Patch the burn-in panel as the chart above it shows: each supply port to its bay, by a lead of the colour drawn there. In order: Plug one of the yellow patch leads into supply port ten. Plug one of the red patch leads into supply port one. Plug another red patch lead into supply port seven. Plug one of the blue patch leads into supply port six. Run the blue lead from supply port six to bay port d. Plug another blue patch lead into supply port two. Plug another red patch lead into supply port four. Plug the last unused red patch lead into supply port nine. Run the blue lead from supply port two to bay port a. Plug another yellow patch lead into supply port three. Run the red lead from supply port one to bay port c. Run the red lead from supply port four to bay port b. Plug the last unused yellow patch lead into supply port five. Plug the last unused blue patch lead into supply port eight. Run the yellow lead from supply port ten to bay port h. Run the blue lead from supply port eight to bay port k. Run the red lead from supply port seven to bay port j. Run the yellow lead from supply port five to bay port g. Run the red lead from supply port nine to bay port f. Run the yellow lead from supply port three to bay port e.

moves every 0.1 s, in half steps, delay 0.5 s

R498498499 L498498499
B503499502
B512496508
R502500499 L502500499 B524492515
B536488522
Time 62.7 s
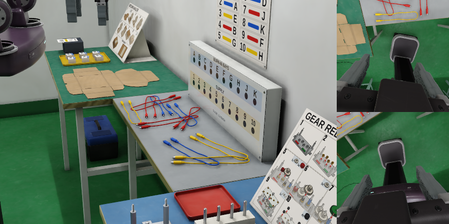C522 R425573634500600500503500400094e374481600 L438588705500600500504500400094e387485696

B546485529
B555483534
B560481537
B562480539
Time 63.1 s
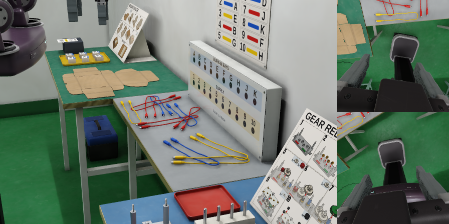C522 R427572634500600499504499400094e376481600 L439588706501600500505500400094e388485695

B562481539
B560482538
B555483534
B547485529
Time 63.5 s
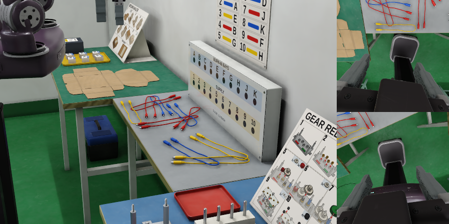C522 R450573635500600500513500401094e399482597 L455588707500600500514500401094e403486693

R494498500 B537488523
B526491517
B514495509
hold
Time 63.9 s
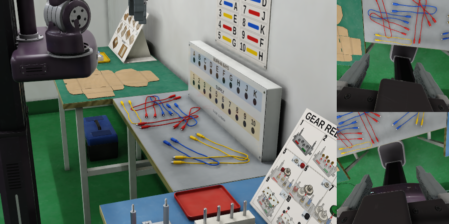C522 R477573639500600500524500403094e430481596 L474588711500600500525500403094e423485691

hold
hold
hold
hold
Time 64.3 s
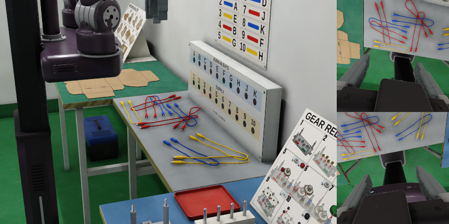C522 R492573642500600500530500405094e450481596 L485588715500600500531500405094e436485692

hold
hold
hold
hold
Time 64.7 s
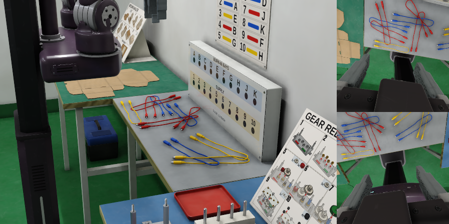C522 R490572643500600499530499405094e452481596 L483588715500600500531500405094e437485692

R498502499 L498502499
R499512498e500512500 L499512498e500512500
R500524500e500528500 L500524500e500526500
R500536500e500540500 L500536500e498540501
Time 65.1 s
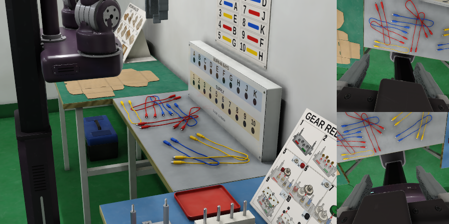C522 R492573643500600499530500405094e452481597 L484588715500600500531500405094e438485692

R499546498e501542502 L499546498e502544501
R499552498e503542503 L499552498e505544503
R499548498e503542503 L498546499e504544501
R498542499e500542500 L498540499e500542500
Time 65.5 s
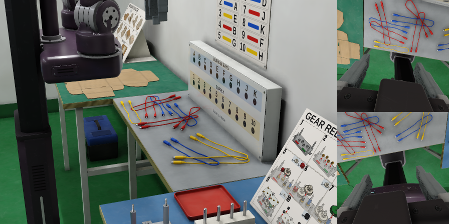C522 R491575643500600499530499405094e452482597 L484590715500600500531500405094e438486692

R498540499e499542498 L499538498e500542500
R498540499e500542500 L499542498e500542500
R499540498e500542500 L499542498e500542500
R499542498e500542500 L498540501e500542500
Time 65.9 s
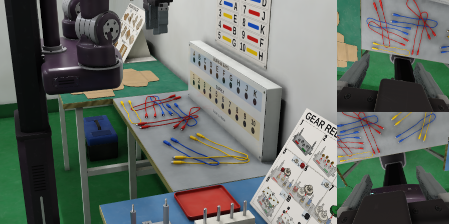C522 R491585643500600500530500405094e452491597 L484600715500600500531500405094e438495692

R500540500e500542500 L498540501e500542500
R500538500e500542500 L499540498e500542500
R498540499e500542500 L499540498e500542500
R498540499e500542500 L499538498e500542500
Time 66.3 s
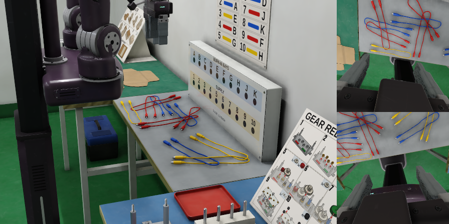C522 R491594643500600499530500405094e452500597 L484609715500600500531500405094e439504692

R499540498e500542500 L498538499e498542501
R499538498e500542500 L498540499e500542500
R499534498e497542497 L500534500e498540499
R498524501e497538495 L500524500e493536496
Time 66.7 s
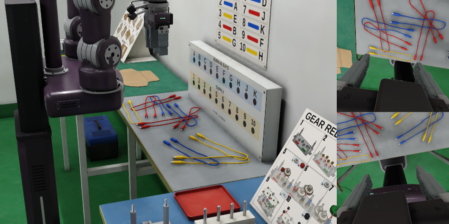C522 R491603643500600499530500405094e452509597 L484618715500600500531500405094e439513692

R498512499
hold
R499500498
hold
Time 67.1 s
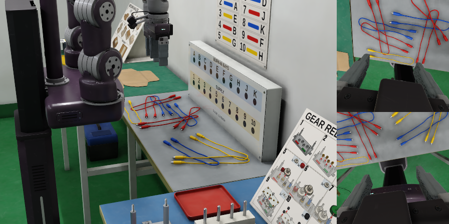C522 R491611643500600499530500405094e452518597 L484627715500600500531500405094e438522692

hold
R495500497500498500500 L487486497500502500500
R493500496502492501494 L473470499499506498495
R492498492505474503500 L460456519498516492500
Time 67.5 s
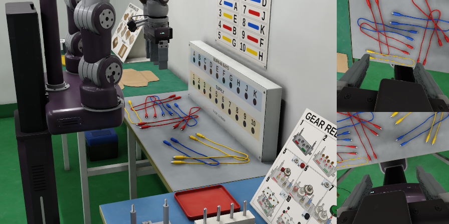C522 R491613643500600500530500405094e452522597 L484629715500600500531500405094e437526692

R495498489507454504460 L454454545496530486460
R503500489512434505460 L455468570497544480460
R516502490516418506466 L461486585499554473465
R529516492519410503500 L478498587503556472500
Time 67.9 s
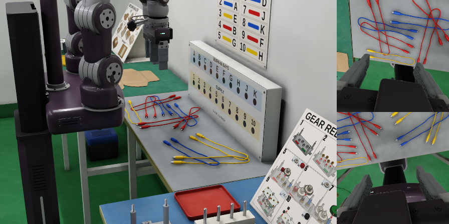C522 R491614642500600500531500405093e452522597 L483627715500600500530500405094e436526691

R540536495521410501500 L500500577505552474500
R551566499522410498500 L525500562505540482500
R565594501524410496500 L540500547503524489500
R578612506527412493500 L533500529503512495500
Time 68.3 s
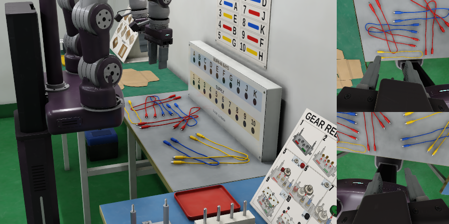C522 R491614640495600506564508424048e450522595 L474619726512599496505495400035e426524689

R589620509530414490500 L518500512
R594622510530418488500
R590622511529426486500e637594533 Le500502500
R573616511524444487500
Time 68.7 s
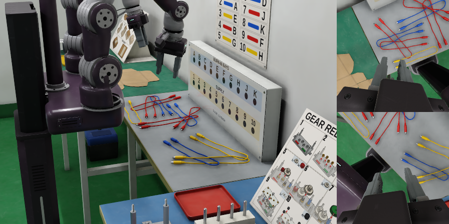C522 R500624640486598516597517482046e459524600 L475619741527596491472498404024e428525697

R550604509514464490500
R526576505506484492500 L498498499
R509548502503496495500
R500522500
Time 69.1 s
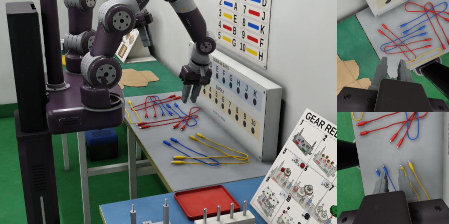C522 R519649642477594525589510545024e489537610 L479620743528596491469500405024e431527701

hold
hold
hold
hold
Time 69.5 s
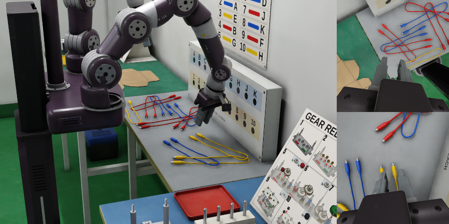C522 R528668644475593528577501564024e507554614 L479620743528596491469500405024e431527700

hold
L497498497
R498498499
hold
hold
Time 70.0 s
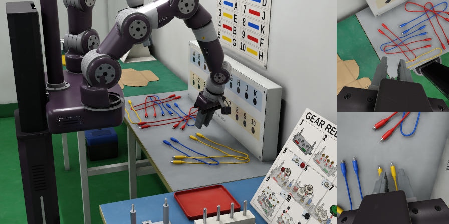C522 R528670644476593528577500564024e509556615 L479619743528596491469500405024e431527700

hold
R498506499
R497514497
R498524499
R499530498
R498528499
R498520499
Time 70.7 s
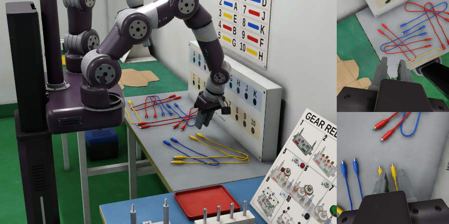C522 R528670644476593528577500564024e508556615 L478619743528596491469500405024e431527700

R499512498
R499510498
R498508499
R498504499
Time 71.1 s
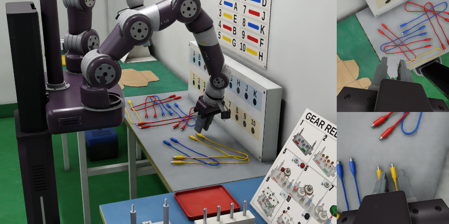C522 R528675644476593528577500564024e511560616 L478619743528596491469500405024e431527700

R500502500
R500504500
hold
R498502499
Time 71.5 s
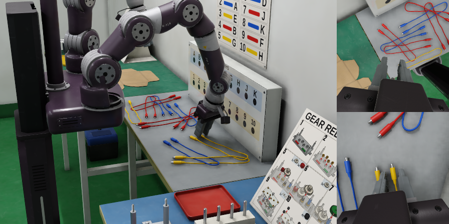C522 R528679643476593528577500564024e512563616 L478619743528596491469500405024e431527700

R498502499500500500476
hold
hold
R500502500 L499498498
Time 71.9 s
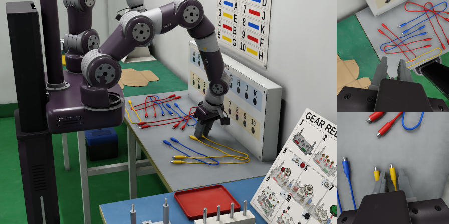C522 R528680644476593528577500564024e512564616 L478619743528596491469500405024e431527700

hold
hold
R498484501
R498460501
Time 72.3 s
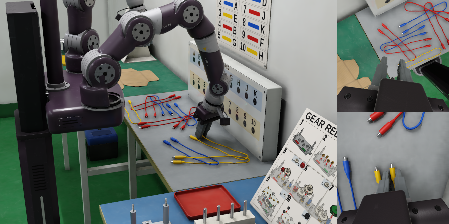C522 R527680643476593528577501564010e512564616 L478619743528596491469500405024e431527700

R499422498
R500390494500504500500
R506372484494518502500
R516372473488536501500
R528398457484560500500
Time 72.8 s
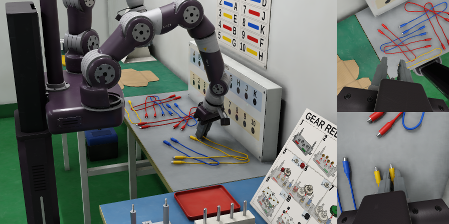C522 R528679644476593528577501564010e512563616 L479619743527596491469500405024e431527700

R539430444480578501500
R545464438482590501500
R551488435484594496500
R550498433488596493500
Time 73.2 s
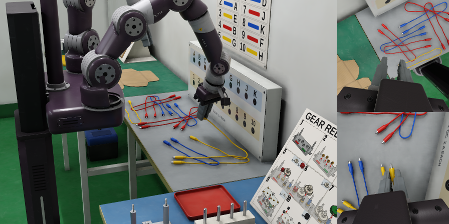C522 R529659642479593529581500559010e502548612 L478619743528596491469500405024e431527700

R548500433494596491500
R548498433499598490500
R548502433503596489500
R549518437507592488500
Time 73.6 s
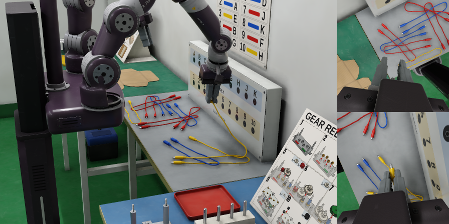C522 R536643632493597524599505511010e493538605 L478619743528596491469500405024e431527700

R547538444511582487500
R541562460510562489500
R533574475506540492500
R520562488503520495500
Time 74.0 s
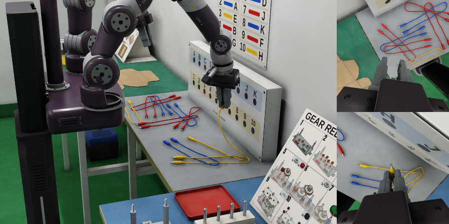C522 R547643619513598518583499444010e492536600 L478619743528596491469500405024e431527700

R507540496
R499518498
hold
R499500498
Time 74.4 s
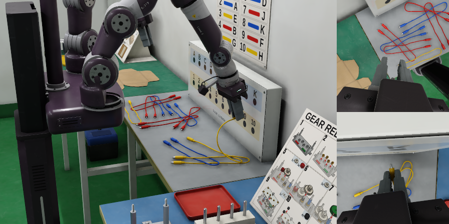C522 R556650608529595512539500408010e497540597 L478619743528596491469500405024e431527700

R500500500
hold
R501500502
R503500503
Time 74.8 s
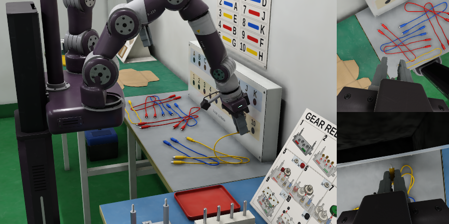C522 R559660606532594510531500405010e503547597 L479619743528596491469500405024e431527700

R505500503
R507498502
R509498504
R511498503
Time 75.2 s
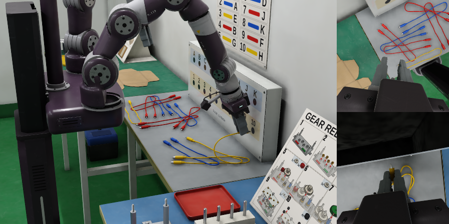C522 R559660606532594510531500405010e503547597 L479619743527596491469500405024e431527700

R514498505
R518498505
R525498508
R531498508
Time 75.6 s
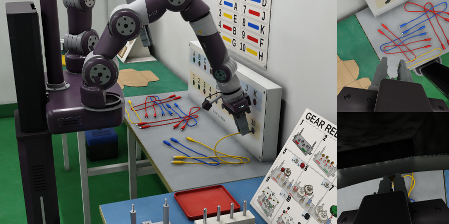C522 R561661607532594510531500405010e504548598 L478619743528596491469500405024e431527700

hold
hold
R506498500
R497498497
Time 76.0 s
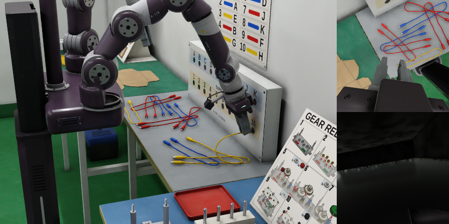C522 R562661608530595510531500405010e506548598 L478619743528596491469500405024e431527700

hold
hold
hold
R498498499499500498514 L498498499500498500500
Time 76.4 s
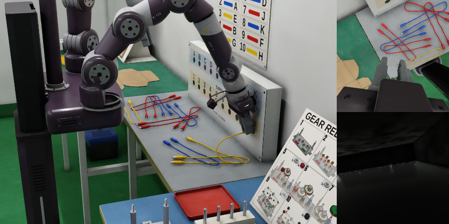C522 R564661608530595510531501405010e507549599 L478619743528596491469500405024e431527700

L502500501502492499500
L516510504502478499500
R498498499 L529526509504462499500
R495486497 L545554515506442498500
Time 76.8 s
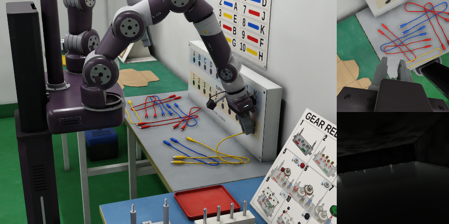C522 R564661608532594511531500405010e506549599 L479619743527596491469500405024e431527700

R488466495 L557578518507424494500
R467434484502496499500 L563596520507414488500
R442406470502492499500 L563604520508414483500
R413384455502488499500 L556608516507422479500
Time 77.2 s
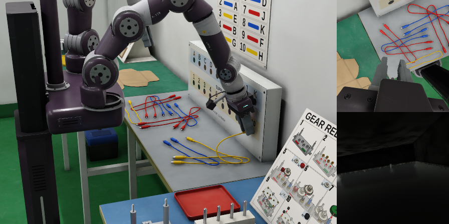C522 R564661608532594510531500405024e506549599 L480620743528596494476500403024e431527700

R392376444500484500500 L547606512507434479500
R380388437502480499500e351432476 L531600508506454484500e577572531
R379412435502480499500e360452486 L520586505503474489500e558570524
R381446437500480500500e380472499 L511562501502488493500e533552516
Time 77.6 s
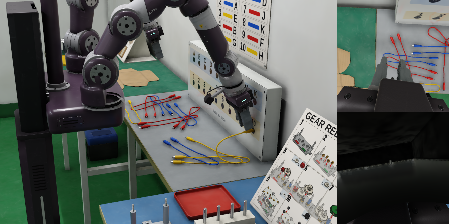C522 R561654607532594511532500405024e500543597 L492636748530595512526504404024e441531706

R384472438500480500500e403488510 L502538499
R386490438500480500500e426494518 L499516498
R388498439500482500500e447498525
R396502445500484500500
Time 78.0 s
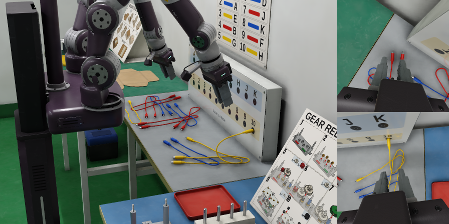C522 R540629596533593516542500409024e471527591 L502659751531590530568501427024e460545714

R411502454500486500500
R437502465500488500500
R463502479
R483502490
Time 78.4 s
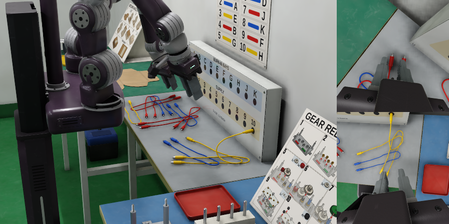C522 R516621583533592522555500416024e449523593 L503668751531589532572500430024e465553717

R493500496499498502500
hold
hold
hold
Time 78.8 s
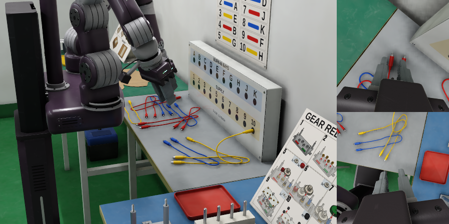C522 R498621574532591526563500422024e445523598 L503668751532589533572500430024e465553717

L499506498
L499516496
L497526497
L498528499
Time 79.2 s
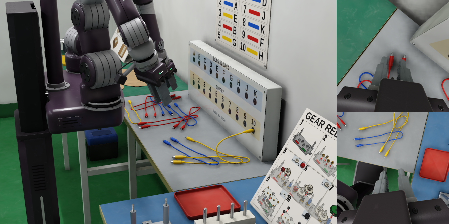C522 R496621573531591526564500424024e445523598 L503668751532589533572500430024e465553717

L500526500
L499520498
L499512498
L498508499
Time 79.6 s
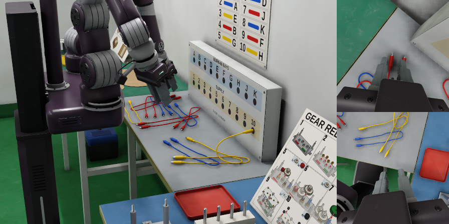C522 R496621573531591526564500424024e445523598 L503670751531589532572500430024e466554717

L498506501
L498506501
L500504500
L499502498
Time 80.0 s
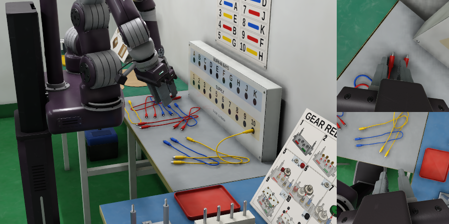C522 R496621573531591526564500424024e445523598 L503676751531589533572500430024e468559719

L499502498
hold
L498500501
L498500501500500500476
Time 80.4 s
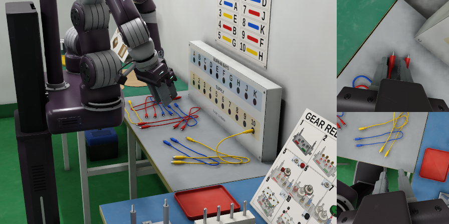C522 R496621573531591526564500424024e445523598 L503678751531589532572500430024e468561719

hold
hold
hold
hold
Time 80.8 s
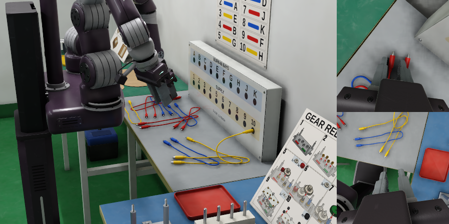C522 R496621573531591526564500424024e445523598 L503679751532589533572500430024e469561719

hold
hold
L493486498
L484466496
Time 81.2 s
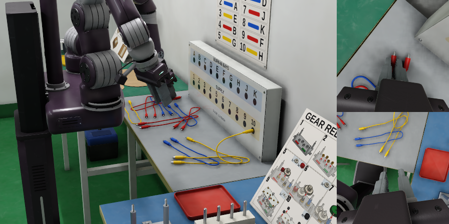C522 R496621573531591526564500423024e445523598 L503679751532589532572500430010e469561719

L473434493
L463412485500502500500
L463408477498508501500
L473422468499516502500
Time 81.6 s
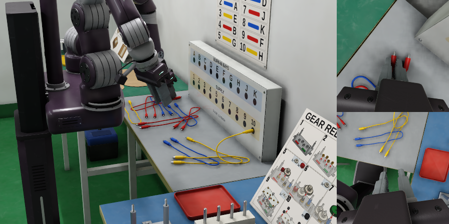C522 R496621573531591526564500424024e445523598 L503678751531589532572500430010e469561719

L496450454499532502500
L522476442499544502500
L549492445499550502500
L571502456498546501500
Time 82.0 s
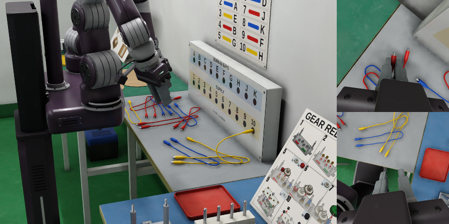C522 R496621573531591526564500424024e445523598 L497664748532589532571500429010e461550715

L584512475498534499500
L586518496499522498500
L561516504
L531510506499504498500
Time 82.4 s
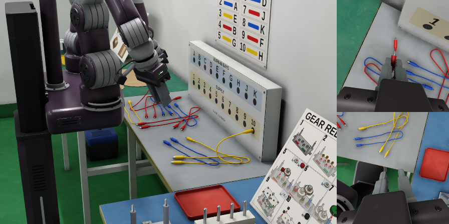C522 R496621572531591526564500423024e445523598 L498655738538590523551501414010e453541708

L511502503
L502500501499500498500
hold
hold
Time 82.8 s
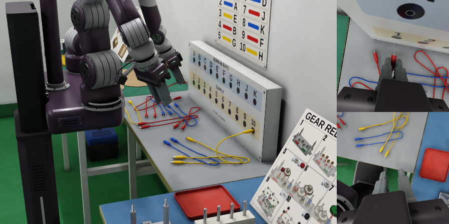C522 R496621573531591526564500423024e445523598 L515658735541590514531501405010e463543710

hold
hold
hold
L502498501
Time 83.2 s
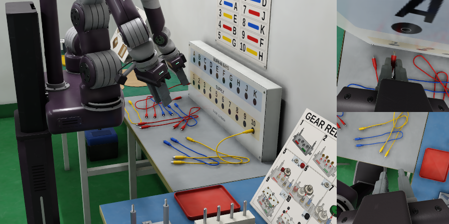C522 R496621573531591526564500424024e445523598 L517659735542590514531500405010e466545711

L505500505
L508500506
L509498504501500498500
L511498503
L511498503
L514498505
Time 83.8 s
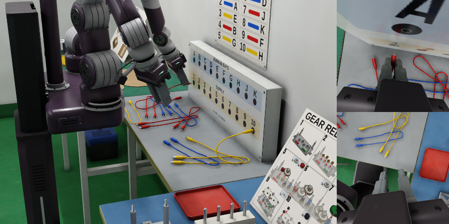C522 R496621573531591526564500424024e445523598 L517659735542590514531500405010e466545711

L518496505
L525496508
L530498511
L530496511
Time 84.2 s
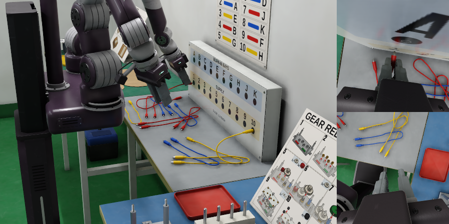C522 R496621573531591526564500423024e445523598 L520659737543589514531500405010e467546712

hold
L506496500
L498496499
L497496497
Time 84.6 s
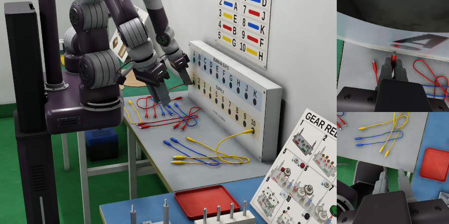C522 R495621572531591526564500424024e445523598 L520659737541590514531501405010e469547712

hold
hold
hold
L497498497500502500514
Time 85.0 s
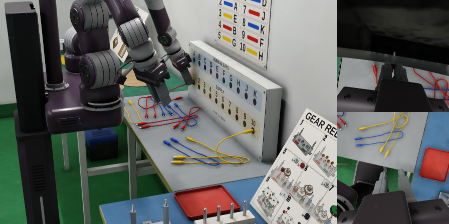C522 R495621573531591526564500424024e445523598 L522659738542590514531501405010e470547712

hold
L497498497
L497496497
L492484494
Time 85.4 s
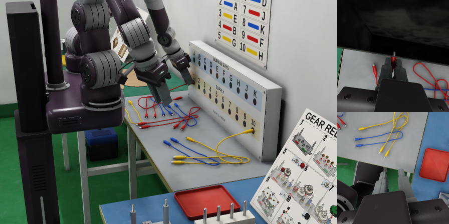C522 R496621573531591526564500423024e445523598 L522659738543589514531500405010e469547712

L482466486
L467442463
L457428439
L456440414502508501500
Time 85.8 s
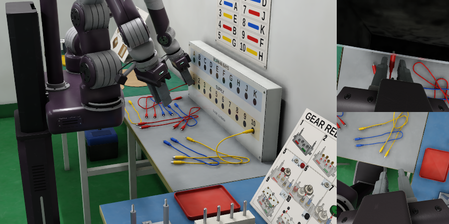C522 R496621573531591526564500423024e445523598 L522659737543589514531500405024e469547712

L457466395507518504500
L467488387516538506500
L475502384523558510500
L483506382529572515500
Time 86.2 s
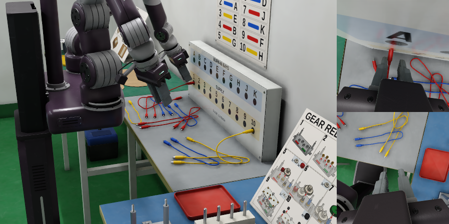C522 R496621573531591526564500423024e445523598 L518652734543589514531500405024e464541708

L486504379529580517500
L483504376528584519500
L477504378524584520500
L472504389518580522500
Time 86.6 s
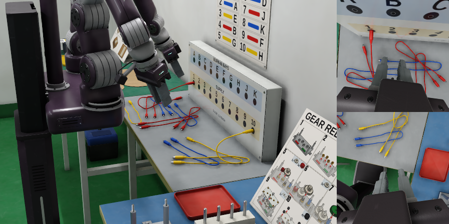C522 R496621572531591526564500423024e445523598 L511643714543589514517508402024e449534693

L471506408514574521500
L477506436508566521500
L485506459503558518500
L494506477500550516500
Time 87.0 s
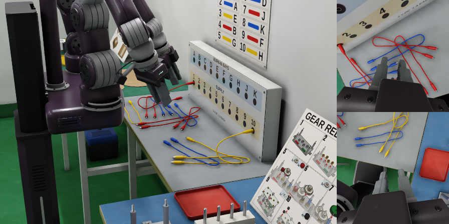C522 R496621572531591526564500423024e445523598 L507643689540591512463528412024e443536683

L498504486498548515500
L498504492494550516500
L501506496493556519500
L506512498487562520500
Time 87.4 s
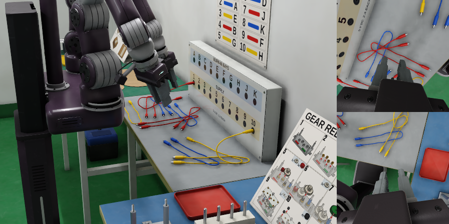C522 R496621572531591526564500423024e445523598 L502643670530595504420528447024e449530676

L509524502481566522500
L511548503472568520500
L513570503470564518500
L511582503475548515500
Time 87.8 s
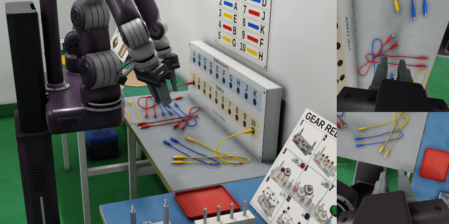C522 R496621572531591526564500423024e445523598 L501645666518598494404517480024e454530676

L509582502482530509500
L504564501490514503500
L499540502
L499518502
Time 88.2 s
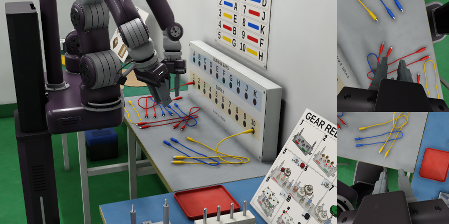C522 R496621572531591526564500423024e445523598 L503650666496597478403502525024e467537681

hold
hold
hold
hold
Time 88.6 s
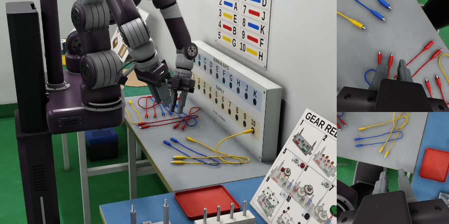C522 R496621573531591526564500423024e445523598 L506666666481592467412499548024e483553685

hold
L497498503
hold
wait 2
L501506502
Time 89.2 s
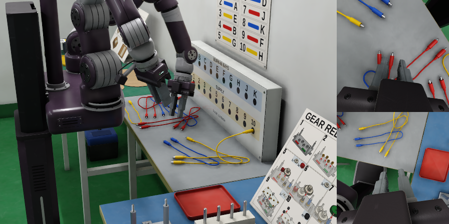C522 R496621572531591526564500424024e445523598 L506669666482593467412500548024e484555685

L501516502
L501528502
L501534502
L499530502
L498522501
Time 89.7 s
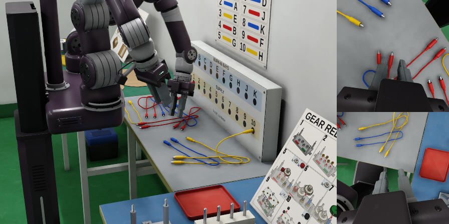C522 R496621572531591526564500424024e445523598 L506669667482593467412500548024e484555685

L498516501
L498510501
L498506501
L498504501
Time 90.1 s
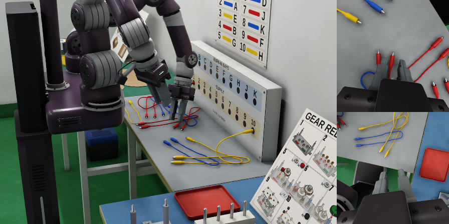C522 R496621572531591526564500423024e445523598 L506674667482593467412500548024e487559685

hold
L498502501
L498502501500500500476
hold
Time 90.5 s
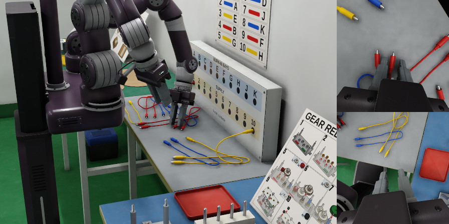C522 R496621572531591526564500423024e445523598 L506678667482593467412500548024e488562685

hold
hold
hold
hold
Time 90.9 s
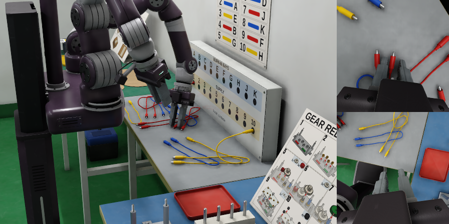C522 R496621572531591526564500424024e445523598 L506679667482593467412500548019e489562685

L498486501
L498466501
L500430500
L499400498501498502500
L505380497505488503500
L512376492509472504500
L525398487516452506500
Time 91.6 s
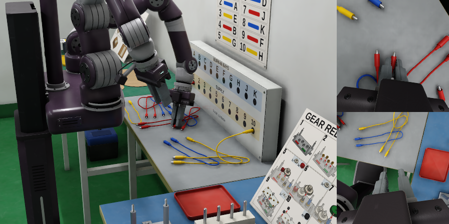C522 R496621572531591526564500424024e445523598 L506678667482593467412500548010e488562685

L536426480521432507500
L542460478522420504500
L546484477521416501500
L546496477518412499500
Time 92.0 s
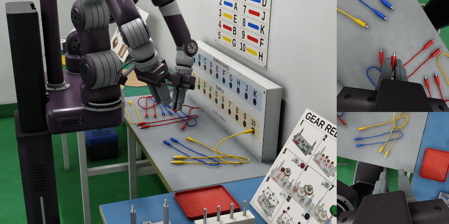C522 R496621572531591526564500424024e445523598 L507659667484593468411499545010e479548684

L546498477517412495500
L546498477512410492500
L546498477510410489500
L546498477507410486500
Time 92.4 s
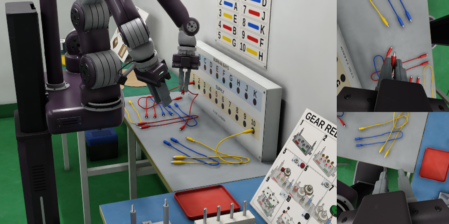C522 R496621572531591526564500423024e445523598 L514643663493597476400493500010e469539680

L546498477504410482500
L544500478499412482500
L544504478497414480500
L545518482494418479500
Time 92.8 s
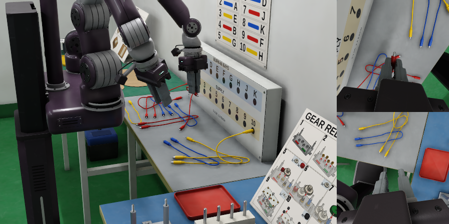C522 R496621572531591526564500423024e445523598 L524643658507599488420498439010e469540674

L541538485492428477500
L535558491493448483500
L526568497495468489500
L513556503
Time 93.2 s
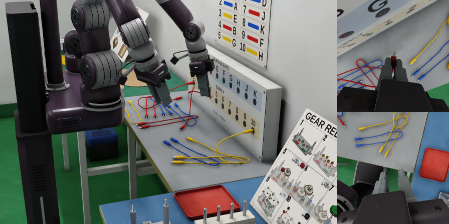C522 R496621572531591526564500423024e445523598 L534643653521598501474506404010e471542668

L503536505499496496500
L499516504
hold
hold
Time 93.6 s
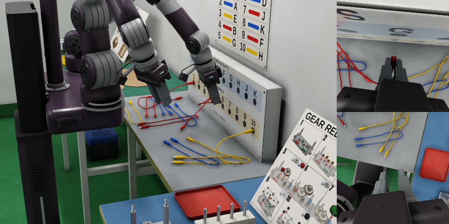C522 R496621572531591526564500423024e445523598 L543650650532594510525502403010e476550662

hold
hold
L499498502
L499498504
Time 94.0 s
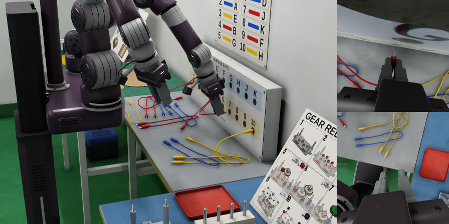C522 R496621572531591526564500423024e445523598 L545659650534593511531500405010e480556660

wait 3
L503498503
L507498504499500502500
L509498504
L507498504
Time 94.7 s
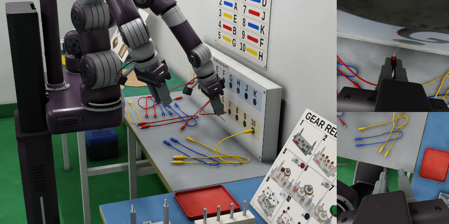C522 R496621572531591526564500424024e445523598 L545659650534593511531500405010e481556660

L508498506
L510498506
L514498507
L516498506
L521498507
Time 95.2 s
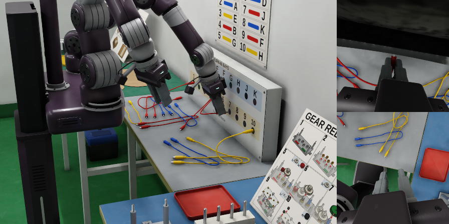C522 R496621572531591526564500423024e445523598 L547659651533594511531500405010e481556661

L523498508
L521498507
hold
L507498502
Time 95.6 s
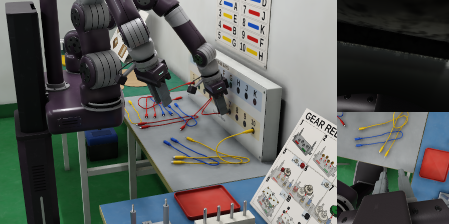C522 R496621572531591526564500424024e445523598 L549659652532594511531500405010e483558661

L498498501
L496498499
hold
hold
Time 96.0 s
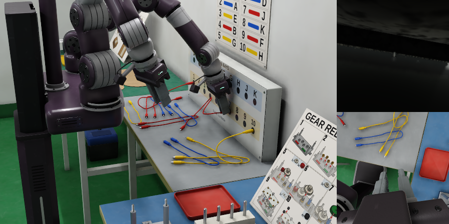C522 R495621572531591526564500423024e445523598 L551659652531595510531500405010e484559662

hold
L498498501500500500514
L498498501500500500504
hold
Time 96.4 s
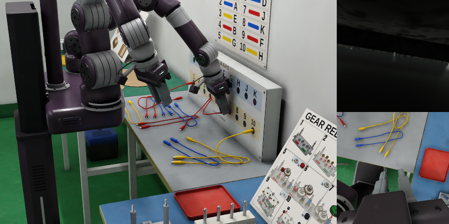C522 R496621572531591526564500424024e445523598 L551659652533594511531500405010e483558662

hold
L496498501500500500510
hold
hold
hold
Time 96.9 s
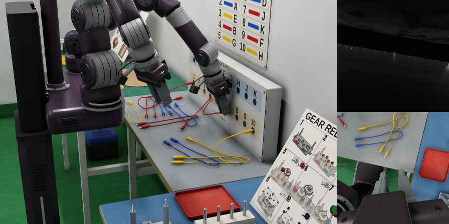C522 R496621572531591526564500423024e445523598 L551659652533594511531500405019e483558662

L497492503
L490480503500498500500
L477466514498488501476
L459456532495474503500
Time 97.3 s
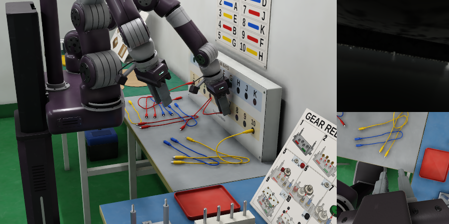C522 R496621572531591526564500424024e445523598 L550659652533594511531500405024e483558662

L443460559494456508500
L430476585492436510500
L424492601494424510500
L419498609498420509500
L418498611500418508500
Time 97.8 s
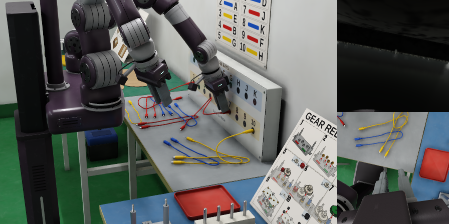C522 R496621572531591526564500424024e445523598 L548655653532594512534500406003e481555662

L418498611504418507500
L420498611507418504500
L420498611513418503500
L422498604515422502500
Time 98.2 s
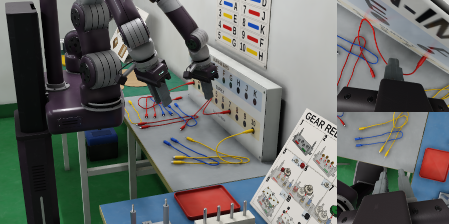C522 R496621572531591526564500424024e445523598 L535650669521596518569498428000e475546670

L430498593516432500500
L445500573514446498500
Re500502500 L465506547510464499500e508500521
L482508524506482500500
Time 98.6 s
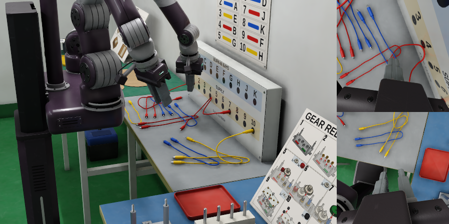C522 R496621572531591526564500424024e445523598 L519650692504596526598502479000e472542679

L492508510504494501500
L497506503
hold
hold
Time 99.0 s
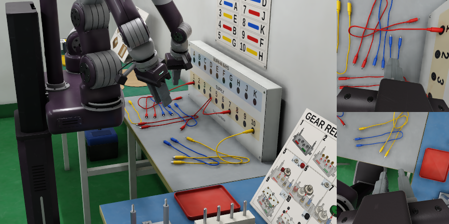C522 R496621573531591526564500424024e445523598 L505650711490594533596501528000e470541687

L498498501
hold
hold
hold
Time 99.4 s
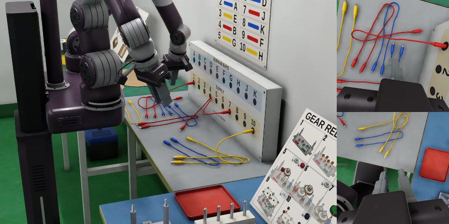C522 R496621572531591526564500424024e445523598 L502652714486593535593500536000e471542689

hold
L498500499
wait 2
L500498500
L500500500500498500514
L505506497
L509514495500498500517
L506532500
L499550511500498500500
L493564521
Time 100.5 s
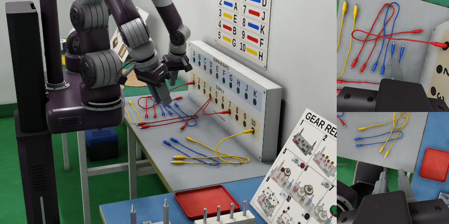C522 R496621572531591526564500424024e445523598 L502652714487593535593500535000e471542689

L488570526
L488568526
L489560522
L490544517
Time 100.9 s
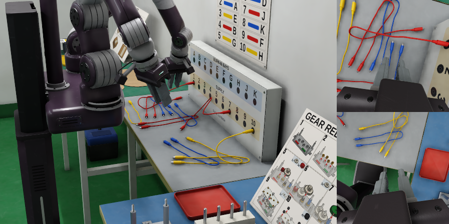C522 R496621572531591526564500423024e445523598 L504656713486593535593501537020e475545689

L490530511
L496516507
L497510505
L497506505
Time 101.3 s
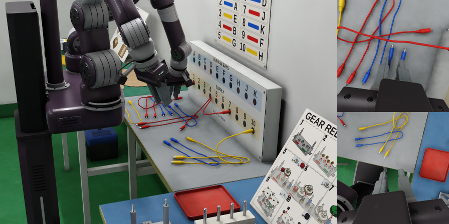C522 R496621573531591526564500424024e445523598 L502670718485593535593501538020e482554693

L497506503
hold
L498502501
L498502501499500498480
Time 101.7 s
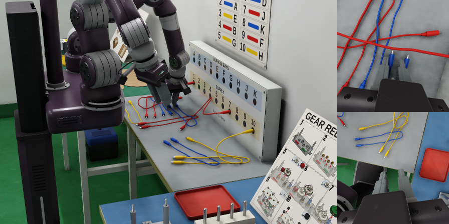C522 R496621573531591526564500424024e445523598 L501677721485593535593501537020e484560695

hold
hold
hold
hold
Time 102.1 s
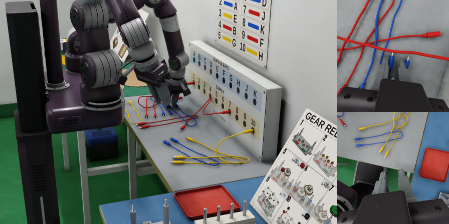C522 R496621573531591526564500424024e445523598 L501679722486593535593500537020e485561696

hold
hold
hold
hold
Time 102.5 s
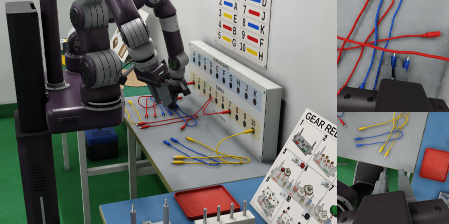C522 R496621572531591526564500424024e445523598 L501679722486593535593500537010e485561696

hold
hold
hold
L500494494
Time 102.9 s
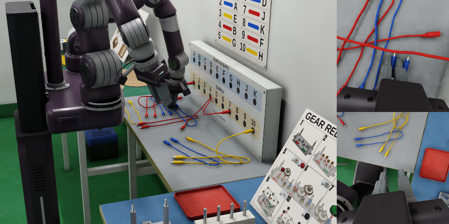C522 R496621572531591526564500424024e445523598 L501679722486593535593500537010e485561696

L504486484
L509484473
L513486465
L512474468
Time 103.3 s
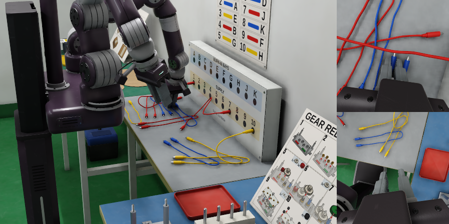C522 R496621572531591526564500424024e445523598 L501679722486593535593500537010e485561696

L506456478
L503420489
L504390493499504502500
L511370480495520503500
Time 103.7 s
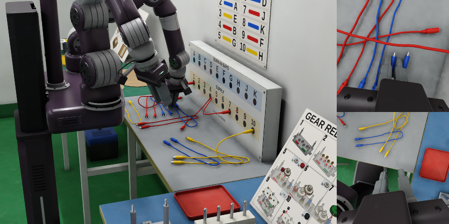C522 R496621573531591526564500423024e445523598 L502677718486593535593500537010e484560693

L525368462490538503500
L542392435486562502500
L558424414484580502500
L567460403487592499500
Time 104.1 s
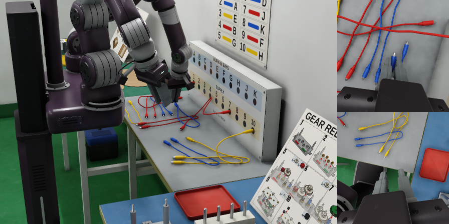C522 R496621572531591526564500424024e445523598 L504667713487593535593499537010e480552689

L570484398491596496500
L569502396496598493500
L570512398500598492500
L568534405505594488500
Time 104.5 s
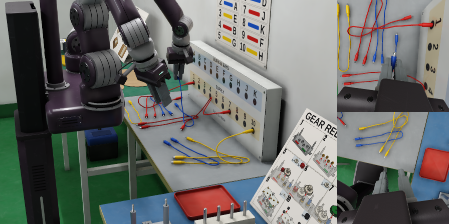C522 R496621573531591526564500424024e445523598 L510642705495595532599501511010e466537685

L566558414507584488500
L553580436507564488500
L537588461504542491500
L520572482501522496500
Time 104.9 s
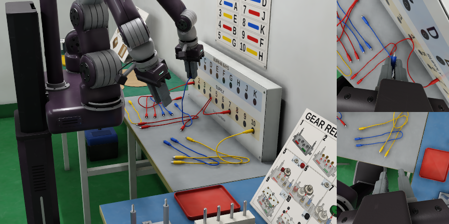C522 R496621572531591526564500423024e445523598 L524637684515596523584500446010e464536677

L507544496
L501520502
L499506502499500498500
hold
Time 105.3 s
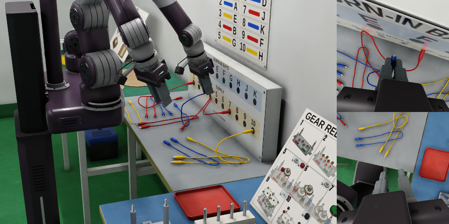C522 R496621572531591526564500423024e445523598 L537648667532594514540500408010e473544670

hold
L503498503
L507498504
L510498506
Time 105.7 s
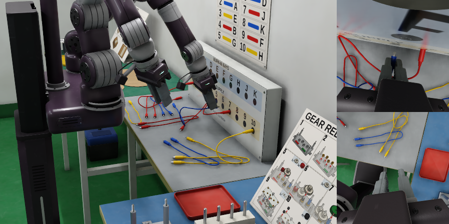C522 R496621572531591526564500423024e445523598 L540659664535593512531500405010e478551668

L509498504
L509498504
L512498505
L514498507
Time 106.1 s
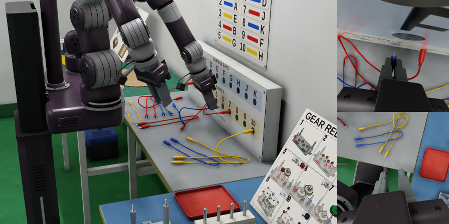C522 R496621572531591526564500423024e445523598 L541659664536593511531500405010e479551668

L514500507
L521498507
L524500506
L522500504
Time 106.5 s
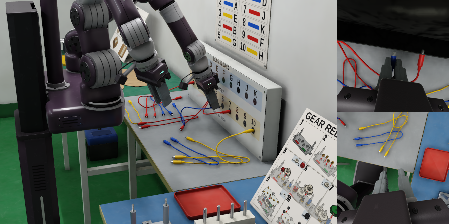C522 R496621572531591526564500423024e445523598 L543659665536593512531500405010e480552668

L513500503
L504498499
L495498497
hold
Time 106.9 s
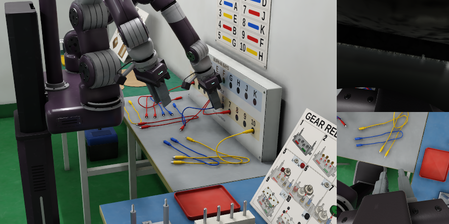C522 R495621572531591526564500424024e445523598 L545659666535593512531500405010e481554669

L495498497
L495498497
hold
hold
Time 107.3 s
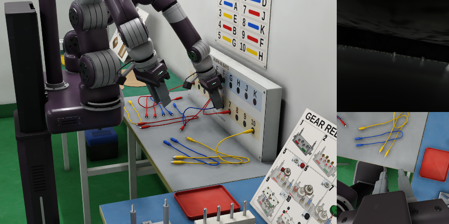C522 R495621572531591526564500424024e445523598 L546659666535593512531500405010e481554669

hold
L498500499500500500514
L498500499500500500504
hold
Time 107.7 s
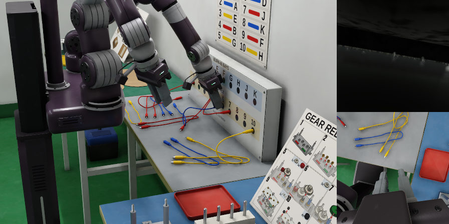C522 R496621573531591526564500424024e445523598 L546659666536593512531500405010e481553669

hold
L498498501500502500510
hold
hold
hold
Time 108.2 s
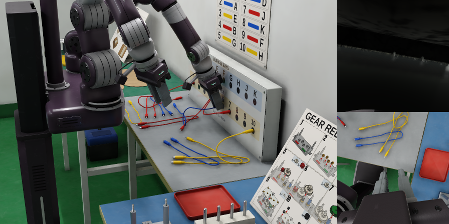C522 R496621572531591526564500423024e445523598 L546659666536593512531500405014e481554669

L496496501
L492486502498498501500
L483474507498492501476
L467460523494478502500
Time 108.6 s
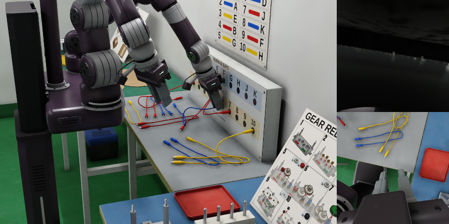C522 R496621572531591526564500423024e445523598 L546659666536593512531500405024e481554669

L450454545491462505500
L437468573486442510500
L428486594485426512500
L423498608487418512500
L422500612490414511500
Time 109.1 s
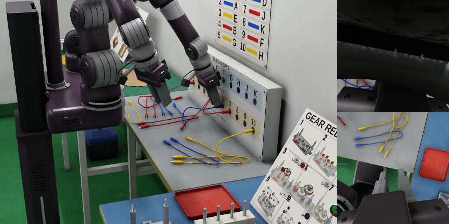C522 R496621572531591526564500424024e445523598 L543656667535593512535499406001e479551669

L422500610494412510500
L423498608496412509500
L428500600500420508500
L438500587504432507500
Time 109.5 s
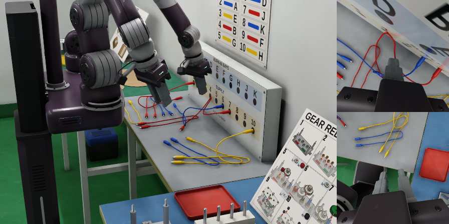C522 R496621572531591526564500424024e445523598 L530650683523596515572494431000e473543677

L456504559505452505500
L474508536505472503500
L488508516502486501500
L495506505
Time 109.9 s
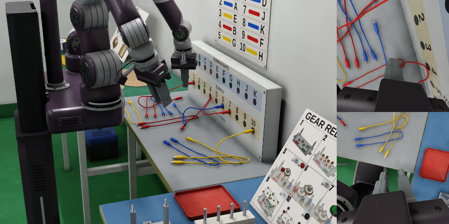C522 R496621572531591526564500424024e445523598 L515650706506598519599497486000e469540688

hold
hold
hold
L500508500500500500518
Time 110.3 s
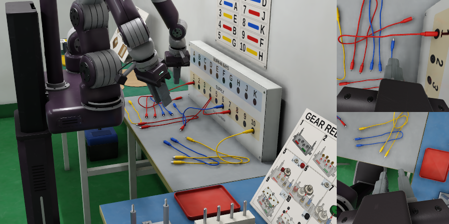C522 R496621573531591526564500424024e445523598 L507652717497598522599500516000e468541694

L502518501500498500524
L502536506
L499552511
L495566514
L494570516
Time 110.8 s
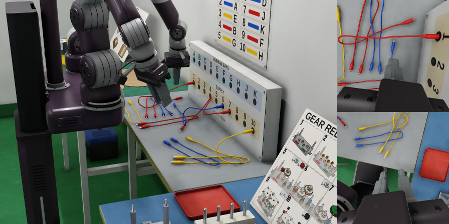C522 R496621573531591526564500424024e445523598 L507652717496598522598500517000e468541695

L494566516
L495558514
L496540509
L498526507
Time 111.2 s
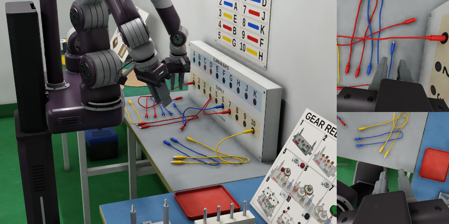C522 R496621572531591526564500424024e445523598 L507660718496598522598500518024e473546696

L497516503
L499510502
L499506502
L498504501
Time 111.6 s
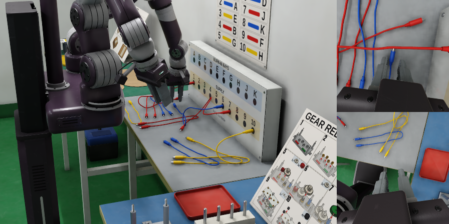C522 R496621573531591526564500423024e445523598 L506674721495598522598501518024e480556700

L498504501
hold
L498502501500500500476
hold
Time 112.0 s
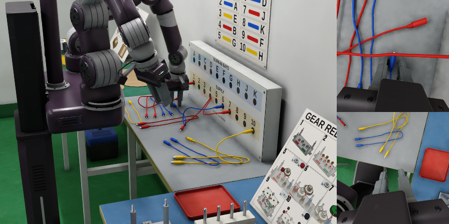C522 R496621573531591526564500424024e445523598 L506679722496598522598500518024e481560701

hold
hold
hold
hold
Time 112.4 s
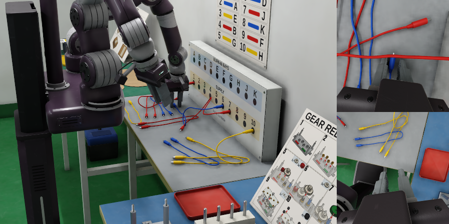C522 R496621572531591526564500424024e445523598 L506679723496598522598500518024e481560701

L501494496
L506488492
L515484486
L518486483
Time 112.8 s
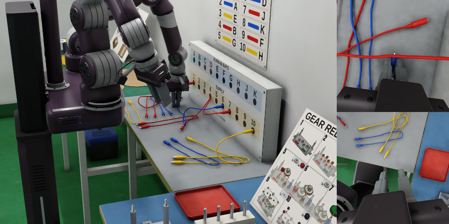C522 R496621572531591526564500423024e445523598 L506679723496598522598500518010e481560702

L516476483
L511460489
L505428495500500500500
L501400498500502500500
L504378491499514502500
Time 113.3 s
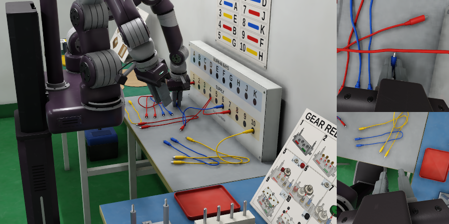C522 R496621573531591526564500424024e445523598 L508678721496598522598500518010e481559700

L511370480497530503500
L520376468493550504500
L529388455493570504500
L535420447492584502500
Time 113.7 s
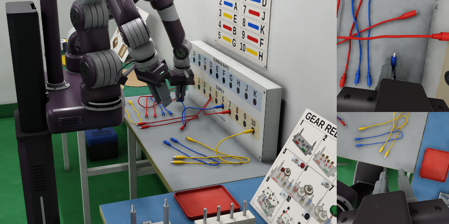C522 R496621573531591526564500424024e445523598 L511669719496597522598500518010e479553697

L537450445494590500500
L538476442497592497500
L538490442499590496500
L535498447501584496500
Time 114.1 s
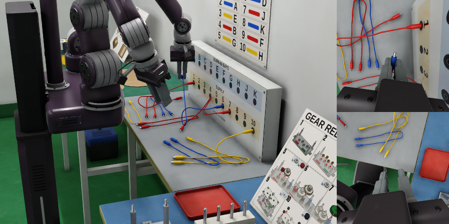C522 R496621572531591526564500424024e445523598 L513643715500598520600500497010e466538692

L533502454503574495500
L529510469503554495500
L524516483503534495500
L517516495
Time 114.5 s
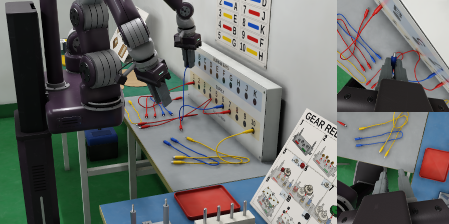C522 R496621572531591526564500424024e445523598 L521631703511598514579500438010e460533688

L511512501499504498500
L503506503
hold
L498498501
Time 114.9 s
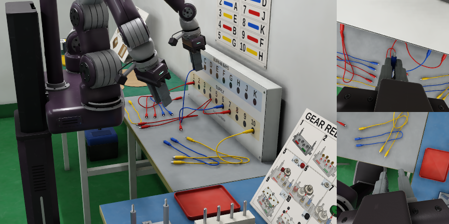C522 R496621572531591526564500423024e445523598 L528632693519598508538500407010e462534685

hold
L500498500
L503498503
L507498504
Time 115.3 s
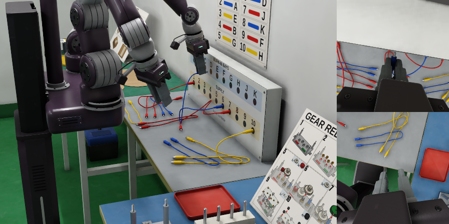C522 R496621572531591526564500423024e445523598 L531635693521598507531500405010e464536686

L507498504
L507498504
L509498504
L512498505
L514498505
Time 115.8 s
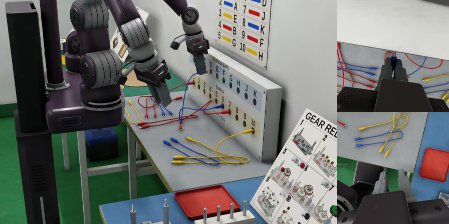C522 R496621572531591526564500424024e445523598 L531635693521598507531500405010e465536686

L516498506
L521498507
L524498506
L522498506
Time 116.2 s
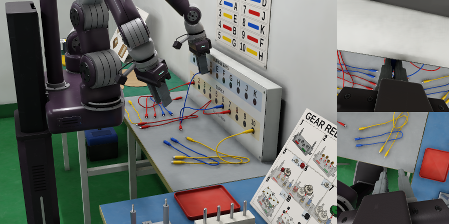C522 R496621572531591526564500423024e445523598 L534634694521598507531500405010e466537686

L514498505
L506498500
L498498499
hold
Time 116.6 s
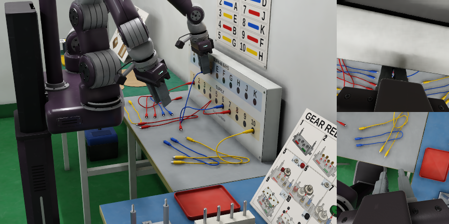C522 R495621572531591526564500424024e445523598 L535634695520598506531500405010e468539687

L498498499
L498498499
hold
L498498499500502500514
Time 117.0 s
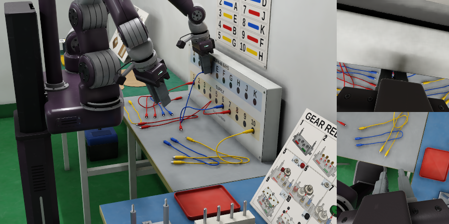C522 R495621572531591526564500424024e445523598 L536634695520598507531500405010e469539687

L498498499500502500504
L498500499500500500500
L498500499500500500505
hold
hold
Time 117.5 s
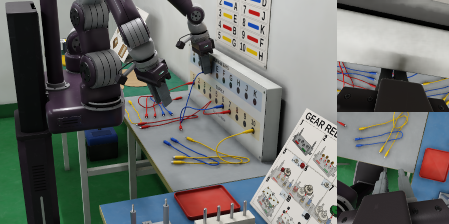C522 R496621573531591526564500424024e445523598 L536634695521598507531500405010e468539687

L496496501
L492484502498502501500
L486472502497506503476
L472462503493522504500
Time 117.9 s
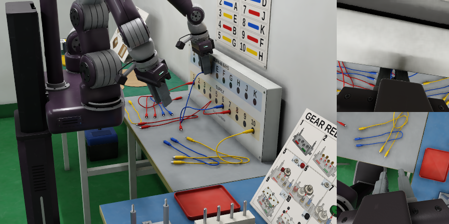C522 R496621572531591526564500423024e445523598 L536635694521598507531500405022e468539686

L456460506487542506500
L442470514483564507500
L432486523483580505500
L426496526485588498500
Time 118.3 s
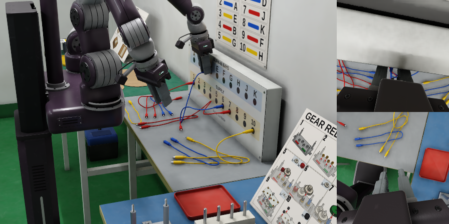C522 R496621572531591526564500424024e445523598 L536633695521598506530500405024e467538687

L424500527489590490500
L425508529494590487500
L427522528498590484500
L433548526502584483500e497502526
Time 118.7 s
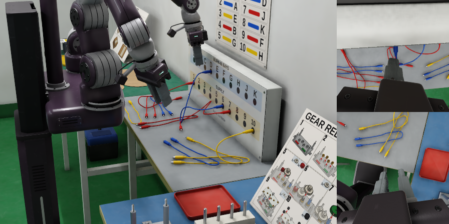C522 R496621572531591526564500424024e445523598 L527626696517598493502493400000e460533690

L440572524505572482500e510512530
L455586518505552486500e525524533
L472586512504532493500e535534530
L487564506503516497500e533530522
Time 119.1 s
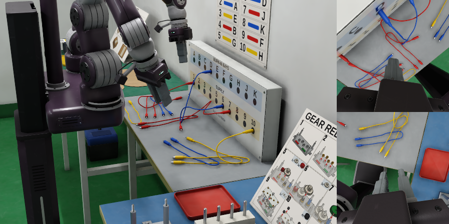C522 R496621573531591526564500424024e445523598 L512627701512596476441488420000e453531696

L494540502e522520513
L496518501e510510508
Le502504501
hold
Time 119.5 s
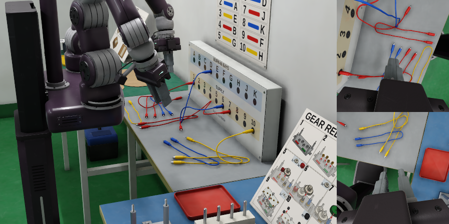C522 R496621573531591526564500424024e445523598 L500640706510595472408498460000e454533702

hold
L499508502500498500515
L499520502500498500520
L499538498
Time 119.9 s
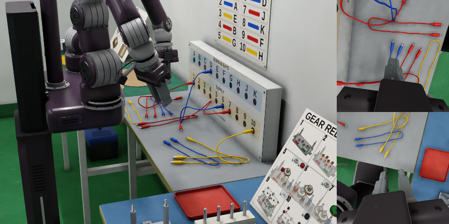C522 R496621573531591526564500424024e445523598 L499650707510596472406500467000e460538705

L501556489
L504568482
L505572480
L507570479
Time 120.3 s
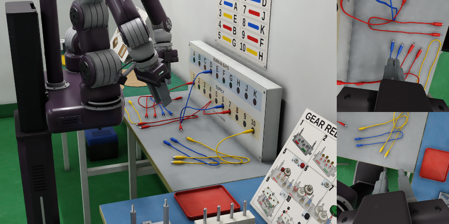C522 R496621573531591526564500424024e445523598 L498651707510596472406500466014e460538705

Re500502500 L505564480e540546504
L502546485
L502530491
L501518496
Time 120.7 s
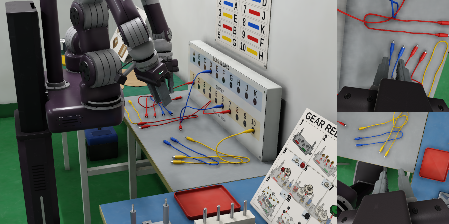C522 R496621573531591526564500423024e445523598 L499662706510596472406500466020e466545707

L499512496
L499508496
L499506498
L499502498
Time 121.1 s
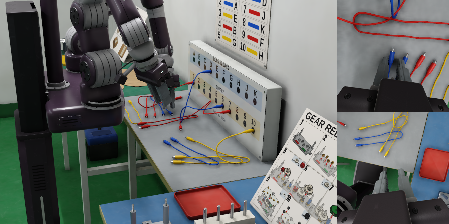C522 R496621573531591526564500424024e445523598 L500676702509596472406499466020e475555708

L499502498
hold
hold
L499502498500500500480
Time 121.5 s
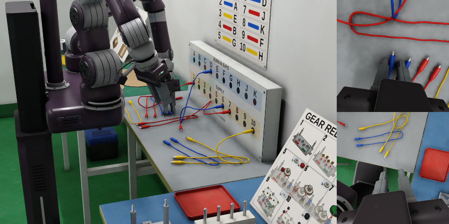C522 R496621573531591526564500424024e445523598 L501679701510596472406500466020e476558708

hold
hold
hold
hold
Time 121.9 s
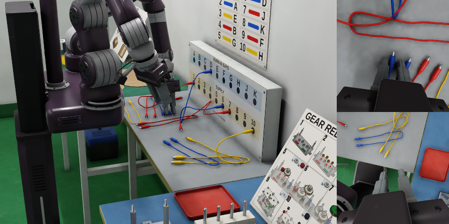C522 R496621573531591526564500424024e445523598 L501679701510596473406500466020e476558708

hold
hold
L499484498
L500462500
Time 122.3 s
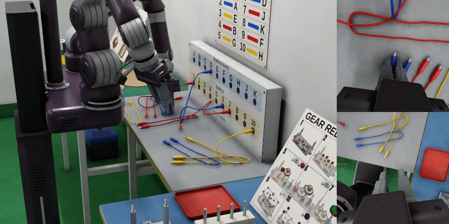C522 R496621573531591526564500424024e445523598 L501679701510596473406500466010e476558708

L500424500
L502394501499496502500
L505390505498484507500
L511406511497468511500
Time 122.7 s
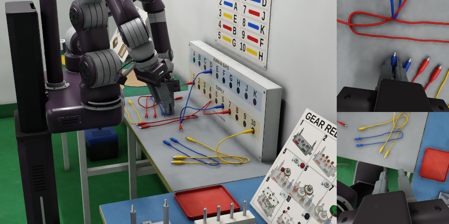C522 R496621573531591526564500424024e445523598 L501679701510596473406500466010e476558708

L521438523496444516500
L529468531495424518500
L535488538496414518500
L538496540502410516500
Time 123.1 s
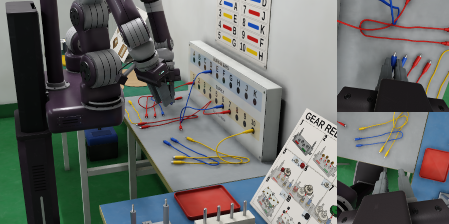C522 R496621573531591526564500424024e445523598 L501665701511596473406500465010e469547705

L538500542508406508500
L538500542513406501500
L536502542517412493500
L536508540518422489500
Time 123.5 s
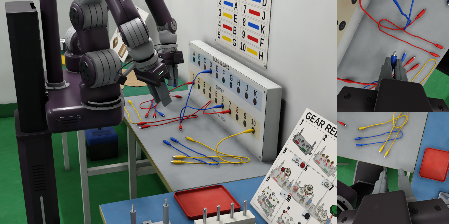C522 R496621572531591526564500424024e445523598 L505651705511596474427490433010e464539704

L533524530515442488500
L527536522511464489500
L518534512506484492500
L510524506
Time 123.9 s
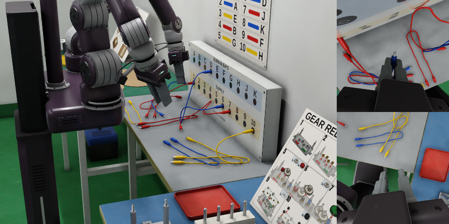C522 R496621573531591526564500423024e445523598 L513651714518598488486490402010e465540704

L502512501
hold
hold
hold
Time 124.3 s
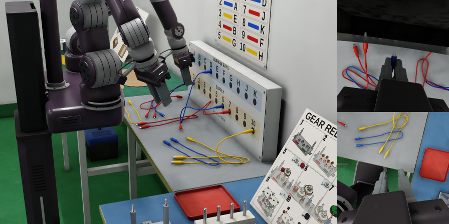C522 R496621573531591526564500423024e445523598 L520656721526596507529499404010e470543703

hold
hold
hold
hold
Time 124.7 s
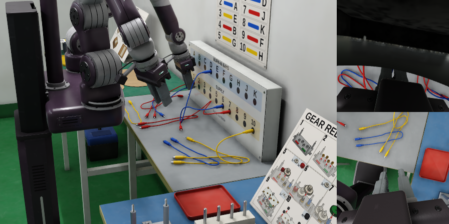C522 R496621573531591526564500424024e445523598 L522659721527596508531500405010e472545703

hold
hold
hold
hold
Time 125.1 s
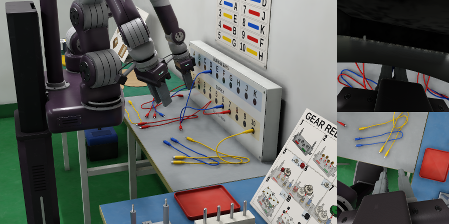C522 R496621573531591526564500424024e445523598 L522659721527596508530500405010e472545703

hold
hold
hold
hold
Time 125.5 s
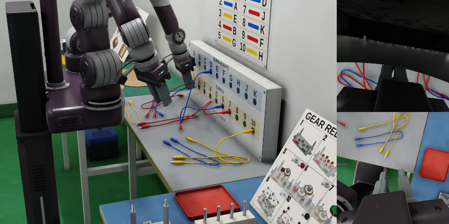C522 R496621573531591526564500424024e445523598 L522659721527596508530500405010e472545703

hold
L504500501502498493500
L509502504504498491500
L509502504502500493500
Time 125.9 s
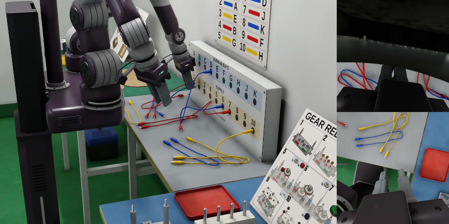C522 R496621573531591526564500424024e445523598 L522659721527596508530500405010e472545703

L507498502
L507498502
L512498505
L514498505
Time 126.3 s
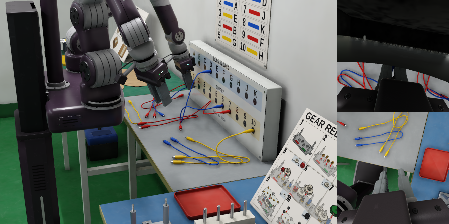C522 R496621573531591526564500424024e445523598 L522659722529595509531500405010e472545703

L516498506
L522496504501500498500
L524498506
L522498506
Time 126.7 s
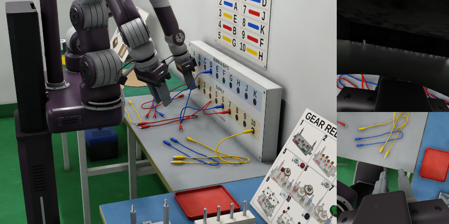C522 R496621573531591526564500424024e445523598 L524660722531594510531500405010e473546703

hold
L509498502
L499498498
L498498499
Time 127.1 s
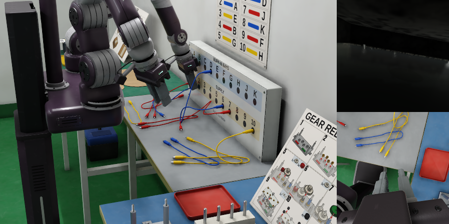C522 R495621572531591526564500424024e445523598 L526660723530595510531500405010e474547704

hold
hold
L498498499500500500514
hold
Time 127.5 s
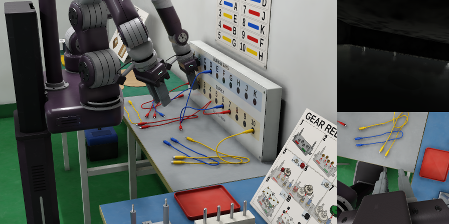C522 R495621572531591526564500424024e445523598 L527660723530595510531500405010e474548704

hold
L498496499
L491484496500502500500
L479464493502508499476
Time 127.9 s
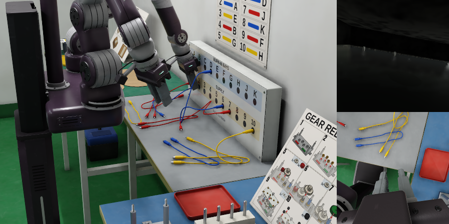C522 R496621573531591526564500423024e445523598 L527660723531594510531500405010e474547704

L457434487507522502500
L434408478511538503500
L411408470516558506500
L399426463520572511500
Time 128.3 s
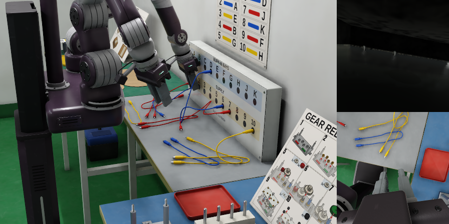C522 R496621573531591526564500423024e445523598 L526659723531594510531500405024e474547704

L399456463516582514500
L406482465512584515500
L417496469506584515500
L428502470498586515500
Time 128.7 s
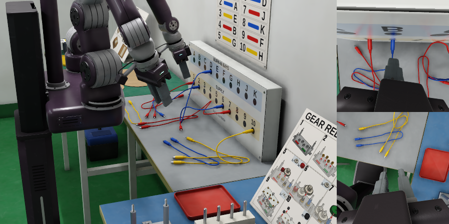C522 R496621573531591526564500424024e445523598 L516645720533594510511506401000e462537700

L436502472487588514500e487498512
L445502471478588512500e508504521
L455508473467588509500e531516539
L465518476458586507500e555532560
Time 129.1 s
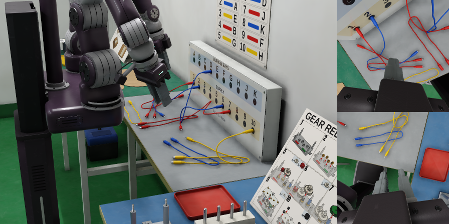C522 R496621572531591526564500424024e445523598 L496637712528596503454516413000e443527693

L474540480451578503500e580554580
L481562482450566499500e593576591
L491576488460546496500e586586582
L498576494474528497500e567578563
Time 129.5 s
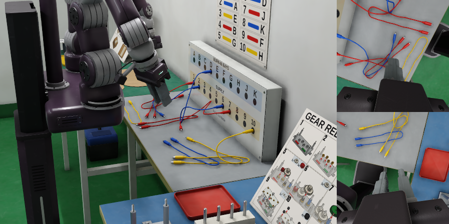C522 R496621572531591526564500424024e445523598 L483637706515597479410505457000e439526695

L499558498487512499500e542558540
L499536498e522532519
L499516498e508512506
Le502502501
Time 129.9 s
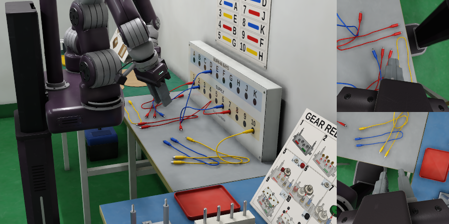C522 R496621573531591526564500424024e445523598 L478647702493584445400498509000e454537710

hold
hold
L490500509
L480502518
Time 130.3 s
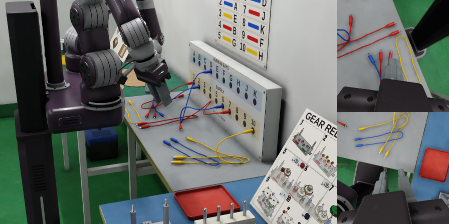C522 R496621573531591526564500424024e445523598 L479658702489578439402500518000e464549720

L473514514
L469528502
L476544480
Re500498500 L486554462e512542492
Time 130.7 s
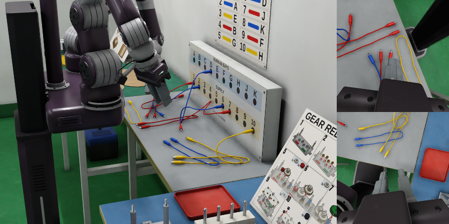C522 R496621573531591526564500424024e445523598 L478658702489579439402500517000e464549720

Re500496500 L492550461e504544478
Re502496499 L494538469e495536474
Re501496498 L498524478e497524482
L505514486e506514490
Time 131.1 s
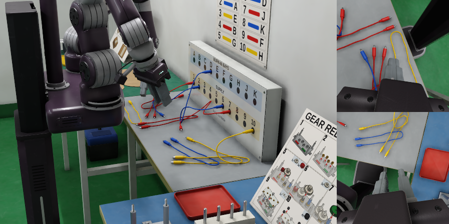C522 R496621573531591526564500424024e445523598 L473662704489579439401500517000e463551723

L515506494e511508493
L527502499e513506494
L527500499e513506494
L521498501500500500524e509504495
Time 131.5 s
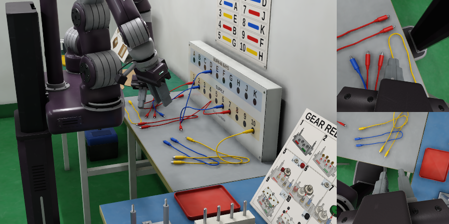C522 R496621573531591526564500423024e445523598 L471673696489579439402499517000e464560720

L511498501e504502499
Le502502499
hold
hold
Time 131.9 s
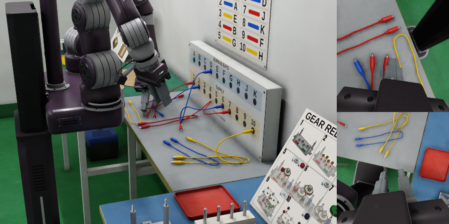C522 R496621573531591526564500423024e445523598 L475674695489579439402499517000e466562719

hold
L499500498
L500502500499498498500
L500508500
L500514500500498500500
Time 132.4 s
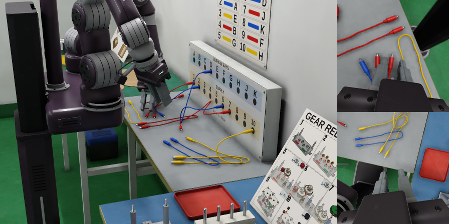C522 R496621573531591526564500424024e445523598 L477674695489579439402499517024e467563718

L500516500
L500512500
L498508499
L498504499
L500502500
L500502500
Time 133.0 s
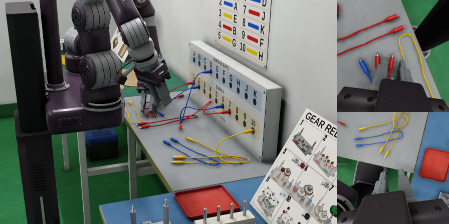C522 R496621573531591526564500424024e445523598 L478676695490579439401500516024e468565719

hold
L500502500500500500476
hold
hold
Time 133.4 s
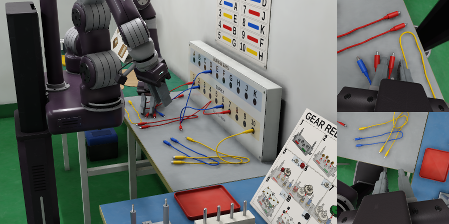C522 R496621573531591526564500424024e445523598 L478678695490579439401500516024e469566719

hold
hold
hold
L491494498
L485488498
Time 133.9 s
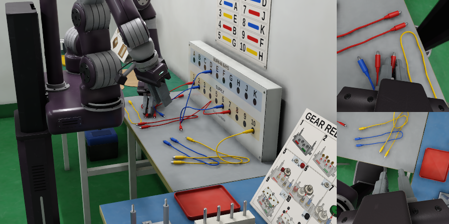C522 R496621573531591526564500423024e445523598 L478678695490578439401500516010e469567719

L477486498
L471486500
L470476498
L474458497
L478428496
L480400495502498499500
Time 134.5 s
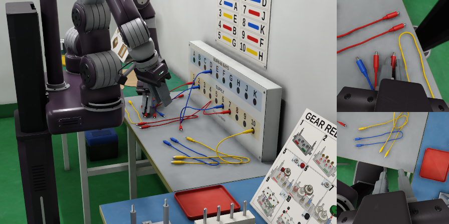C522 R496621573531591526564500424024e445523598 L477677695490579439401500516009e468565719

L484382494510488497500
L493382498519472493500
L523406515525450485500e400414421
Re501500502 L551434534528432480500e421434436
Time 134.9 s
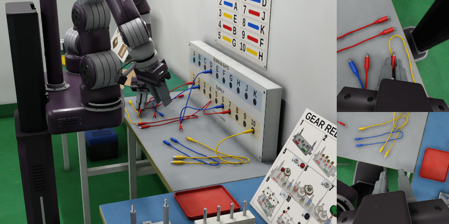C522 R496621573531591526564500424024e445523598 L471672694490579439401500516009e463560719

L563464541523420477500e444460455
L562486537513414478500e460484465
Re499500502 L555494527499412480500e474502472
Re500498500 L551496511489414482500e481508476
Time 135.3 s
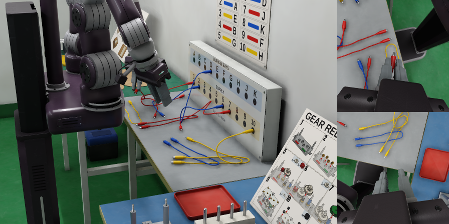C522 R496621573531591526564500424024e445523598 L468649694499584446400503505009e446539706

Re501496498 L550496495477416485500e492510477
L551496482468416488500e504510482
L543496468459414492500e510506483
Re499502502 L532496458451414495500e507502479
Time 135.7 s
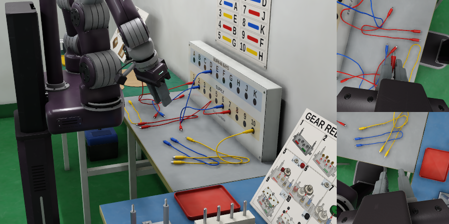C522 R496621573531591526564500423024e445523598 L480640701536588470414520454009e433530695

L511498458449420497500e504496478
L492504463454430500500e502498483
L485516475465450501500
L489534489478472502500
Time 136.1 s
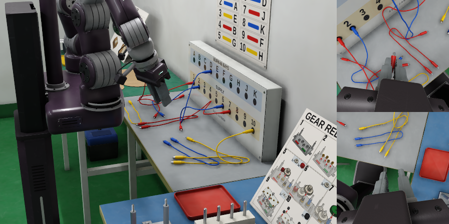C522 R496621572531591526564500423024e445523598 L490640701558580488460515410009e432532691

L501552498490488501500
L514562505
L523560508
L529550509500500500500
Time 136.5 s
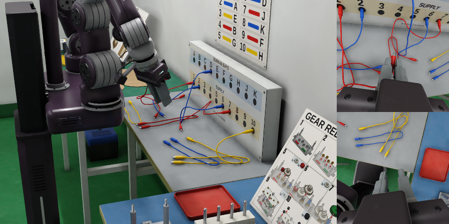C522 R496621572531591526564500424024e445522598 L494640692564577497517482403009e432531687

L535534507
L543520505
L557508505
L568500507
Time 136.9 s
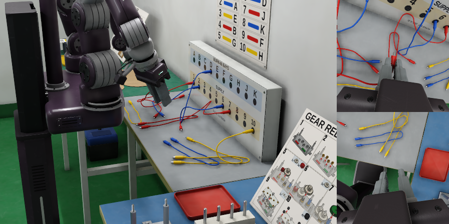C522 R496621572531591526564500423024e445522598 L494650691564577498530473409009e443538689

L572498507
L572498507
L572496507
L568496505
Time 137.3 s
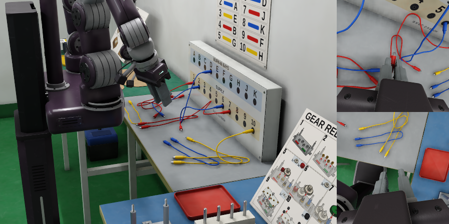C522 R496621573531591526564500423024e445522598 L501658693564577498530472409009e453546691

L558498499
L546498494
L531496492
L518496491
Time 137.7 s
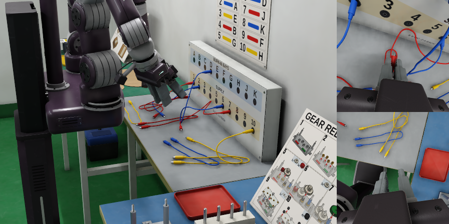C522 R496621572531591526564500423024e445522598 L516658694564577498530472409009e460548691

hold
L502498499
hold
hold
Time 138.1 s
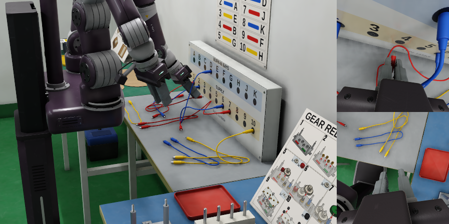C522 R496621573531591526564500423024e445522598 L529659694564577498530473409009e465551691

hold
hold
Re500498500 L502496501501498496500e482510496
Re500496500 L507496502502498493500e469520494
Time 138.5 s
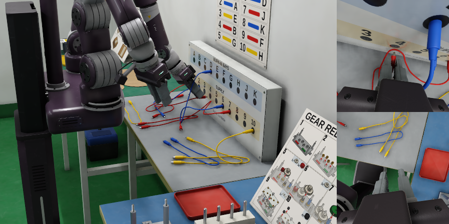C522 R496621572531591526564500424024e445522598 L531658693564577498530473409009e466551690

L505496503
L505496503501500498500
L509498504
L512500505
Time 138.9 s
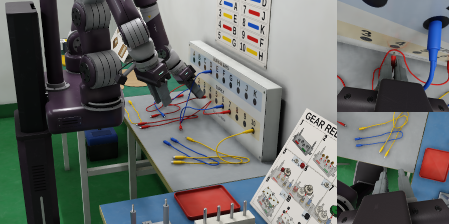C522 R496621572531591526564500424024e445522598 L532658693564577498530473409009e466551690

L514498507
L516498506
L521498507
L523498508
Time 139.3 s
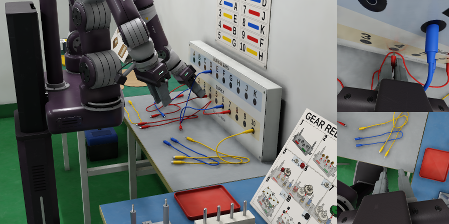C522 R496621572531591526564500424024e445522598 L533658694567575499530473408009e462554689

L522496506
L516496504
L504496501
Re500498500 L498496499e484502496
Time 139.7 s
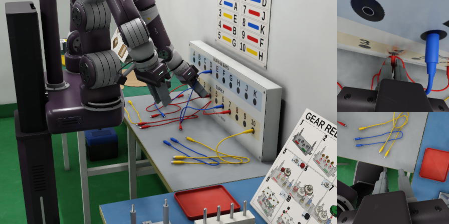C522 R496621572531591526564500424024e445522598 L535658694566575499530473408009e464554690

L495496497
hold
hold
hold
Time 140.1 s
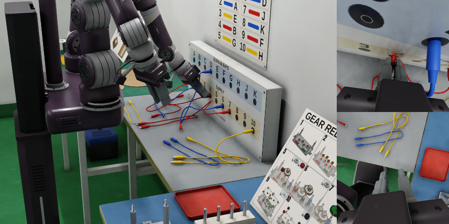C522 R495621572531591526564500424024e445522597 L537658695566575499530473408009e465555690

R500498500498498501500 L497498497500500500514
R502498501496492499500
R514500507489476499500 L498498499
R529500515483458498476 L496498501
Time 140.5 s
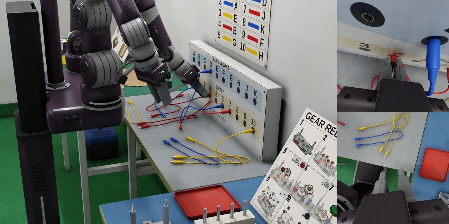C522 R496621573531591526564500424024e446522597 L536658695567574500530473408009e463555690

R550500540475438499500 L492492500498500501500
R562500570470424498500 L484482500
R557500611470416498500 L471468501
R541498644473414499500 L459456501
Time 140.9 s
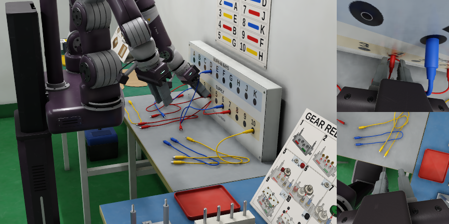C522 R497621573530592525568498426024e445522597 L536658695567574500530473408023e463556689

R507496666478412502500 L452450500
R473496671482412503500 L455448502
R442498654485410506500 L468454503
R421498631488410509500 L479456508
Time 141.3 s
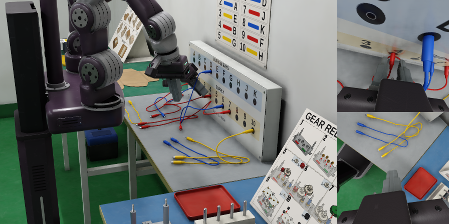C522 R508622583519596519594488467000e447522594 L534655695567574500530473409023e461554689

R410500603492408515500 L479434529
R410504580494408516500 L471408553500502500500
R419520567497410519500 L459396588504504499500
R430542564499410521500 L450404615508510500500
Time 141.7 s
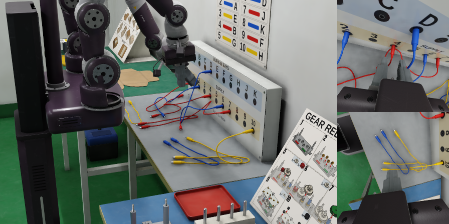C522 R508622617507599508594490532000e451522594 L525645695567574500530472409023e450545689

R448572576502410524500 L428434623517522502500
R465596586504412524500 L407466616524536506500
R476610587507418525500 L391488594531548516500
R480614580508426523500 L380500572535556530500
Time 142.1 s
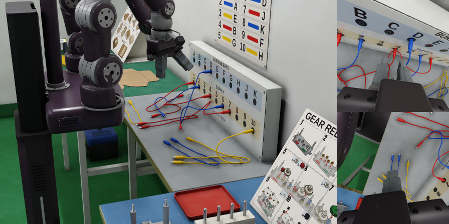C522 R491623638495600500555503584000e454522598 L519629703567574499529472408023e442534690

R486610557509446516500 L392506560528556542500
R492598533507468511500 L412508559520548551500
R498572515506486507500 L440506547512532544500
R499544504 L465502530508518531500
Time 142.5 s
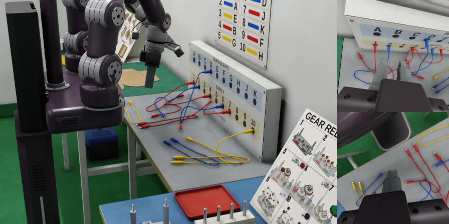C522 R481639654481598491492507599000e465528618 L503617727565576496510486402023e432525694

R499520498504500499500 L483500515505508517500
hold
L496498499
hold
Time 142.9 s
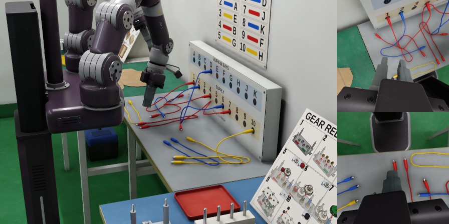C522 R479661665474595486458502591000e476545641 L482618740538592491474501403023e430524698

hold
hold
hold
L499498496
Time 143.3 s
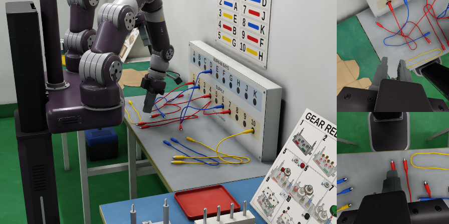C522 R479665665474596487458500591000e478549644 L479619743528596491469500405023e431525701

L500498494
L500498494
hold
L499498496
hold
R499500498500500500517
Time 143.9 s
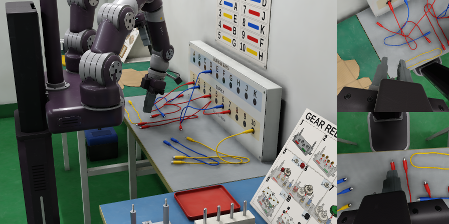C522 R479665666474596488458500591000e478549644 L479619743528596491469500405023e431525701

R504506499
R508514500500500500524
R506528498
R497540497
R490544494
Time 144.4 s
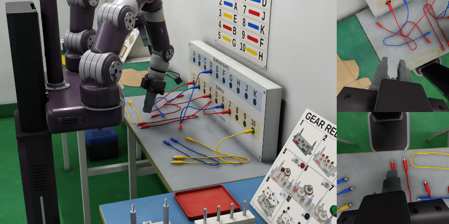C522 R479665666474596488458500591000e478549644 L479619743528596491469500405023e431525701

R488542493
R490532492
R495520495
R497512497
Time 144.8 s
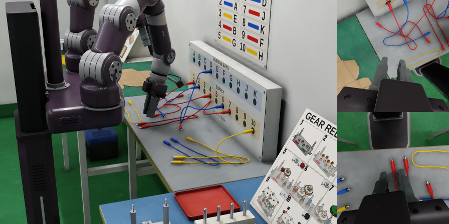C522 R480670666473596487458500591024e479552645 L479619743528596491469500405023e431524701

R495508497
R495506497
R497504497
R499502498
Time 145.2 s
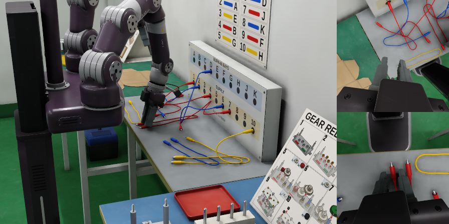C522 R478678665473596487458501591024e480558649 L479619743528596491469500405023e431524701

R499502498
R499502498502500499476
hold
hold
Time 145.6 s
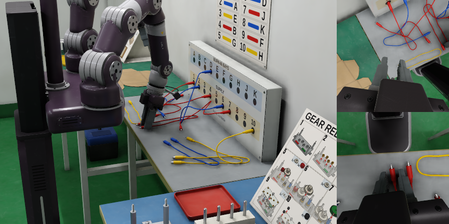C522 R477680665473596487458500591024e481560650 L479619743528596491469500405023e431524701

hold
hold
hold
R498484499
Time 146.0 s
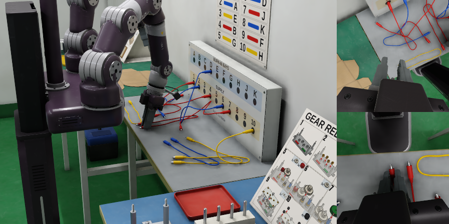C522 R478680664474596488458500591010e481560650 L479619743528596491469500405023e431524701

R498462499
R499426498
R501394496498504499500
R513372488496518493500
R528362480496534485500
R547362469495558474500
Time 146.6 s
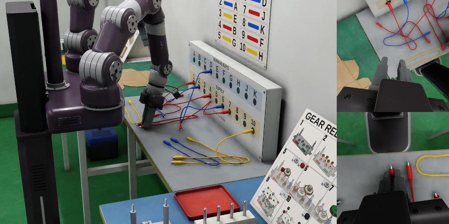C522 R477678665474596488458500591010e480559650 L479619743528596491469500405023e431525701

R564370460496576468500
R573398456497586468500
R577430454502592468500
R577462454505594472500 L499498498
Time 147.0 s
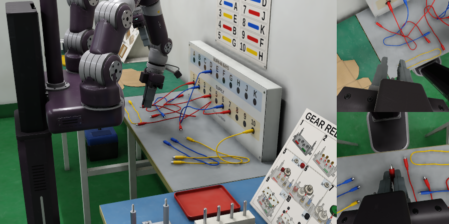C522 R480656664477597490466502594010e475544639 L479619743528596491469500405023e431525701

R577484454508594477500
R577496454513594480500
R577498454516594483500
R574498453517594487500
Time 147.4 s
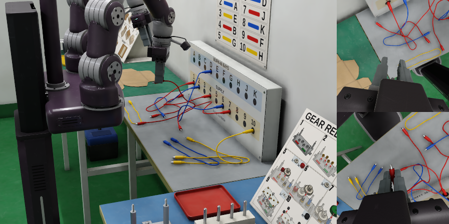C522 R493632656495600498522503598010e466528617 L479619743528596491469500405023e431525701

R574498451518592489500
R572498454519592493500
R572498454521590494500
R572500454522590496500
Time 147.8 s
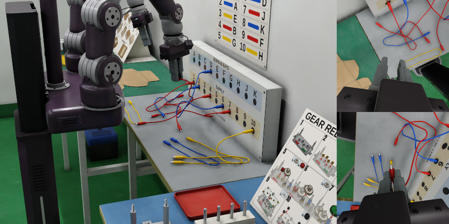C522 R509628647511599504578489562010e464526609 L479619743528596491469500405023e431525701

R572504452523590500500
R574522451523592502500
R576546453524592504500
R573576457522586504500e593538508 Le500502500
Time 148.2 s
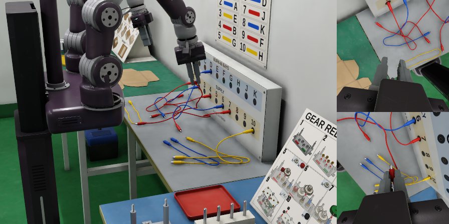C522 R524628638520598507598480498010e468526606 L479619743528596491469500405023e431524701

R569600463519578503500
R555608473515560502500
R537598482511538501500
R518572489504520499500
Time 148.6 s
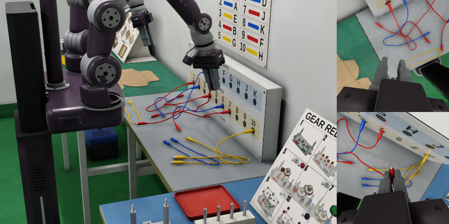C522 R540632628524597509576487436010e476528604 L479619743528596491469500405023e431524701

R505546495
R499522498
hold
hold
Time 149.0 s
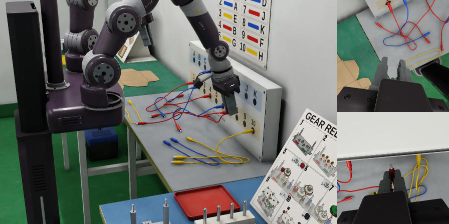C522 R553652622525597509536499407010e495539606 L479619743528596491469500405023e431525701

hold
hold
hold
hold
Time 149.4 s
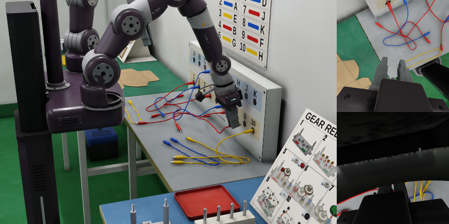C522 R554661621526596508531500405010e503546607 L479619743528596491469500405023e431525700

hold
R503500503504500493500
R508500506507500486500
R509500504503500489500
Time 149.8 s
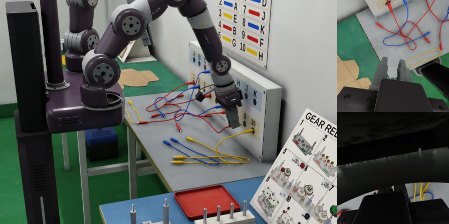C522 R554661621526596508531500405010e503546607 L479619743528596491469500405023e431525700

R509498502
R509498502
R511498503
R513498503
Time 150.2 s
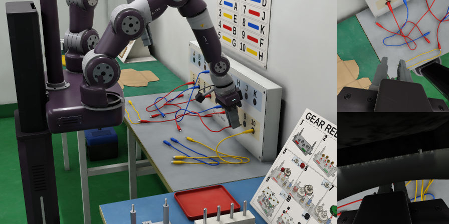C522 R555661621529595510531500405010e503546607 L479619743528596491469500405023e431525700

R516498504
R520498505501500498500
R524498506
R524500506
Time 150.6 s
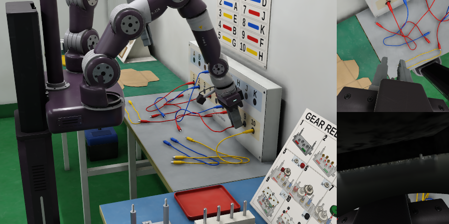C522 R557661622532594510531500405010e503547607 L479619743528596491469500405023e431525701

R518500504
R508500500
R499500498
R498500499
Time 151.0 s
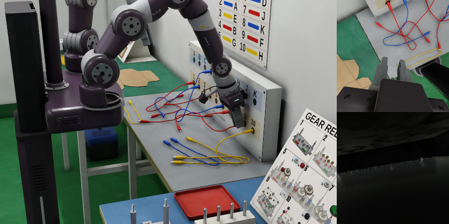C522 R559661623531594511531500405010e504548607 L478618743528596491469500405023e431525701

hold
hold
hold
R498498499500500500514 L500498494500504500500
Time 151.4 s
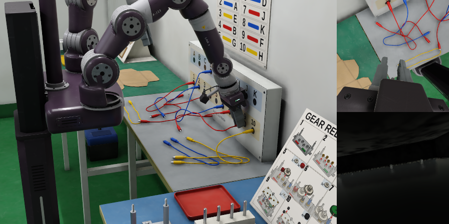C522 R559661623532594511531500405010e505548607 L479619743528596491469500405023e431525701

L502498485501510502477
L509498458503526503500
R498496499 L519502424505544505500
R495484495 L531518390507564504500
R489464489 L537540370505578505500
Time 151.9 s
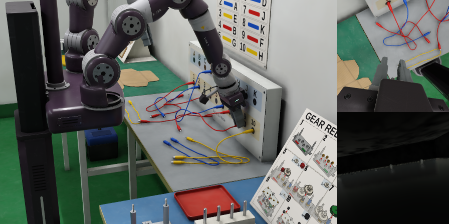C522 R559661623533594511531500405010e504548607 L479619743528596491469500405023e431525701

R469430475500496500500 L539570367501582504500
R443402459500490500500 L535594377499576502500
R417380439502486499500 L525604406498558501500e591534515
R398372422502484499500 L512600439498538499500e588540518
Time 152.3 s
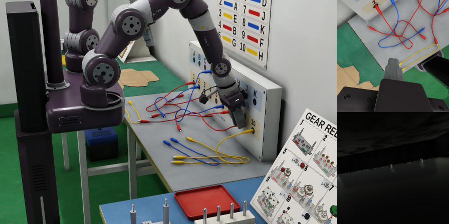C522 R559661623532594511531500405024e504547607 L481619734523597488452501412000e432524697

R390386414502482499500 L504576470498518499500e565536518
R388412414500480500500 L499548490e537526513
R392448415500480500500 L498520501e516512506
R394476415500482500500 Le505502503
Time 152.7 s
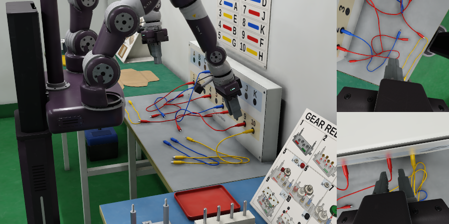C522 R553647618533594512534500406024e493537603 L490633708510598481413500451000e442527695

R397494416500482500500 L500500500
R397500418498482499500
R405502424498484499500
R415502432498486501500
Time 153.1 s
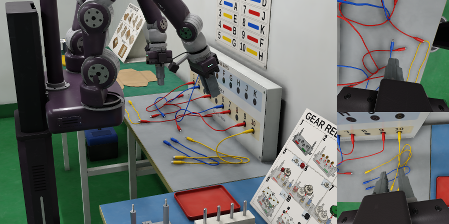C522 R531624601533593518546501411024e460524593 L492650699506598479405499467000e456534698

R439502450499488502500
R463502469499492502500
R482502486
R493500496
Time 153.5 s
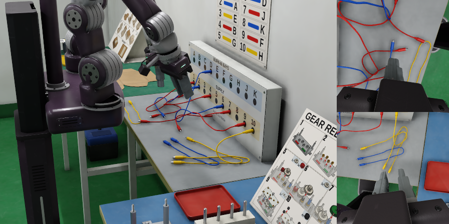C522 R510620584533592524557501418024e444524596 L492651700507597479406500467000e457534699

hold
hold
hold
hold
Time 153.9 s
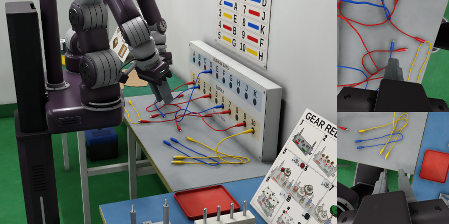C522 R496620573532591527564500423024e444524599 L492651700507597479406500467000e457534699

hold
L499500502
hold
hold
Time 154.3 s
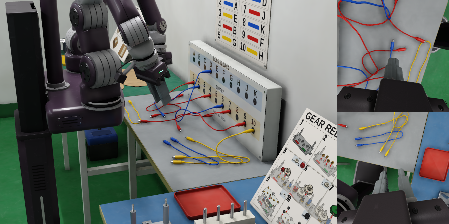C522 R496620573531591526564500423024e444524599 L492651700507597479406500467000e457534699

L500498500
hold
L499500498500500500514
L502506491504500501500
L505514482507498502511
L506530476507498502500
L504548478504498501500
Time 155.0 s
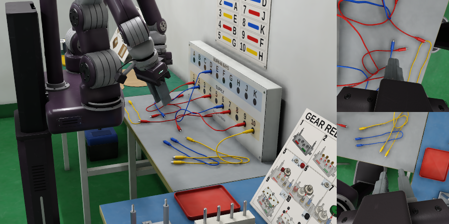C522 R496621573531592526564500423024e444524599 L492651700507597479406500467000e457534699

L505564482
L505574486
L503574489502500499500
L501566489
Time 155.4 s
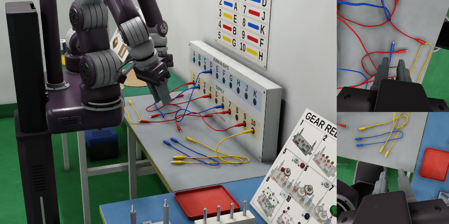C522 R495620573531592526564500423024e444524599 L493653697506598482406500466020e459535697

L500552492
L500534494
L501520496
L501514498
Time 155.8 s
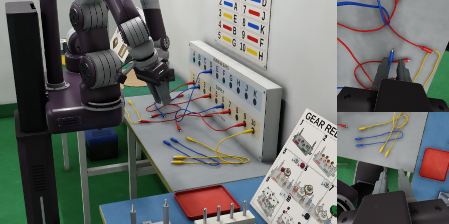C522 R496621573531592526564500423024e444524599 L494667694505598483406499466020e468544697

L500508500
L500504500
hold
hold
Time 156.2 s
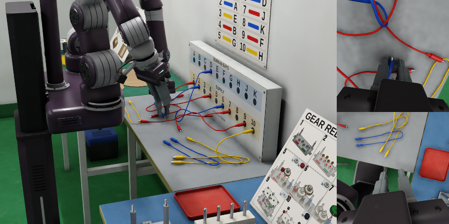C522 R496621573531592526564500423024e444524599 L494678692505599484406499466020e474554697

hold
hold
L499500502
L497498505
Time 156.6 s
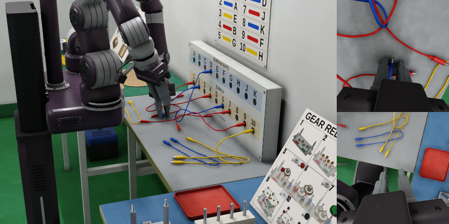C522 R496621573531592526564500423024e444524599 L495679692506599484406500466020e474556697

L496498509
L497498511
L496500509
L496500509
hold
L497500505
L499502502
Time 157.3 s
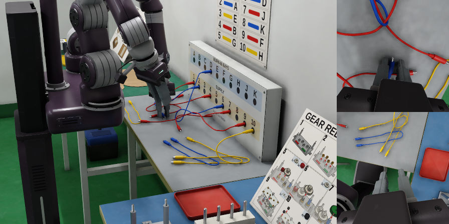C522 R496621573531592526564500423024e444524599 L494679693506599484406500466020e474556697

L498504501500498500480
hold
hold
hold
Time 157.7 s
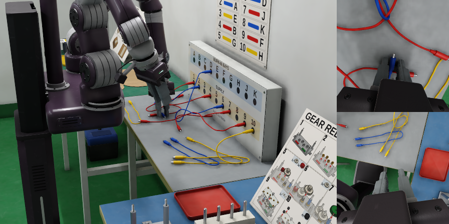C522 R496621573531592526564500423024e444524599 L494679694506599484406500466020e474556699

hold
hold
L497486503
L496464507
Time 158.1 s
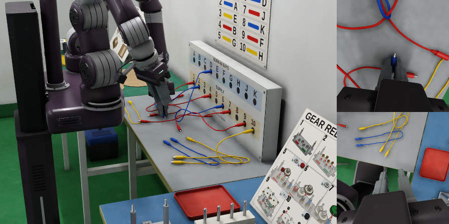C522 R496621573531592526564500423024e444524599 L494680695506599484406500465010e474556699

L495430514
L494402522498498501500
L499380535499484502500
L505370548498468507500
L518372566497444511500
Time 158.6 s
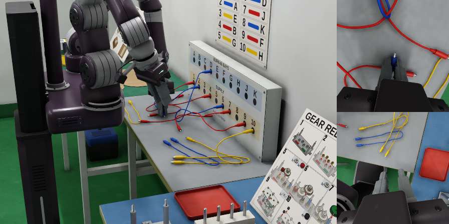C522 R496621573531592526564500423024e444524599 L494678695506599484406500465010e473555699

L531380577497424513500
L542408580499412511500
L547438576502408508500
L552468571504406501500
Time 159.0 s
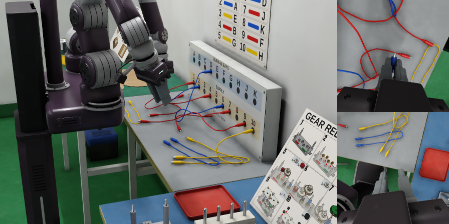C522 R496621573531592526564500423024e444524599 L493656701507598484409500458010e463539699

L553490566507408496500
L552498563509412487500
L548500555510420483500
L541508543508440485500
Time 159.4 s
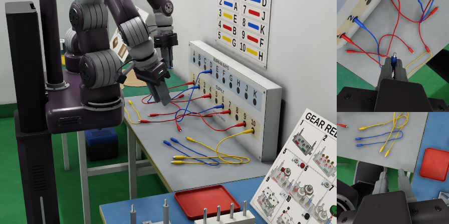C522 R495620573531591526564500423024e444524599 L500634716509599486446493416009e451530700

L533514530507464488500
L523514517504482493500
L514510507
L507506502
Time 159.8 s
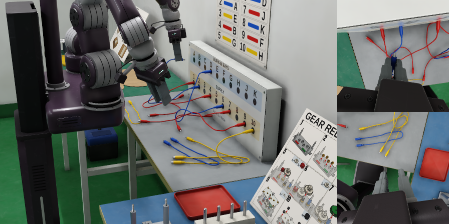C522 R496620573531592526564500423024e444524599 L511632730518598499508498400010e454532703

L500502500
hold
hold
L500498500499500502500
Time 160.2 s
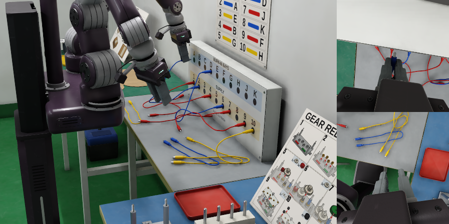C522 R496621573531592526564500423024e444524599 L517634736524597508531500405010e457534705

L503496503499500504500
L507496502
L507498502
L509500502
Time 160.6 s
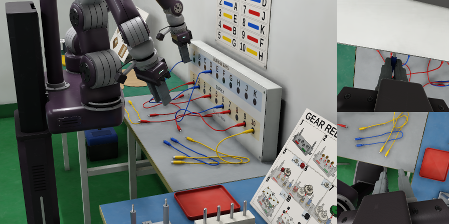C522 R496621573531592526564500423024e444524599 L518635736524597508531500405010e458535705

L511498503
L514498505
L518498504
L522498504
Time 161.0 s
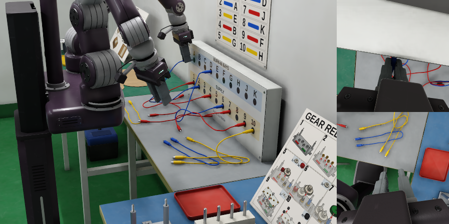C522 R496621573531592526564500423024e444524599 L519635736522597507531500405010e459536705

L524498506
L520498505
hold
L506498500
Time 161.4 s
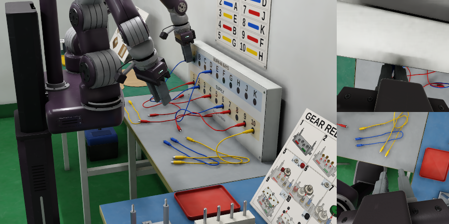C522 R495620573531592526564500423024e444524599 L521635737521597507531500405010e461537706

L499498498
L497498497
hold
hold
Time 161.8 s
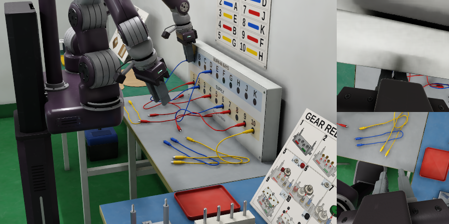C522 R495620573531591526564500423024e444524599 L522635738520598507531500405010e463538707

hold
L499498496500502500515
L497498497500502500504
hold
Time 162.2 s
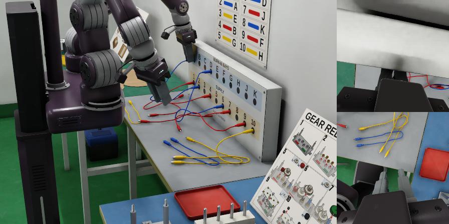C522 R496620573531592526564500423024e444524599 L522635738522597508531500405010e461537706

hold
L498500501
hold
L500498500500500500510
hold
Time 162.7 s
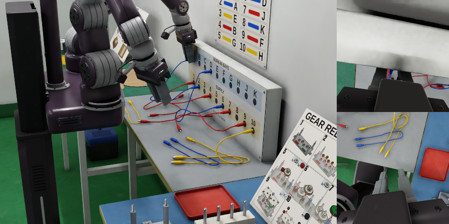C522 R496620573531592526564500423024e444524599 L522635737522597508531501405023e461537706

hold
hold
L496492499500498500500
L491476498500496500500
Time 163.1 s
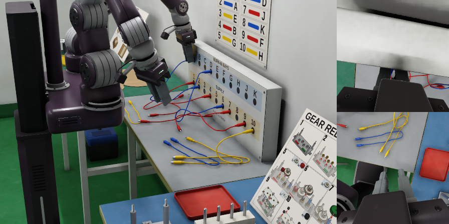C522 R496621573531592526564500423024e444524599 L522635737522597507531500405014e461537706

L474454497501486504476
L450430493503472512500
L425430491506454515500
L402452489509434516500
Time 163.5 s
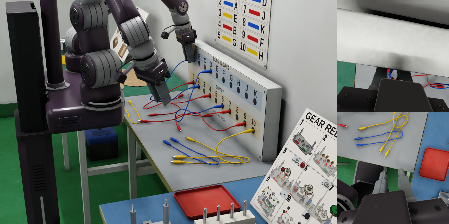C522 R496621573531592526564500423024e444524599 L522635737522597507531500405024e461537706

L387484489510420514500
L383514488511416510500
L383542488511416503500
L385570488512416497500
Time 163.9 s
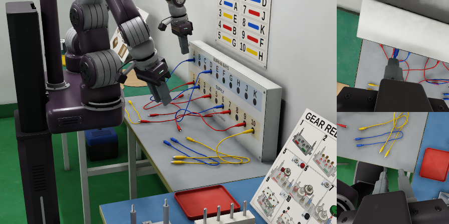C522 R496621573531592526564500423024e444524599 L515624737516598512544504410000e456533703

L391586486512418492500
L399594486511424489500
L410594487509432487500
L425592489505444486500
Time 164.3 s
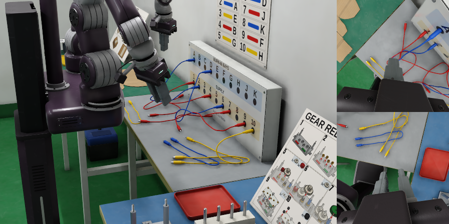C522 R495621573531592526564500423024e444524599 L492623734499597523585513449000e444527696

L444588490503458489500
L460584490502470493500
L477570492503482495500
L491550496
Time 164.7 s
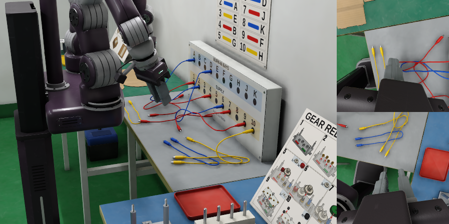C522 R495620573531592526564500423024e444524599 L470642732491596528600508504000e443528696

L498526499
hold
L500500500
hold
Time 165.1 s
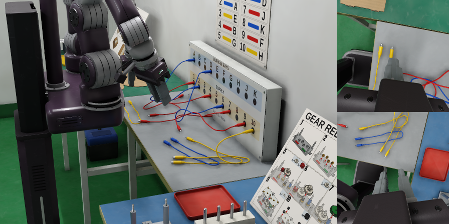C522 R495620573531592526564500423024e444524599 L459660730490596527595501532000e447538702

L500500500
hold
L503504497500500500519
L506512492
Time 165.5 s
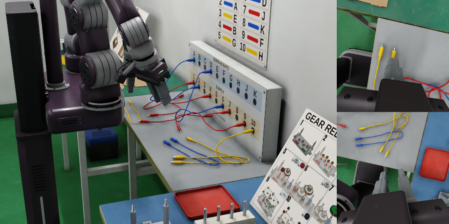C522 R495620573531592526564500423024e444524599 L459665730490596528594500534000e448544702

L507526494500498500521e521522507
L503540503
L498546509
L496540509
L496528507
L497518505
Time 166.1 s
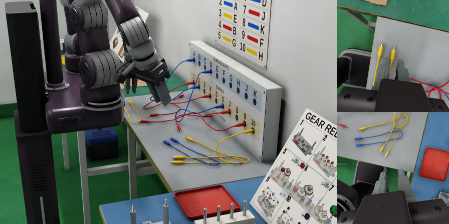C522 R495620573531592526564500423024e444524599 L459667729490596528594500534019e449545702

L499510502
L499506502
L501504502
L501502502
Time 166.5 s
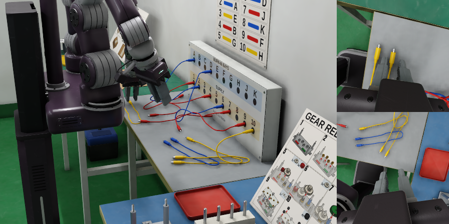C522 R496620573531592526564500423024e444524599 L459676731490596528594500535024e452554705

hold
L498500501
L500500500500500500476
hold
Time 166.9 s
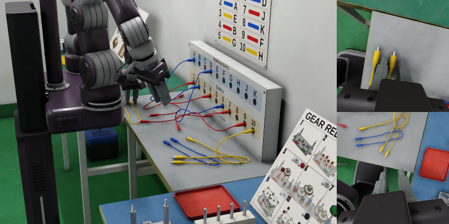C522 R495620573531592526564500423024e444524599 L459679731490596528594500535024e452557706

hold
hold
hold
hold
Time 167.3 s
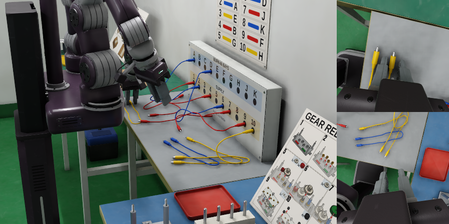C522 R495620573531592526564500423024e444524599 L459679732490596528594500534024e452557706

L498484501
L498464501
L500430500
L506402498
L521380494
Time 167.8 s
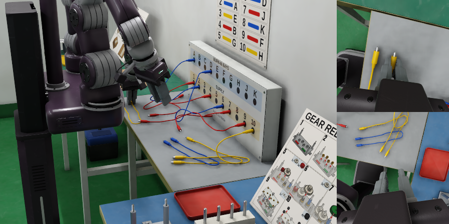C522 R495620573531592526564500423024e444524599 L459679732490596528594500534010e452557706

L542370487
L574372474496504501500
L603380460491512498500
L621404449481530491500
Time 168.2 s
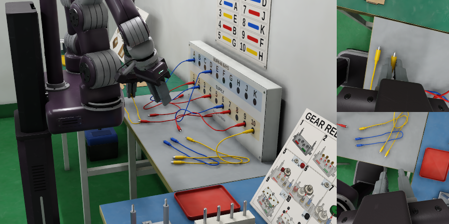C522 R495620573531592526564500423024e444524599 L459669732491596528594499534010e450550704

L632432444471550483500
L638464442469572475500
L640486444471586470500
L633496448481592468500
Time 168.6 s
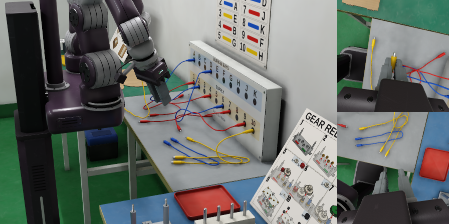C522 R495621573531592526564500423024e444524599 L471641728492596528595499532010e444529696

R500500500 L622502453492590469500
L593520462503588474500
L566542476511586478500
L539572490516580481500
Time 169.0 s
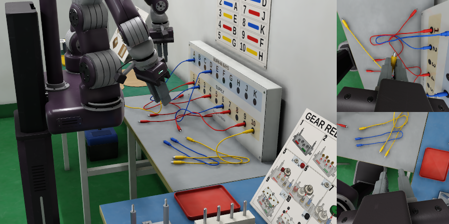C522 R495620573531592526564500423024e444524599 L498629716511599509599490493010e443526692

L520594499517570487500
L509600502516550491500
L507592502511532493500
L502568501505516497500
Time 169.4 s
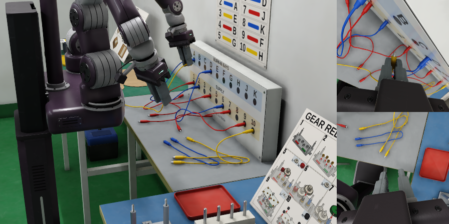C522 R496621573531592526564500423024e444524599 L520632707528596493572474435010e454531695

L501542502
L500518500
hold
hold
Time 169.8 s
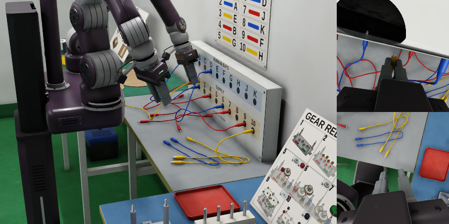C522 R496621573531592526564500423024e444524599 L525651706531594489534478409010e466540699

hold
L505500503502498493500
L511500503504498491500
L509500504502498493500
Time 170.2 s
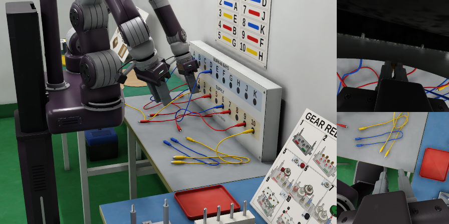C522 R496621573531592526564500423024e444524599 L526659707532594489530479407010e471547701

L509498504
L509498504
L512498505
L514498505
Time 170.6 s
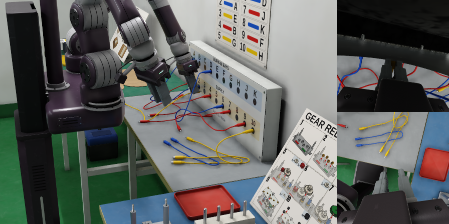C522 R496621573531592526564500423024e444524599 L527659707535593490530479407010e471548700

L516500506
L520496505
L522496506
hold
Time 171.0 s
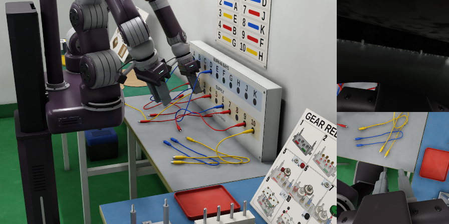C522 R496621573531592526564500423024e444524599 L529659708536593491530479407010e471549700

hold
L504496501
L497496497
L495496497
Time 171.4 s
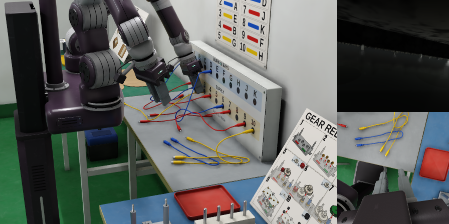C522 R495620573531591526564500423024e444524599 L531660709535593491531479407010e473550701

hold
L495496497
hold
L495496497500500500514
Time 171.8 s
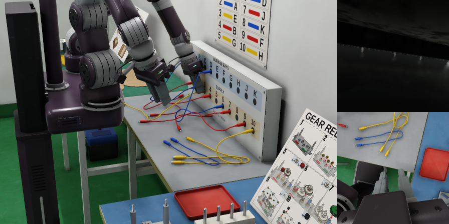C522 R495621573531592526564500423024e444524599 L532660709536593491531479407010e474550701

L497498497500500500504
L499498498500502500503
L500500500
hold
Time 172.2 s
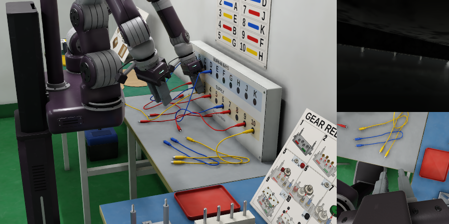C522 R496621573531592526564500423024e444524599 L532660709536593491531479407010e473550701

hold
L498496501
L496480501
L494458502500498500476
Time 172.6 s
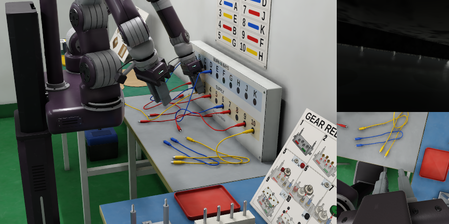C522 R496621573531592526564500423024e444524599 L532660708536593491530479407024e473550701

L489422511502494499500
L476390525502490501500
L454374558508476506500
L433380590511462511500
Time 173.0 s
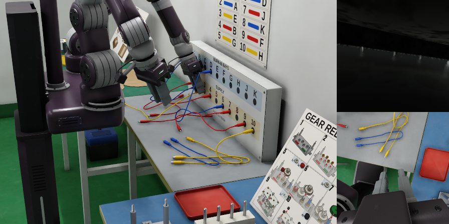C522 R496621573531592526564500423024e444524599 L531659709536593491530479407024e473550701

L421414614518450512500
L419462623522442511500
L434522607521444507500
L451568579518454504500
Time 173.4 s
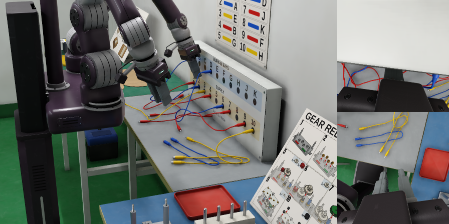C522 R496621573531592526564500423024e444524599 L528641712536593494535481408000e465539699

L475592544513470503500
L488596516508484500500
L496574501
L497546497
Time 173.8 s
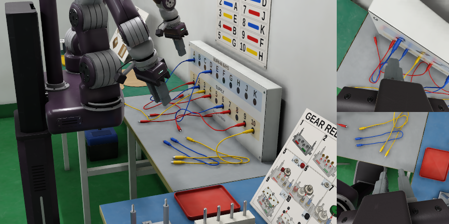C522 R495621573531591526564500423024e444524599 L512627736528594518567494426000e450530699

L498520499
hold
hold
hold
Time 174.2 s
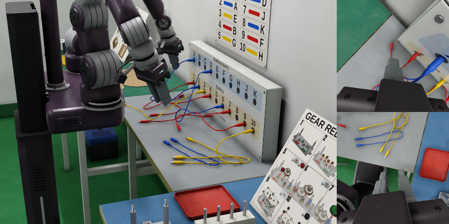C522 R496621573531592526564500423024e444524599 L507646744522593529580500440000e457536705

L489502505500506500500
L480508510500512500500
L481526515500512500500
L493544519500510500500
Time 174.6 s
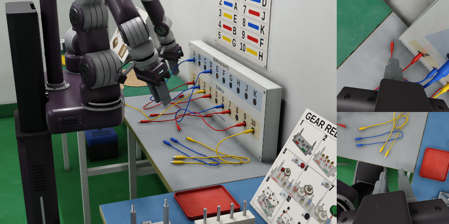C522 R496621573531592526564500423024e444524599 L507650744523593530580500440000e460540706

L506564521
L517576524
L518574522
L515560517
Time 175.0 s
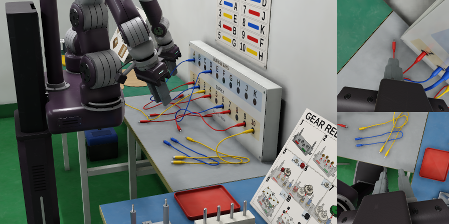C522 R496621573531592526564500423024e444524599 L505652745524593529576500436000e459540707

L511540511
L510524506
L513512503
L518506499
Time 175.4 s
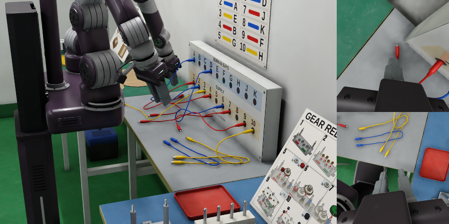C522 R496621573531592526564500423024e444524599 L507666750525593527574500433000e462551713

L518502497
L515500496500500500524
hold
hold
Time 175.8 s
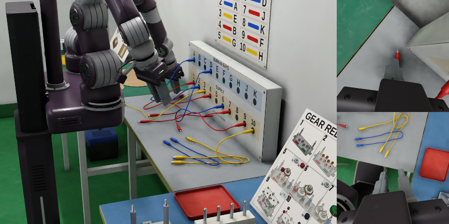C522 R496621573531592526564500423024e444524599 L509674752525593528574500433000e466561715

hold
hold
hold
hold
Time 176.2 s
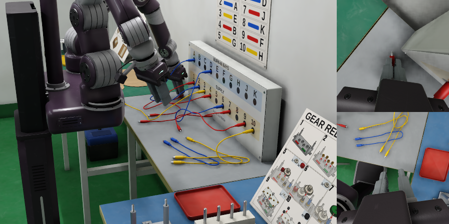C522 R496621573531592526564500423024e444524599 L513675752525593528575500433021e468563715

hold
L498506499
L498514499
L498516501
L498512501
L500506500
L499504498
L499502498
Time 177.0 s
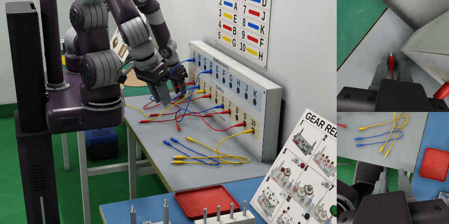C522 R496621573531592526564500423024e444524599 L513676752525593528574500433024e469563715

L498502501
hold
L498504501500500500476
hold
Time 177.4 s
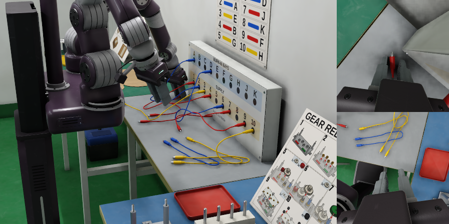C522 R496621573531592526564500423024e444524599 L513679752525593528575500433024e469566716

hold
L499504498
hold
hold
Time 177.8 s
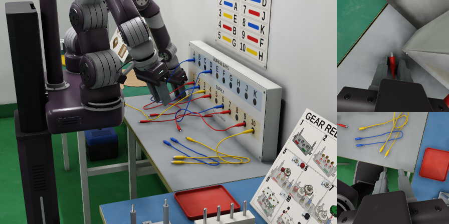C522 R496621573531592526564500423024e444524599 L513679752525593528574500433024e469566716

L497496495
L494490491
L488486487
L483486482
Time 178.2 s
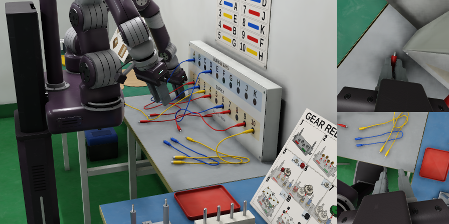C522 R495621573531592526564500423024e444524599 L513679752525593528574500433010e468566715

L481474482
L480456487
L474424488
L469394484
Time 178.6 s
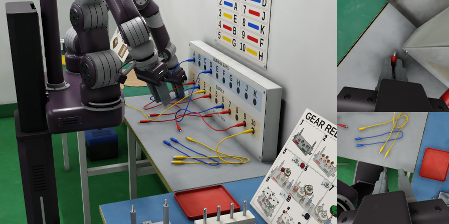C522 R496621573531592526564500423024e444524599 L512678751525593528574500433010e468566715

L468370467
Re502500499 L473360447501502502500e454374450
L486364419501506502500
L503376398499512502500
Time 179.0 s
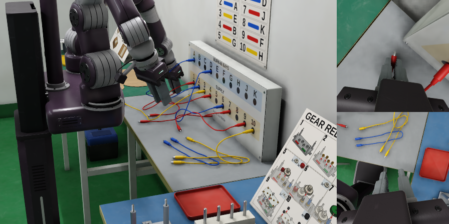C522 R496621573531592526564500423024e444524599 L508670748525593528574500433010e464560712

L524402388496528501500
L542432387496544501500
L564470400499554498500
L581502416501556496500
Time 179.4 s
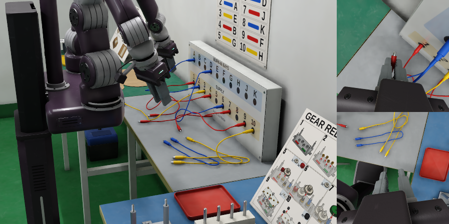C522 R496621573531592526564500423024e444524599 L502642739526592529574500432010e454536704

L583534447498544494500
L575550471499528496500
L549546491499514496500
L525532500
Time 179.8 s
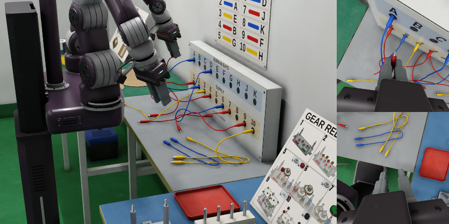C522 R495621572531592526564500423024e444524599 L509624717532592522556501417010e441525690

L507514502
L500504500
hold
hold
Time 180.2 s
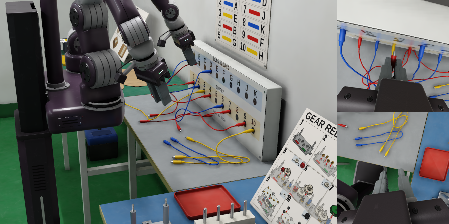C522 R496621573531592526564500423024e444524599 L525631707538592513532500405010e453529690

L503498503500500506500
L505498505498500509500
L507498504498500507500
L507498502
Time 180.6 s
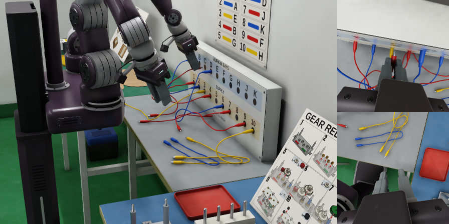C522 R496621573531592526564500423024e444524599 L527634707539591513531500405010e457531690

L509498504
L511498503
L514500505
L518500505
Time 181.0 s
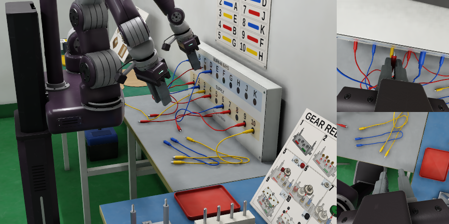C522 R496621573531592526564500423024e444524599 L527634708536593512531500405010e458532691

L522500506
L524498506
L522500506
L516500504
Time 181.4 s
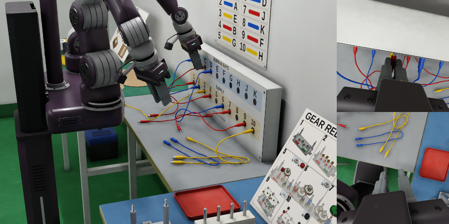C522 R495621573531592526564500423024e444524599 L529634708534593512531500405010e460533691

L506498500
L499498498
L497498497
hold
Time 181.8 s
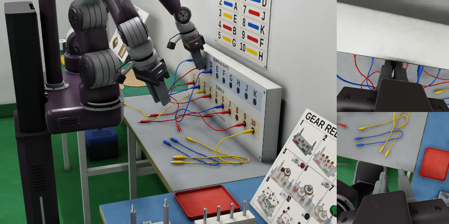C522 R495620572531591526564500423024e444524599 L531634709533594511531500405010e462534692

hold
L498498499500502500515
L498498499500502500504
hold
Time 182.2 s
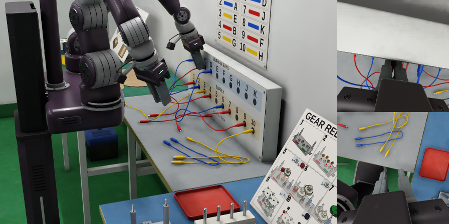C522 R496621573531592526564500423024e444524599 L531634709534593512531500405010e462534692

L499500498
hold
hold
L498498501
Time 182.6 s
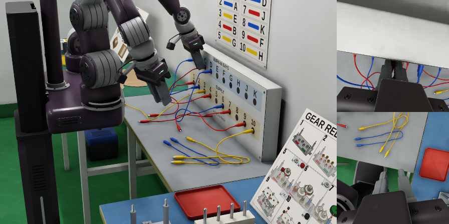C522 R496621573531592526564500423024e444524599 L531634709534593512531500405023e462534692

hold
L498498501499500498510
hold
L498498501500500500500
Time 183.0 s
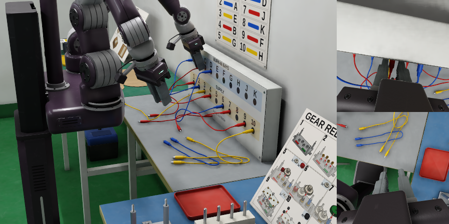C522 R496621573531592526564500423024e444524599 L531634709535593511531500405014e462534692

hold
L498496499
L491484496
L478466494
L448444485
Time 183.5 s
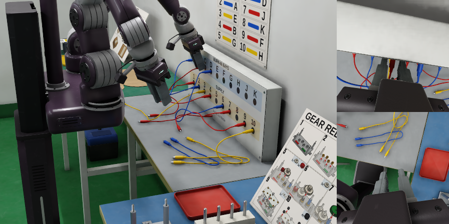C522 R496621573531592526564500423024e444524599 L531634709535593511531500405024e461534692

L419432474
L396446466
L393472465
L417492475
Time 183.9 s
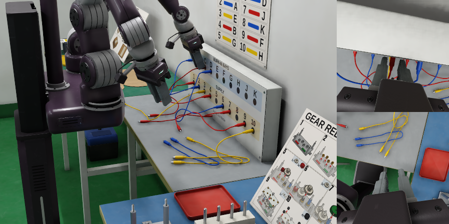C522 R496621573531592526564500423024e444524599 L530632708535593511531500405024e460533691

L446498485
L475502492
hold
hold
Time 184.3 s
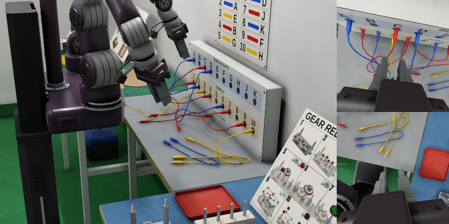C522 R495621573531592526564500423024e444524599 L513621703536593512531500405024e442525687

hold
hold
B500496500
B502484500
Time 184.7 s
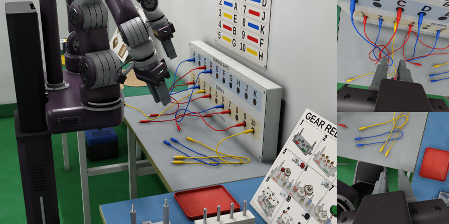C522 R495621573531592526564500423024e444524599 L503620700536593512531500405024e431522685

B503468500
B504455500
B505448500
B505448500
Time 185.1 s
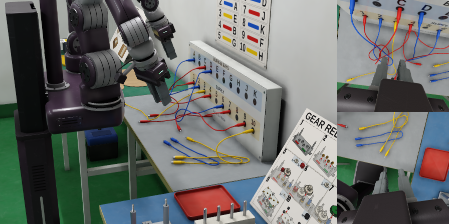C522 R495621573531592526564500423024e444524599 L503621700535593511531500405024e431522685

B504455500
B503468500
B501485500
hold
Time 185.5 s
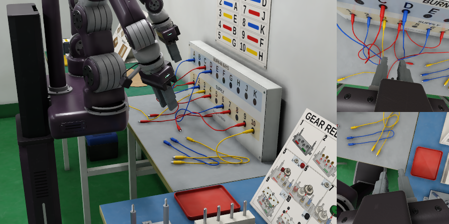C522 R501621559531592526564500423024e449524588 L509621686535593511531500405024e436522674

hold
L497498503
hold
hold
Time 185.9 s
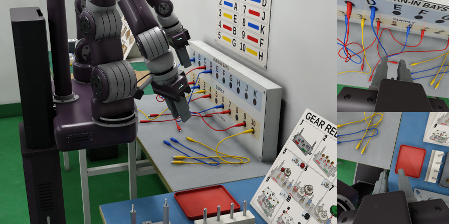C522 R508621543530591527564501423024e456524571 L516620670535593512531501405024e443522657

hold
hold
hold
hold
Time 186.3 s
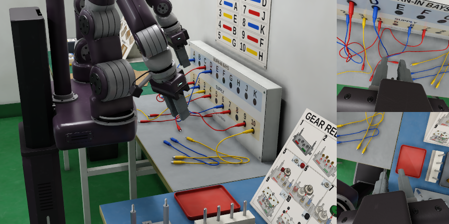C522 R507620544531592526564500423024e456524570 L515621671535593511531500405024e443522656

hold
L500500500500498500500
L497500503498494501500
L491498506492478500500
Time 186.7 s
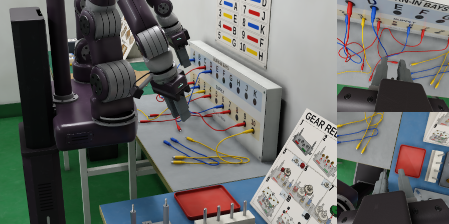C522 R508621544531592526564500423024e457524570 L515620671535593511531500405024e443522656

L487498512484460502500
L482500517478442502500
L477502523474428503476
L473500524472420505500
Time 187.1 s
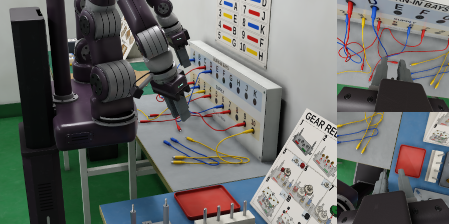C522 R508621544531592526564500423024e457524570 L515621671535593512532500405024e443522656

L474500526475416507500
L474500526477416506500
L473500524479418506500
L473500524481418507500
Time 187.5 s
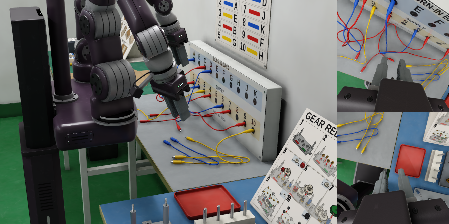C522 R508621544531592526564500423024e457524570 L512621674530595510561489421023e443522656

L474500526482416509500
L474500526484416509500
L474500526486416510500
L471500524489414511500
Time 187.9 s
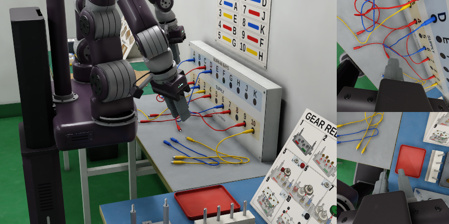C522 R508621544531592526564500423024e457524570 L507621679521598507595482474000e443522658

L473500524490414511500
L473502524495414512500
L473506524495414514500
L473524524497412513500
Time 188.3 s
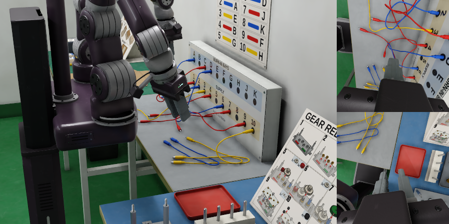C522 R508621544531592526564500423024e457524570 L501621684512599504593488536000e444523659

L473546524499414513500
L475574523501422512500
L479592520503432512500
L485596512505452509500
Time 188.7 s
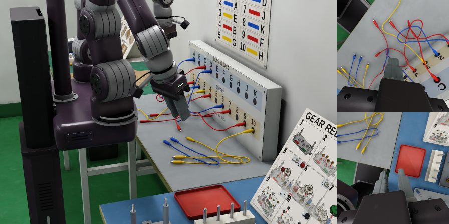C522 R508621544531592526564500423024e457524570 L495621689501600501554498584000e445523661

L489588507503472505500
L494564502502488501500
L498538501
L500516500501500498500
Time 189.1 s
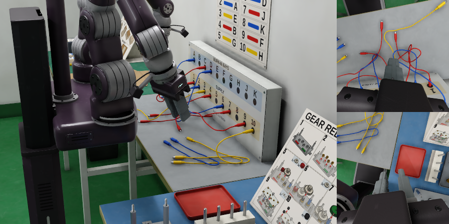C522 R508621544531591526564500423024e457524570 L490633694493600498497502600000e453526668

hold
hold
hold
L492510500500500506519
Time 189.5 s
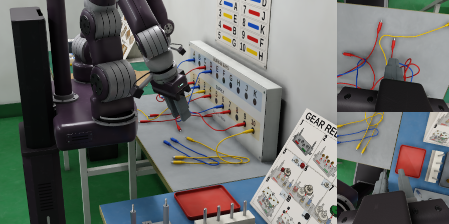C522 R508621544531592526564500423024e457524570 L488650696489599497477500597000e464533676

L485522500497500511524
L484540500496500509500
L483556498500500506500
L484568496501500502500
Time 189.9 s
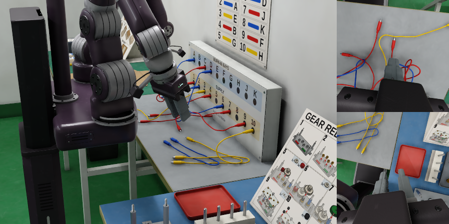C522 R508621544531592526564500423024e457524570 L488651696490599497477500597000e466534677

L486574495
L487570497
L487562497
L491544496
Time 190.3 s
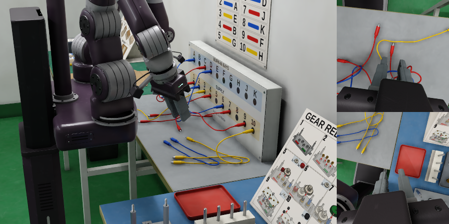C522 R508621544531592526564500423024e457524570 L486657696484599496477501597024e469538680

L493528498
L496516499
Re500498500 L496512499e498512499
L499506498e497510497
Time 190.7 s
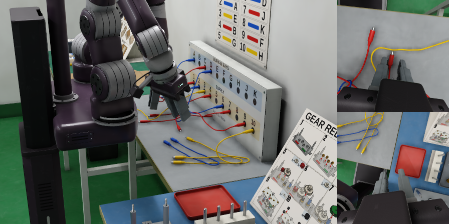C522 R508621544531592526564500423024e457524570 L483673695483598495477500597024e478548687

L502502499e499506498
L507502502e504504499
L513502503e506506500
L516502504e508506500
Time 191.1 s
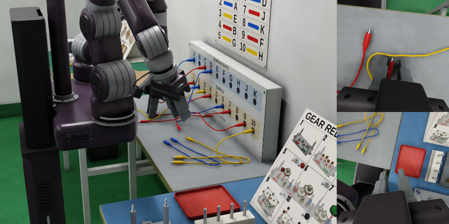C522 R508621544531592526564500423024e457524570 L481679695483598496477500597024e481554689

L513502503e506506500
Le504504501
L507502502500500500476
hold
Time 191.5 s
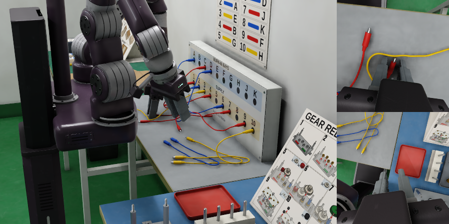C522 R508621544531592526564500423024e457524570 L482680695483598496477500597024e481555689

hold
L498502499
hold
hold
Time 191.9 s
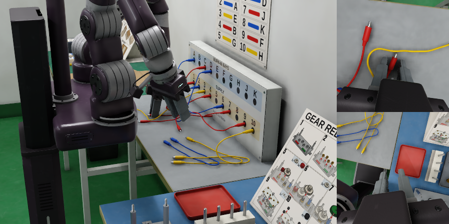C522 R508621544531592526564500423024e457523570 L484680696483598496477500597024e482556689

L495488497
L493468496
L489432497
L484402496500504500500
L487380497497514497500
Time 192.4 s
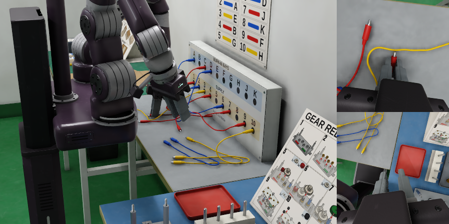C522 R508621544531592526564500423024e457523570 L485680696483598496477500597010e482556689

L492370502497528495500
L500364508494550491500
L508366514494570487500
L513382517494582487500
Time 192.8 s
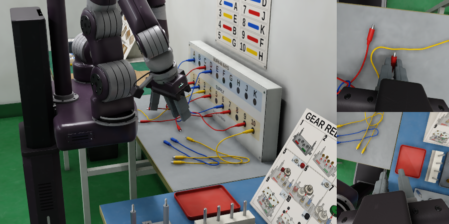C522 R508621544531592526564500423024e457523570 L483670695484599496477500597010e478549686

L513404519496586486500
L516434521499588488500
L518464520501590489500
L522484521502590491500
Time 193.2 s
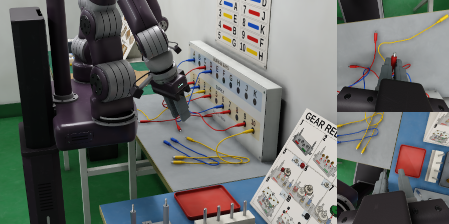C522 R508621544531592526564500423024e457523570 L483642696489599498505502600010e459531674

L525494522504590493500
L529498523504588493500
L534500526505590495500
L541500528507590496500
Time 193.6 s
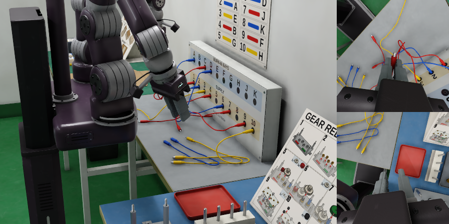C522 R508621544531592526564500423024e457523570 L485625700499600501563500578010e445524665

L547500529509588495500
L554500531509588495500
L556498532508588498500
L559498534508588500500
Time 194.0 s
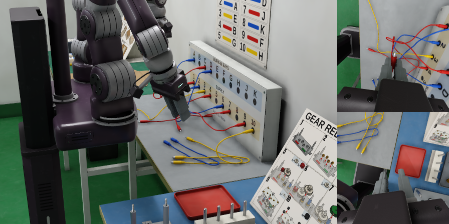C522 R508621544531592526564500423024e457523570 L491624705505600502597495523010e446525667

L558502532510588499500
L558510530510582499500
L555518529508572500500
L546534525506552500500
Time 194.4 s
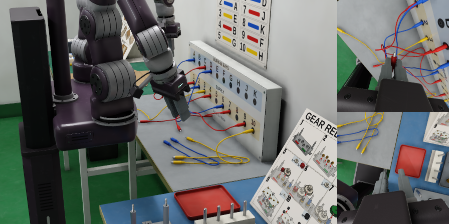C522 R508621544531591526564500423024e457523570 L502624711509600503591493458010e453527672

L538548519504532501500
L523544510502514499500
L511530503
L504512499
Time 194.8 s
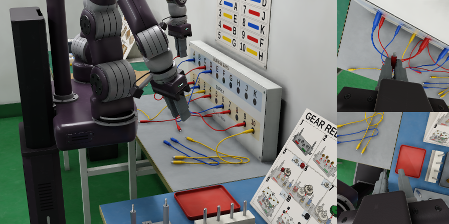C522 R508621544531592526564500423024e457523570 L514625718510599503550498413010e461532678

hold
L498498499
hold
hold
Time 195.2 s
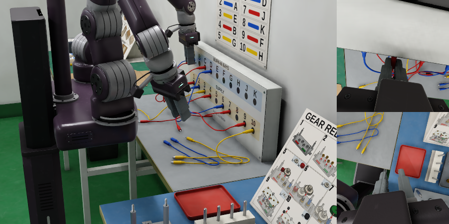C522 R508621544531592526564500423024e457523570 L521634722510599503531500405010e470539684

hold
L502498501
L507498502
L509498504
L509498504
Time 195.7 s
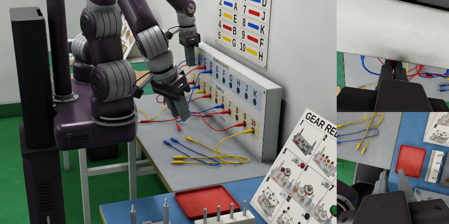C522 R508621544531592526564500423024e457523570 L522635722510599503531500405010e471539684

L509496504
L511498501
L513498503
L518498505
L525500508
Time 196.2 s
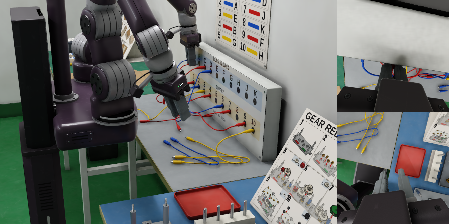C522 R508621544531592526564500423024e457523570 L523635722510599503531500405010e472540685

L525502510
L521502507
hold
L507502502
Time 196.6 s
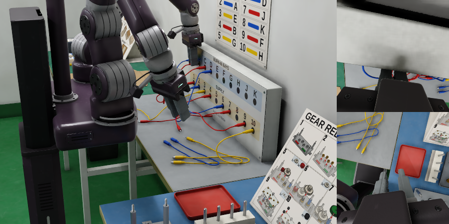C522 R507621544531591526564500423024e457523570 L524634723509600503531500405010e473541685

L500502500
L498502501
hold
hold
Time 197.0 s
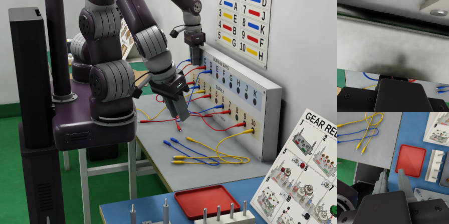C522 R507620544531591526564500423024e457523570 L526634723508600502531500405010e475543686

hold
R500498500500498500500 L500500500500500500514
R504498501498494499500
R514500505492480494500 L500498500
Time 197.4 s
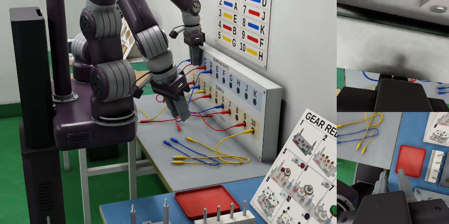C522 R508621544531592526564500423024e457523570 L526634723510599503531500405010e474542686

R525500510489462489476 L498494499
R542498518482442486500 L493482498500502500500
R555498529477428483500 L486466495499506498500
R562500547474420482500 L464442491499518496500
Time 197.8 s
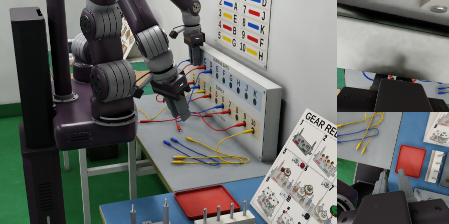C522 R508620544530592526565500424024e457523570 L526634723510599503531500405024e474542686

R563500566474418482500 L438426484498530492500
R554498585475418486500 L406438475496546486500
R542498601474420488500 L384462471497556482500
R518502613478420494500 L384482471499558482500
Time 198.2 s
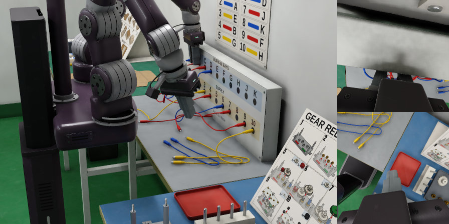C522 R515621547529592526585487450000e458523567 L526632723510599503530500405024e473541685

R496512617479418499500 L398492474502552483500
R469534608481416507500 L426498479501538489500
R447560595483414513500 L455500487500524494500
R427584576487412520500e570514537 L481500493
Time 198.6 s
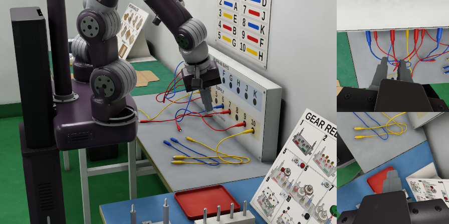C522 R528621562522595523596475510000e462523564 L511620719519598498504498400024e460532680

R416602558490412525500e589526555
R431610545496420530500e610546570
R457610539498432532500e616566577
R479602529500452525500e602576570
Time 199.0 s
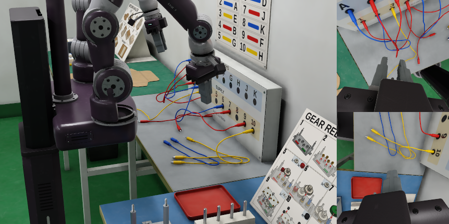C522 R526626585508598516573483566000e468524565 L492619715528596492472500404024e445526672

R491592519502472516500e581570553
R496566507502488508500e554548531 L498498499500502500500
R496540499502496501500
R497518497
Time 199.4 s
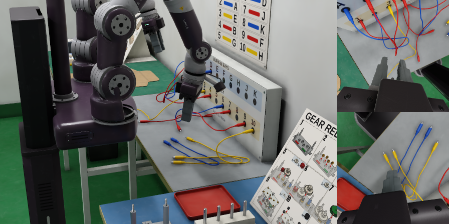C522 R512648597481598505524499597000e487530576 L491619714528595491469500405024e444525672

hold
hold
hold
R506508498500502500519
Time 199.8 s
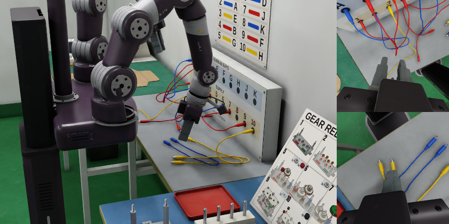C522 R510665601470595501505501600000e505544588 L491619715528596491469500405024e443526672

R510518497500504500524
R503534497
R491546498
R487546499
R489536499
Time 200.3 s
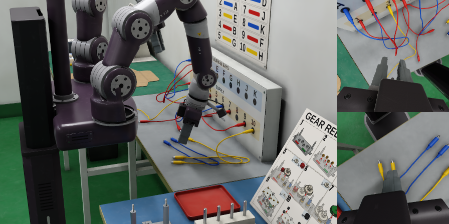C522 R510666601471596501505500600000e506545589 L491619715528596491469500405024e444526672

R492522500
R493514498
R496508499
R496506499
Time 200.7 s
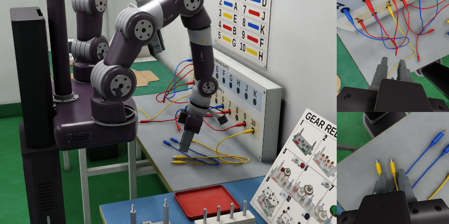C522 R510673601470595502507500600024e511551591 L491619714528596491469500405024e444526672

hold
R498502499
hold
R498502499500500500476
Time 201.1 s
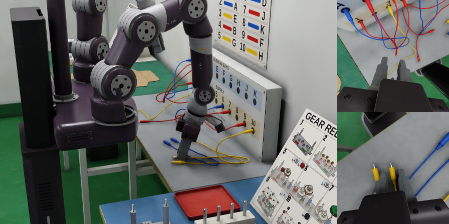C522 R509679601470596502507500600024e513556593 L491619715528596491469500405024e444526672

hold
hold
hold
hold
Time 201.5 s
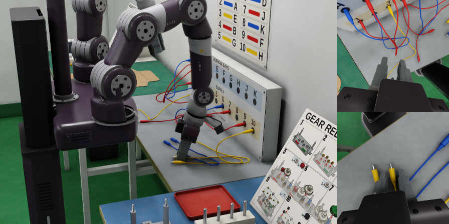C522 R508680601471596502507500600024e513557593 L491619715528596491469500405024e444526672

hold
R498486499
R498466499
R498430501
R499400502500504500500
R503378512498516499500
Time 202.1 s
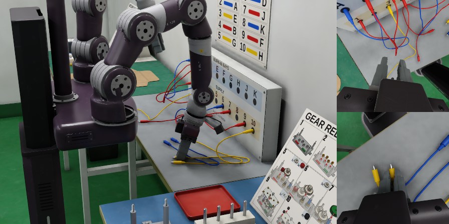C522 R508680601471596501507501600010e513557593 L491619714528596491469500405024e444526672

R507368525495530497500
R513366548490550494500
R518372568490570492500
R522394581490582492500
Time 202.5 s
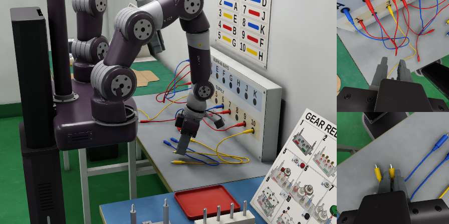C522 R508673601471596502507500600010e508550590 L491619715528596491469500405024e444526672

R525422584494588493500
R527454586497590495500 L499498498
R527480586498590494500
R528494588503590495500
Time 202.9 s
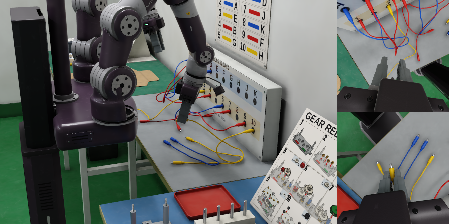C522 R510646607476597505529502596010e491533583 L491619714528596491469500405024e444526672

R526498588505592497500
R525498586508590498500
R527498586512590497500
R528500588514592498500
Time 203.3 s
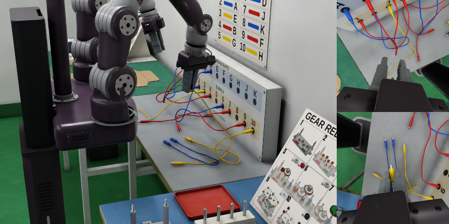C522 R516629624487599510579504561010e482528583 L491619714528596491469500405024e444526672

R527506586517592502500
R530526587519592503500
R532552587521590503500
R531580583524584504500
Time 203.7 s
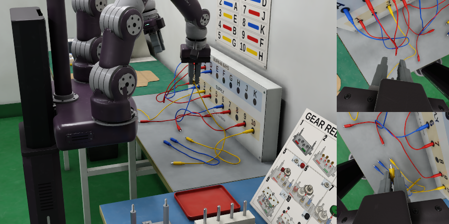C522 R521629642499599516600501500010e485531591 L491619715528596491469500405024e443526672

R530598573524574504500
R524602551519554503500
R517592533515532500500
R508568514508516500500
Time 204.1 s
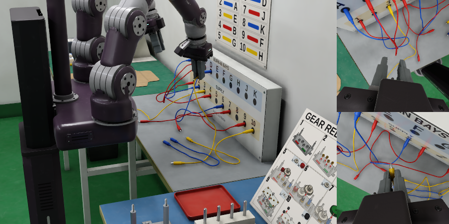C522 R528631661512597522578505438010e487536601 L491619715528596491469500405024e443526672

R503540503
R501518498
R501506498
R499500498
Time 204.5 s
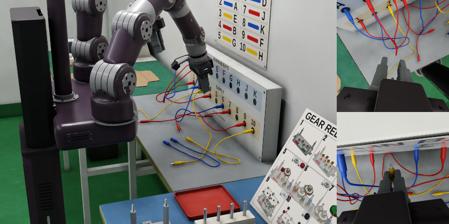C522 R534650676522594526537517409010e493551615 L491619715528596491469500405024e443526672

hold
R499498498
R504498499
R508500500
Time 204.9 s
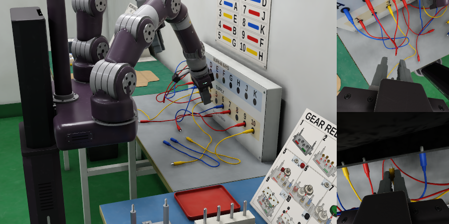C522 R535661678523593528530521407010e495558620 L491619715528596491469500405024e443526672

R511500501501502498500
R509498502
R509498502
R511498501
R513498503
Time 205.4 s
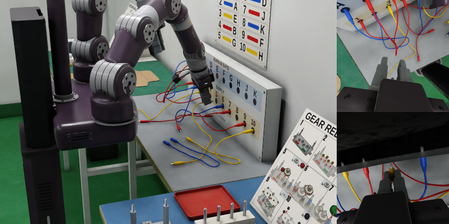C522 R536661678523593528530521407010e496558620 L491619715528596491469500405024e443526672

R516498504
R522498506
R524498506
hold
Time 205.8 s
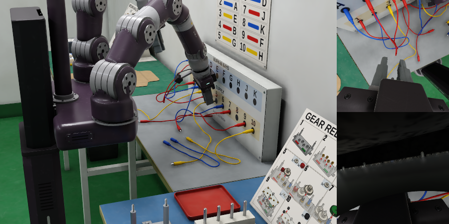C522 R538661679525593528530521407010e497559620 L491619715528596491469500405024e443526672

R514500505501500498500
R506500500
R498500499
hold
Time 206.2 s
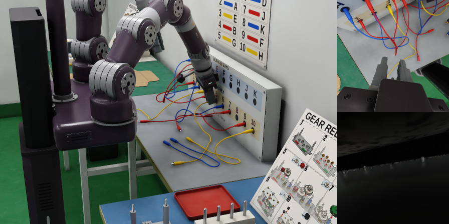C522 R540661680524593528530520407010e498561620 L491619714528595491469500405024e443526672

hold
hold
R499500498500500500514
hold
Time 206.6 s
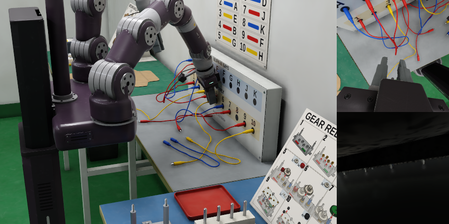C522 R541661680523593528530520407010e499561620 L491619714528595491469500405024e443526672

hold
R498494499
R497480495500496500500
R491460488501492502476
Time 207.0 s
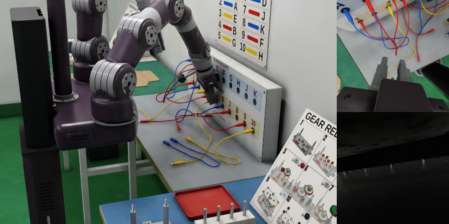C522 R541661680524593528530520407010e498561620 L491619715528596491469500405024e444526672

R480428470498474507500
R466398451492454510500
R453380432493432512500
R442378416495416514500
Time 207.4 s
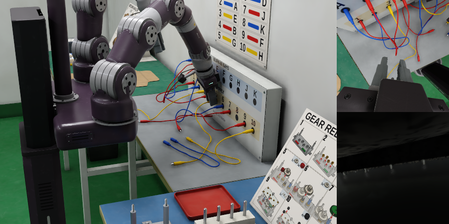C522 R541661680524593528530520407024e498561620 L491619715528596491469500405024e443526672

R439402411499408511500
R441432410503406503500
R446464413508408498500
R447488413511410493500
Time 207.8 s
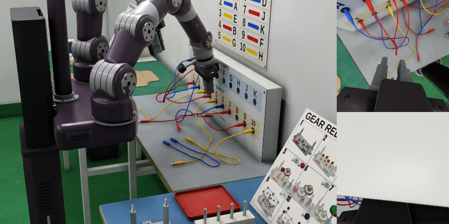C522 R537647675516594530546520413000e496550613 L491619715528596491469500405024e443526672

R450510414513410488500
R452530414516412483500
R456558421518416481500
R460582428515424479500
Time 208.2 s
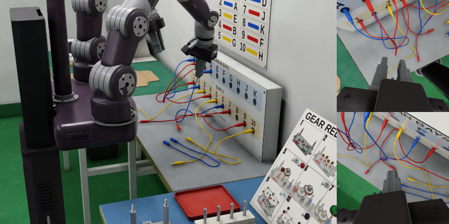C522 R525627657491595531587522457000e490535596 L491619714528596491469500405024e444526672

R473592447510444485500
R483590467506466490500
R491568484503484495500
R498542492
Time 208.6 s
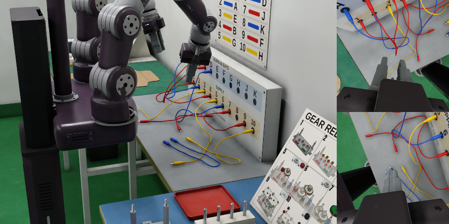C522 R515628640480593531597514520000e486531586 L491619715528596491469500405024e444526672

R499518496499500498500
hold
hold
hold
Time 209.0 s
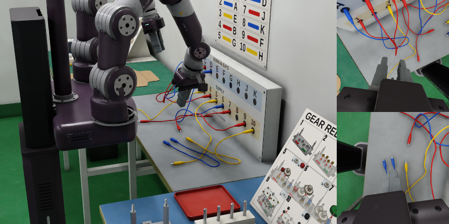C522 R509647629477592530580501559000e491536587 L491619714528596491469500405024e443526672

R502506493500500500517
R506516490500500500524
R503534495
R495552505500502500500
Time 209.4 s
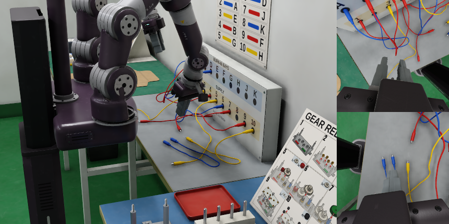C522 R509652628477593530579500561000e493539589 L491619714528596491469500405024e444526672

R488564516
R481572522
R481570522
R482562519
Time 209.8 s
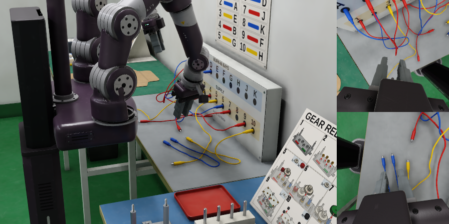C522 R509654627477593529579500561024e494540589 L491619714528596491469500405024e443526672

R487544514
R492530508
R495518503
R495512503
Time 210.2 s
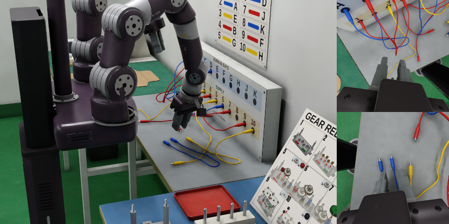C522 R507667630476593529579501561024e499550595 L491619714528596491469500405024e443526672

R497506503
R498504501
R498502499
R498502499502500499476
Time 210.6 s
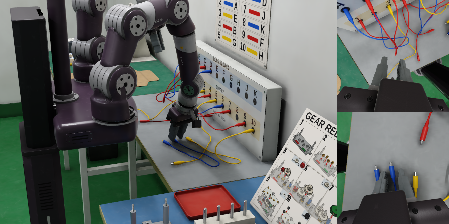C522 R505678633477593529579501561024e501559600 L491619715528596491469500405024e444526672

hold
hold
hold
hold
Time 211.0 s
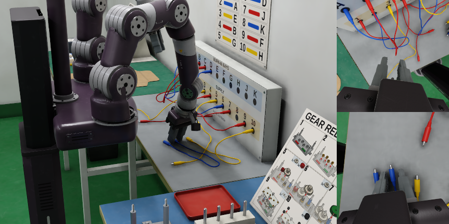C522 R504680634477593529580501561024e501561601 L491619715528596491469500405024e444526672

hold
R498488501
R498468501e496470499 Le500502500
R500432500
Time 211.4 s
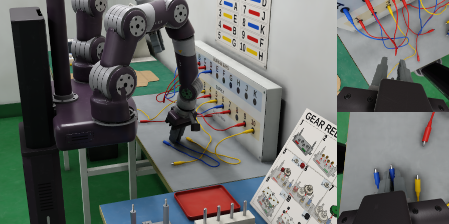C522 R504680634477593530580500561010e500561601 L491619714528596491469500405024e444526672

R501402498
R512380497
R526368497498500501500
R551368499496502499500
R575374501493510498500
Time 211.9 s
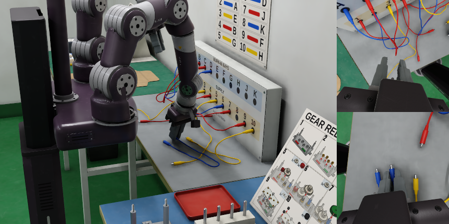C522 R504675634477593530580500560010e500558600 L491619715528596491469500405024e443526672

R593396500489528489500
R601424498484548479500
R605456499483570474500
R603480497486584471500
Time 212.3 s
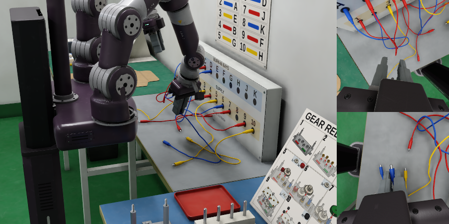C522 R508650635479593531580499560010e493540592 L491619714528596491469500405024e443526672

R589492499495590472500
R568494498504590476500
R543498497512590484500
R522506496520588488500
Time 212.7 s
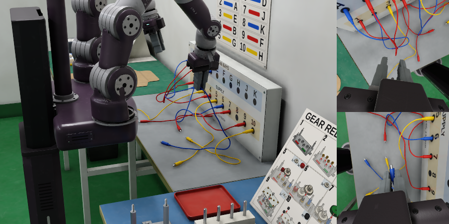C522 R528630635495596526592495538010e488532586 L491619714528596491469500405024e443526672

R512526497523588494500
R508548498527586499500
R510576499530582502500
R510598499528572505500
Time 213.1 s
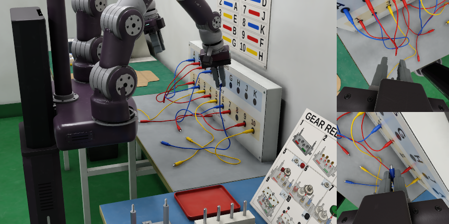C522 R545629635525595517595479476010e488532588 L491619715528596491469500405024e443526672

R508600500522552504500
R508590500515532502500
R504566499506514500500
R501542498502504499500
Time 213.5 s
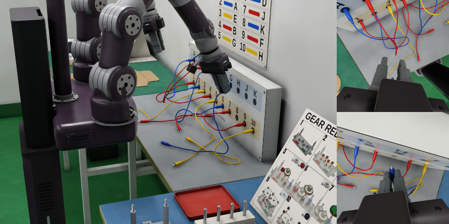C522 R548637635537592513561486422010e489535591 L491619714528596491469500405024e443526672

R499518498
hold
hold
R499498496
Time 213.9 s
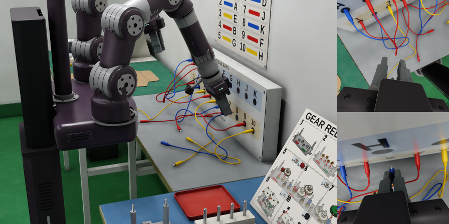C522 R550657635538592512531499405010e496548598 L491619715528596491469500405024e443526672

hold
R504498501
R509498504
R509498504
R509498502
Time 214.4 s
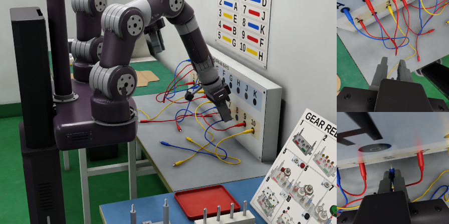C522 R550661636538591512531500405010e497552599 L491619715528596491469500405024e443526672

R511496501
R511498501
R513498503
R518498504502500499500
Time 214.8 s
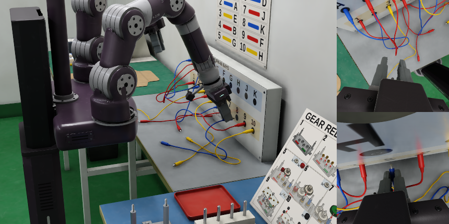C522 R551661636538592512531500405010e498552600 L491619715528596491469500405024e443526672

R522498506
R525498508
R522498506
hold
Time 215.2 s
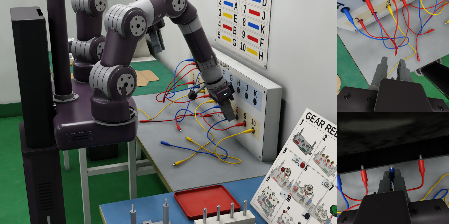C522 R553661637538592512531499405010e499553600 L491619715528596491469500405024e443526672

R509498502
R500498500
R499498498
hold
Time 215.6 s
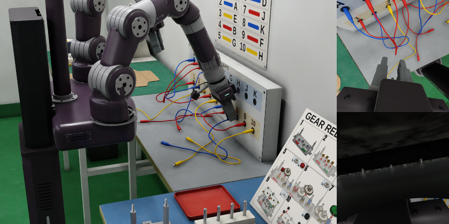C522 R555661637537592512531500405010e502553601 L490619714528595491469500405024e443526672

hold
R500498500500500500514
hold
hold
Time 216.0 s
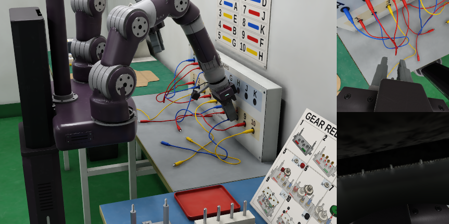C522 R555661637538592512531500405010e501553601 L491619714528596491469500405024e443526672

R498496499
R493482498500498500500
R486464495498494501476
R475438490492478502500
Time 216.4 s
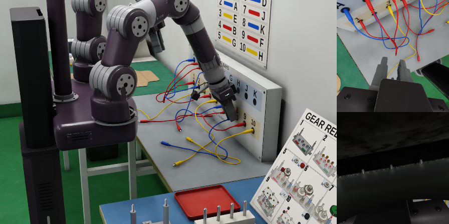C522 R555661637538592512531500405024e501553601 L491619715528596491469500405024e443526672

R461420488487462506500
R451428486484444509500
R445450488480430512500
R445476488481422513500
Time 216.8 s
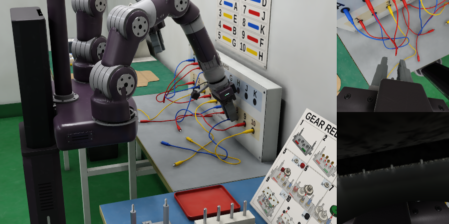C522 R555659638538592512531500405024e500552601 L491619715528596491469500405024e443526672

R445492488485416512500
R445500488489412511500
R445500488490410511500
R443500486495410512500
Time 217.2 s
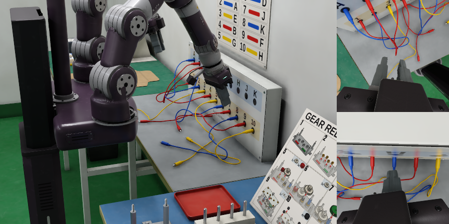C522 R547645636532594514554494416000e494539595 L491619715528596491469500405024e443526672

R443500488499410511500
R447504489503416510500
R456514489506428509500
R469530492506448507500
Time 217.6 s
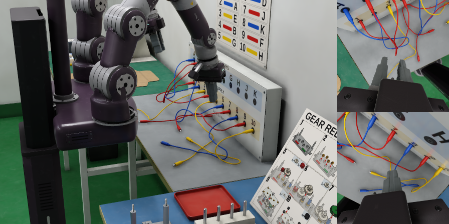C522 R536642633515597517592492462000e492535592 L491619715528596491469500405024e443526672

R479542493503468503500
R491536496502486501500
R497524497
R499512496
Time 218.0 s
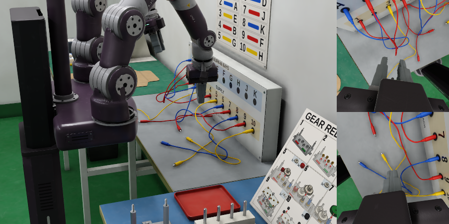C522 R525643631497598518597498525000e491535590 L491619714528596491469500405024e443526672

hold
hold
R484502496
R474510495
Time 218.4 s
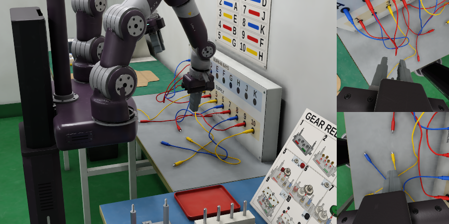C522 R520650630489597519587500550000e495538592 L491619715528596491469500405024e443526672

R473528499
R476550504
R482570511
R487580514
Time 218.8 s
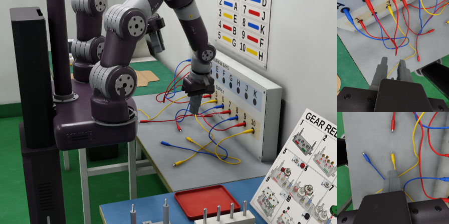C522 R520652630489597520587500550000e495539593 L491619714528596491469500405024e443526672

R491572513
R492556508
R495536505
R501522504
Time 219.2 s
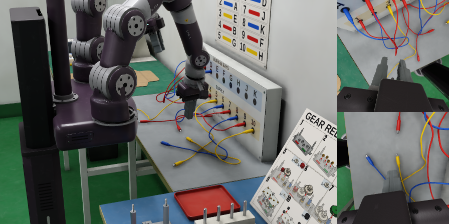C522 R515658630489597519587500550000e496542595 L491619714528596491469500405024e443526672

R512510505
R520504505
R520500505
R518498504499500498524
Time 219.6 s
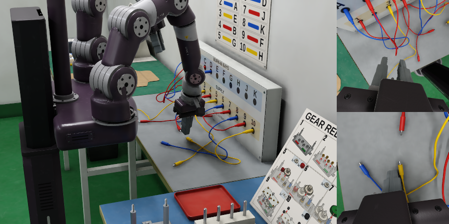C522 R513673633488597519587501550000e500553603 L491619715528596491469500405024e443526672

R509498502
R502498499
hold
hold
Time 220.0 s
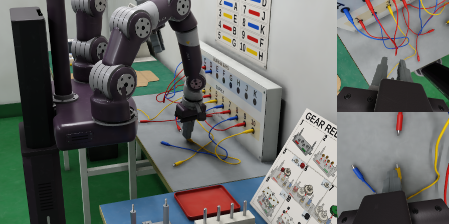C522 R515677635488597519587500550000e502556604 L491619715528596491469500405024e443526672

hold
hold
hold
R499500498
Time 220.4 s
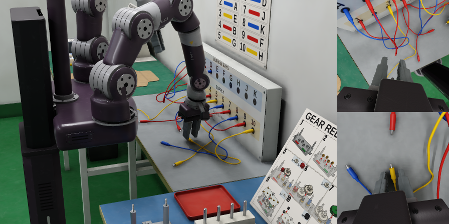C522 R518677635489598519587500550024e503557605 L491619715528596491469500405024e443526672

R499508498
R497514497
R498514499
R499510498
R499508498
R499506498
hold
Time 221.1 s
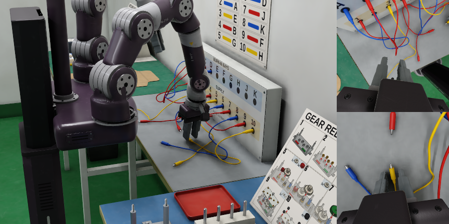C522 R518678635489598519587500550024e504557605 L491619715528596491469500405024e443526672

R498502499
R498502499502500499476
hold
hold
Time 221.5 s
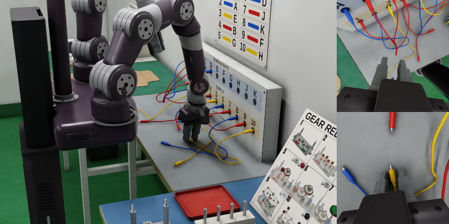C522 R518680635489598519587500550024e504560605 L491619715528596491469500405024e443526672

hold
hold
hold
R503496495
R506488490
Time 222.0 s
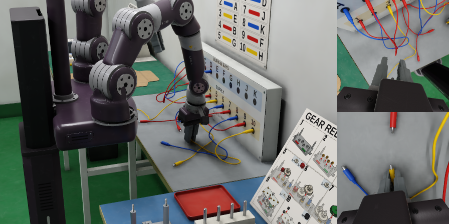C522 R518680635489597519587500550010e504560605 L491619714528596491469500405024e443526672

R508486483
R509486479
R507476481
R505458486
R502428493
R501402496499504502500
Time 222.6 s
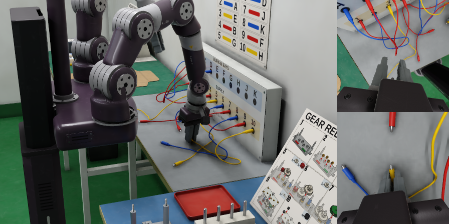C522 R518680634489597520587500550009e504559604 L491619715528596491469500405024e443526672

R506380498497514505500
R512368499496528507500
R523374502492550510500
R532390504489570513500
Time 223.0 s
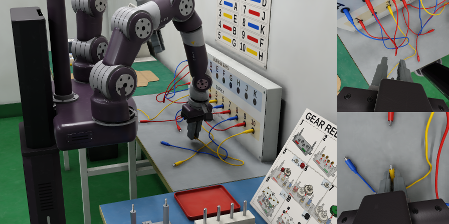C522 R520674631489597520587499550009e504554601 L491619715528596491469500405024e443526672

R539420506489584513500
R543452507489588511500
R545476506489590507500
R547492506490590501500
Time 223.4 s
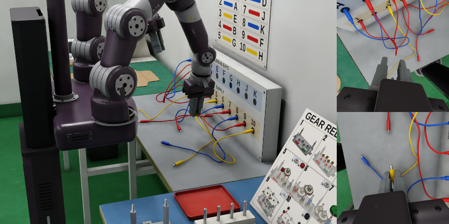C522 R522650631490597520592501540009e495539592 L491619715528596491469500405024e443526672

R547498506492590494500
R547498506495590489500
R544498503498584484500
R540500504499574482500
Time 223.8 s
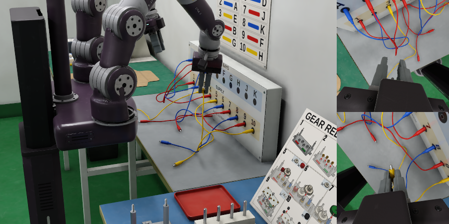C522 R530633632492598518598511484009e491533588 L491619714528596491469500405024e443526672

R535508505500554484500
R530514504499532488500
R519516503500514494500
R511510501
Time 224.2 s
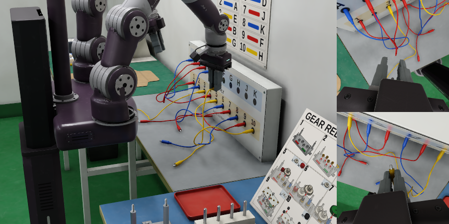C522 R540632634505599513567506426009e493535591 L491619715528596491469500405024e443526672

R504506499
hold
hold
hold
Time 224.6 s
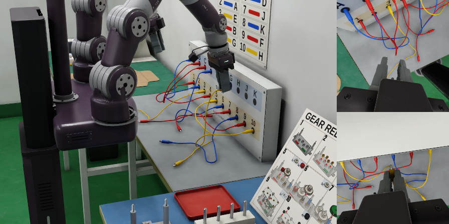C522 R548634635520598507533500405009e494537594 L491619715528596491469500405024e443526672

hold
R506496498
R511496501
R511498501
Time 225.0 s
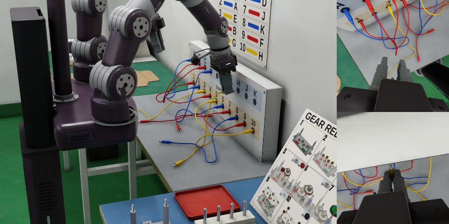C522 R550636636521598507531500405009e496538595 L491619714528596491469500405024e443526672

R509498502
R511498501
R511498501
R513498503
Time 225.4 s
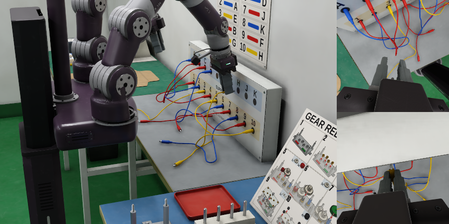C522 R550636636521598507531500405009e496538595 L491619715528596491469500405024e443526672

R518498505
R522498506
R525498508
R520498505
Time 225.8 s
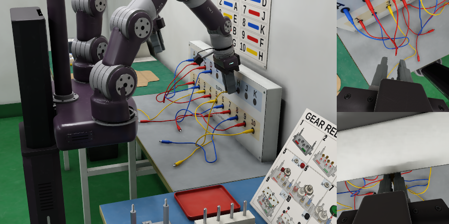C522 R553636637521598507531500405009e497539596 L491619715528596491469500405024e443526672

R516498504
R509498502
R500498500
R498498499
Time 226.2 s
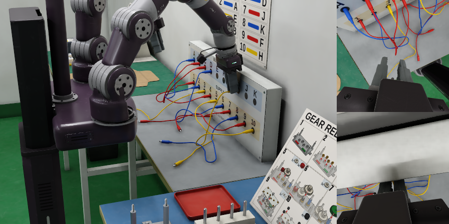C522 R555636637520598506531500405009e499541597 L491619714528595491469500405024e443526672

hold
hold
hold
R499498498500500500514
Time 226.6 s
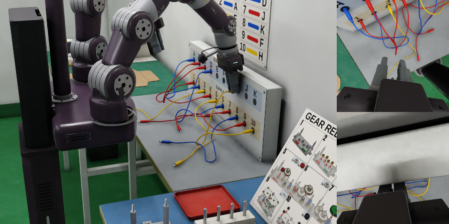C522 R555636637520598506531500405009e500541597 L491619714528595491469500405024e443526672

R500498500500500500505
hold
hold
hold
hold
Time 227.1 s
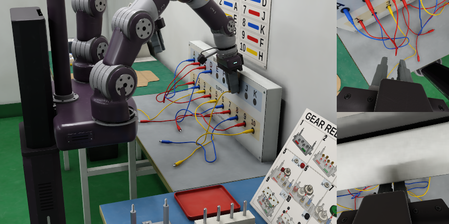C522 R555636637521598507531500405009e499540596 L491619714528596491469500405024e444526672

R497500497502500499510
hold
R499498496
hold
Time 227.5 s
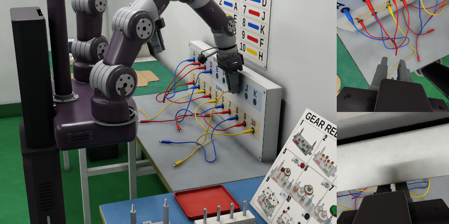C522 R555636638521598506531500405014e499540596 L491619715528596491469500405024e443526672

R497490497
R491476496498496501500
R478464496496484501476
R465458493492466502500
R452464490489444505500
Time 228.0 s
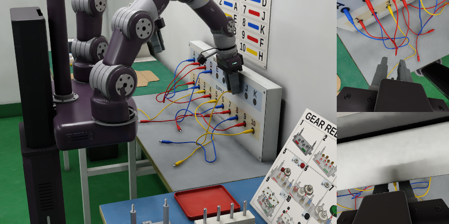C522 R555636637521598507531500405024e499540596 L491619715528596491469500405024e443526672

R442482491488424508500
R438496492486412510500
R435500490488408509500
R435500490490408509500
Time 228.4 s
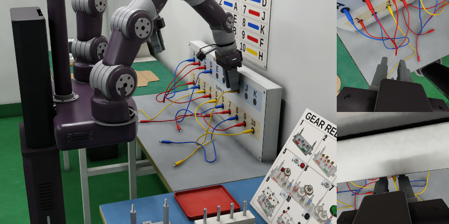C522 R553632637520598507536499407024e497538595 L491619715528596491469500405024e443526672

R433500489492406510500
R433498489497406511500
R433498491499406511500
R433500491501406510500
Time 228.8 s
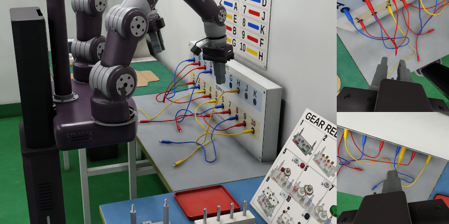C522 R542627636512599507577495436000e491534592 L491619714528596491469500405024e443526672

R435500490503406512500
R435510490507408511500
R433526491509408512500
R435552490511410511500
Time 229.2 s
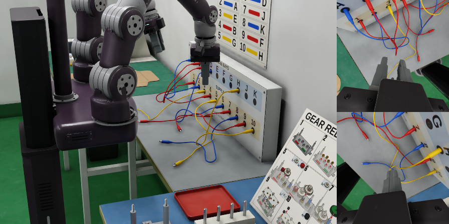C522 R529627634501600506600499498000e486531589 L491619715528596491469500405024e443526672

R442580491513416511500e521520534
R454598492513432509500e531532546
R467602494510454506500e536542550
R480586495505474503500e532542543
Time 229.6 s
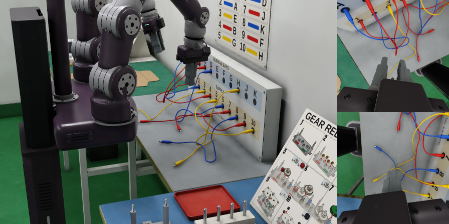C522 R515628633490599505578504562000e483530588 L491619715528596491469500405024e443526672

R493556496e522532529
R499530498e514518515
R499512498e505508505
Re502502501
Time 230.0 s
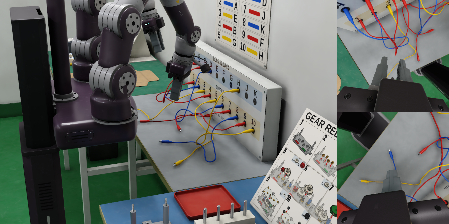C522 R503643631480598504530502595000e486534594 L491619715528596491469500405024e444525672

hold
hold
R501508496502502499519
R502522493502504499524
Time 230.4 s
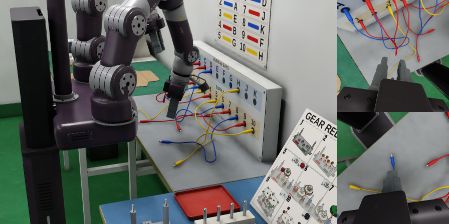C522 R501657631478597504519501598000e491541601 L491619715528596491469500405024e444526672

R497542495
R492556500500502500500
R486568502
R484568502
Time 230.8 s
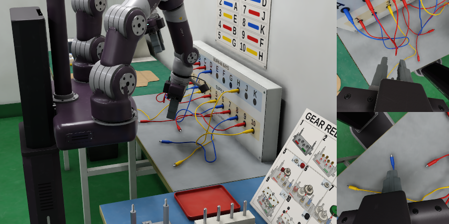C522 R501657631478597504519500598000e491541601 L491619715528596491469500405024e444526672

R485554500
R489538499
R494524500
R496514499
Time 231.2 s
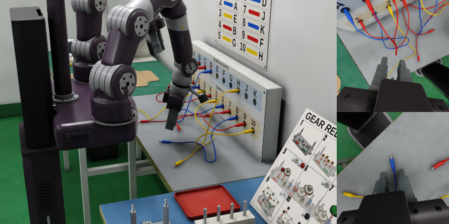C522 R500668631478597505521500598024e494546605 L491619714528596491469500405024e444526672

R498508499
R498506499
hold
R498502499500500500476
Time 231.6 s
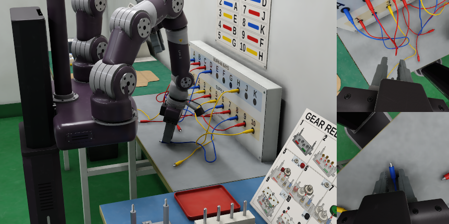C522 R497679631478597504521500598024e497555611 L491619715528596491469500405024e444526672

hold
hold
hold
hold
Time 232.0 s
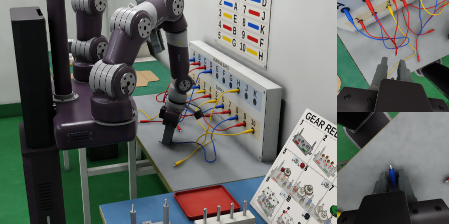C522 R497680631478597505521500598024e497558612 L491619715528596491469500405024e444526672

hold
R500486500
R500462500
R499424498
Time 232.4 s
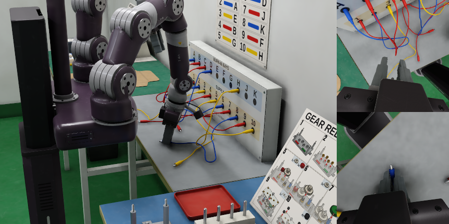C522 R497680631478597504521501598009e497557612 L491619714528596491469500405024e444526672

R501394496500504500500
R511372489496518499500
R526362483491536498500
R545360475486558495500
R561364471483578492500
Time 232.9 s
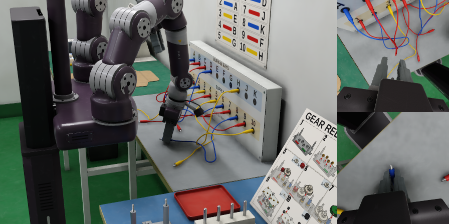C522 R497677631478597505521500598009e496555610 L491619715528596491469500405024e444526672

R570386467485590492500
R574412466487594491500
R574448466489594490500
R574476466491594490500
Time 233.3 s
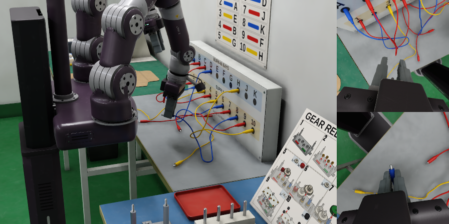C522 R500652630480598506534501594010e488537597 L491619715528596491469500405024e444526672

R576492467495594491500
R576498467497594490500
R574500466501596489500
R574498466503596489500
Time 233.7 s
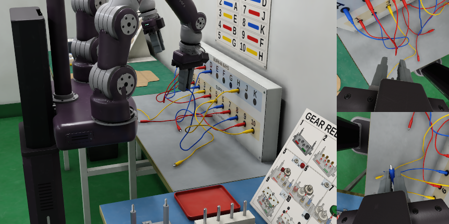C522 R514628624490599507582504556009e480527583 L491619714528595491469500405024e444526672

R574498466508596490500
R574498468510594489500
R572506468510588491500
R567514474512580491500
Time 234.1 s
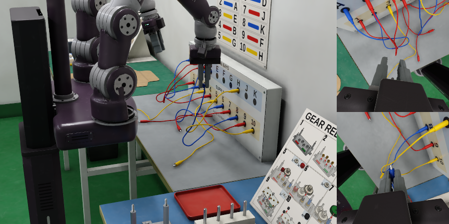C522 R530625617500600506600500492009e483527580 L491619714528596491469500405024e443526672

R557534481511562493500
R542548489507538494500
R526546495503518495500
R512532499
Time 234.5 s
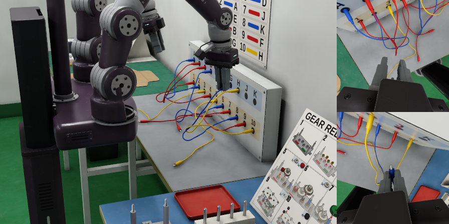C522 R545625611512599507571497430009e488529579 L491619714528596491469500405024e443526672

R502516499
hold
hold
R499498498
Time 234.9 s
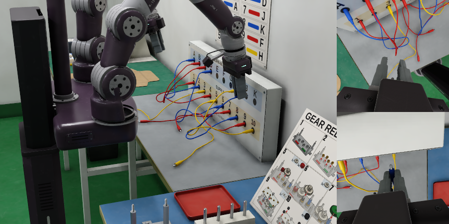C522 R557631607519598507534500406009e496533580 L491619714528596491469500405024e443526672

hold
hold
hold
R504498499
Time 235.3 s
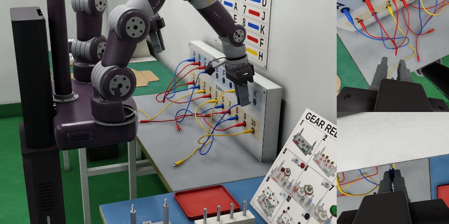C522 R559636607520598506531500405009e498534581 L491619714528596491469500405024e443526672

R509496502
R511498501
R509498502
R509498502
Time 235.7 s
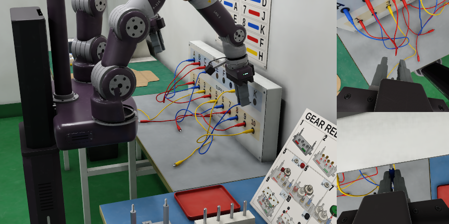C522 R559636607520598506531500405009e499535581 L491619714528596491469500405024e444526672

R511498503
R513498503
R516498504
R521498507
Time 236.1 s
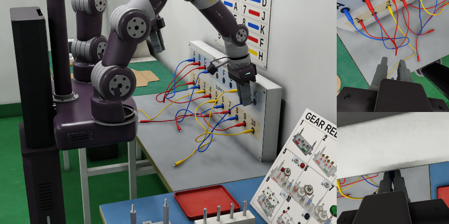C522 R561636607520598506531500405009e500535582 L491619714528596491469500405024e444526672

R525498508
R522498506
R516498504
R507498502
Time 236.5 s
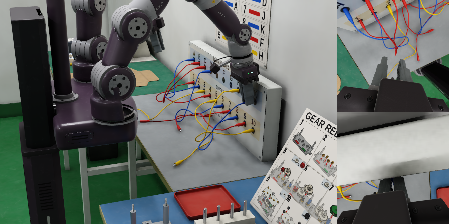C522 R563636608519598506531500405009e501536582 L491619714528596491469500405024e443526672

R499498498
R498498499501500498500
hold
hold
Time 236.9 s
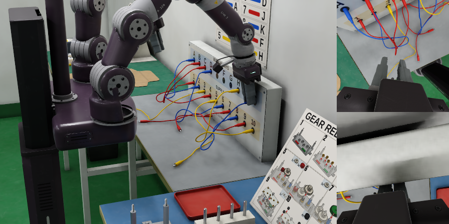C522 R564636609518598505531500405009e503538583 L490618714528595491469500405024e443526672

hold
R499498498502500499515
R500498500502500499505
hold
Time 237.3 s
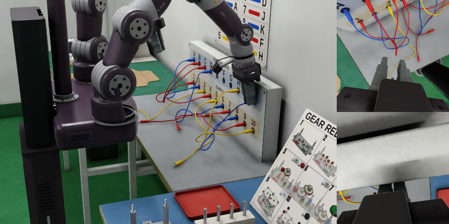C522 R564636609520598506531500405009e502537583 L491619714528596491469500405024e444526672

hold
R497498497500500500510
hold
hold
hold
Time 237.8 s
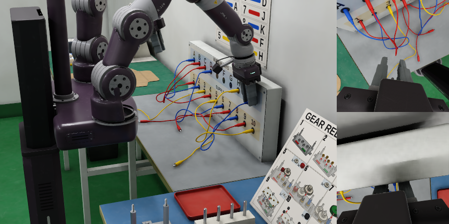C522 R565636609520598507531500405014e502537583 L491619714528596491469500405024e444526672

R496492501500502500500
R490478503500504500500
R476466511502512499476
R458458528504526501500
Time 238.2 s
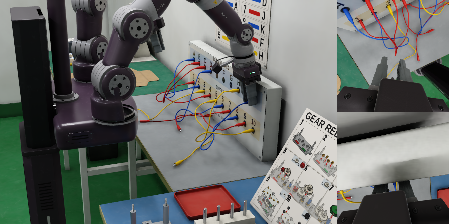C522 R564636609520598507531500405024e502537582 L491619714528596491469500405024e443526672

R437464552509544504500
R421480575512562507500
R412494588513572509500
R407500593513576509500
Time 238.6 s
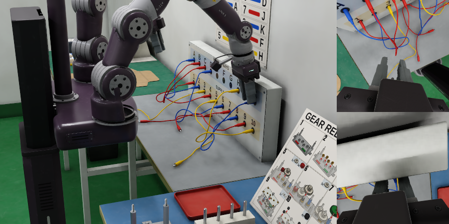C522 R563633609520598506528500404024e501536582 L491619714528596491469500405024e443526672

R405500592511576510500
R405500592509576512500
R405506592506578513500
R403516592504578514500
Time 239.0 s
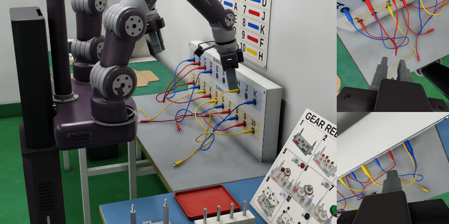C522 R550627622520598505493507401000e492532585 L491619714528596491469500405024e443526672

R406538590500574515500
R414564581498568515500
R432584562497554511500
R455590539498536509500
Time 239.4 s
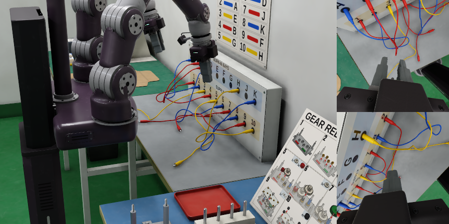C522 R530627642516599502441511420000e485532593 L491619715528596491469500405024e444526672

R474578519500520506500
R489552507
R496528501
R498512499502500499500
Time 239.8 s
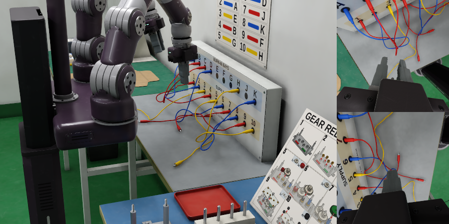C522 R512637660506600494408503461000e483540609 L491619715528596491469500405024e444526672

hold
hold
hold
hold
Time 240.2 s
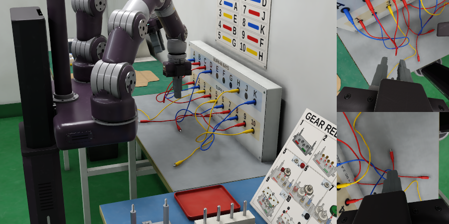C522 R508651664502600492404499473000e485550619 L491619715528596491469500405024e443526672

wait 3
R501506496498502499518
R504518493498504499524
R504538493498504499500
R504554491
R501566489
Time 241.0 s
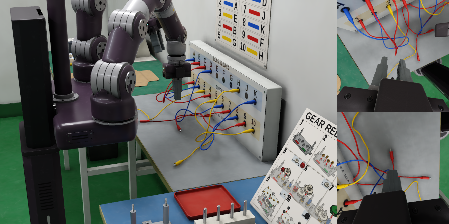C522 R508652664502600492404500473000e485550619 L491619715528596491469500405024e443526672

R501572489500500500500
R502570491e514538527 Le500502500
R500564492
R500546494
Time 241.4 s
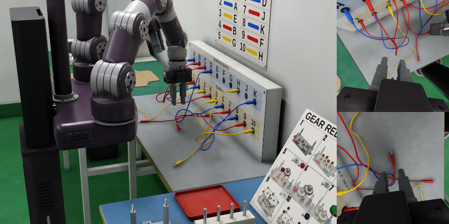C522 R508658663503599490403500475024e486553621 L491619715528596491469500405024e443526672

R501530496
R499518496
R499510496
R499506496
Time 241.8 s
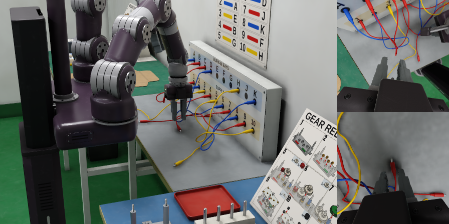C522 R509673661502599489403499475024e489561626 L491619715528596491469500405024e443526672

R499504498
R499502498
R499502498
R499500496500500500476
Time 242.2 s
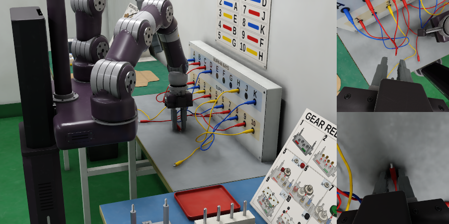C522 R509680661502599490403500475024e490566628 L491619715528596491469500405024e443526672

hold
hold
hold
hold
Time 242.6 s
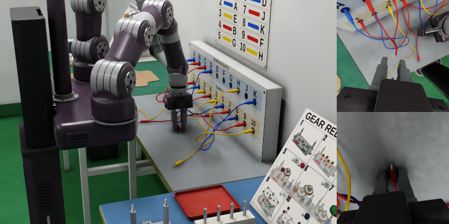C522 R509681661502599490403500475024e490567629 L491619715528596491469500405024e443526672

hold
R499482498
R499460498
R499422498
R502392493500496500500
R515368479500480500500
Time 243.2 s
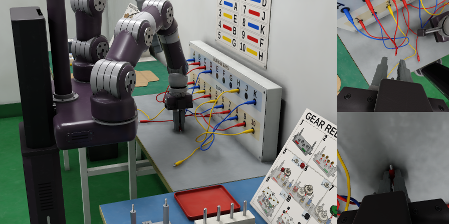C522 R509681660502599490403500475010e490567629 L491619715528596491469500405024e443526672

R532360464502462499500
R555356444501438498500
R573364426501420496500
R583386416498408494500
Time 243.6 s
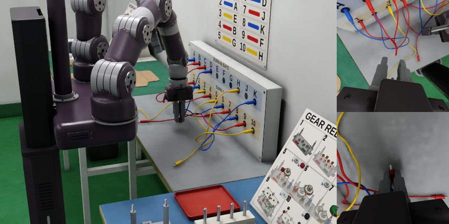C522 R509670661503600491403500474010e489561626 L491619715528596491469500405024e443526672

R586416413497404490500
R587450415495404489500
R587478415494406487500
R584500419492410486500
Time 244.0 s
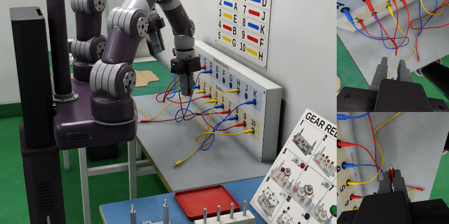C522 R518641652507600495418503443010e486542610 L491619715528596491469500405024e443526672

R580514427492416486500
R565532447492438488500
R549548466495460491500
R529546484498480494500
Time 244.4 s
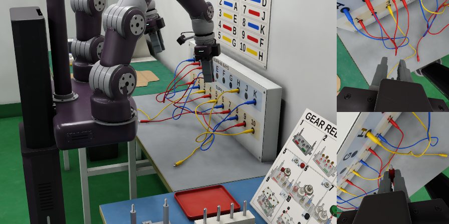C522 R536626635514599501473505404010e487532593 L491619714528595491469500405024e443526672

R513532494
R504516499
R499504498499500498500
hold
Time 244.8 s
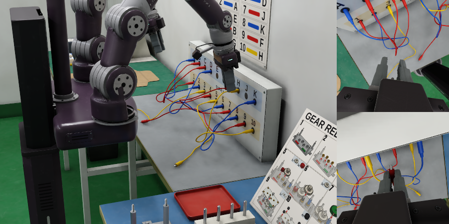C522 R551630622520598506525501403010e492532586 L491619714528596491469500405024e443526672

hold
R504498501
R511496503
R513496503501500498500
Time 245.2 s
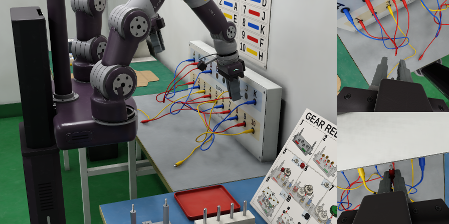C522 R554637621521597507531500405010e497535588 L491619715528596491469500405024e443526672

R511498501
R509498502
R511498501
R513498503
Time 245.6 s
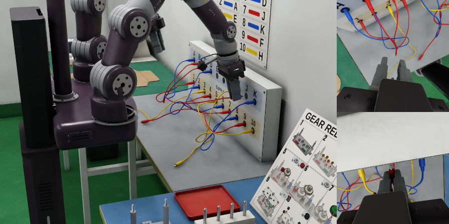C522 R555636621521597507531500405010e497535588 L491619714528596491469500405024e443526672

R518498504
R522496504
R524496506
R520496505
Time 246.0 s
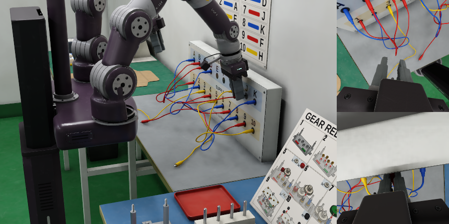C522 R558636622522597507531500405010e498536588 L491619714528596491469500405024e443526672

hold
R508496500
R499496498
R499496496
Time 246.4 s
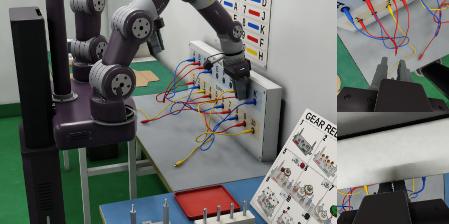C522 R560637623521598507531500405010e501538589 L491619714528595491469500405024e443526672

hold
hold
hold
hold
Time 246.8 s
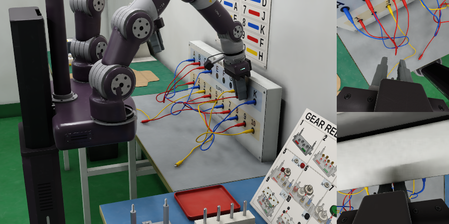C522 R560637623521597507531500405010e501538590 L491619714528595491469500405024e443526672

hold
hold
hold
hold
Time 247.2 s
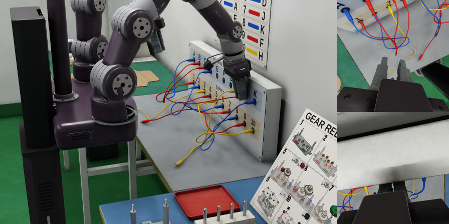C522 R560637623522597507531500405010e500537589 L491619715528596491469500405024e443526672

hold
hold
hold
hold
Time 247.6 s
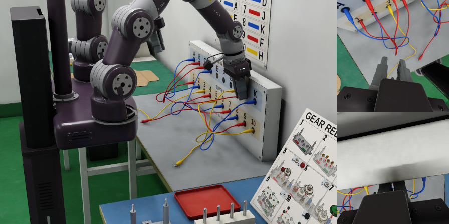C522 R560637623522597507531500405010e500537589 L491619715528596491469500405024e443526672

hold
hold
hold
hold
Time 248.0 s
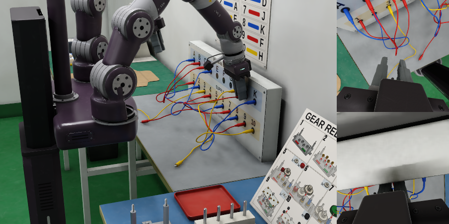C522 R560637623522597507531500405010e500537589 L491619715528596491469500405024e443526672

hold
hold
hold
hold
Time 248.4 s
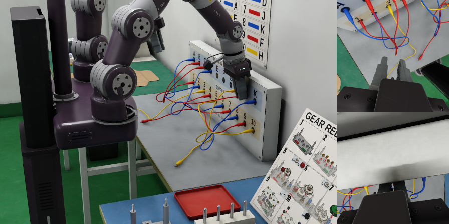C522 R560637623522597507531500405010e500537589 L491619715528596491469500405024e443526672

hold
hold
hold
hold
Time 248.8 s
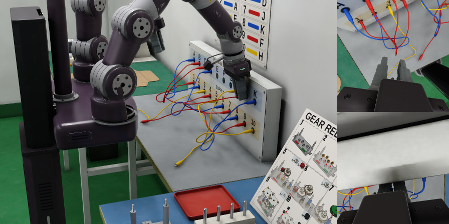C522 R560637623522597507531500405010e500537589 L491619715528596491469500405024e443526672

hold
hold
hold
hold
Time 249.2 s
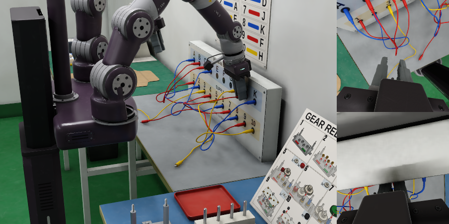C522 R560637623522597507531500405010e500537589 L491619715528596491469500405024e443526672

hold
hold
hold
R499496498500500500514 L498498494
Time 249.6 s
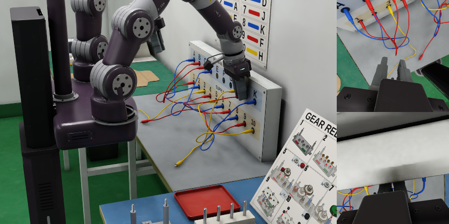C522 R560637623522597507531500405010e500537589 L491619715528596491469500405024e443526672

R499498498 L500498485502504501500
L504498462505516503500
R497498497 L507498434505528503476
R494482493 L511496404507540504500
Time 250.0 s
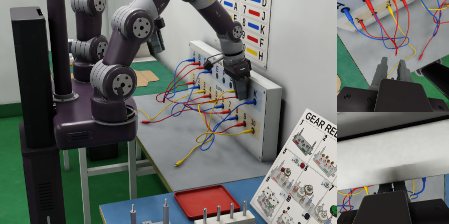C522 R560637623522597507531500405010e500537589 L491619715528596491469500405024e443526672

R488462487 L515496380508550506500
R472438466501496498500e484488488 L517496369508556506500e482488457
R456426444503492497500 L516496367505558505500
R442440416505488495500 L516498365503558505500
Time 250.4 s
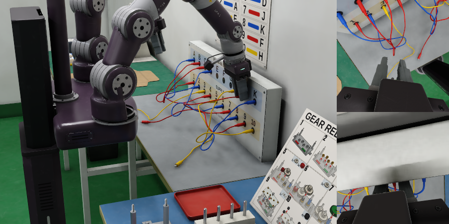C522 R560637623522597507531500405024e500537589 L492619709526596491462502408024e443525670

R435464397503486495500 L516498365503558503500
R437484391503486495500 L517498365501558504500
R444496391503486495500 L519498364499558504500
R456500390501484496500 L519498364497558505500
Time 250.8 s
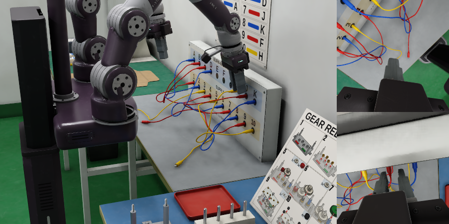C522 R556627618522597508533500406024e495533586 L496619685518598489431505428000e439523660

R465500387501484496500 L520502366495558503500
R465500379501484496500 L518516367495558503500
R458500368500486494500 L517536365492558502500
R436500364500486494500e461496500 L517564365490558503500e545516473
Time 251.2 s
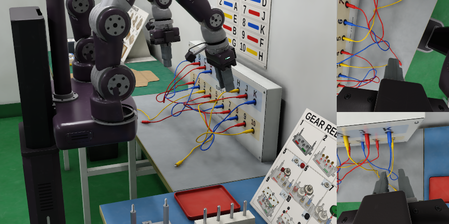C522 R543620598526595514542502409024e478525571 L499619657509599488408503462000e438523656

R415502368500486494500e470494510 L517590369490556503500
R401502392500486494500e476496519 L517608377490552503500
R400502419499488496500 L516616390490548503500
R421502453498492499500 L510610423492534500500
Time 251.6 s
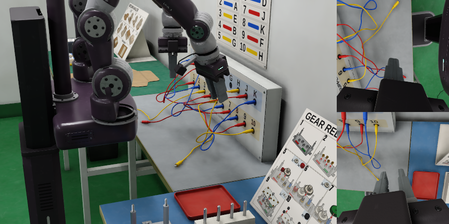C522 R535620573528594520553502415024e465523565 L503621629499599486400500503000e447524651

R449502479498494501500e496504509 L506598453491520498500e568550444
R474502495 L501572481493510498500
L501546496
L500520500
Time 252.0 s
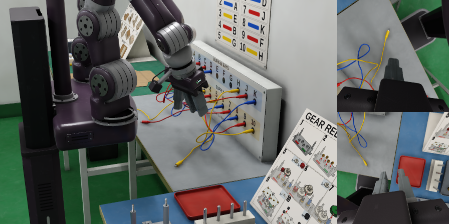C522 R517620548532591526561501421024e458523567 L507641602490598483409498542000e466535638

R496498501498500501500
hold
hold
hold
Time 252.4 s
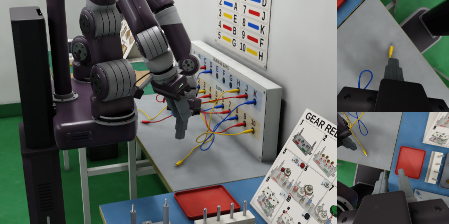C522 R508620544532591527564500423024e457523570 L508659593487597482416499554000e480547625

hold
R499498504
hold
hold
hold
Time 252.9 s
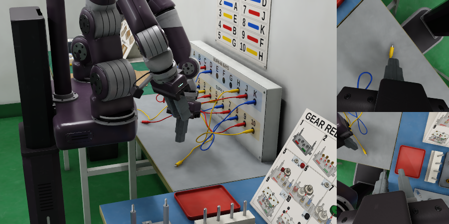C522 R508620544531591526564500423024e457523570 L508661593488597481416500554000e481548625

L503506505500500500518
L506518509500500500524
L503536505
L498548499
R499500502 L494554493
L492554492
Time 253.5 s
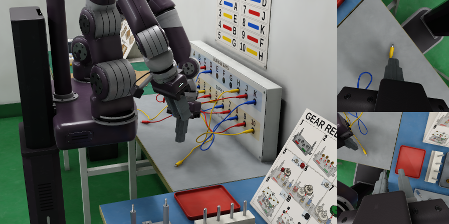C522 R508620544531591526564500423024e457523570 L508661593488597481416500554000e481548625

L492542494
L495530495
L497518497
L498510499
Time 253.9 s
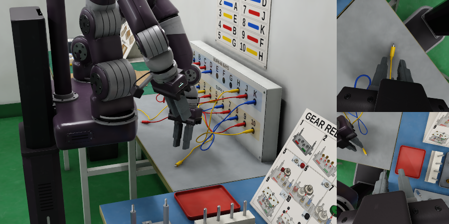C522 R508620544531591526564500423024e457523570 L509668594488597481416500554024e485553623

L498506501
L498504501
L498502501
L498502501
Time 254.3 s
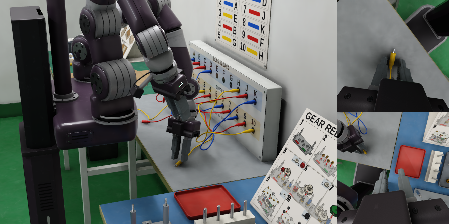C522 R508621544531591526564500423024e457523570 L508677592488597481416500554024e488560620

L498502501500500500476
hold
hold
hold
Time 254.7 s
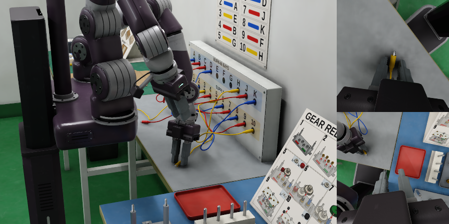C522 R508621544531591526564500423024e457523570 L508679592488597481416500554024e488562619

hold
L496502501
hold
hold
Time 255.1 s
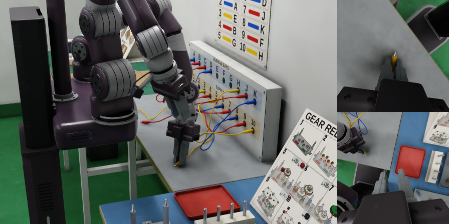C522 R508621544531591526564500423024e457523570 L508679592488597481416500554010e488562619

L496486501
L496466501
L500430500
L501400504500498500500
L506378513504486501500
L513368525507470504500
L527362545512448505500
L535366561514428505500
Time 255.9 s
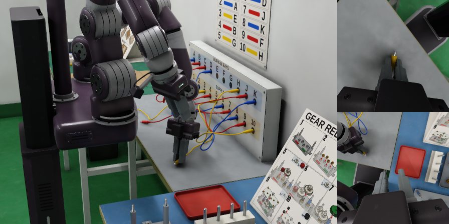C522 R508621544531591526564500423024e457523570 L508676592488597481416500554010e487559620

L540382572516416504500
L543404575516412504500
L546436577515410502500
L545466575512410499500
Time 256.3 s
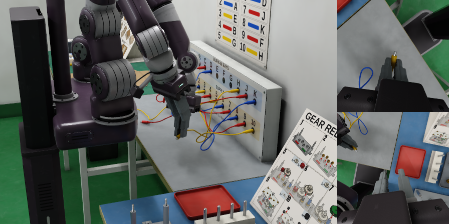C522 R508621544531591526564500423024e457523570 L509652594490598481410499544010e477543627

L545486575512408497500
L544496577509408495500
L544500577506408492500
L544500577504408491500
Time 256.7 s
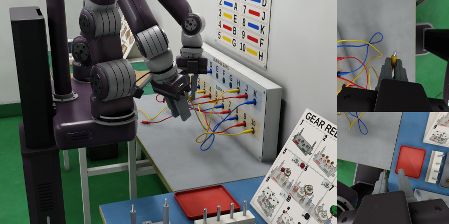C522 R508620544531591526564500423024e457523570 L517628608497599487401495488010e467532638

L544498577504408491500
L543498575501410489500
L542506572499416488500
L540518564499426488500
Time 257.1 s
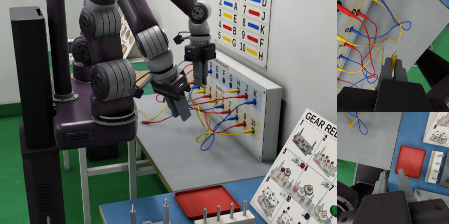C522 R508621544531591526564500423024e457523570 L527623623504600494429499429010e468531644

L534536549499446490500
R498498501 L528548534500466492500
L520544520501482496500
L510530508
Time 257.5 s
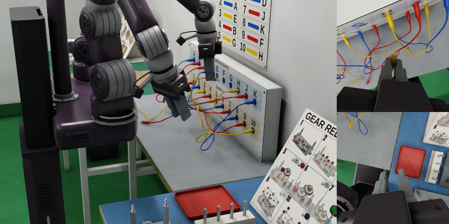C522 R508620544531591526564500423024e457523570 L536623639512599501488502401010e470532648

L501516502
L498504501499500498500
hold
hold
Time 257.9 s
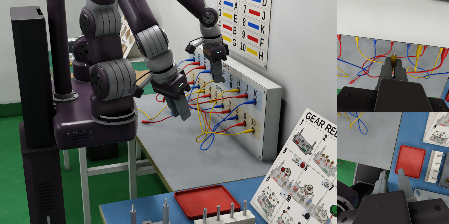C522 R508620544531591526564500423024e457523570 L543630649517598505528500404010e476535651

L503498503
L509498504
L510498506
L509498504
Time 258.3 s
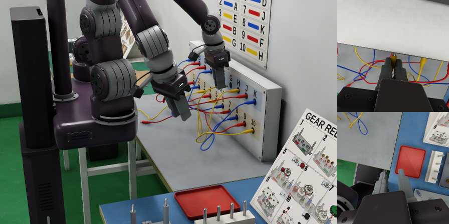C522 R508620544531591526564500423024e457523570 L545635650518598506531501405010e479537651

L509500504
L510500506
L514498507
L519498507
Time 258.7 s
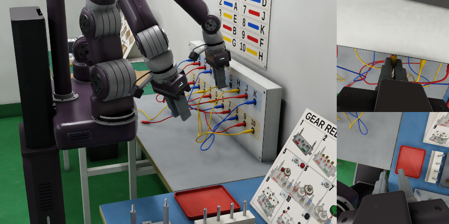C522 R508620544531591526564500423024e457523570 L546634651518598506531500405010e480538651

L523500508
L525500510
L521500507
hold
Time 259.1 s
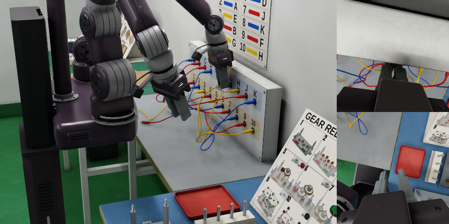C522 R508620544531591526564500423024e457523570 L548635651517598506531500405010e481539651

L509500504
L501500502
L498500501
hold
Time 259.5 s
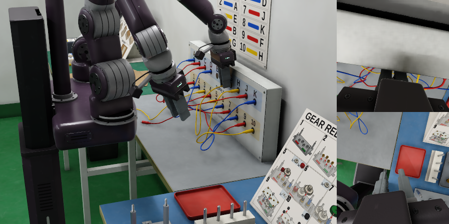C522 R507620544532591526564500423024e457523570 L550634652516599506531501405010e483541652

hold
hold
L500500500500500500515
L500498500500500500504
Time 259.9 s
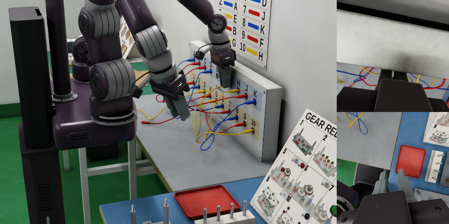C522 R508620544531591526564500423024e457523570 L550634652517598506531500405010e483540651

hold
hold
hold
hold
L496498501500500500510
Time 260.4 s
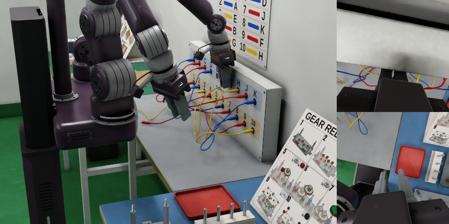C522 R508620544531591526564500423024e457523570 L550634652518598506531500405018e482540651

hold
hold
hold
L496492501
L494480502500498500500
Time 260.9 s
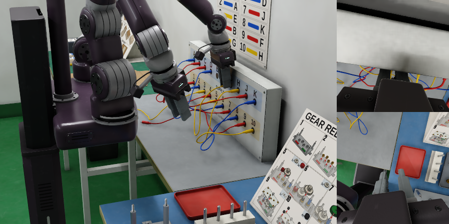C522 R508620544531591526564500423024e457523570 L550634652518598506531500405014e482540651

L480466503498486501476
L461458508494470502500
L442462516493452504500
L428480524492434508500
L417494529492420508500
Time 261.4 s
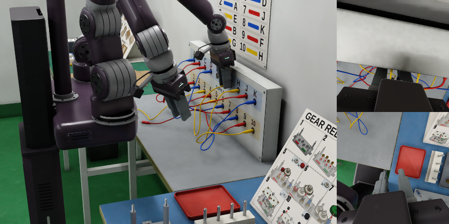C522 R508620544531591526564500423024e457523570 L549634652517598506531501405024e482539651

L411498532494414508500
L409498531494412510500
L411500530497412511500
L411500530501410510500
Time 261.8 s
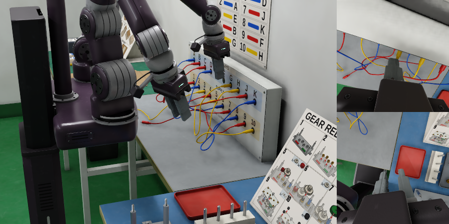C522 R508620544531591526564500423024e457523570 L542627654515599506550498413000e475534652

L411500532503412510500
L409506531505412509500
L409518531506412509500
L411542532510412508500
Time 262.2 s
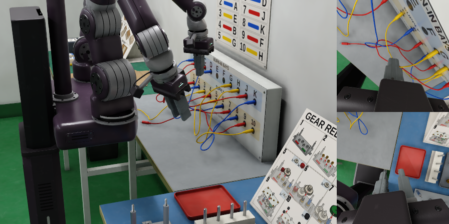C522 R508620544531591526564500423024e457523570 L525626660506600507590498457000e465529655

L411568532513412509500
Re500502500 L415590529513416509500e540516518
L424602525514426507500e561530525
L439604521512442505500e571542526
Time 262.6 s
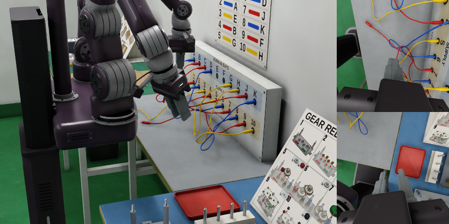C522 R508620544531591526564500423024e457523570 L507626666495600508598503519000e456526656

L460596513509462502500e576552527
L477578506504480501500
L490552501502492499500
L496528499
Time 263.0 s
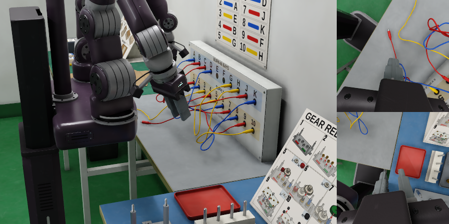C522 R508620544531591526564500423024e457523570 L488640672484598509568504573000e458528659

L498510499
hold
hold
hold
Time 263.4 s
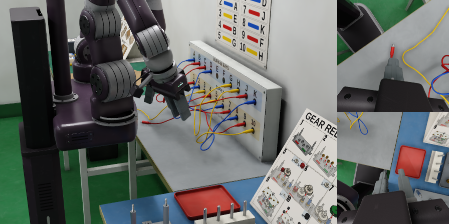C522 R508620544531591526564500423024e456524571 L480660676479597509542501591000e473538665

L504506501500498500517
L509516502500498500524
L505532503
L499542502
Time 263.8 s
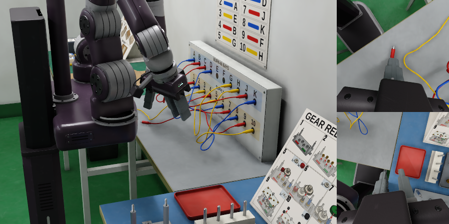C522 R508620544531591526564500423024e456523571 L479663675479597509541500591000e475540666

L493548504
L491544505
L490534503
L492522502
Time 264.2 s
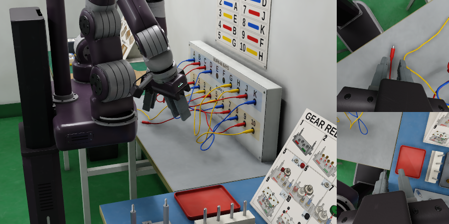C522 R508620544531591526564500423024e456523571 L480665676479597509541501591024e477542666

L496514501
L498508501
L498506501
L499504502
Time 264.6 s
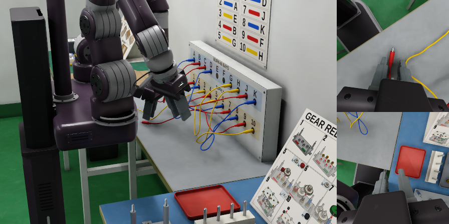C522 R508620544531591526564500423024e456523571 L479675676479597509541501591024e481551668

Re500498500 L498502501e489506497
L500502500e491504496
Le498504499
hold
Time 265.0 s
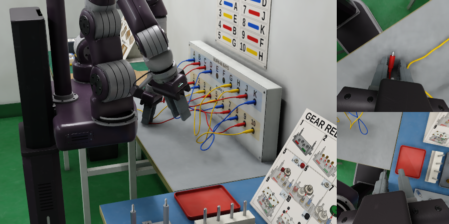C522 R508620544531591526564500423024e456523571 L478679677479597509541501591024e480555668

L500502500500500500476
hold
hold
hold
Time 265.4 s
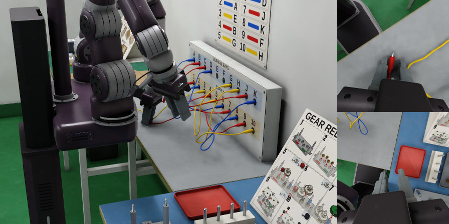C522 R508620544531591526564500423024e456523570 L478679677479597509541500591024e479555668

hold
hold
L498486499e489490497
L500466500e475474492
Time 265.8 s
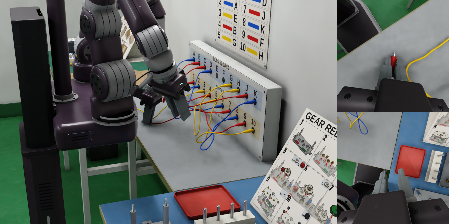C522 R508620544531591526564500423024e456523570 L478679677479597509541500591010e478555668

L504432501
L506404500500502500500
L512382497496514501500
L518370491494528500500
L529366484489550499500
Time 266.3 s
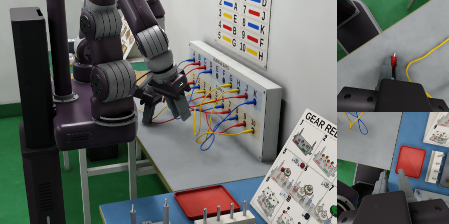C522 R508620544531591526564500423024e456523570 L478678677479597509541500591010e477555667

Re500502500 L539368477487570497500e426434472
L547382475487582497500e443448480
Re501498498 L549404474487586497500e458466484
L551436476489588497500e479484491
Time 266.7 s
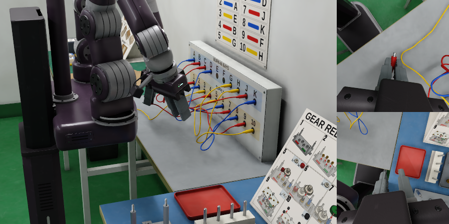C522 R508620544531591526564500423024e456523570 L481656676481598509547500588010e465540664

L553466475492590494500e499494496
L560486478494592493500
L565494480496590493500
L575498486498590492500
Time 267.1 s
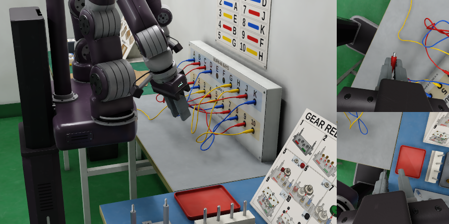C522 R508620544531591526564500423024e456523570 L489630672489599509584504553010e448526657

L584500488501590489500
L593500492504590491500
L598500494506588490500
L600508496508582490500
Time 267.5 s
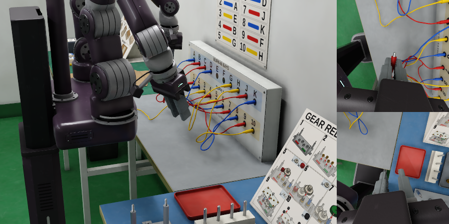C522 R508620544531591526564500423024e457523570 L500623667499600508600502490010e447524656

L595520497508572490500
L579538501506552492500
L560550507505532495500
L535544507503516495500
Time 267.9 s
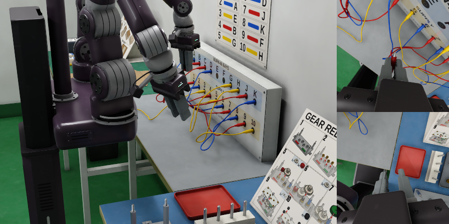C522 R508620544531591526564500423024e457523570 L519623664509599507573498431010e456526656

L516530504
L505514503
hold
hold
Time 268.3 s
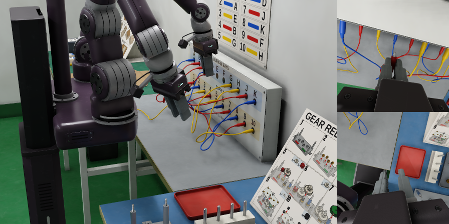C522 R508620544531591526564500423024e457523570 L537629664516598506535500406010e469532657

hold
L503498503
L509498504
L509500504
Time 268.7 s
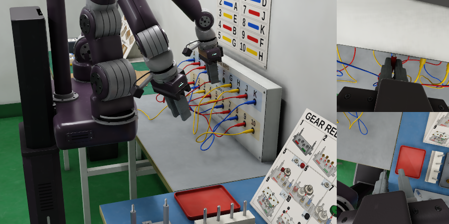C522 R508620544531591526564500423024e457523570 L540635665518598506531500405010e476536657

L509500504
L510498506
L512498505
L514500505
L518500505
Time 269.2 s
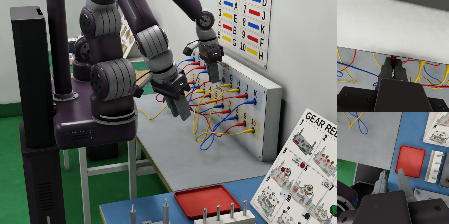C522 R508620544531591526564500423024e457523570 L541634665518598506531500405010e476536657

L521500509
L525500510
L521500509501500498500
L516500506
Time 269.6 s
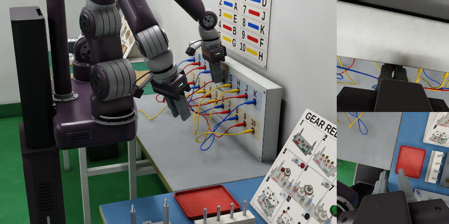C522 R508620544531591526564500423024e457523570 L544634666518598506531500405010e478537658

L509500504
L501500502
L500500500
L500500500
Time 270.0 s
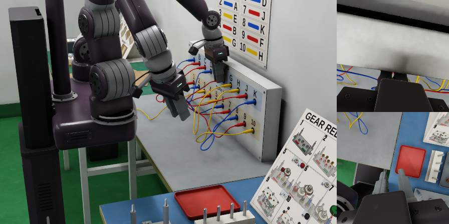C522 R507620544532591526564500423024e457523570 L545634666517598505531500405010e480539658

hold
hold
L500500500500500500514
L500500500500500500504
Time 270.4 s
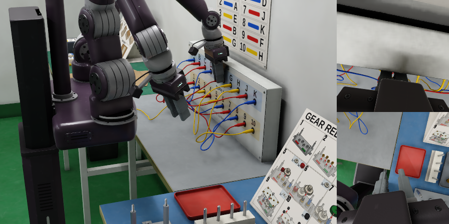C522 R508620544531591526564500423024e457523570 L545634666518598506531500405010e479538658

hold
L498498501
L496498501500500500510
hold
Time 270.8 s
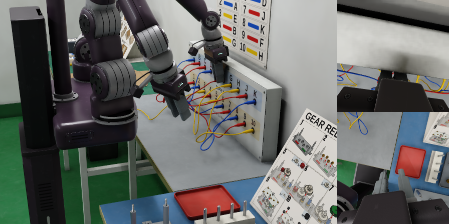C522 R508620544531591526564500423024e457523570 L545634666518598506531500405010e479538658

hold
hold
L496490501
L490476503500496500500
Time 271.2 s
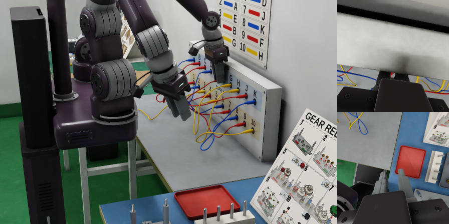C522 R508620544531591526564500423024e457523570 L546634666518598506531500405014e479538658

L473464514498486501500
L448456529497474503500
L421464546495456505500
L401480564493440506500
L390494575496432507500
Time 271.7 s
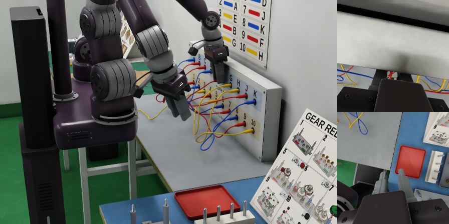C522 R508620544531591526564500423024e457523570 L545634666518598506531500405024e479538658

L383500579496428507500
L383500579498428507500
L383498579500426508500
L382500577502426508500
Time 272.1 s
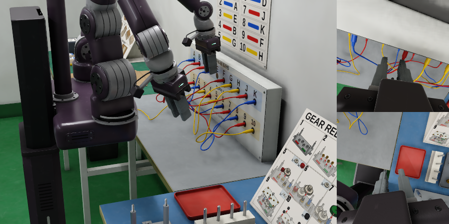C522 R508620544531591526564500423024e457523570 L535626672515599507548499412024e470532660

L383500579504426507500
L383510579506426507500
L383526579508426506500
L384554579508428506500
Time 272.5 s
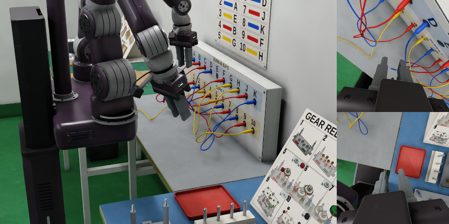C522 R508620544531591526564500423024e457523570 L512626688508599509585498447024e456527663

Re500502500 L384582579510428506500e515522571
L388604576512430505500
L395616570514434505500
L416614556513446503500
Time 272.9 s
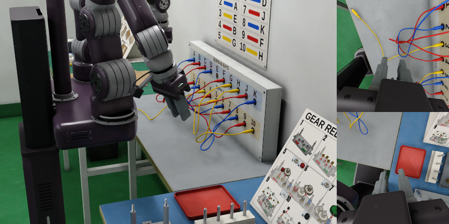C522 R508620544531591526564500423024e457523570 L488627705499599511600502498024e447525666

L441608536511464501500
L467586517507480502500
L487556506
L498530501
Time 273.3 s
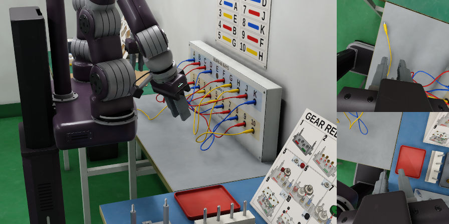C522 R508620544531591526564500423024e457523570 L464643721489599513588503548024e449530680

hold
L501500498502500499500
L499498498
hold
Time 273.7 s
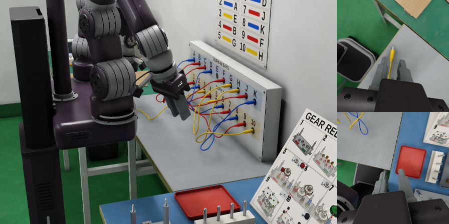C522 R508620545531591526564500423024e457523570 L450665730484598514570501571024e450545697

L501504502
L502510501
L502520501500498500500
L502530501e506528515
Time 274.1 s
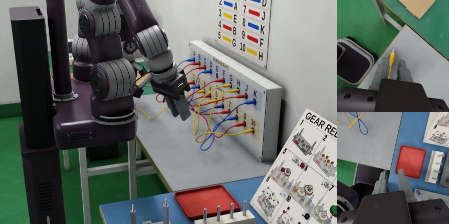C522 R508620544531591526564500423024e457523570 L450669730483597515570501572024e450549698

L500534500e506528515
L499526498e505522511
L499518498e502514506
Re501496496 L500510500e500512500
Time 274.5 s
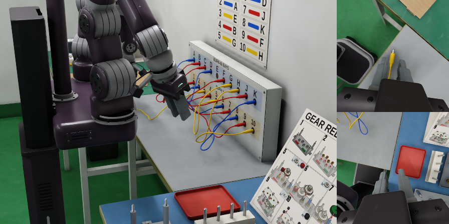C522 R508620544531591526564500423024e457523570 L450670731484597515569500572024e451550698

L500506500e500508500
L499504498
L499504498
L500502500
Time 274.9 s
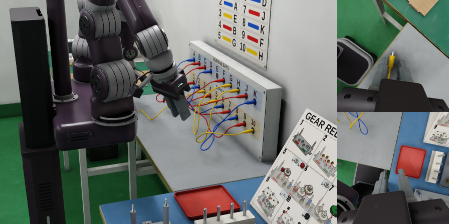C522 R508620544531591526564500423024e456524571 L450677731483597515569501572024e452555701

hold
L500500500500500500476
hold
hold
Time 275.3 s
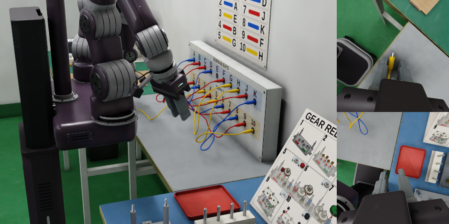C522 R508620544531591526564500423024e456523570 L450679731483597515569500572024e452557702

hold
hold
hold
L499484498
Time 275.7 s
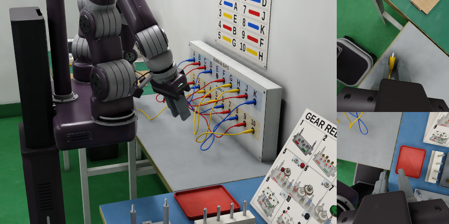C522 R508620544531591526564500423024e456523570 L450679731484597515569500572010e452558702

L499462498
L502426499
L505394497500504500500
L521372486496516501500
L544364472492532500500
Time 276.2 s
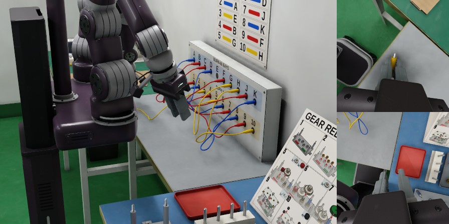C522 R508620544531591526564500423024e456523570 L450679731483597515569500572010e452558702

L576362451488554501500
L600366434485572500500
L615386426485580498500
L622412422484584496500
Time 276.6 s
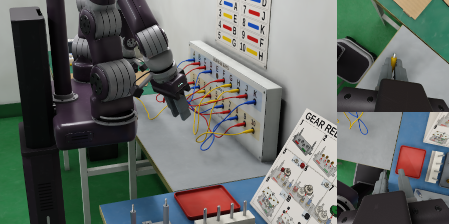C522 R508620545531591526564500423024e456523570 L451661731484597517571499571010e450545697

L622448424488588495500
L622476424490588494500
L622492424492586494500
L622498422496588493500
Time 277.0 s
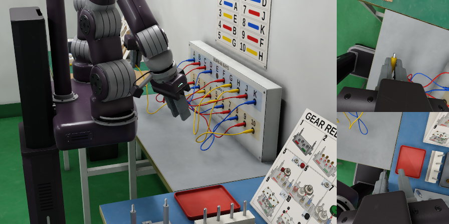C522 R508620544531591526564500423024e456523570 L468633720490598516593504535010e447527675

L622500422499588490500
L620502422499586490500
L615508428502582491500
L607516434504574491500
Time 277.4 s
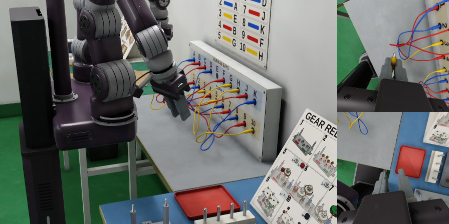C522 R508620544531591526564500423024e456523570 L493623704500599512596503474010e447524666

L585534452504554491500
L561548473502536493500
L534546489501518496500
L514532498
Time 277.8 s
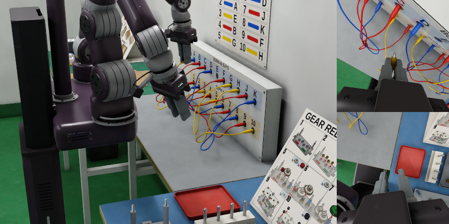C522 R508620544531591526564500423024e456523570 L519624687511599509563500422010e457527664

L502516501
hold
hold
hold
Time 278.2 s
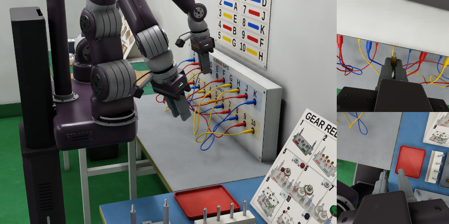C522 R508620544531591526564500423024e456523570 L535631679518598506532500405010e470532663

hold
hold
hold
L502498501
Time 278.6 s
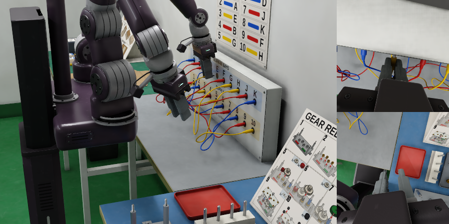C522 R508620544531591526564500423024e456523570 L536634679519598506531500405010e473534664

L507500502
L509500504
L509498504
L509498504
L511498503
L514498505
L519496507
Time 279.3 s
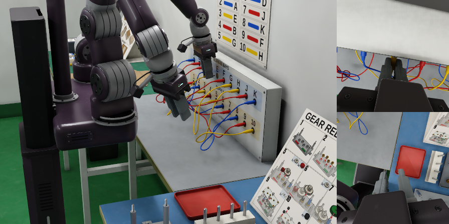C522 R508620544531591526564500423024e456523570 L537635679519598506531500405010e474535664

L521496509
L525496510
hold
hold
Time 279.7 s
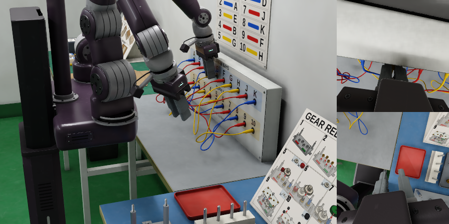C522 R508620544531591526564500423024e456523570 L539635680518598506531500405010e476536664

L509496504
L501496502
L498496501
hold
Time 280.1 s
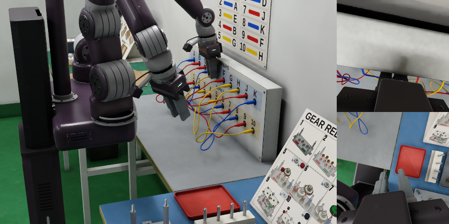C522 R508620544531591526564500423024e456523570 L541635681517598505531500405010e478537665

hold
hold
L500498500502502499514
hold
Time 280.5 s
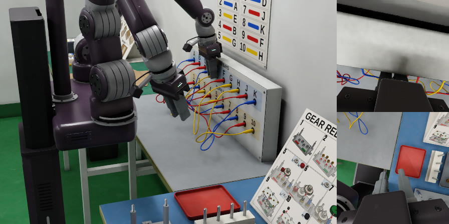C522 R508620544531591526564500423024e456523570 L541635681518598506531500405010e477537665

hold
L496498501
L492486500
L485470500499500498500
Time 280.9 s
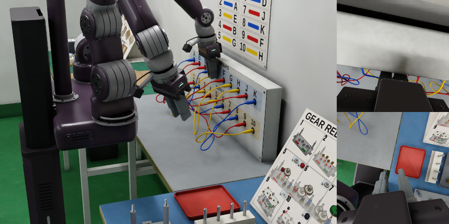C522 R508620544531591526564500423024e456523570 L541635681518598506531500405010e477537665

L463446500500500494500
L435434499502500491500
L404444499505498488500
L385466502506498484500
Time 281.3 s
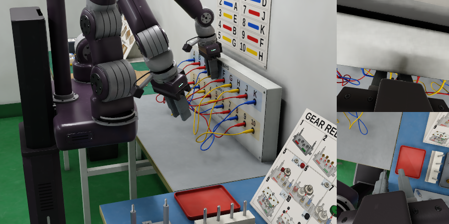C522 R508620544531591526564500423024e456523570 L541634681518598506530500405024e477537665

L385484502504500484500
L399494502505500486500
L430498502504500493500
L459502501501500498500
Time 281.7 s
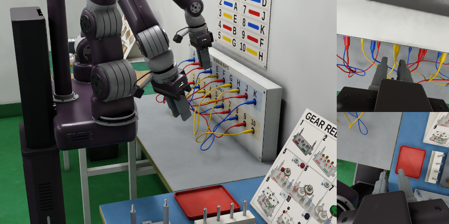C522 R508620544531591526564500423024e456523570 L531624681524597507530500405024e466530663

L482502501500500500500
hold
hold
hold
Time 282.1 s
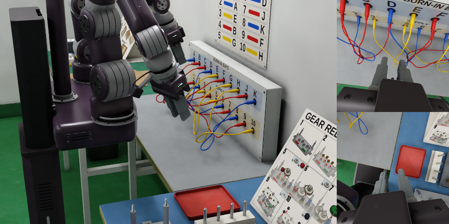C522 R508620544531591526564500423024e456523570 L509620681535593511531500405024e441523657

hold
hold
hold
hold
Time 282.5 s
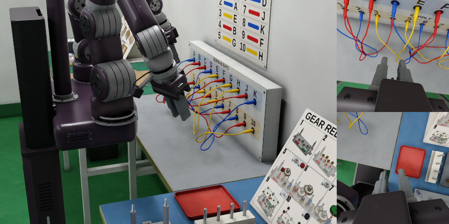C522 R508620544531591526564500423024e456523570 L506621681536593511531500405024e436523656

hold
hold
hold
hold
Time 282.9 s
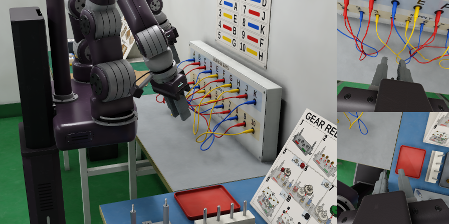C522 R508620544531591526564500423024e456523570 L506621681536593512531500405024e436523656

hold
hold
hold
hold
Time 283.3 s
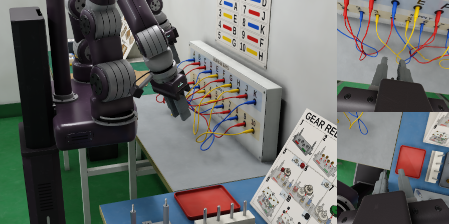C522 R508620544531591526564500423024e456523570 L506621681536593512531500405024e436523656

done
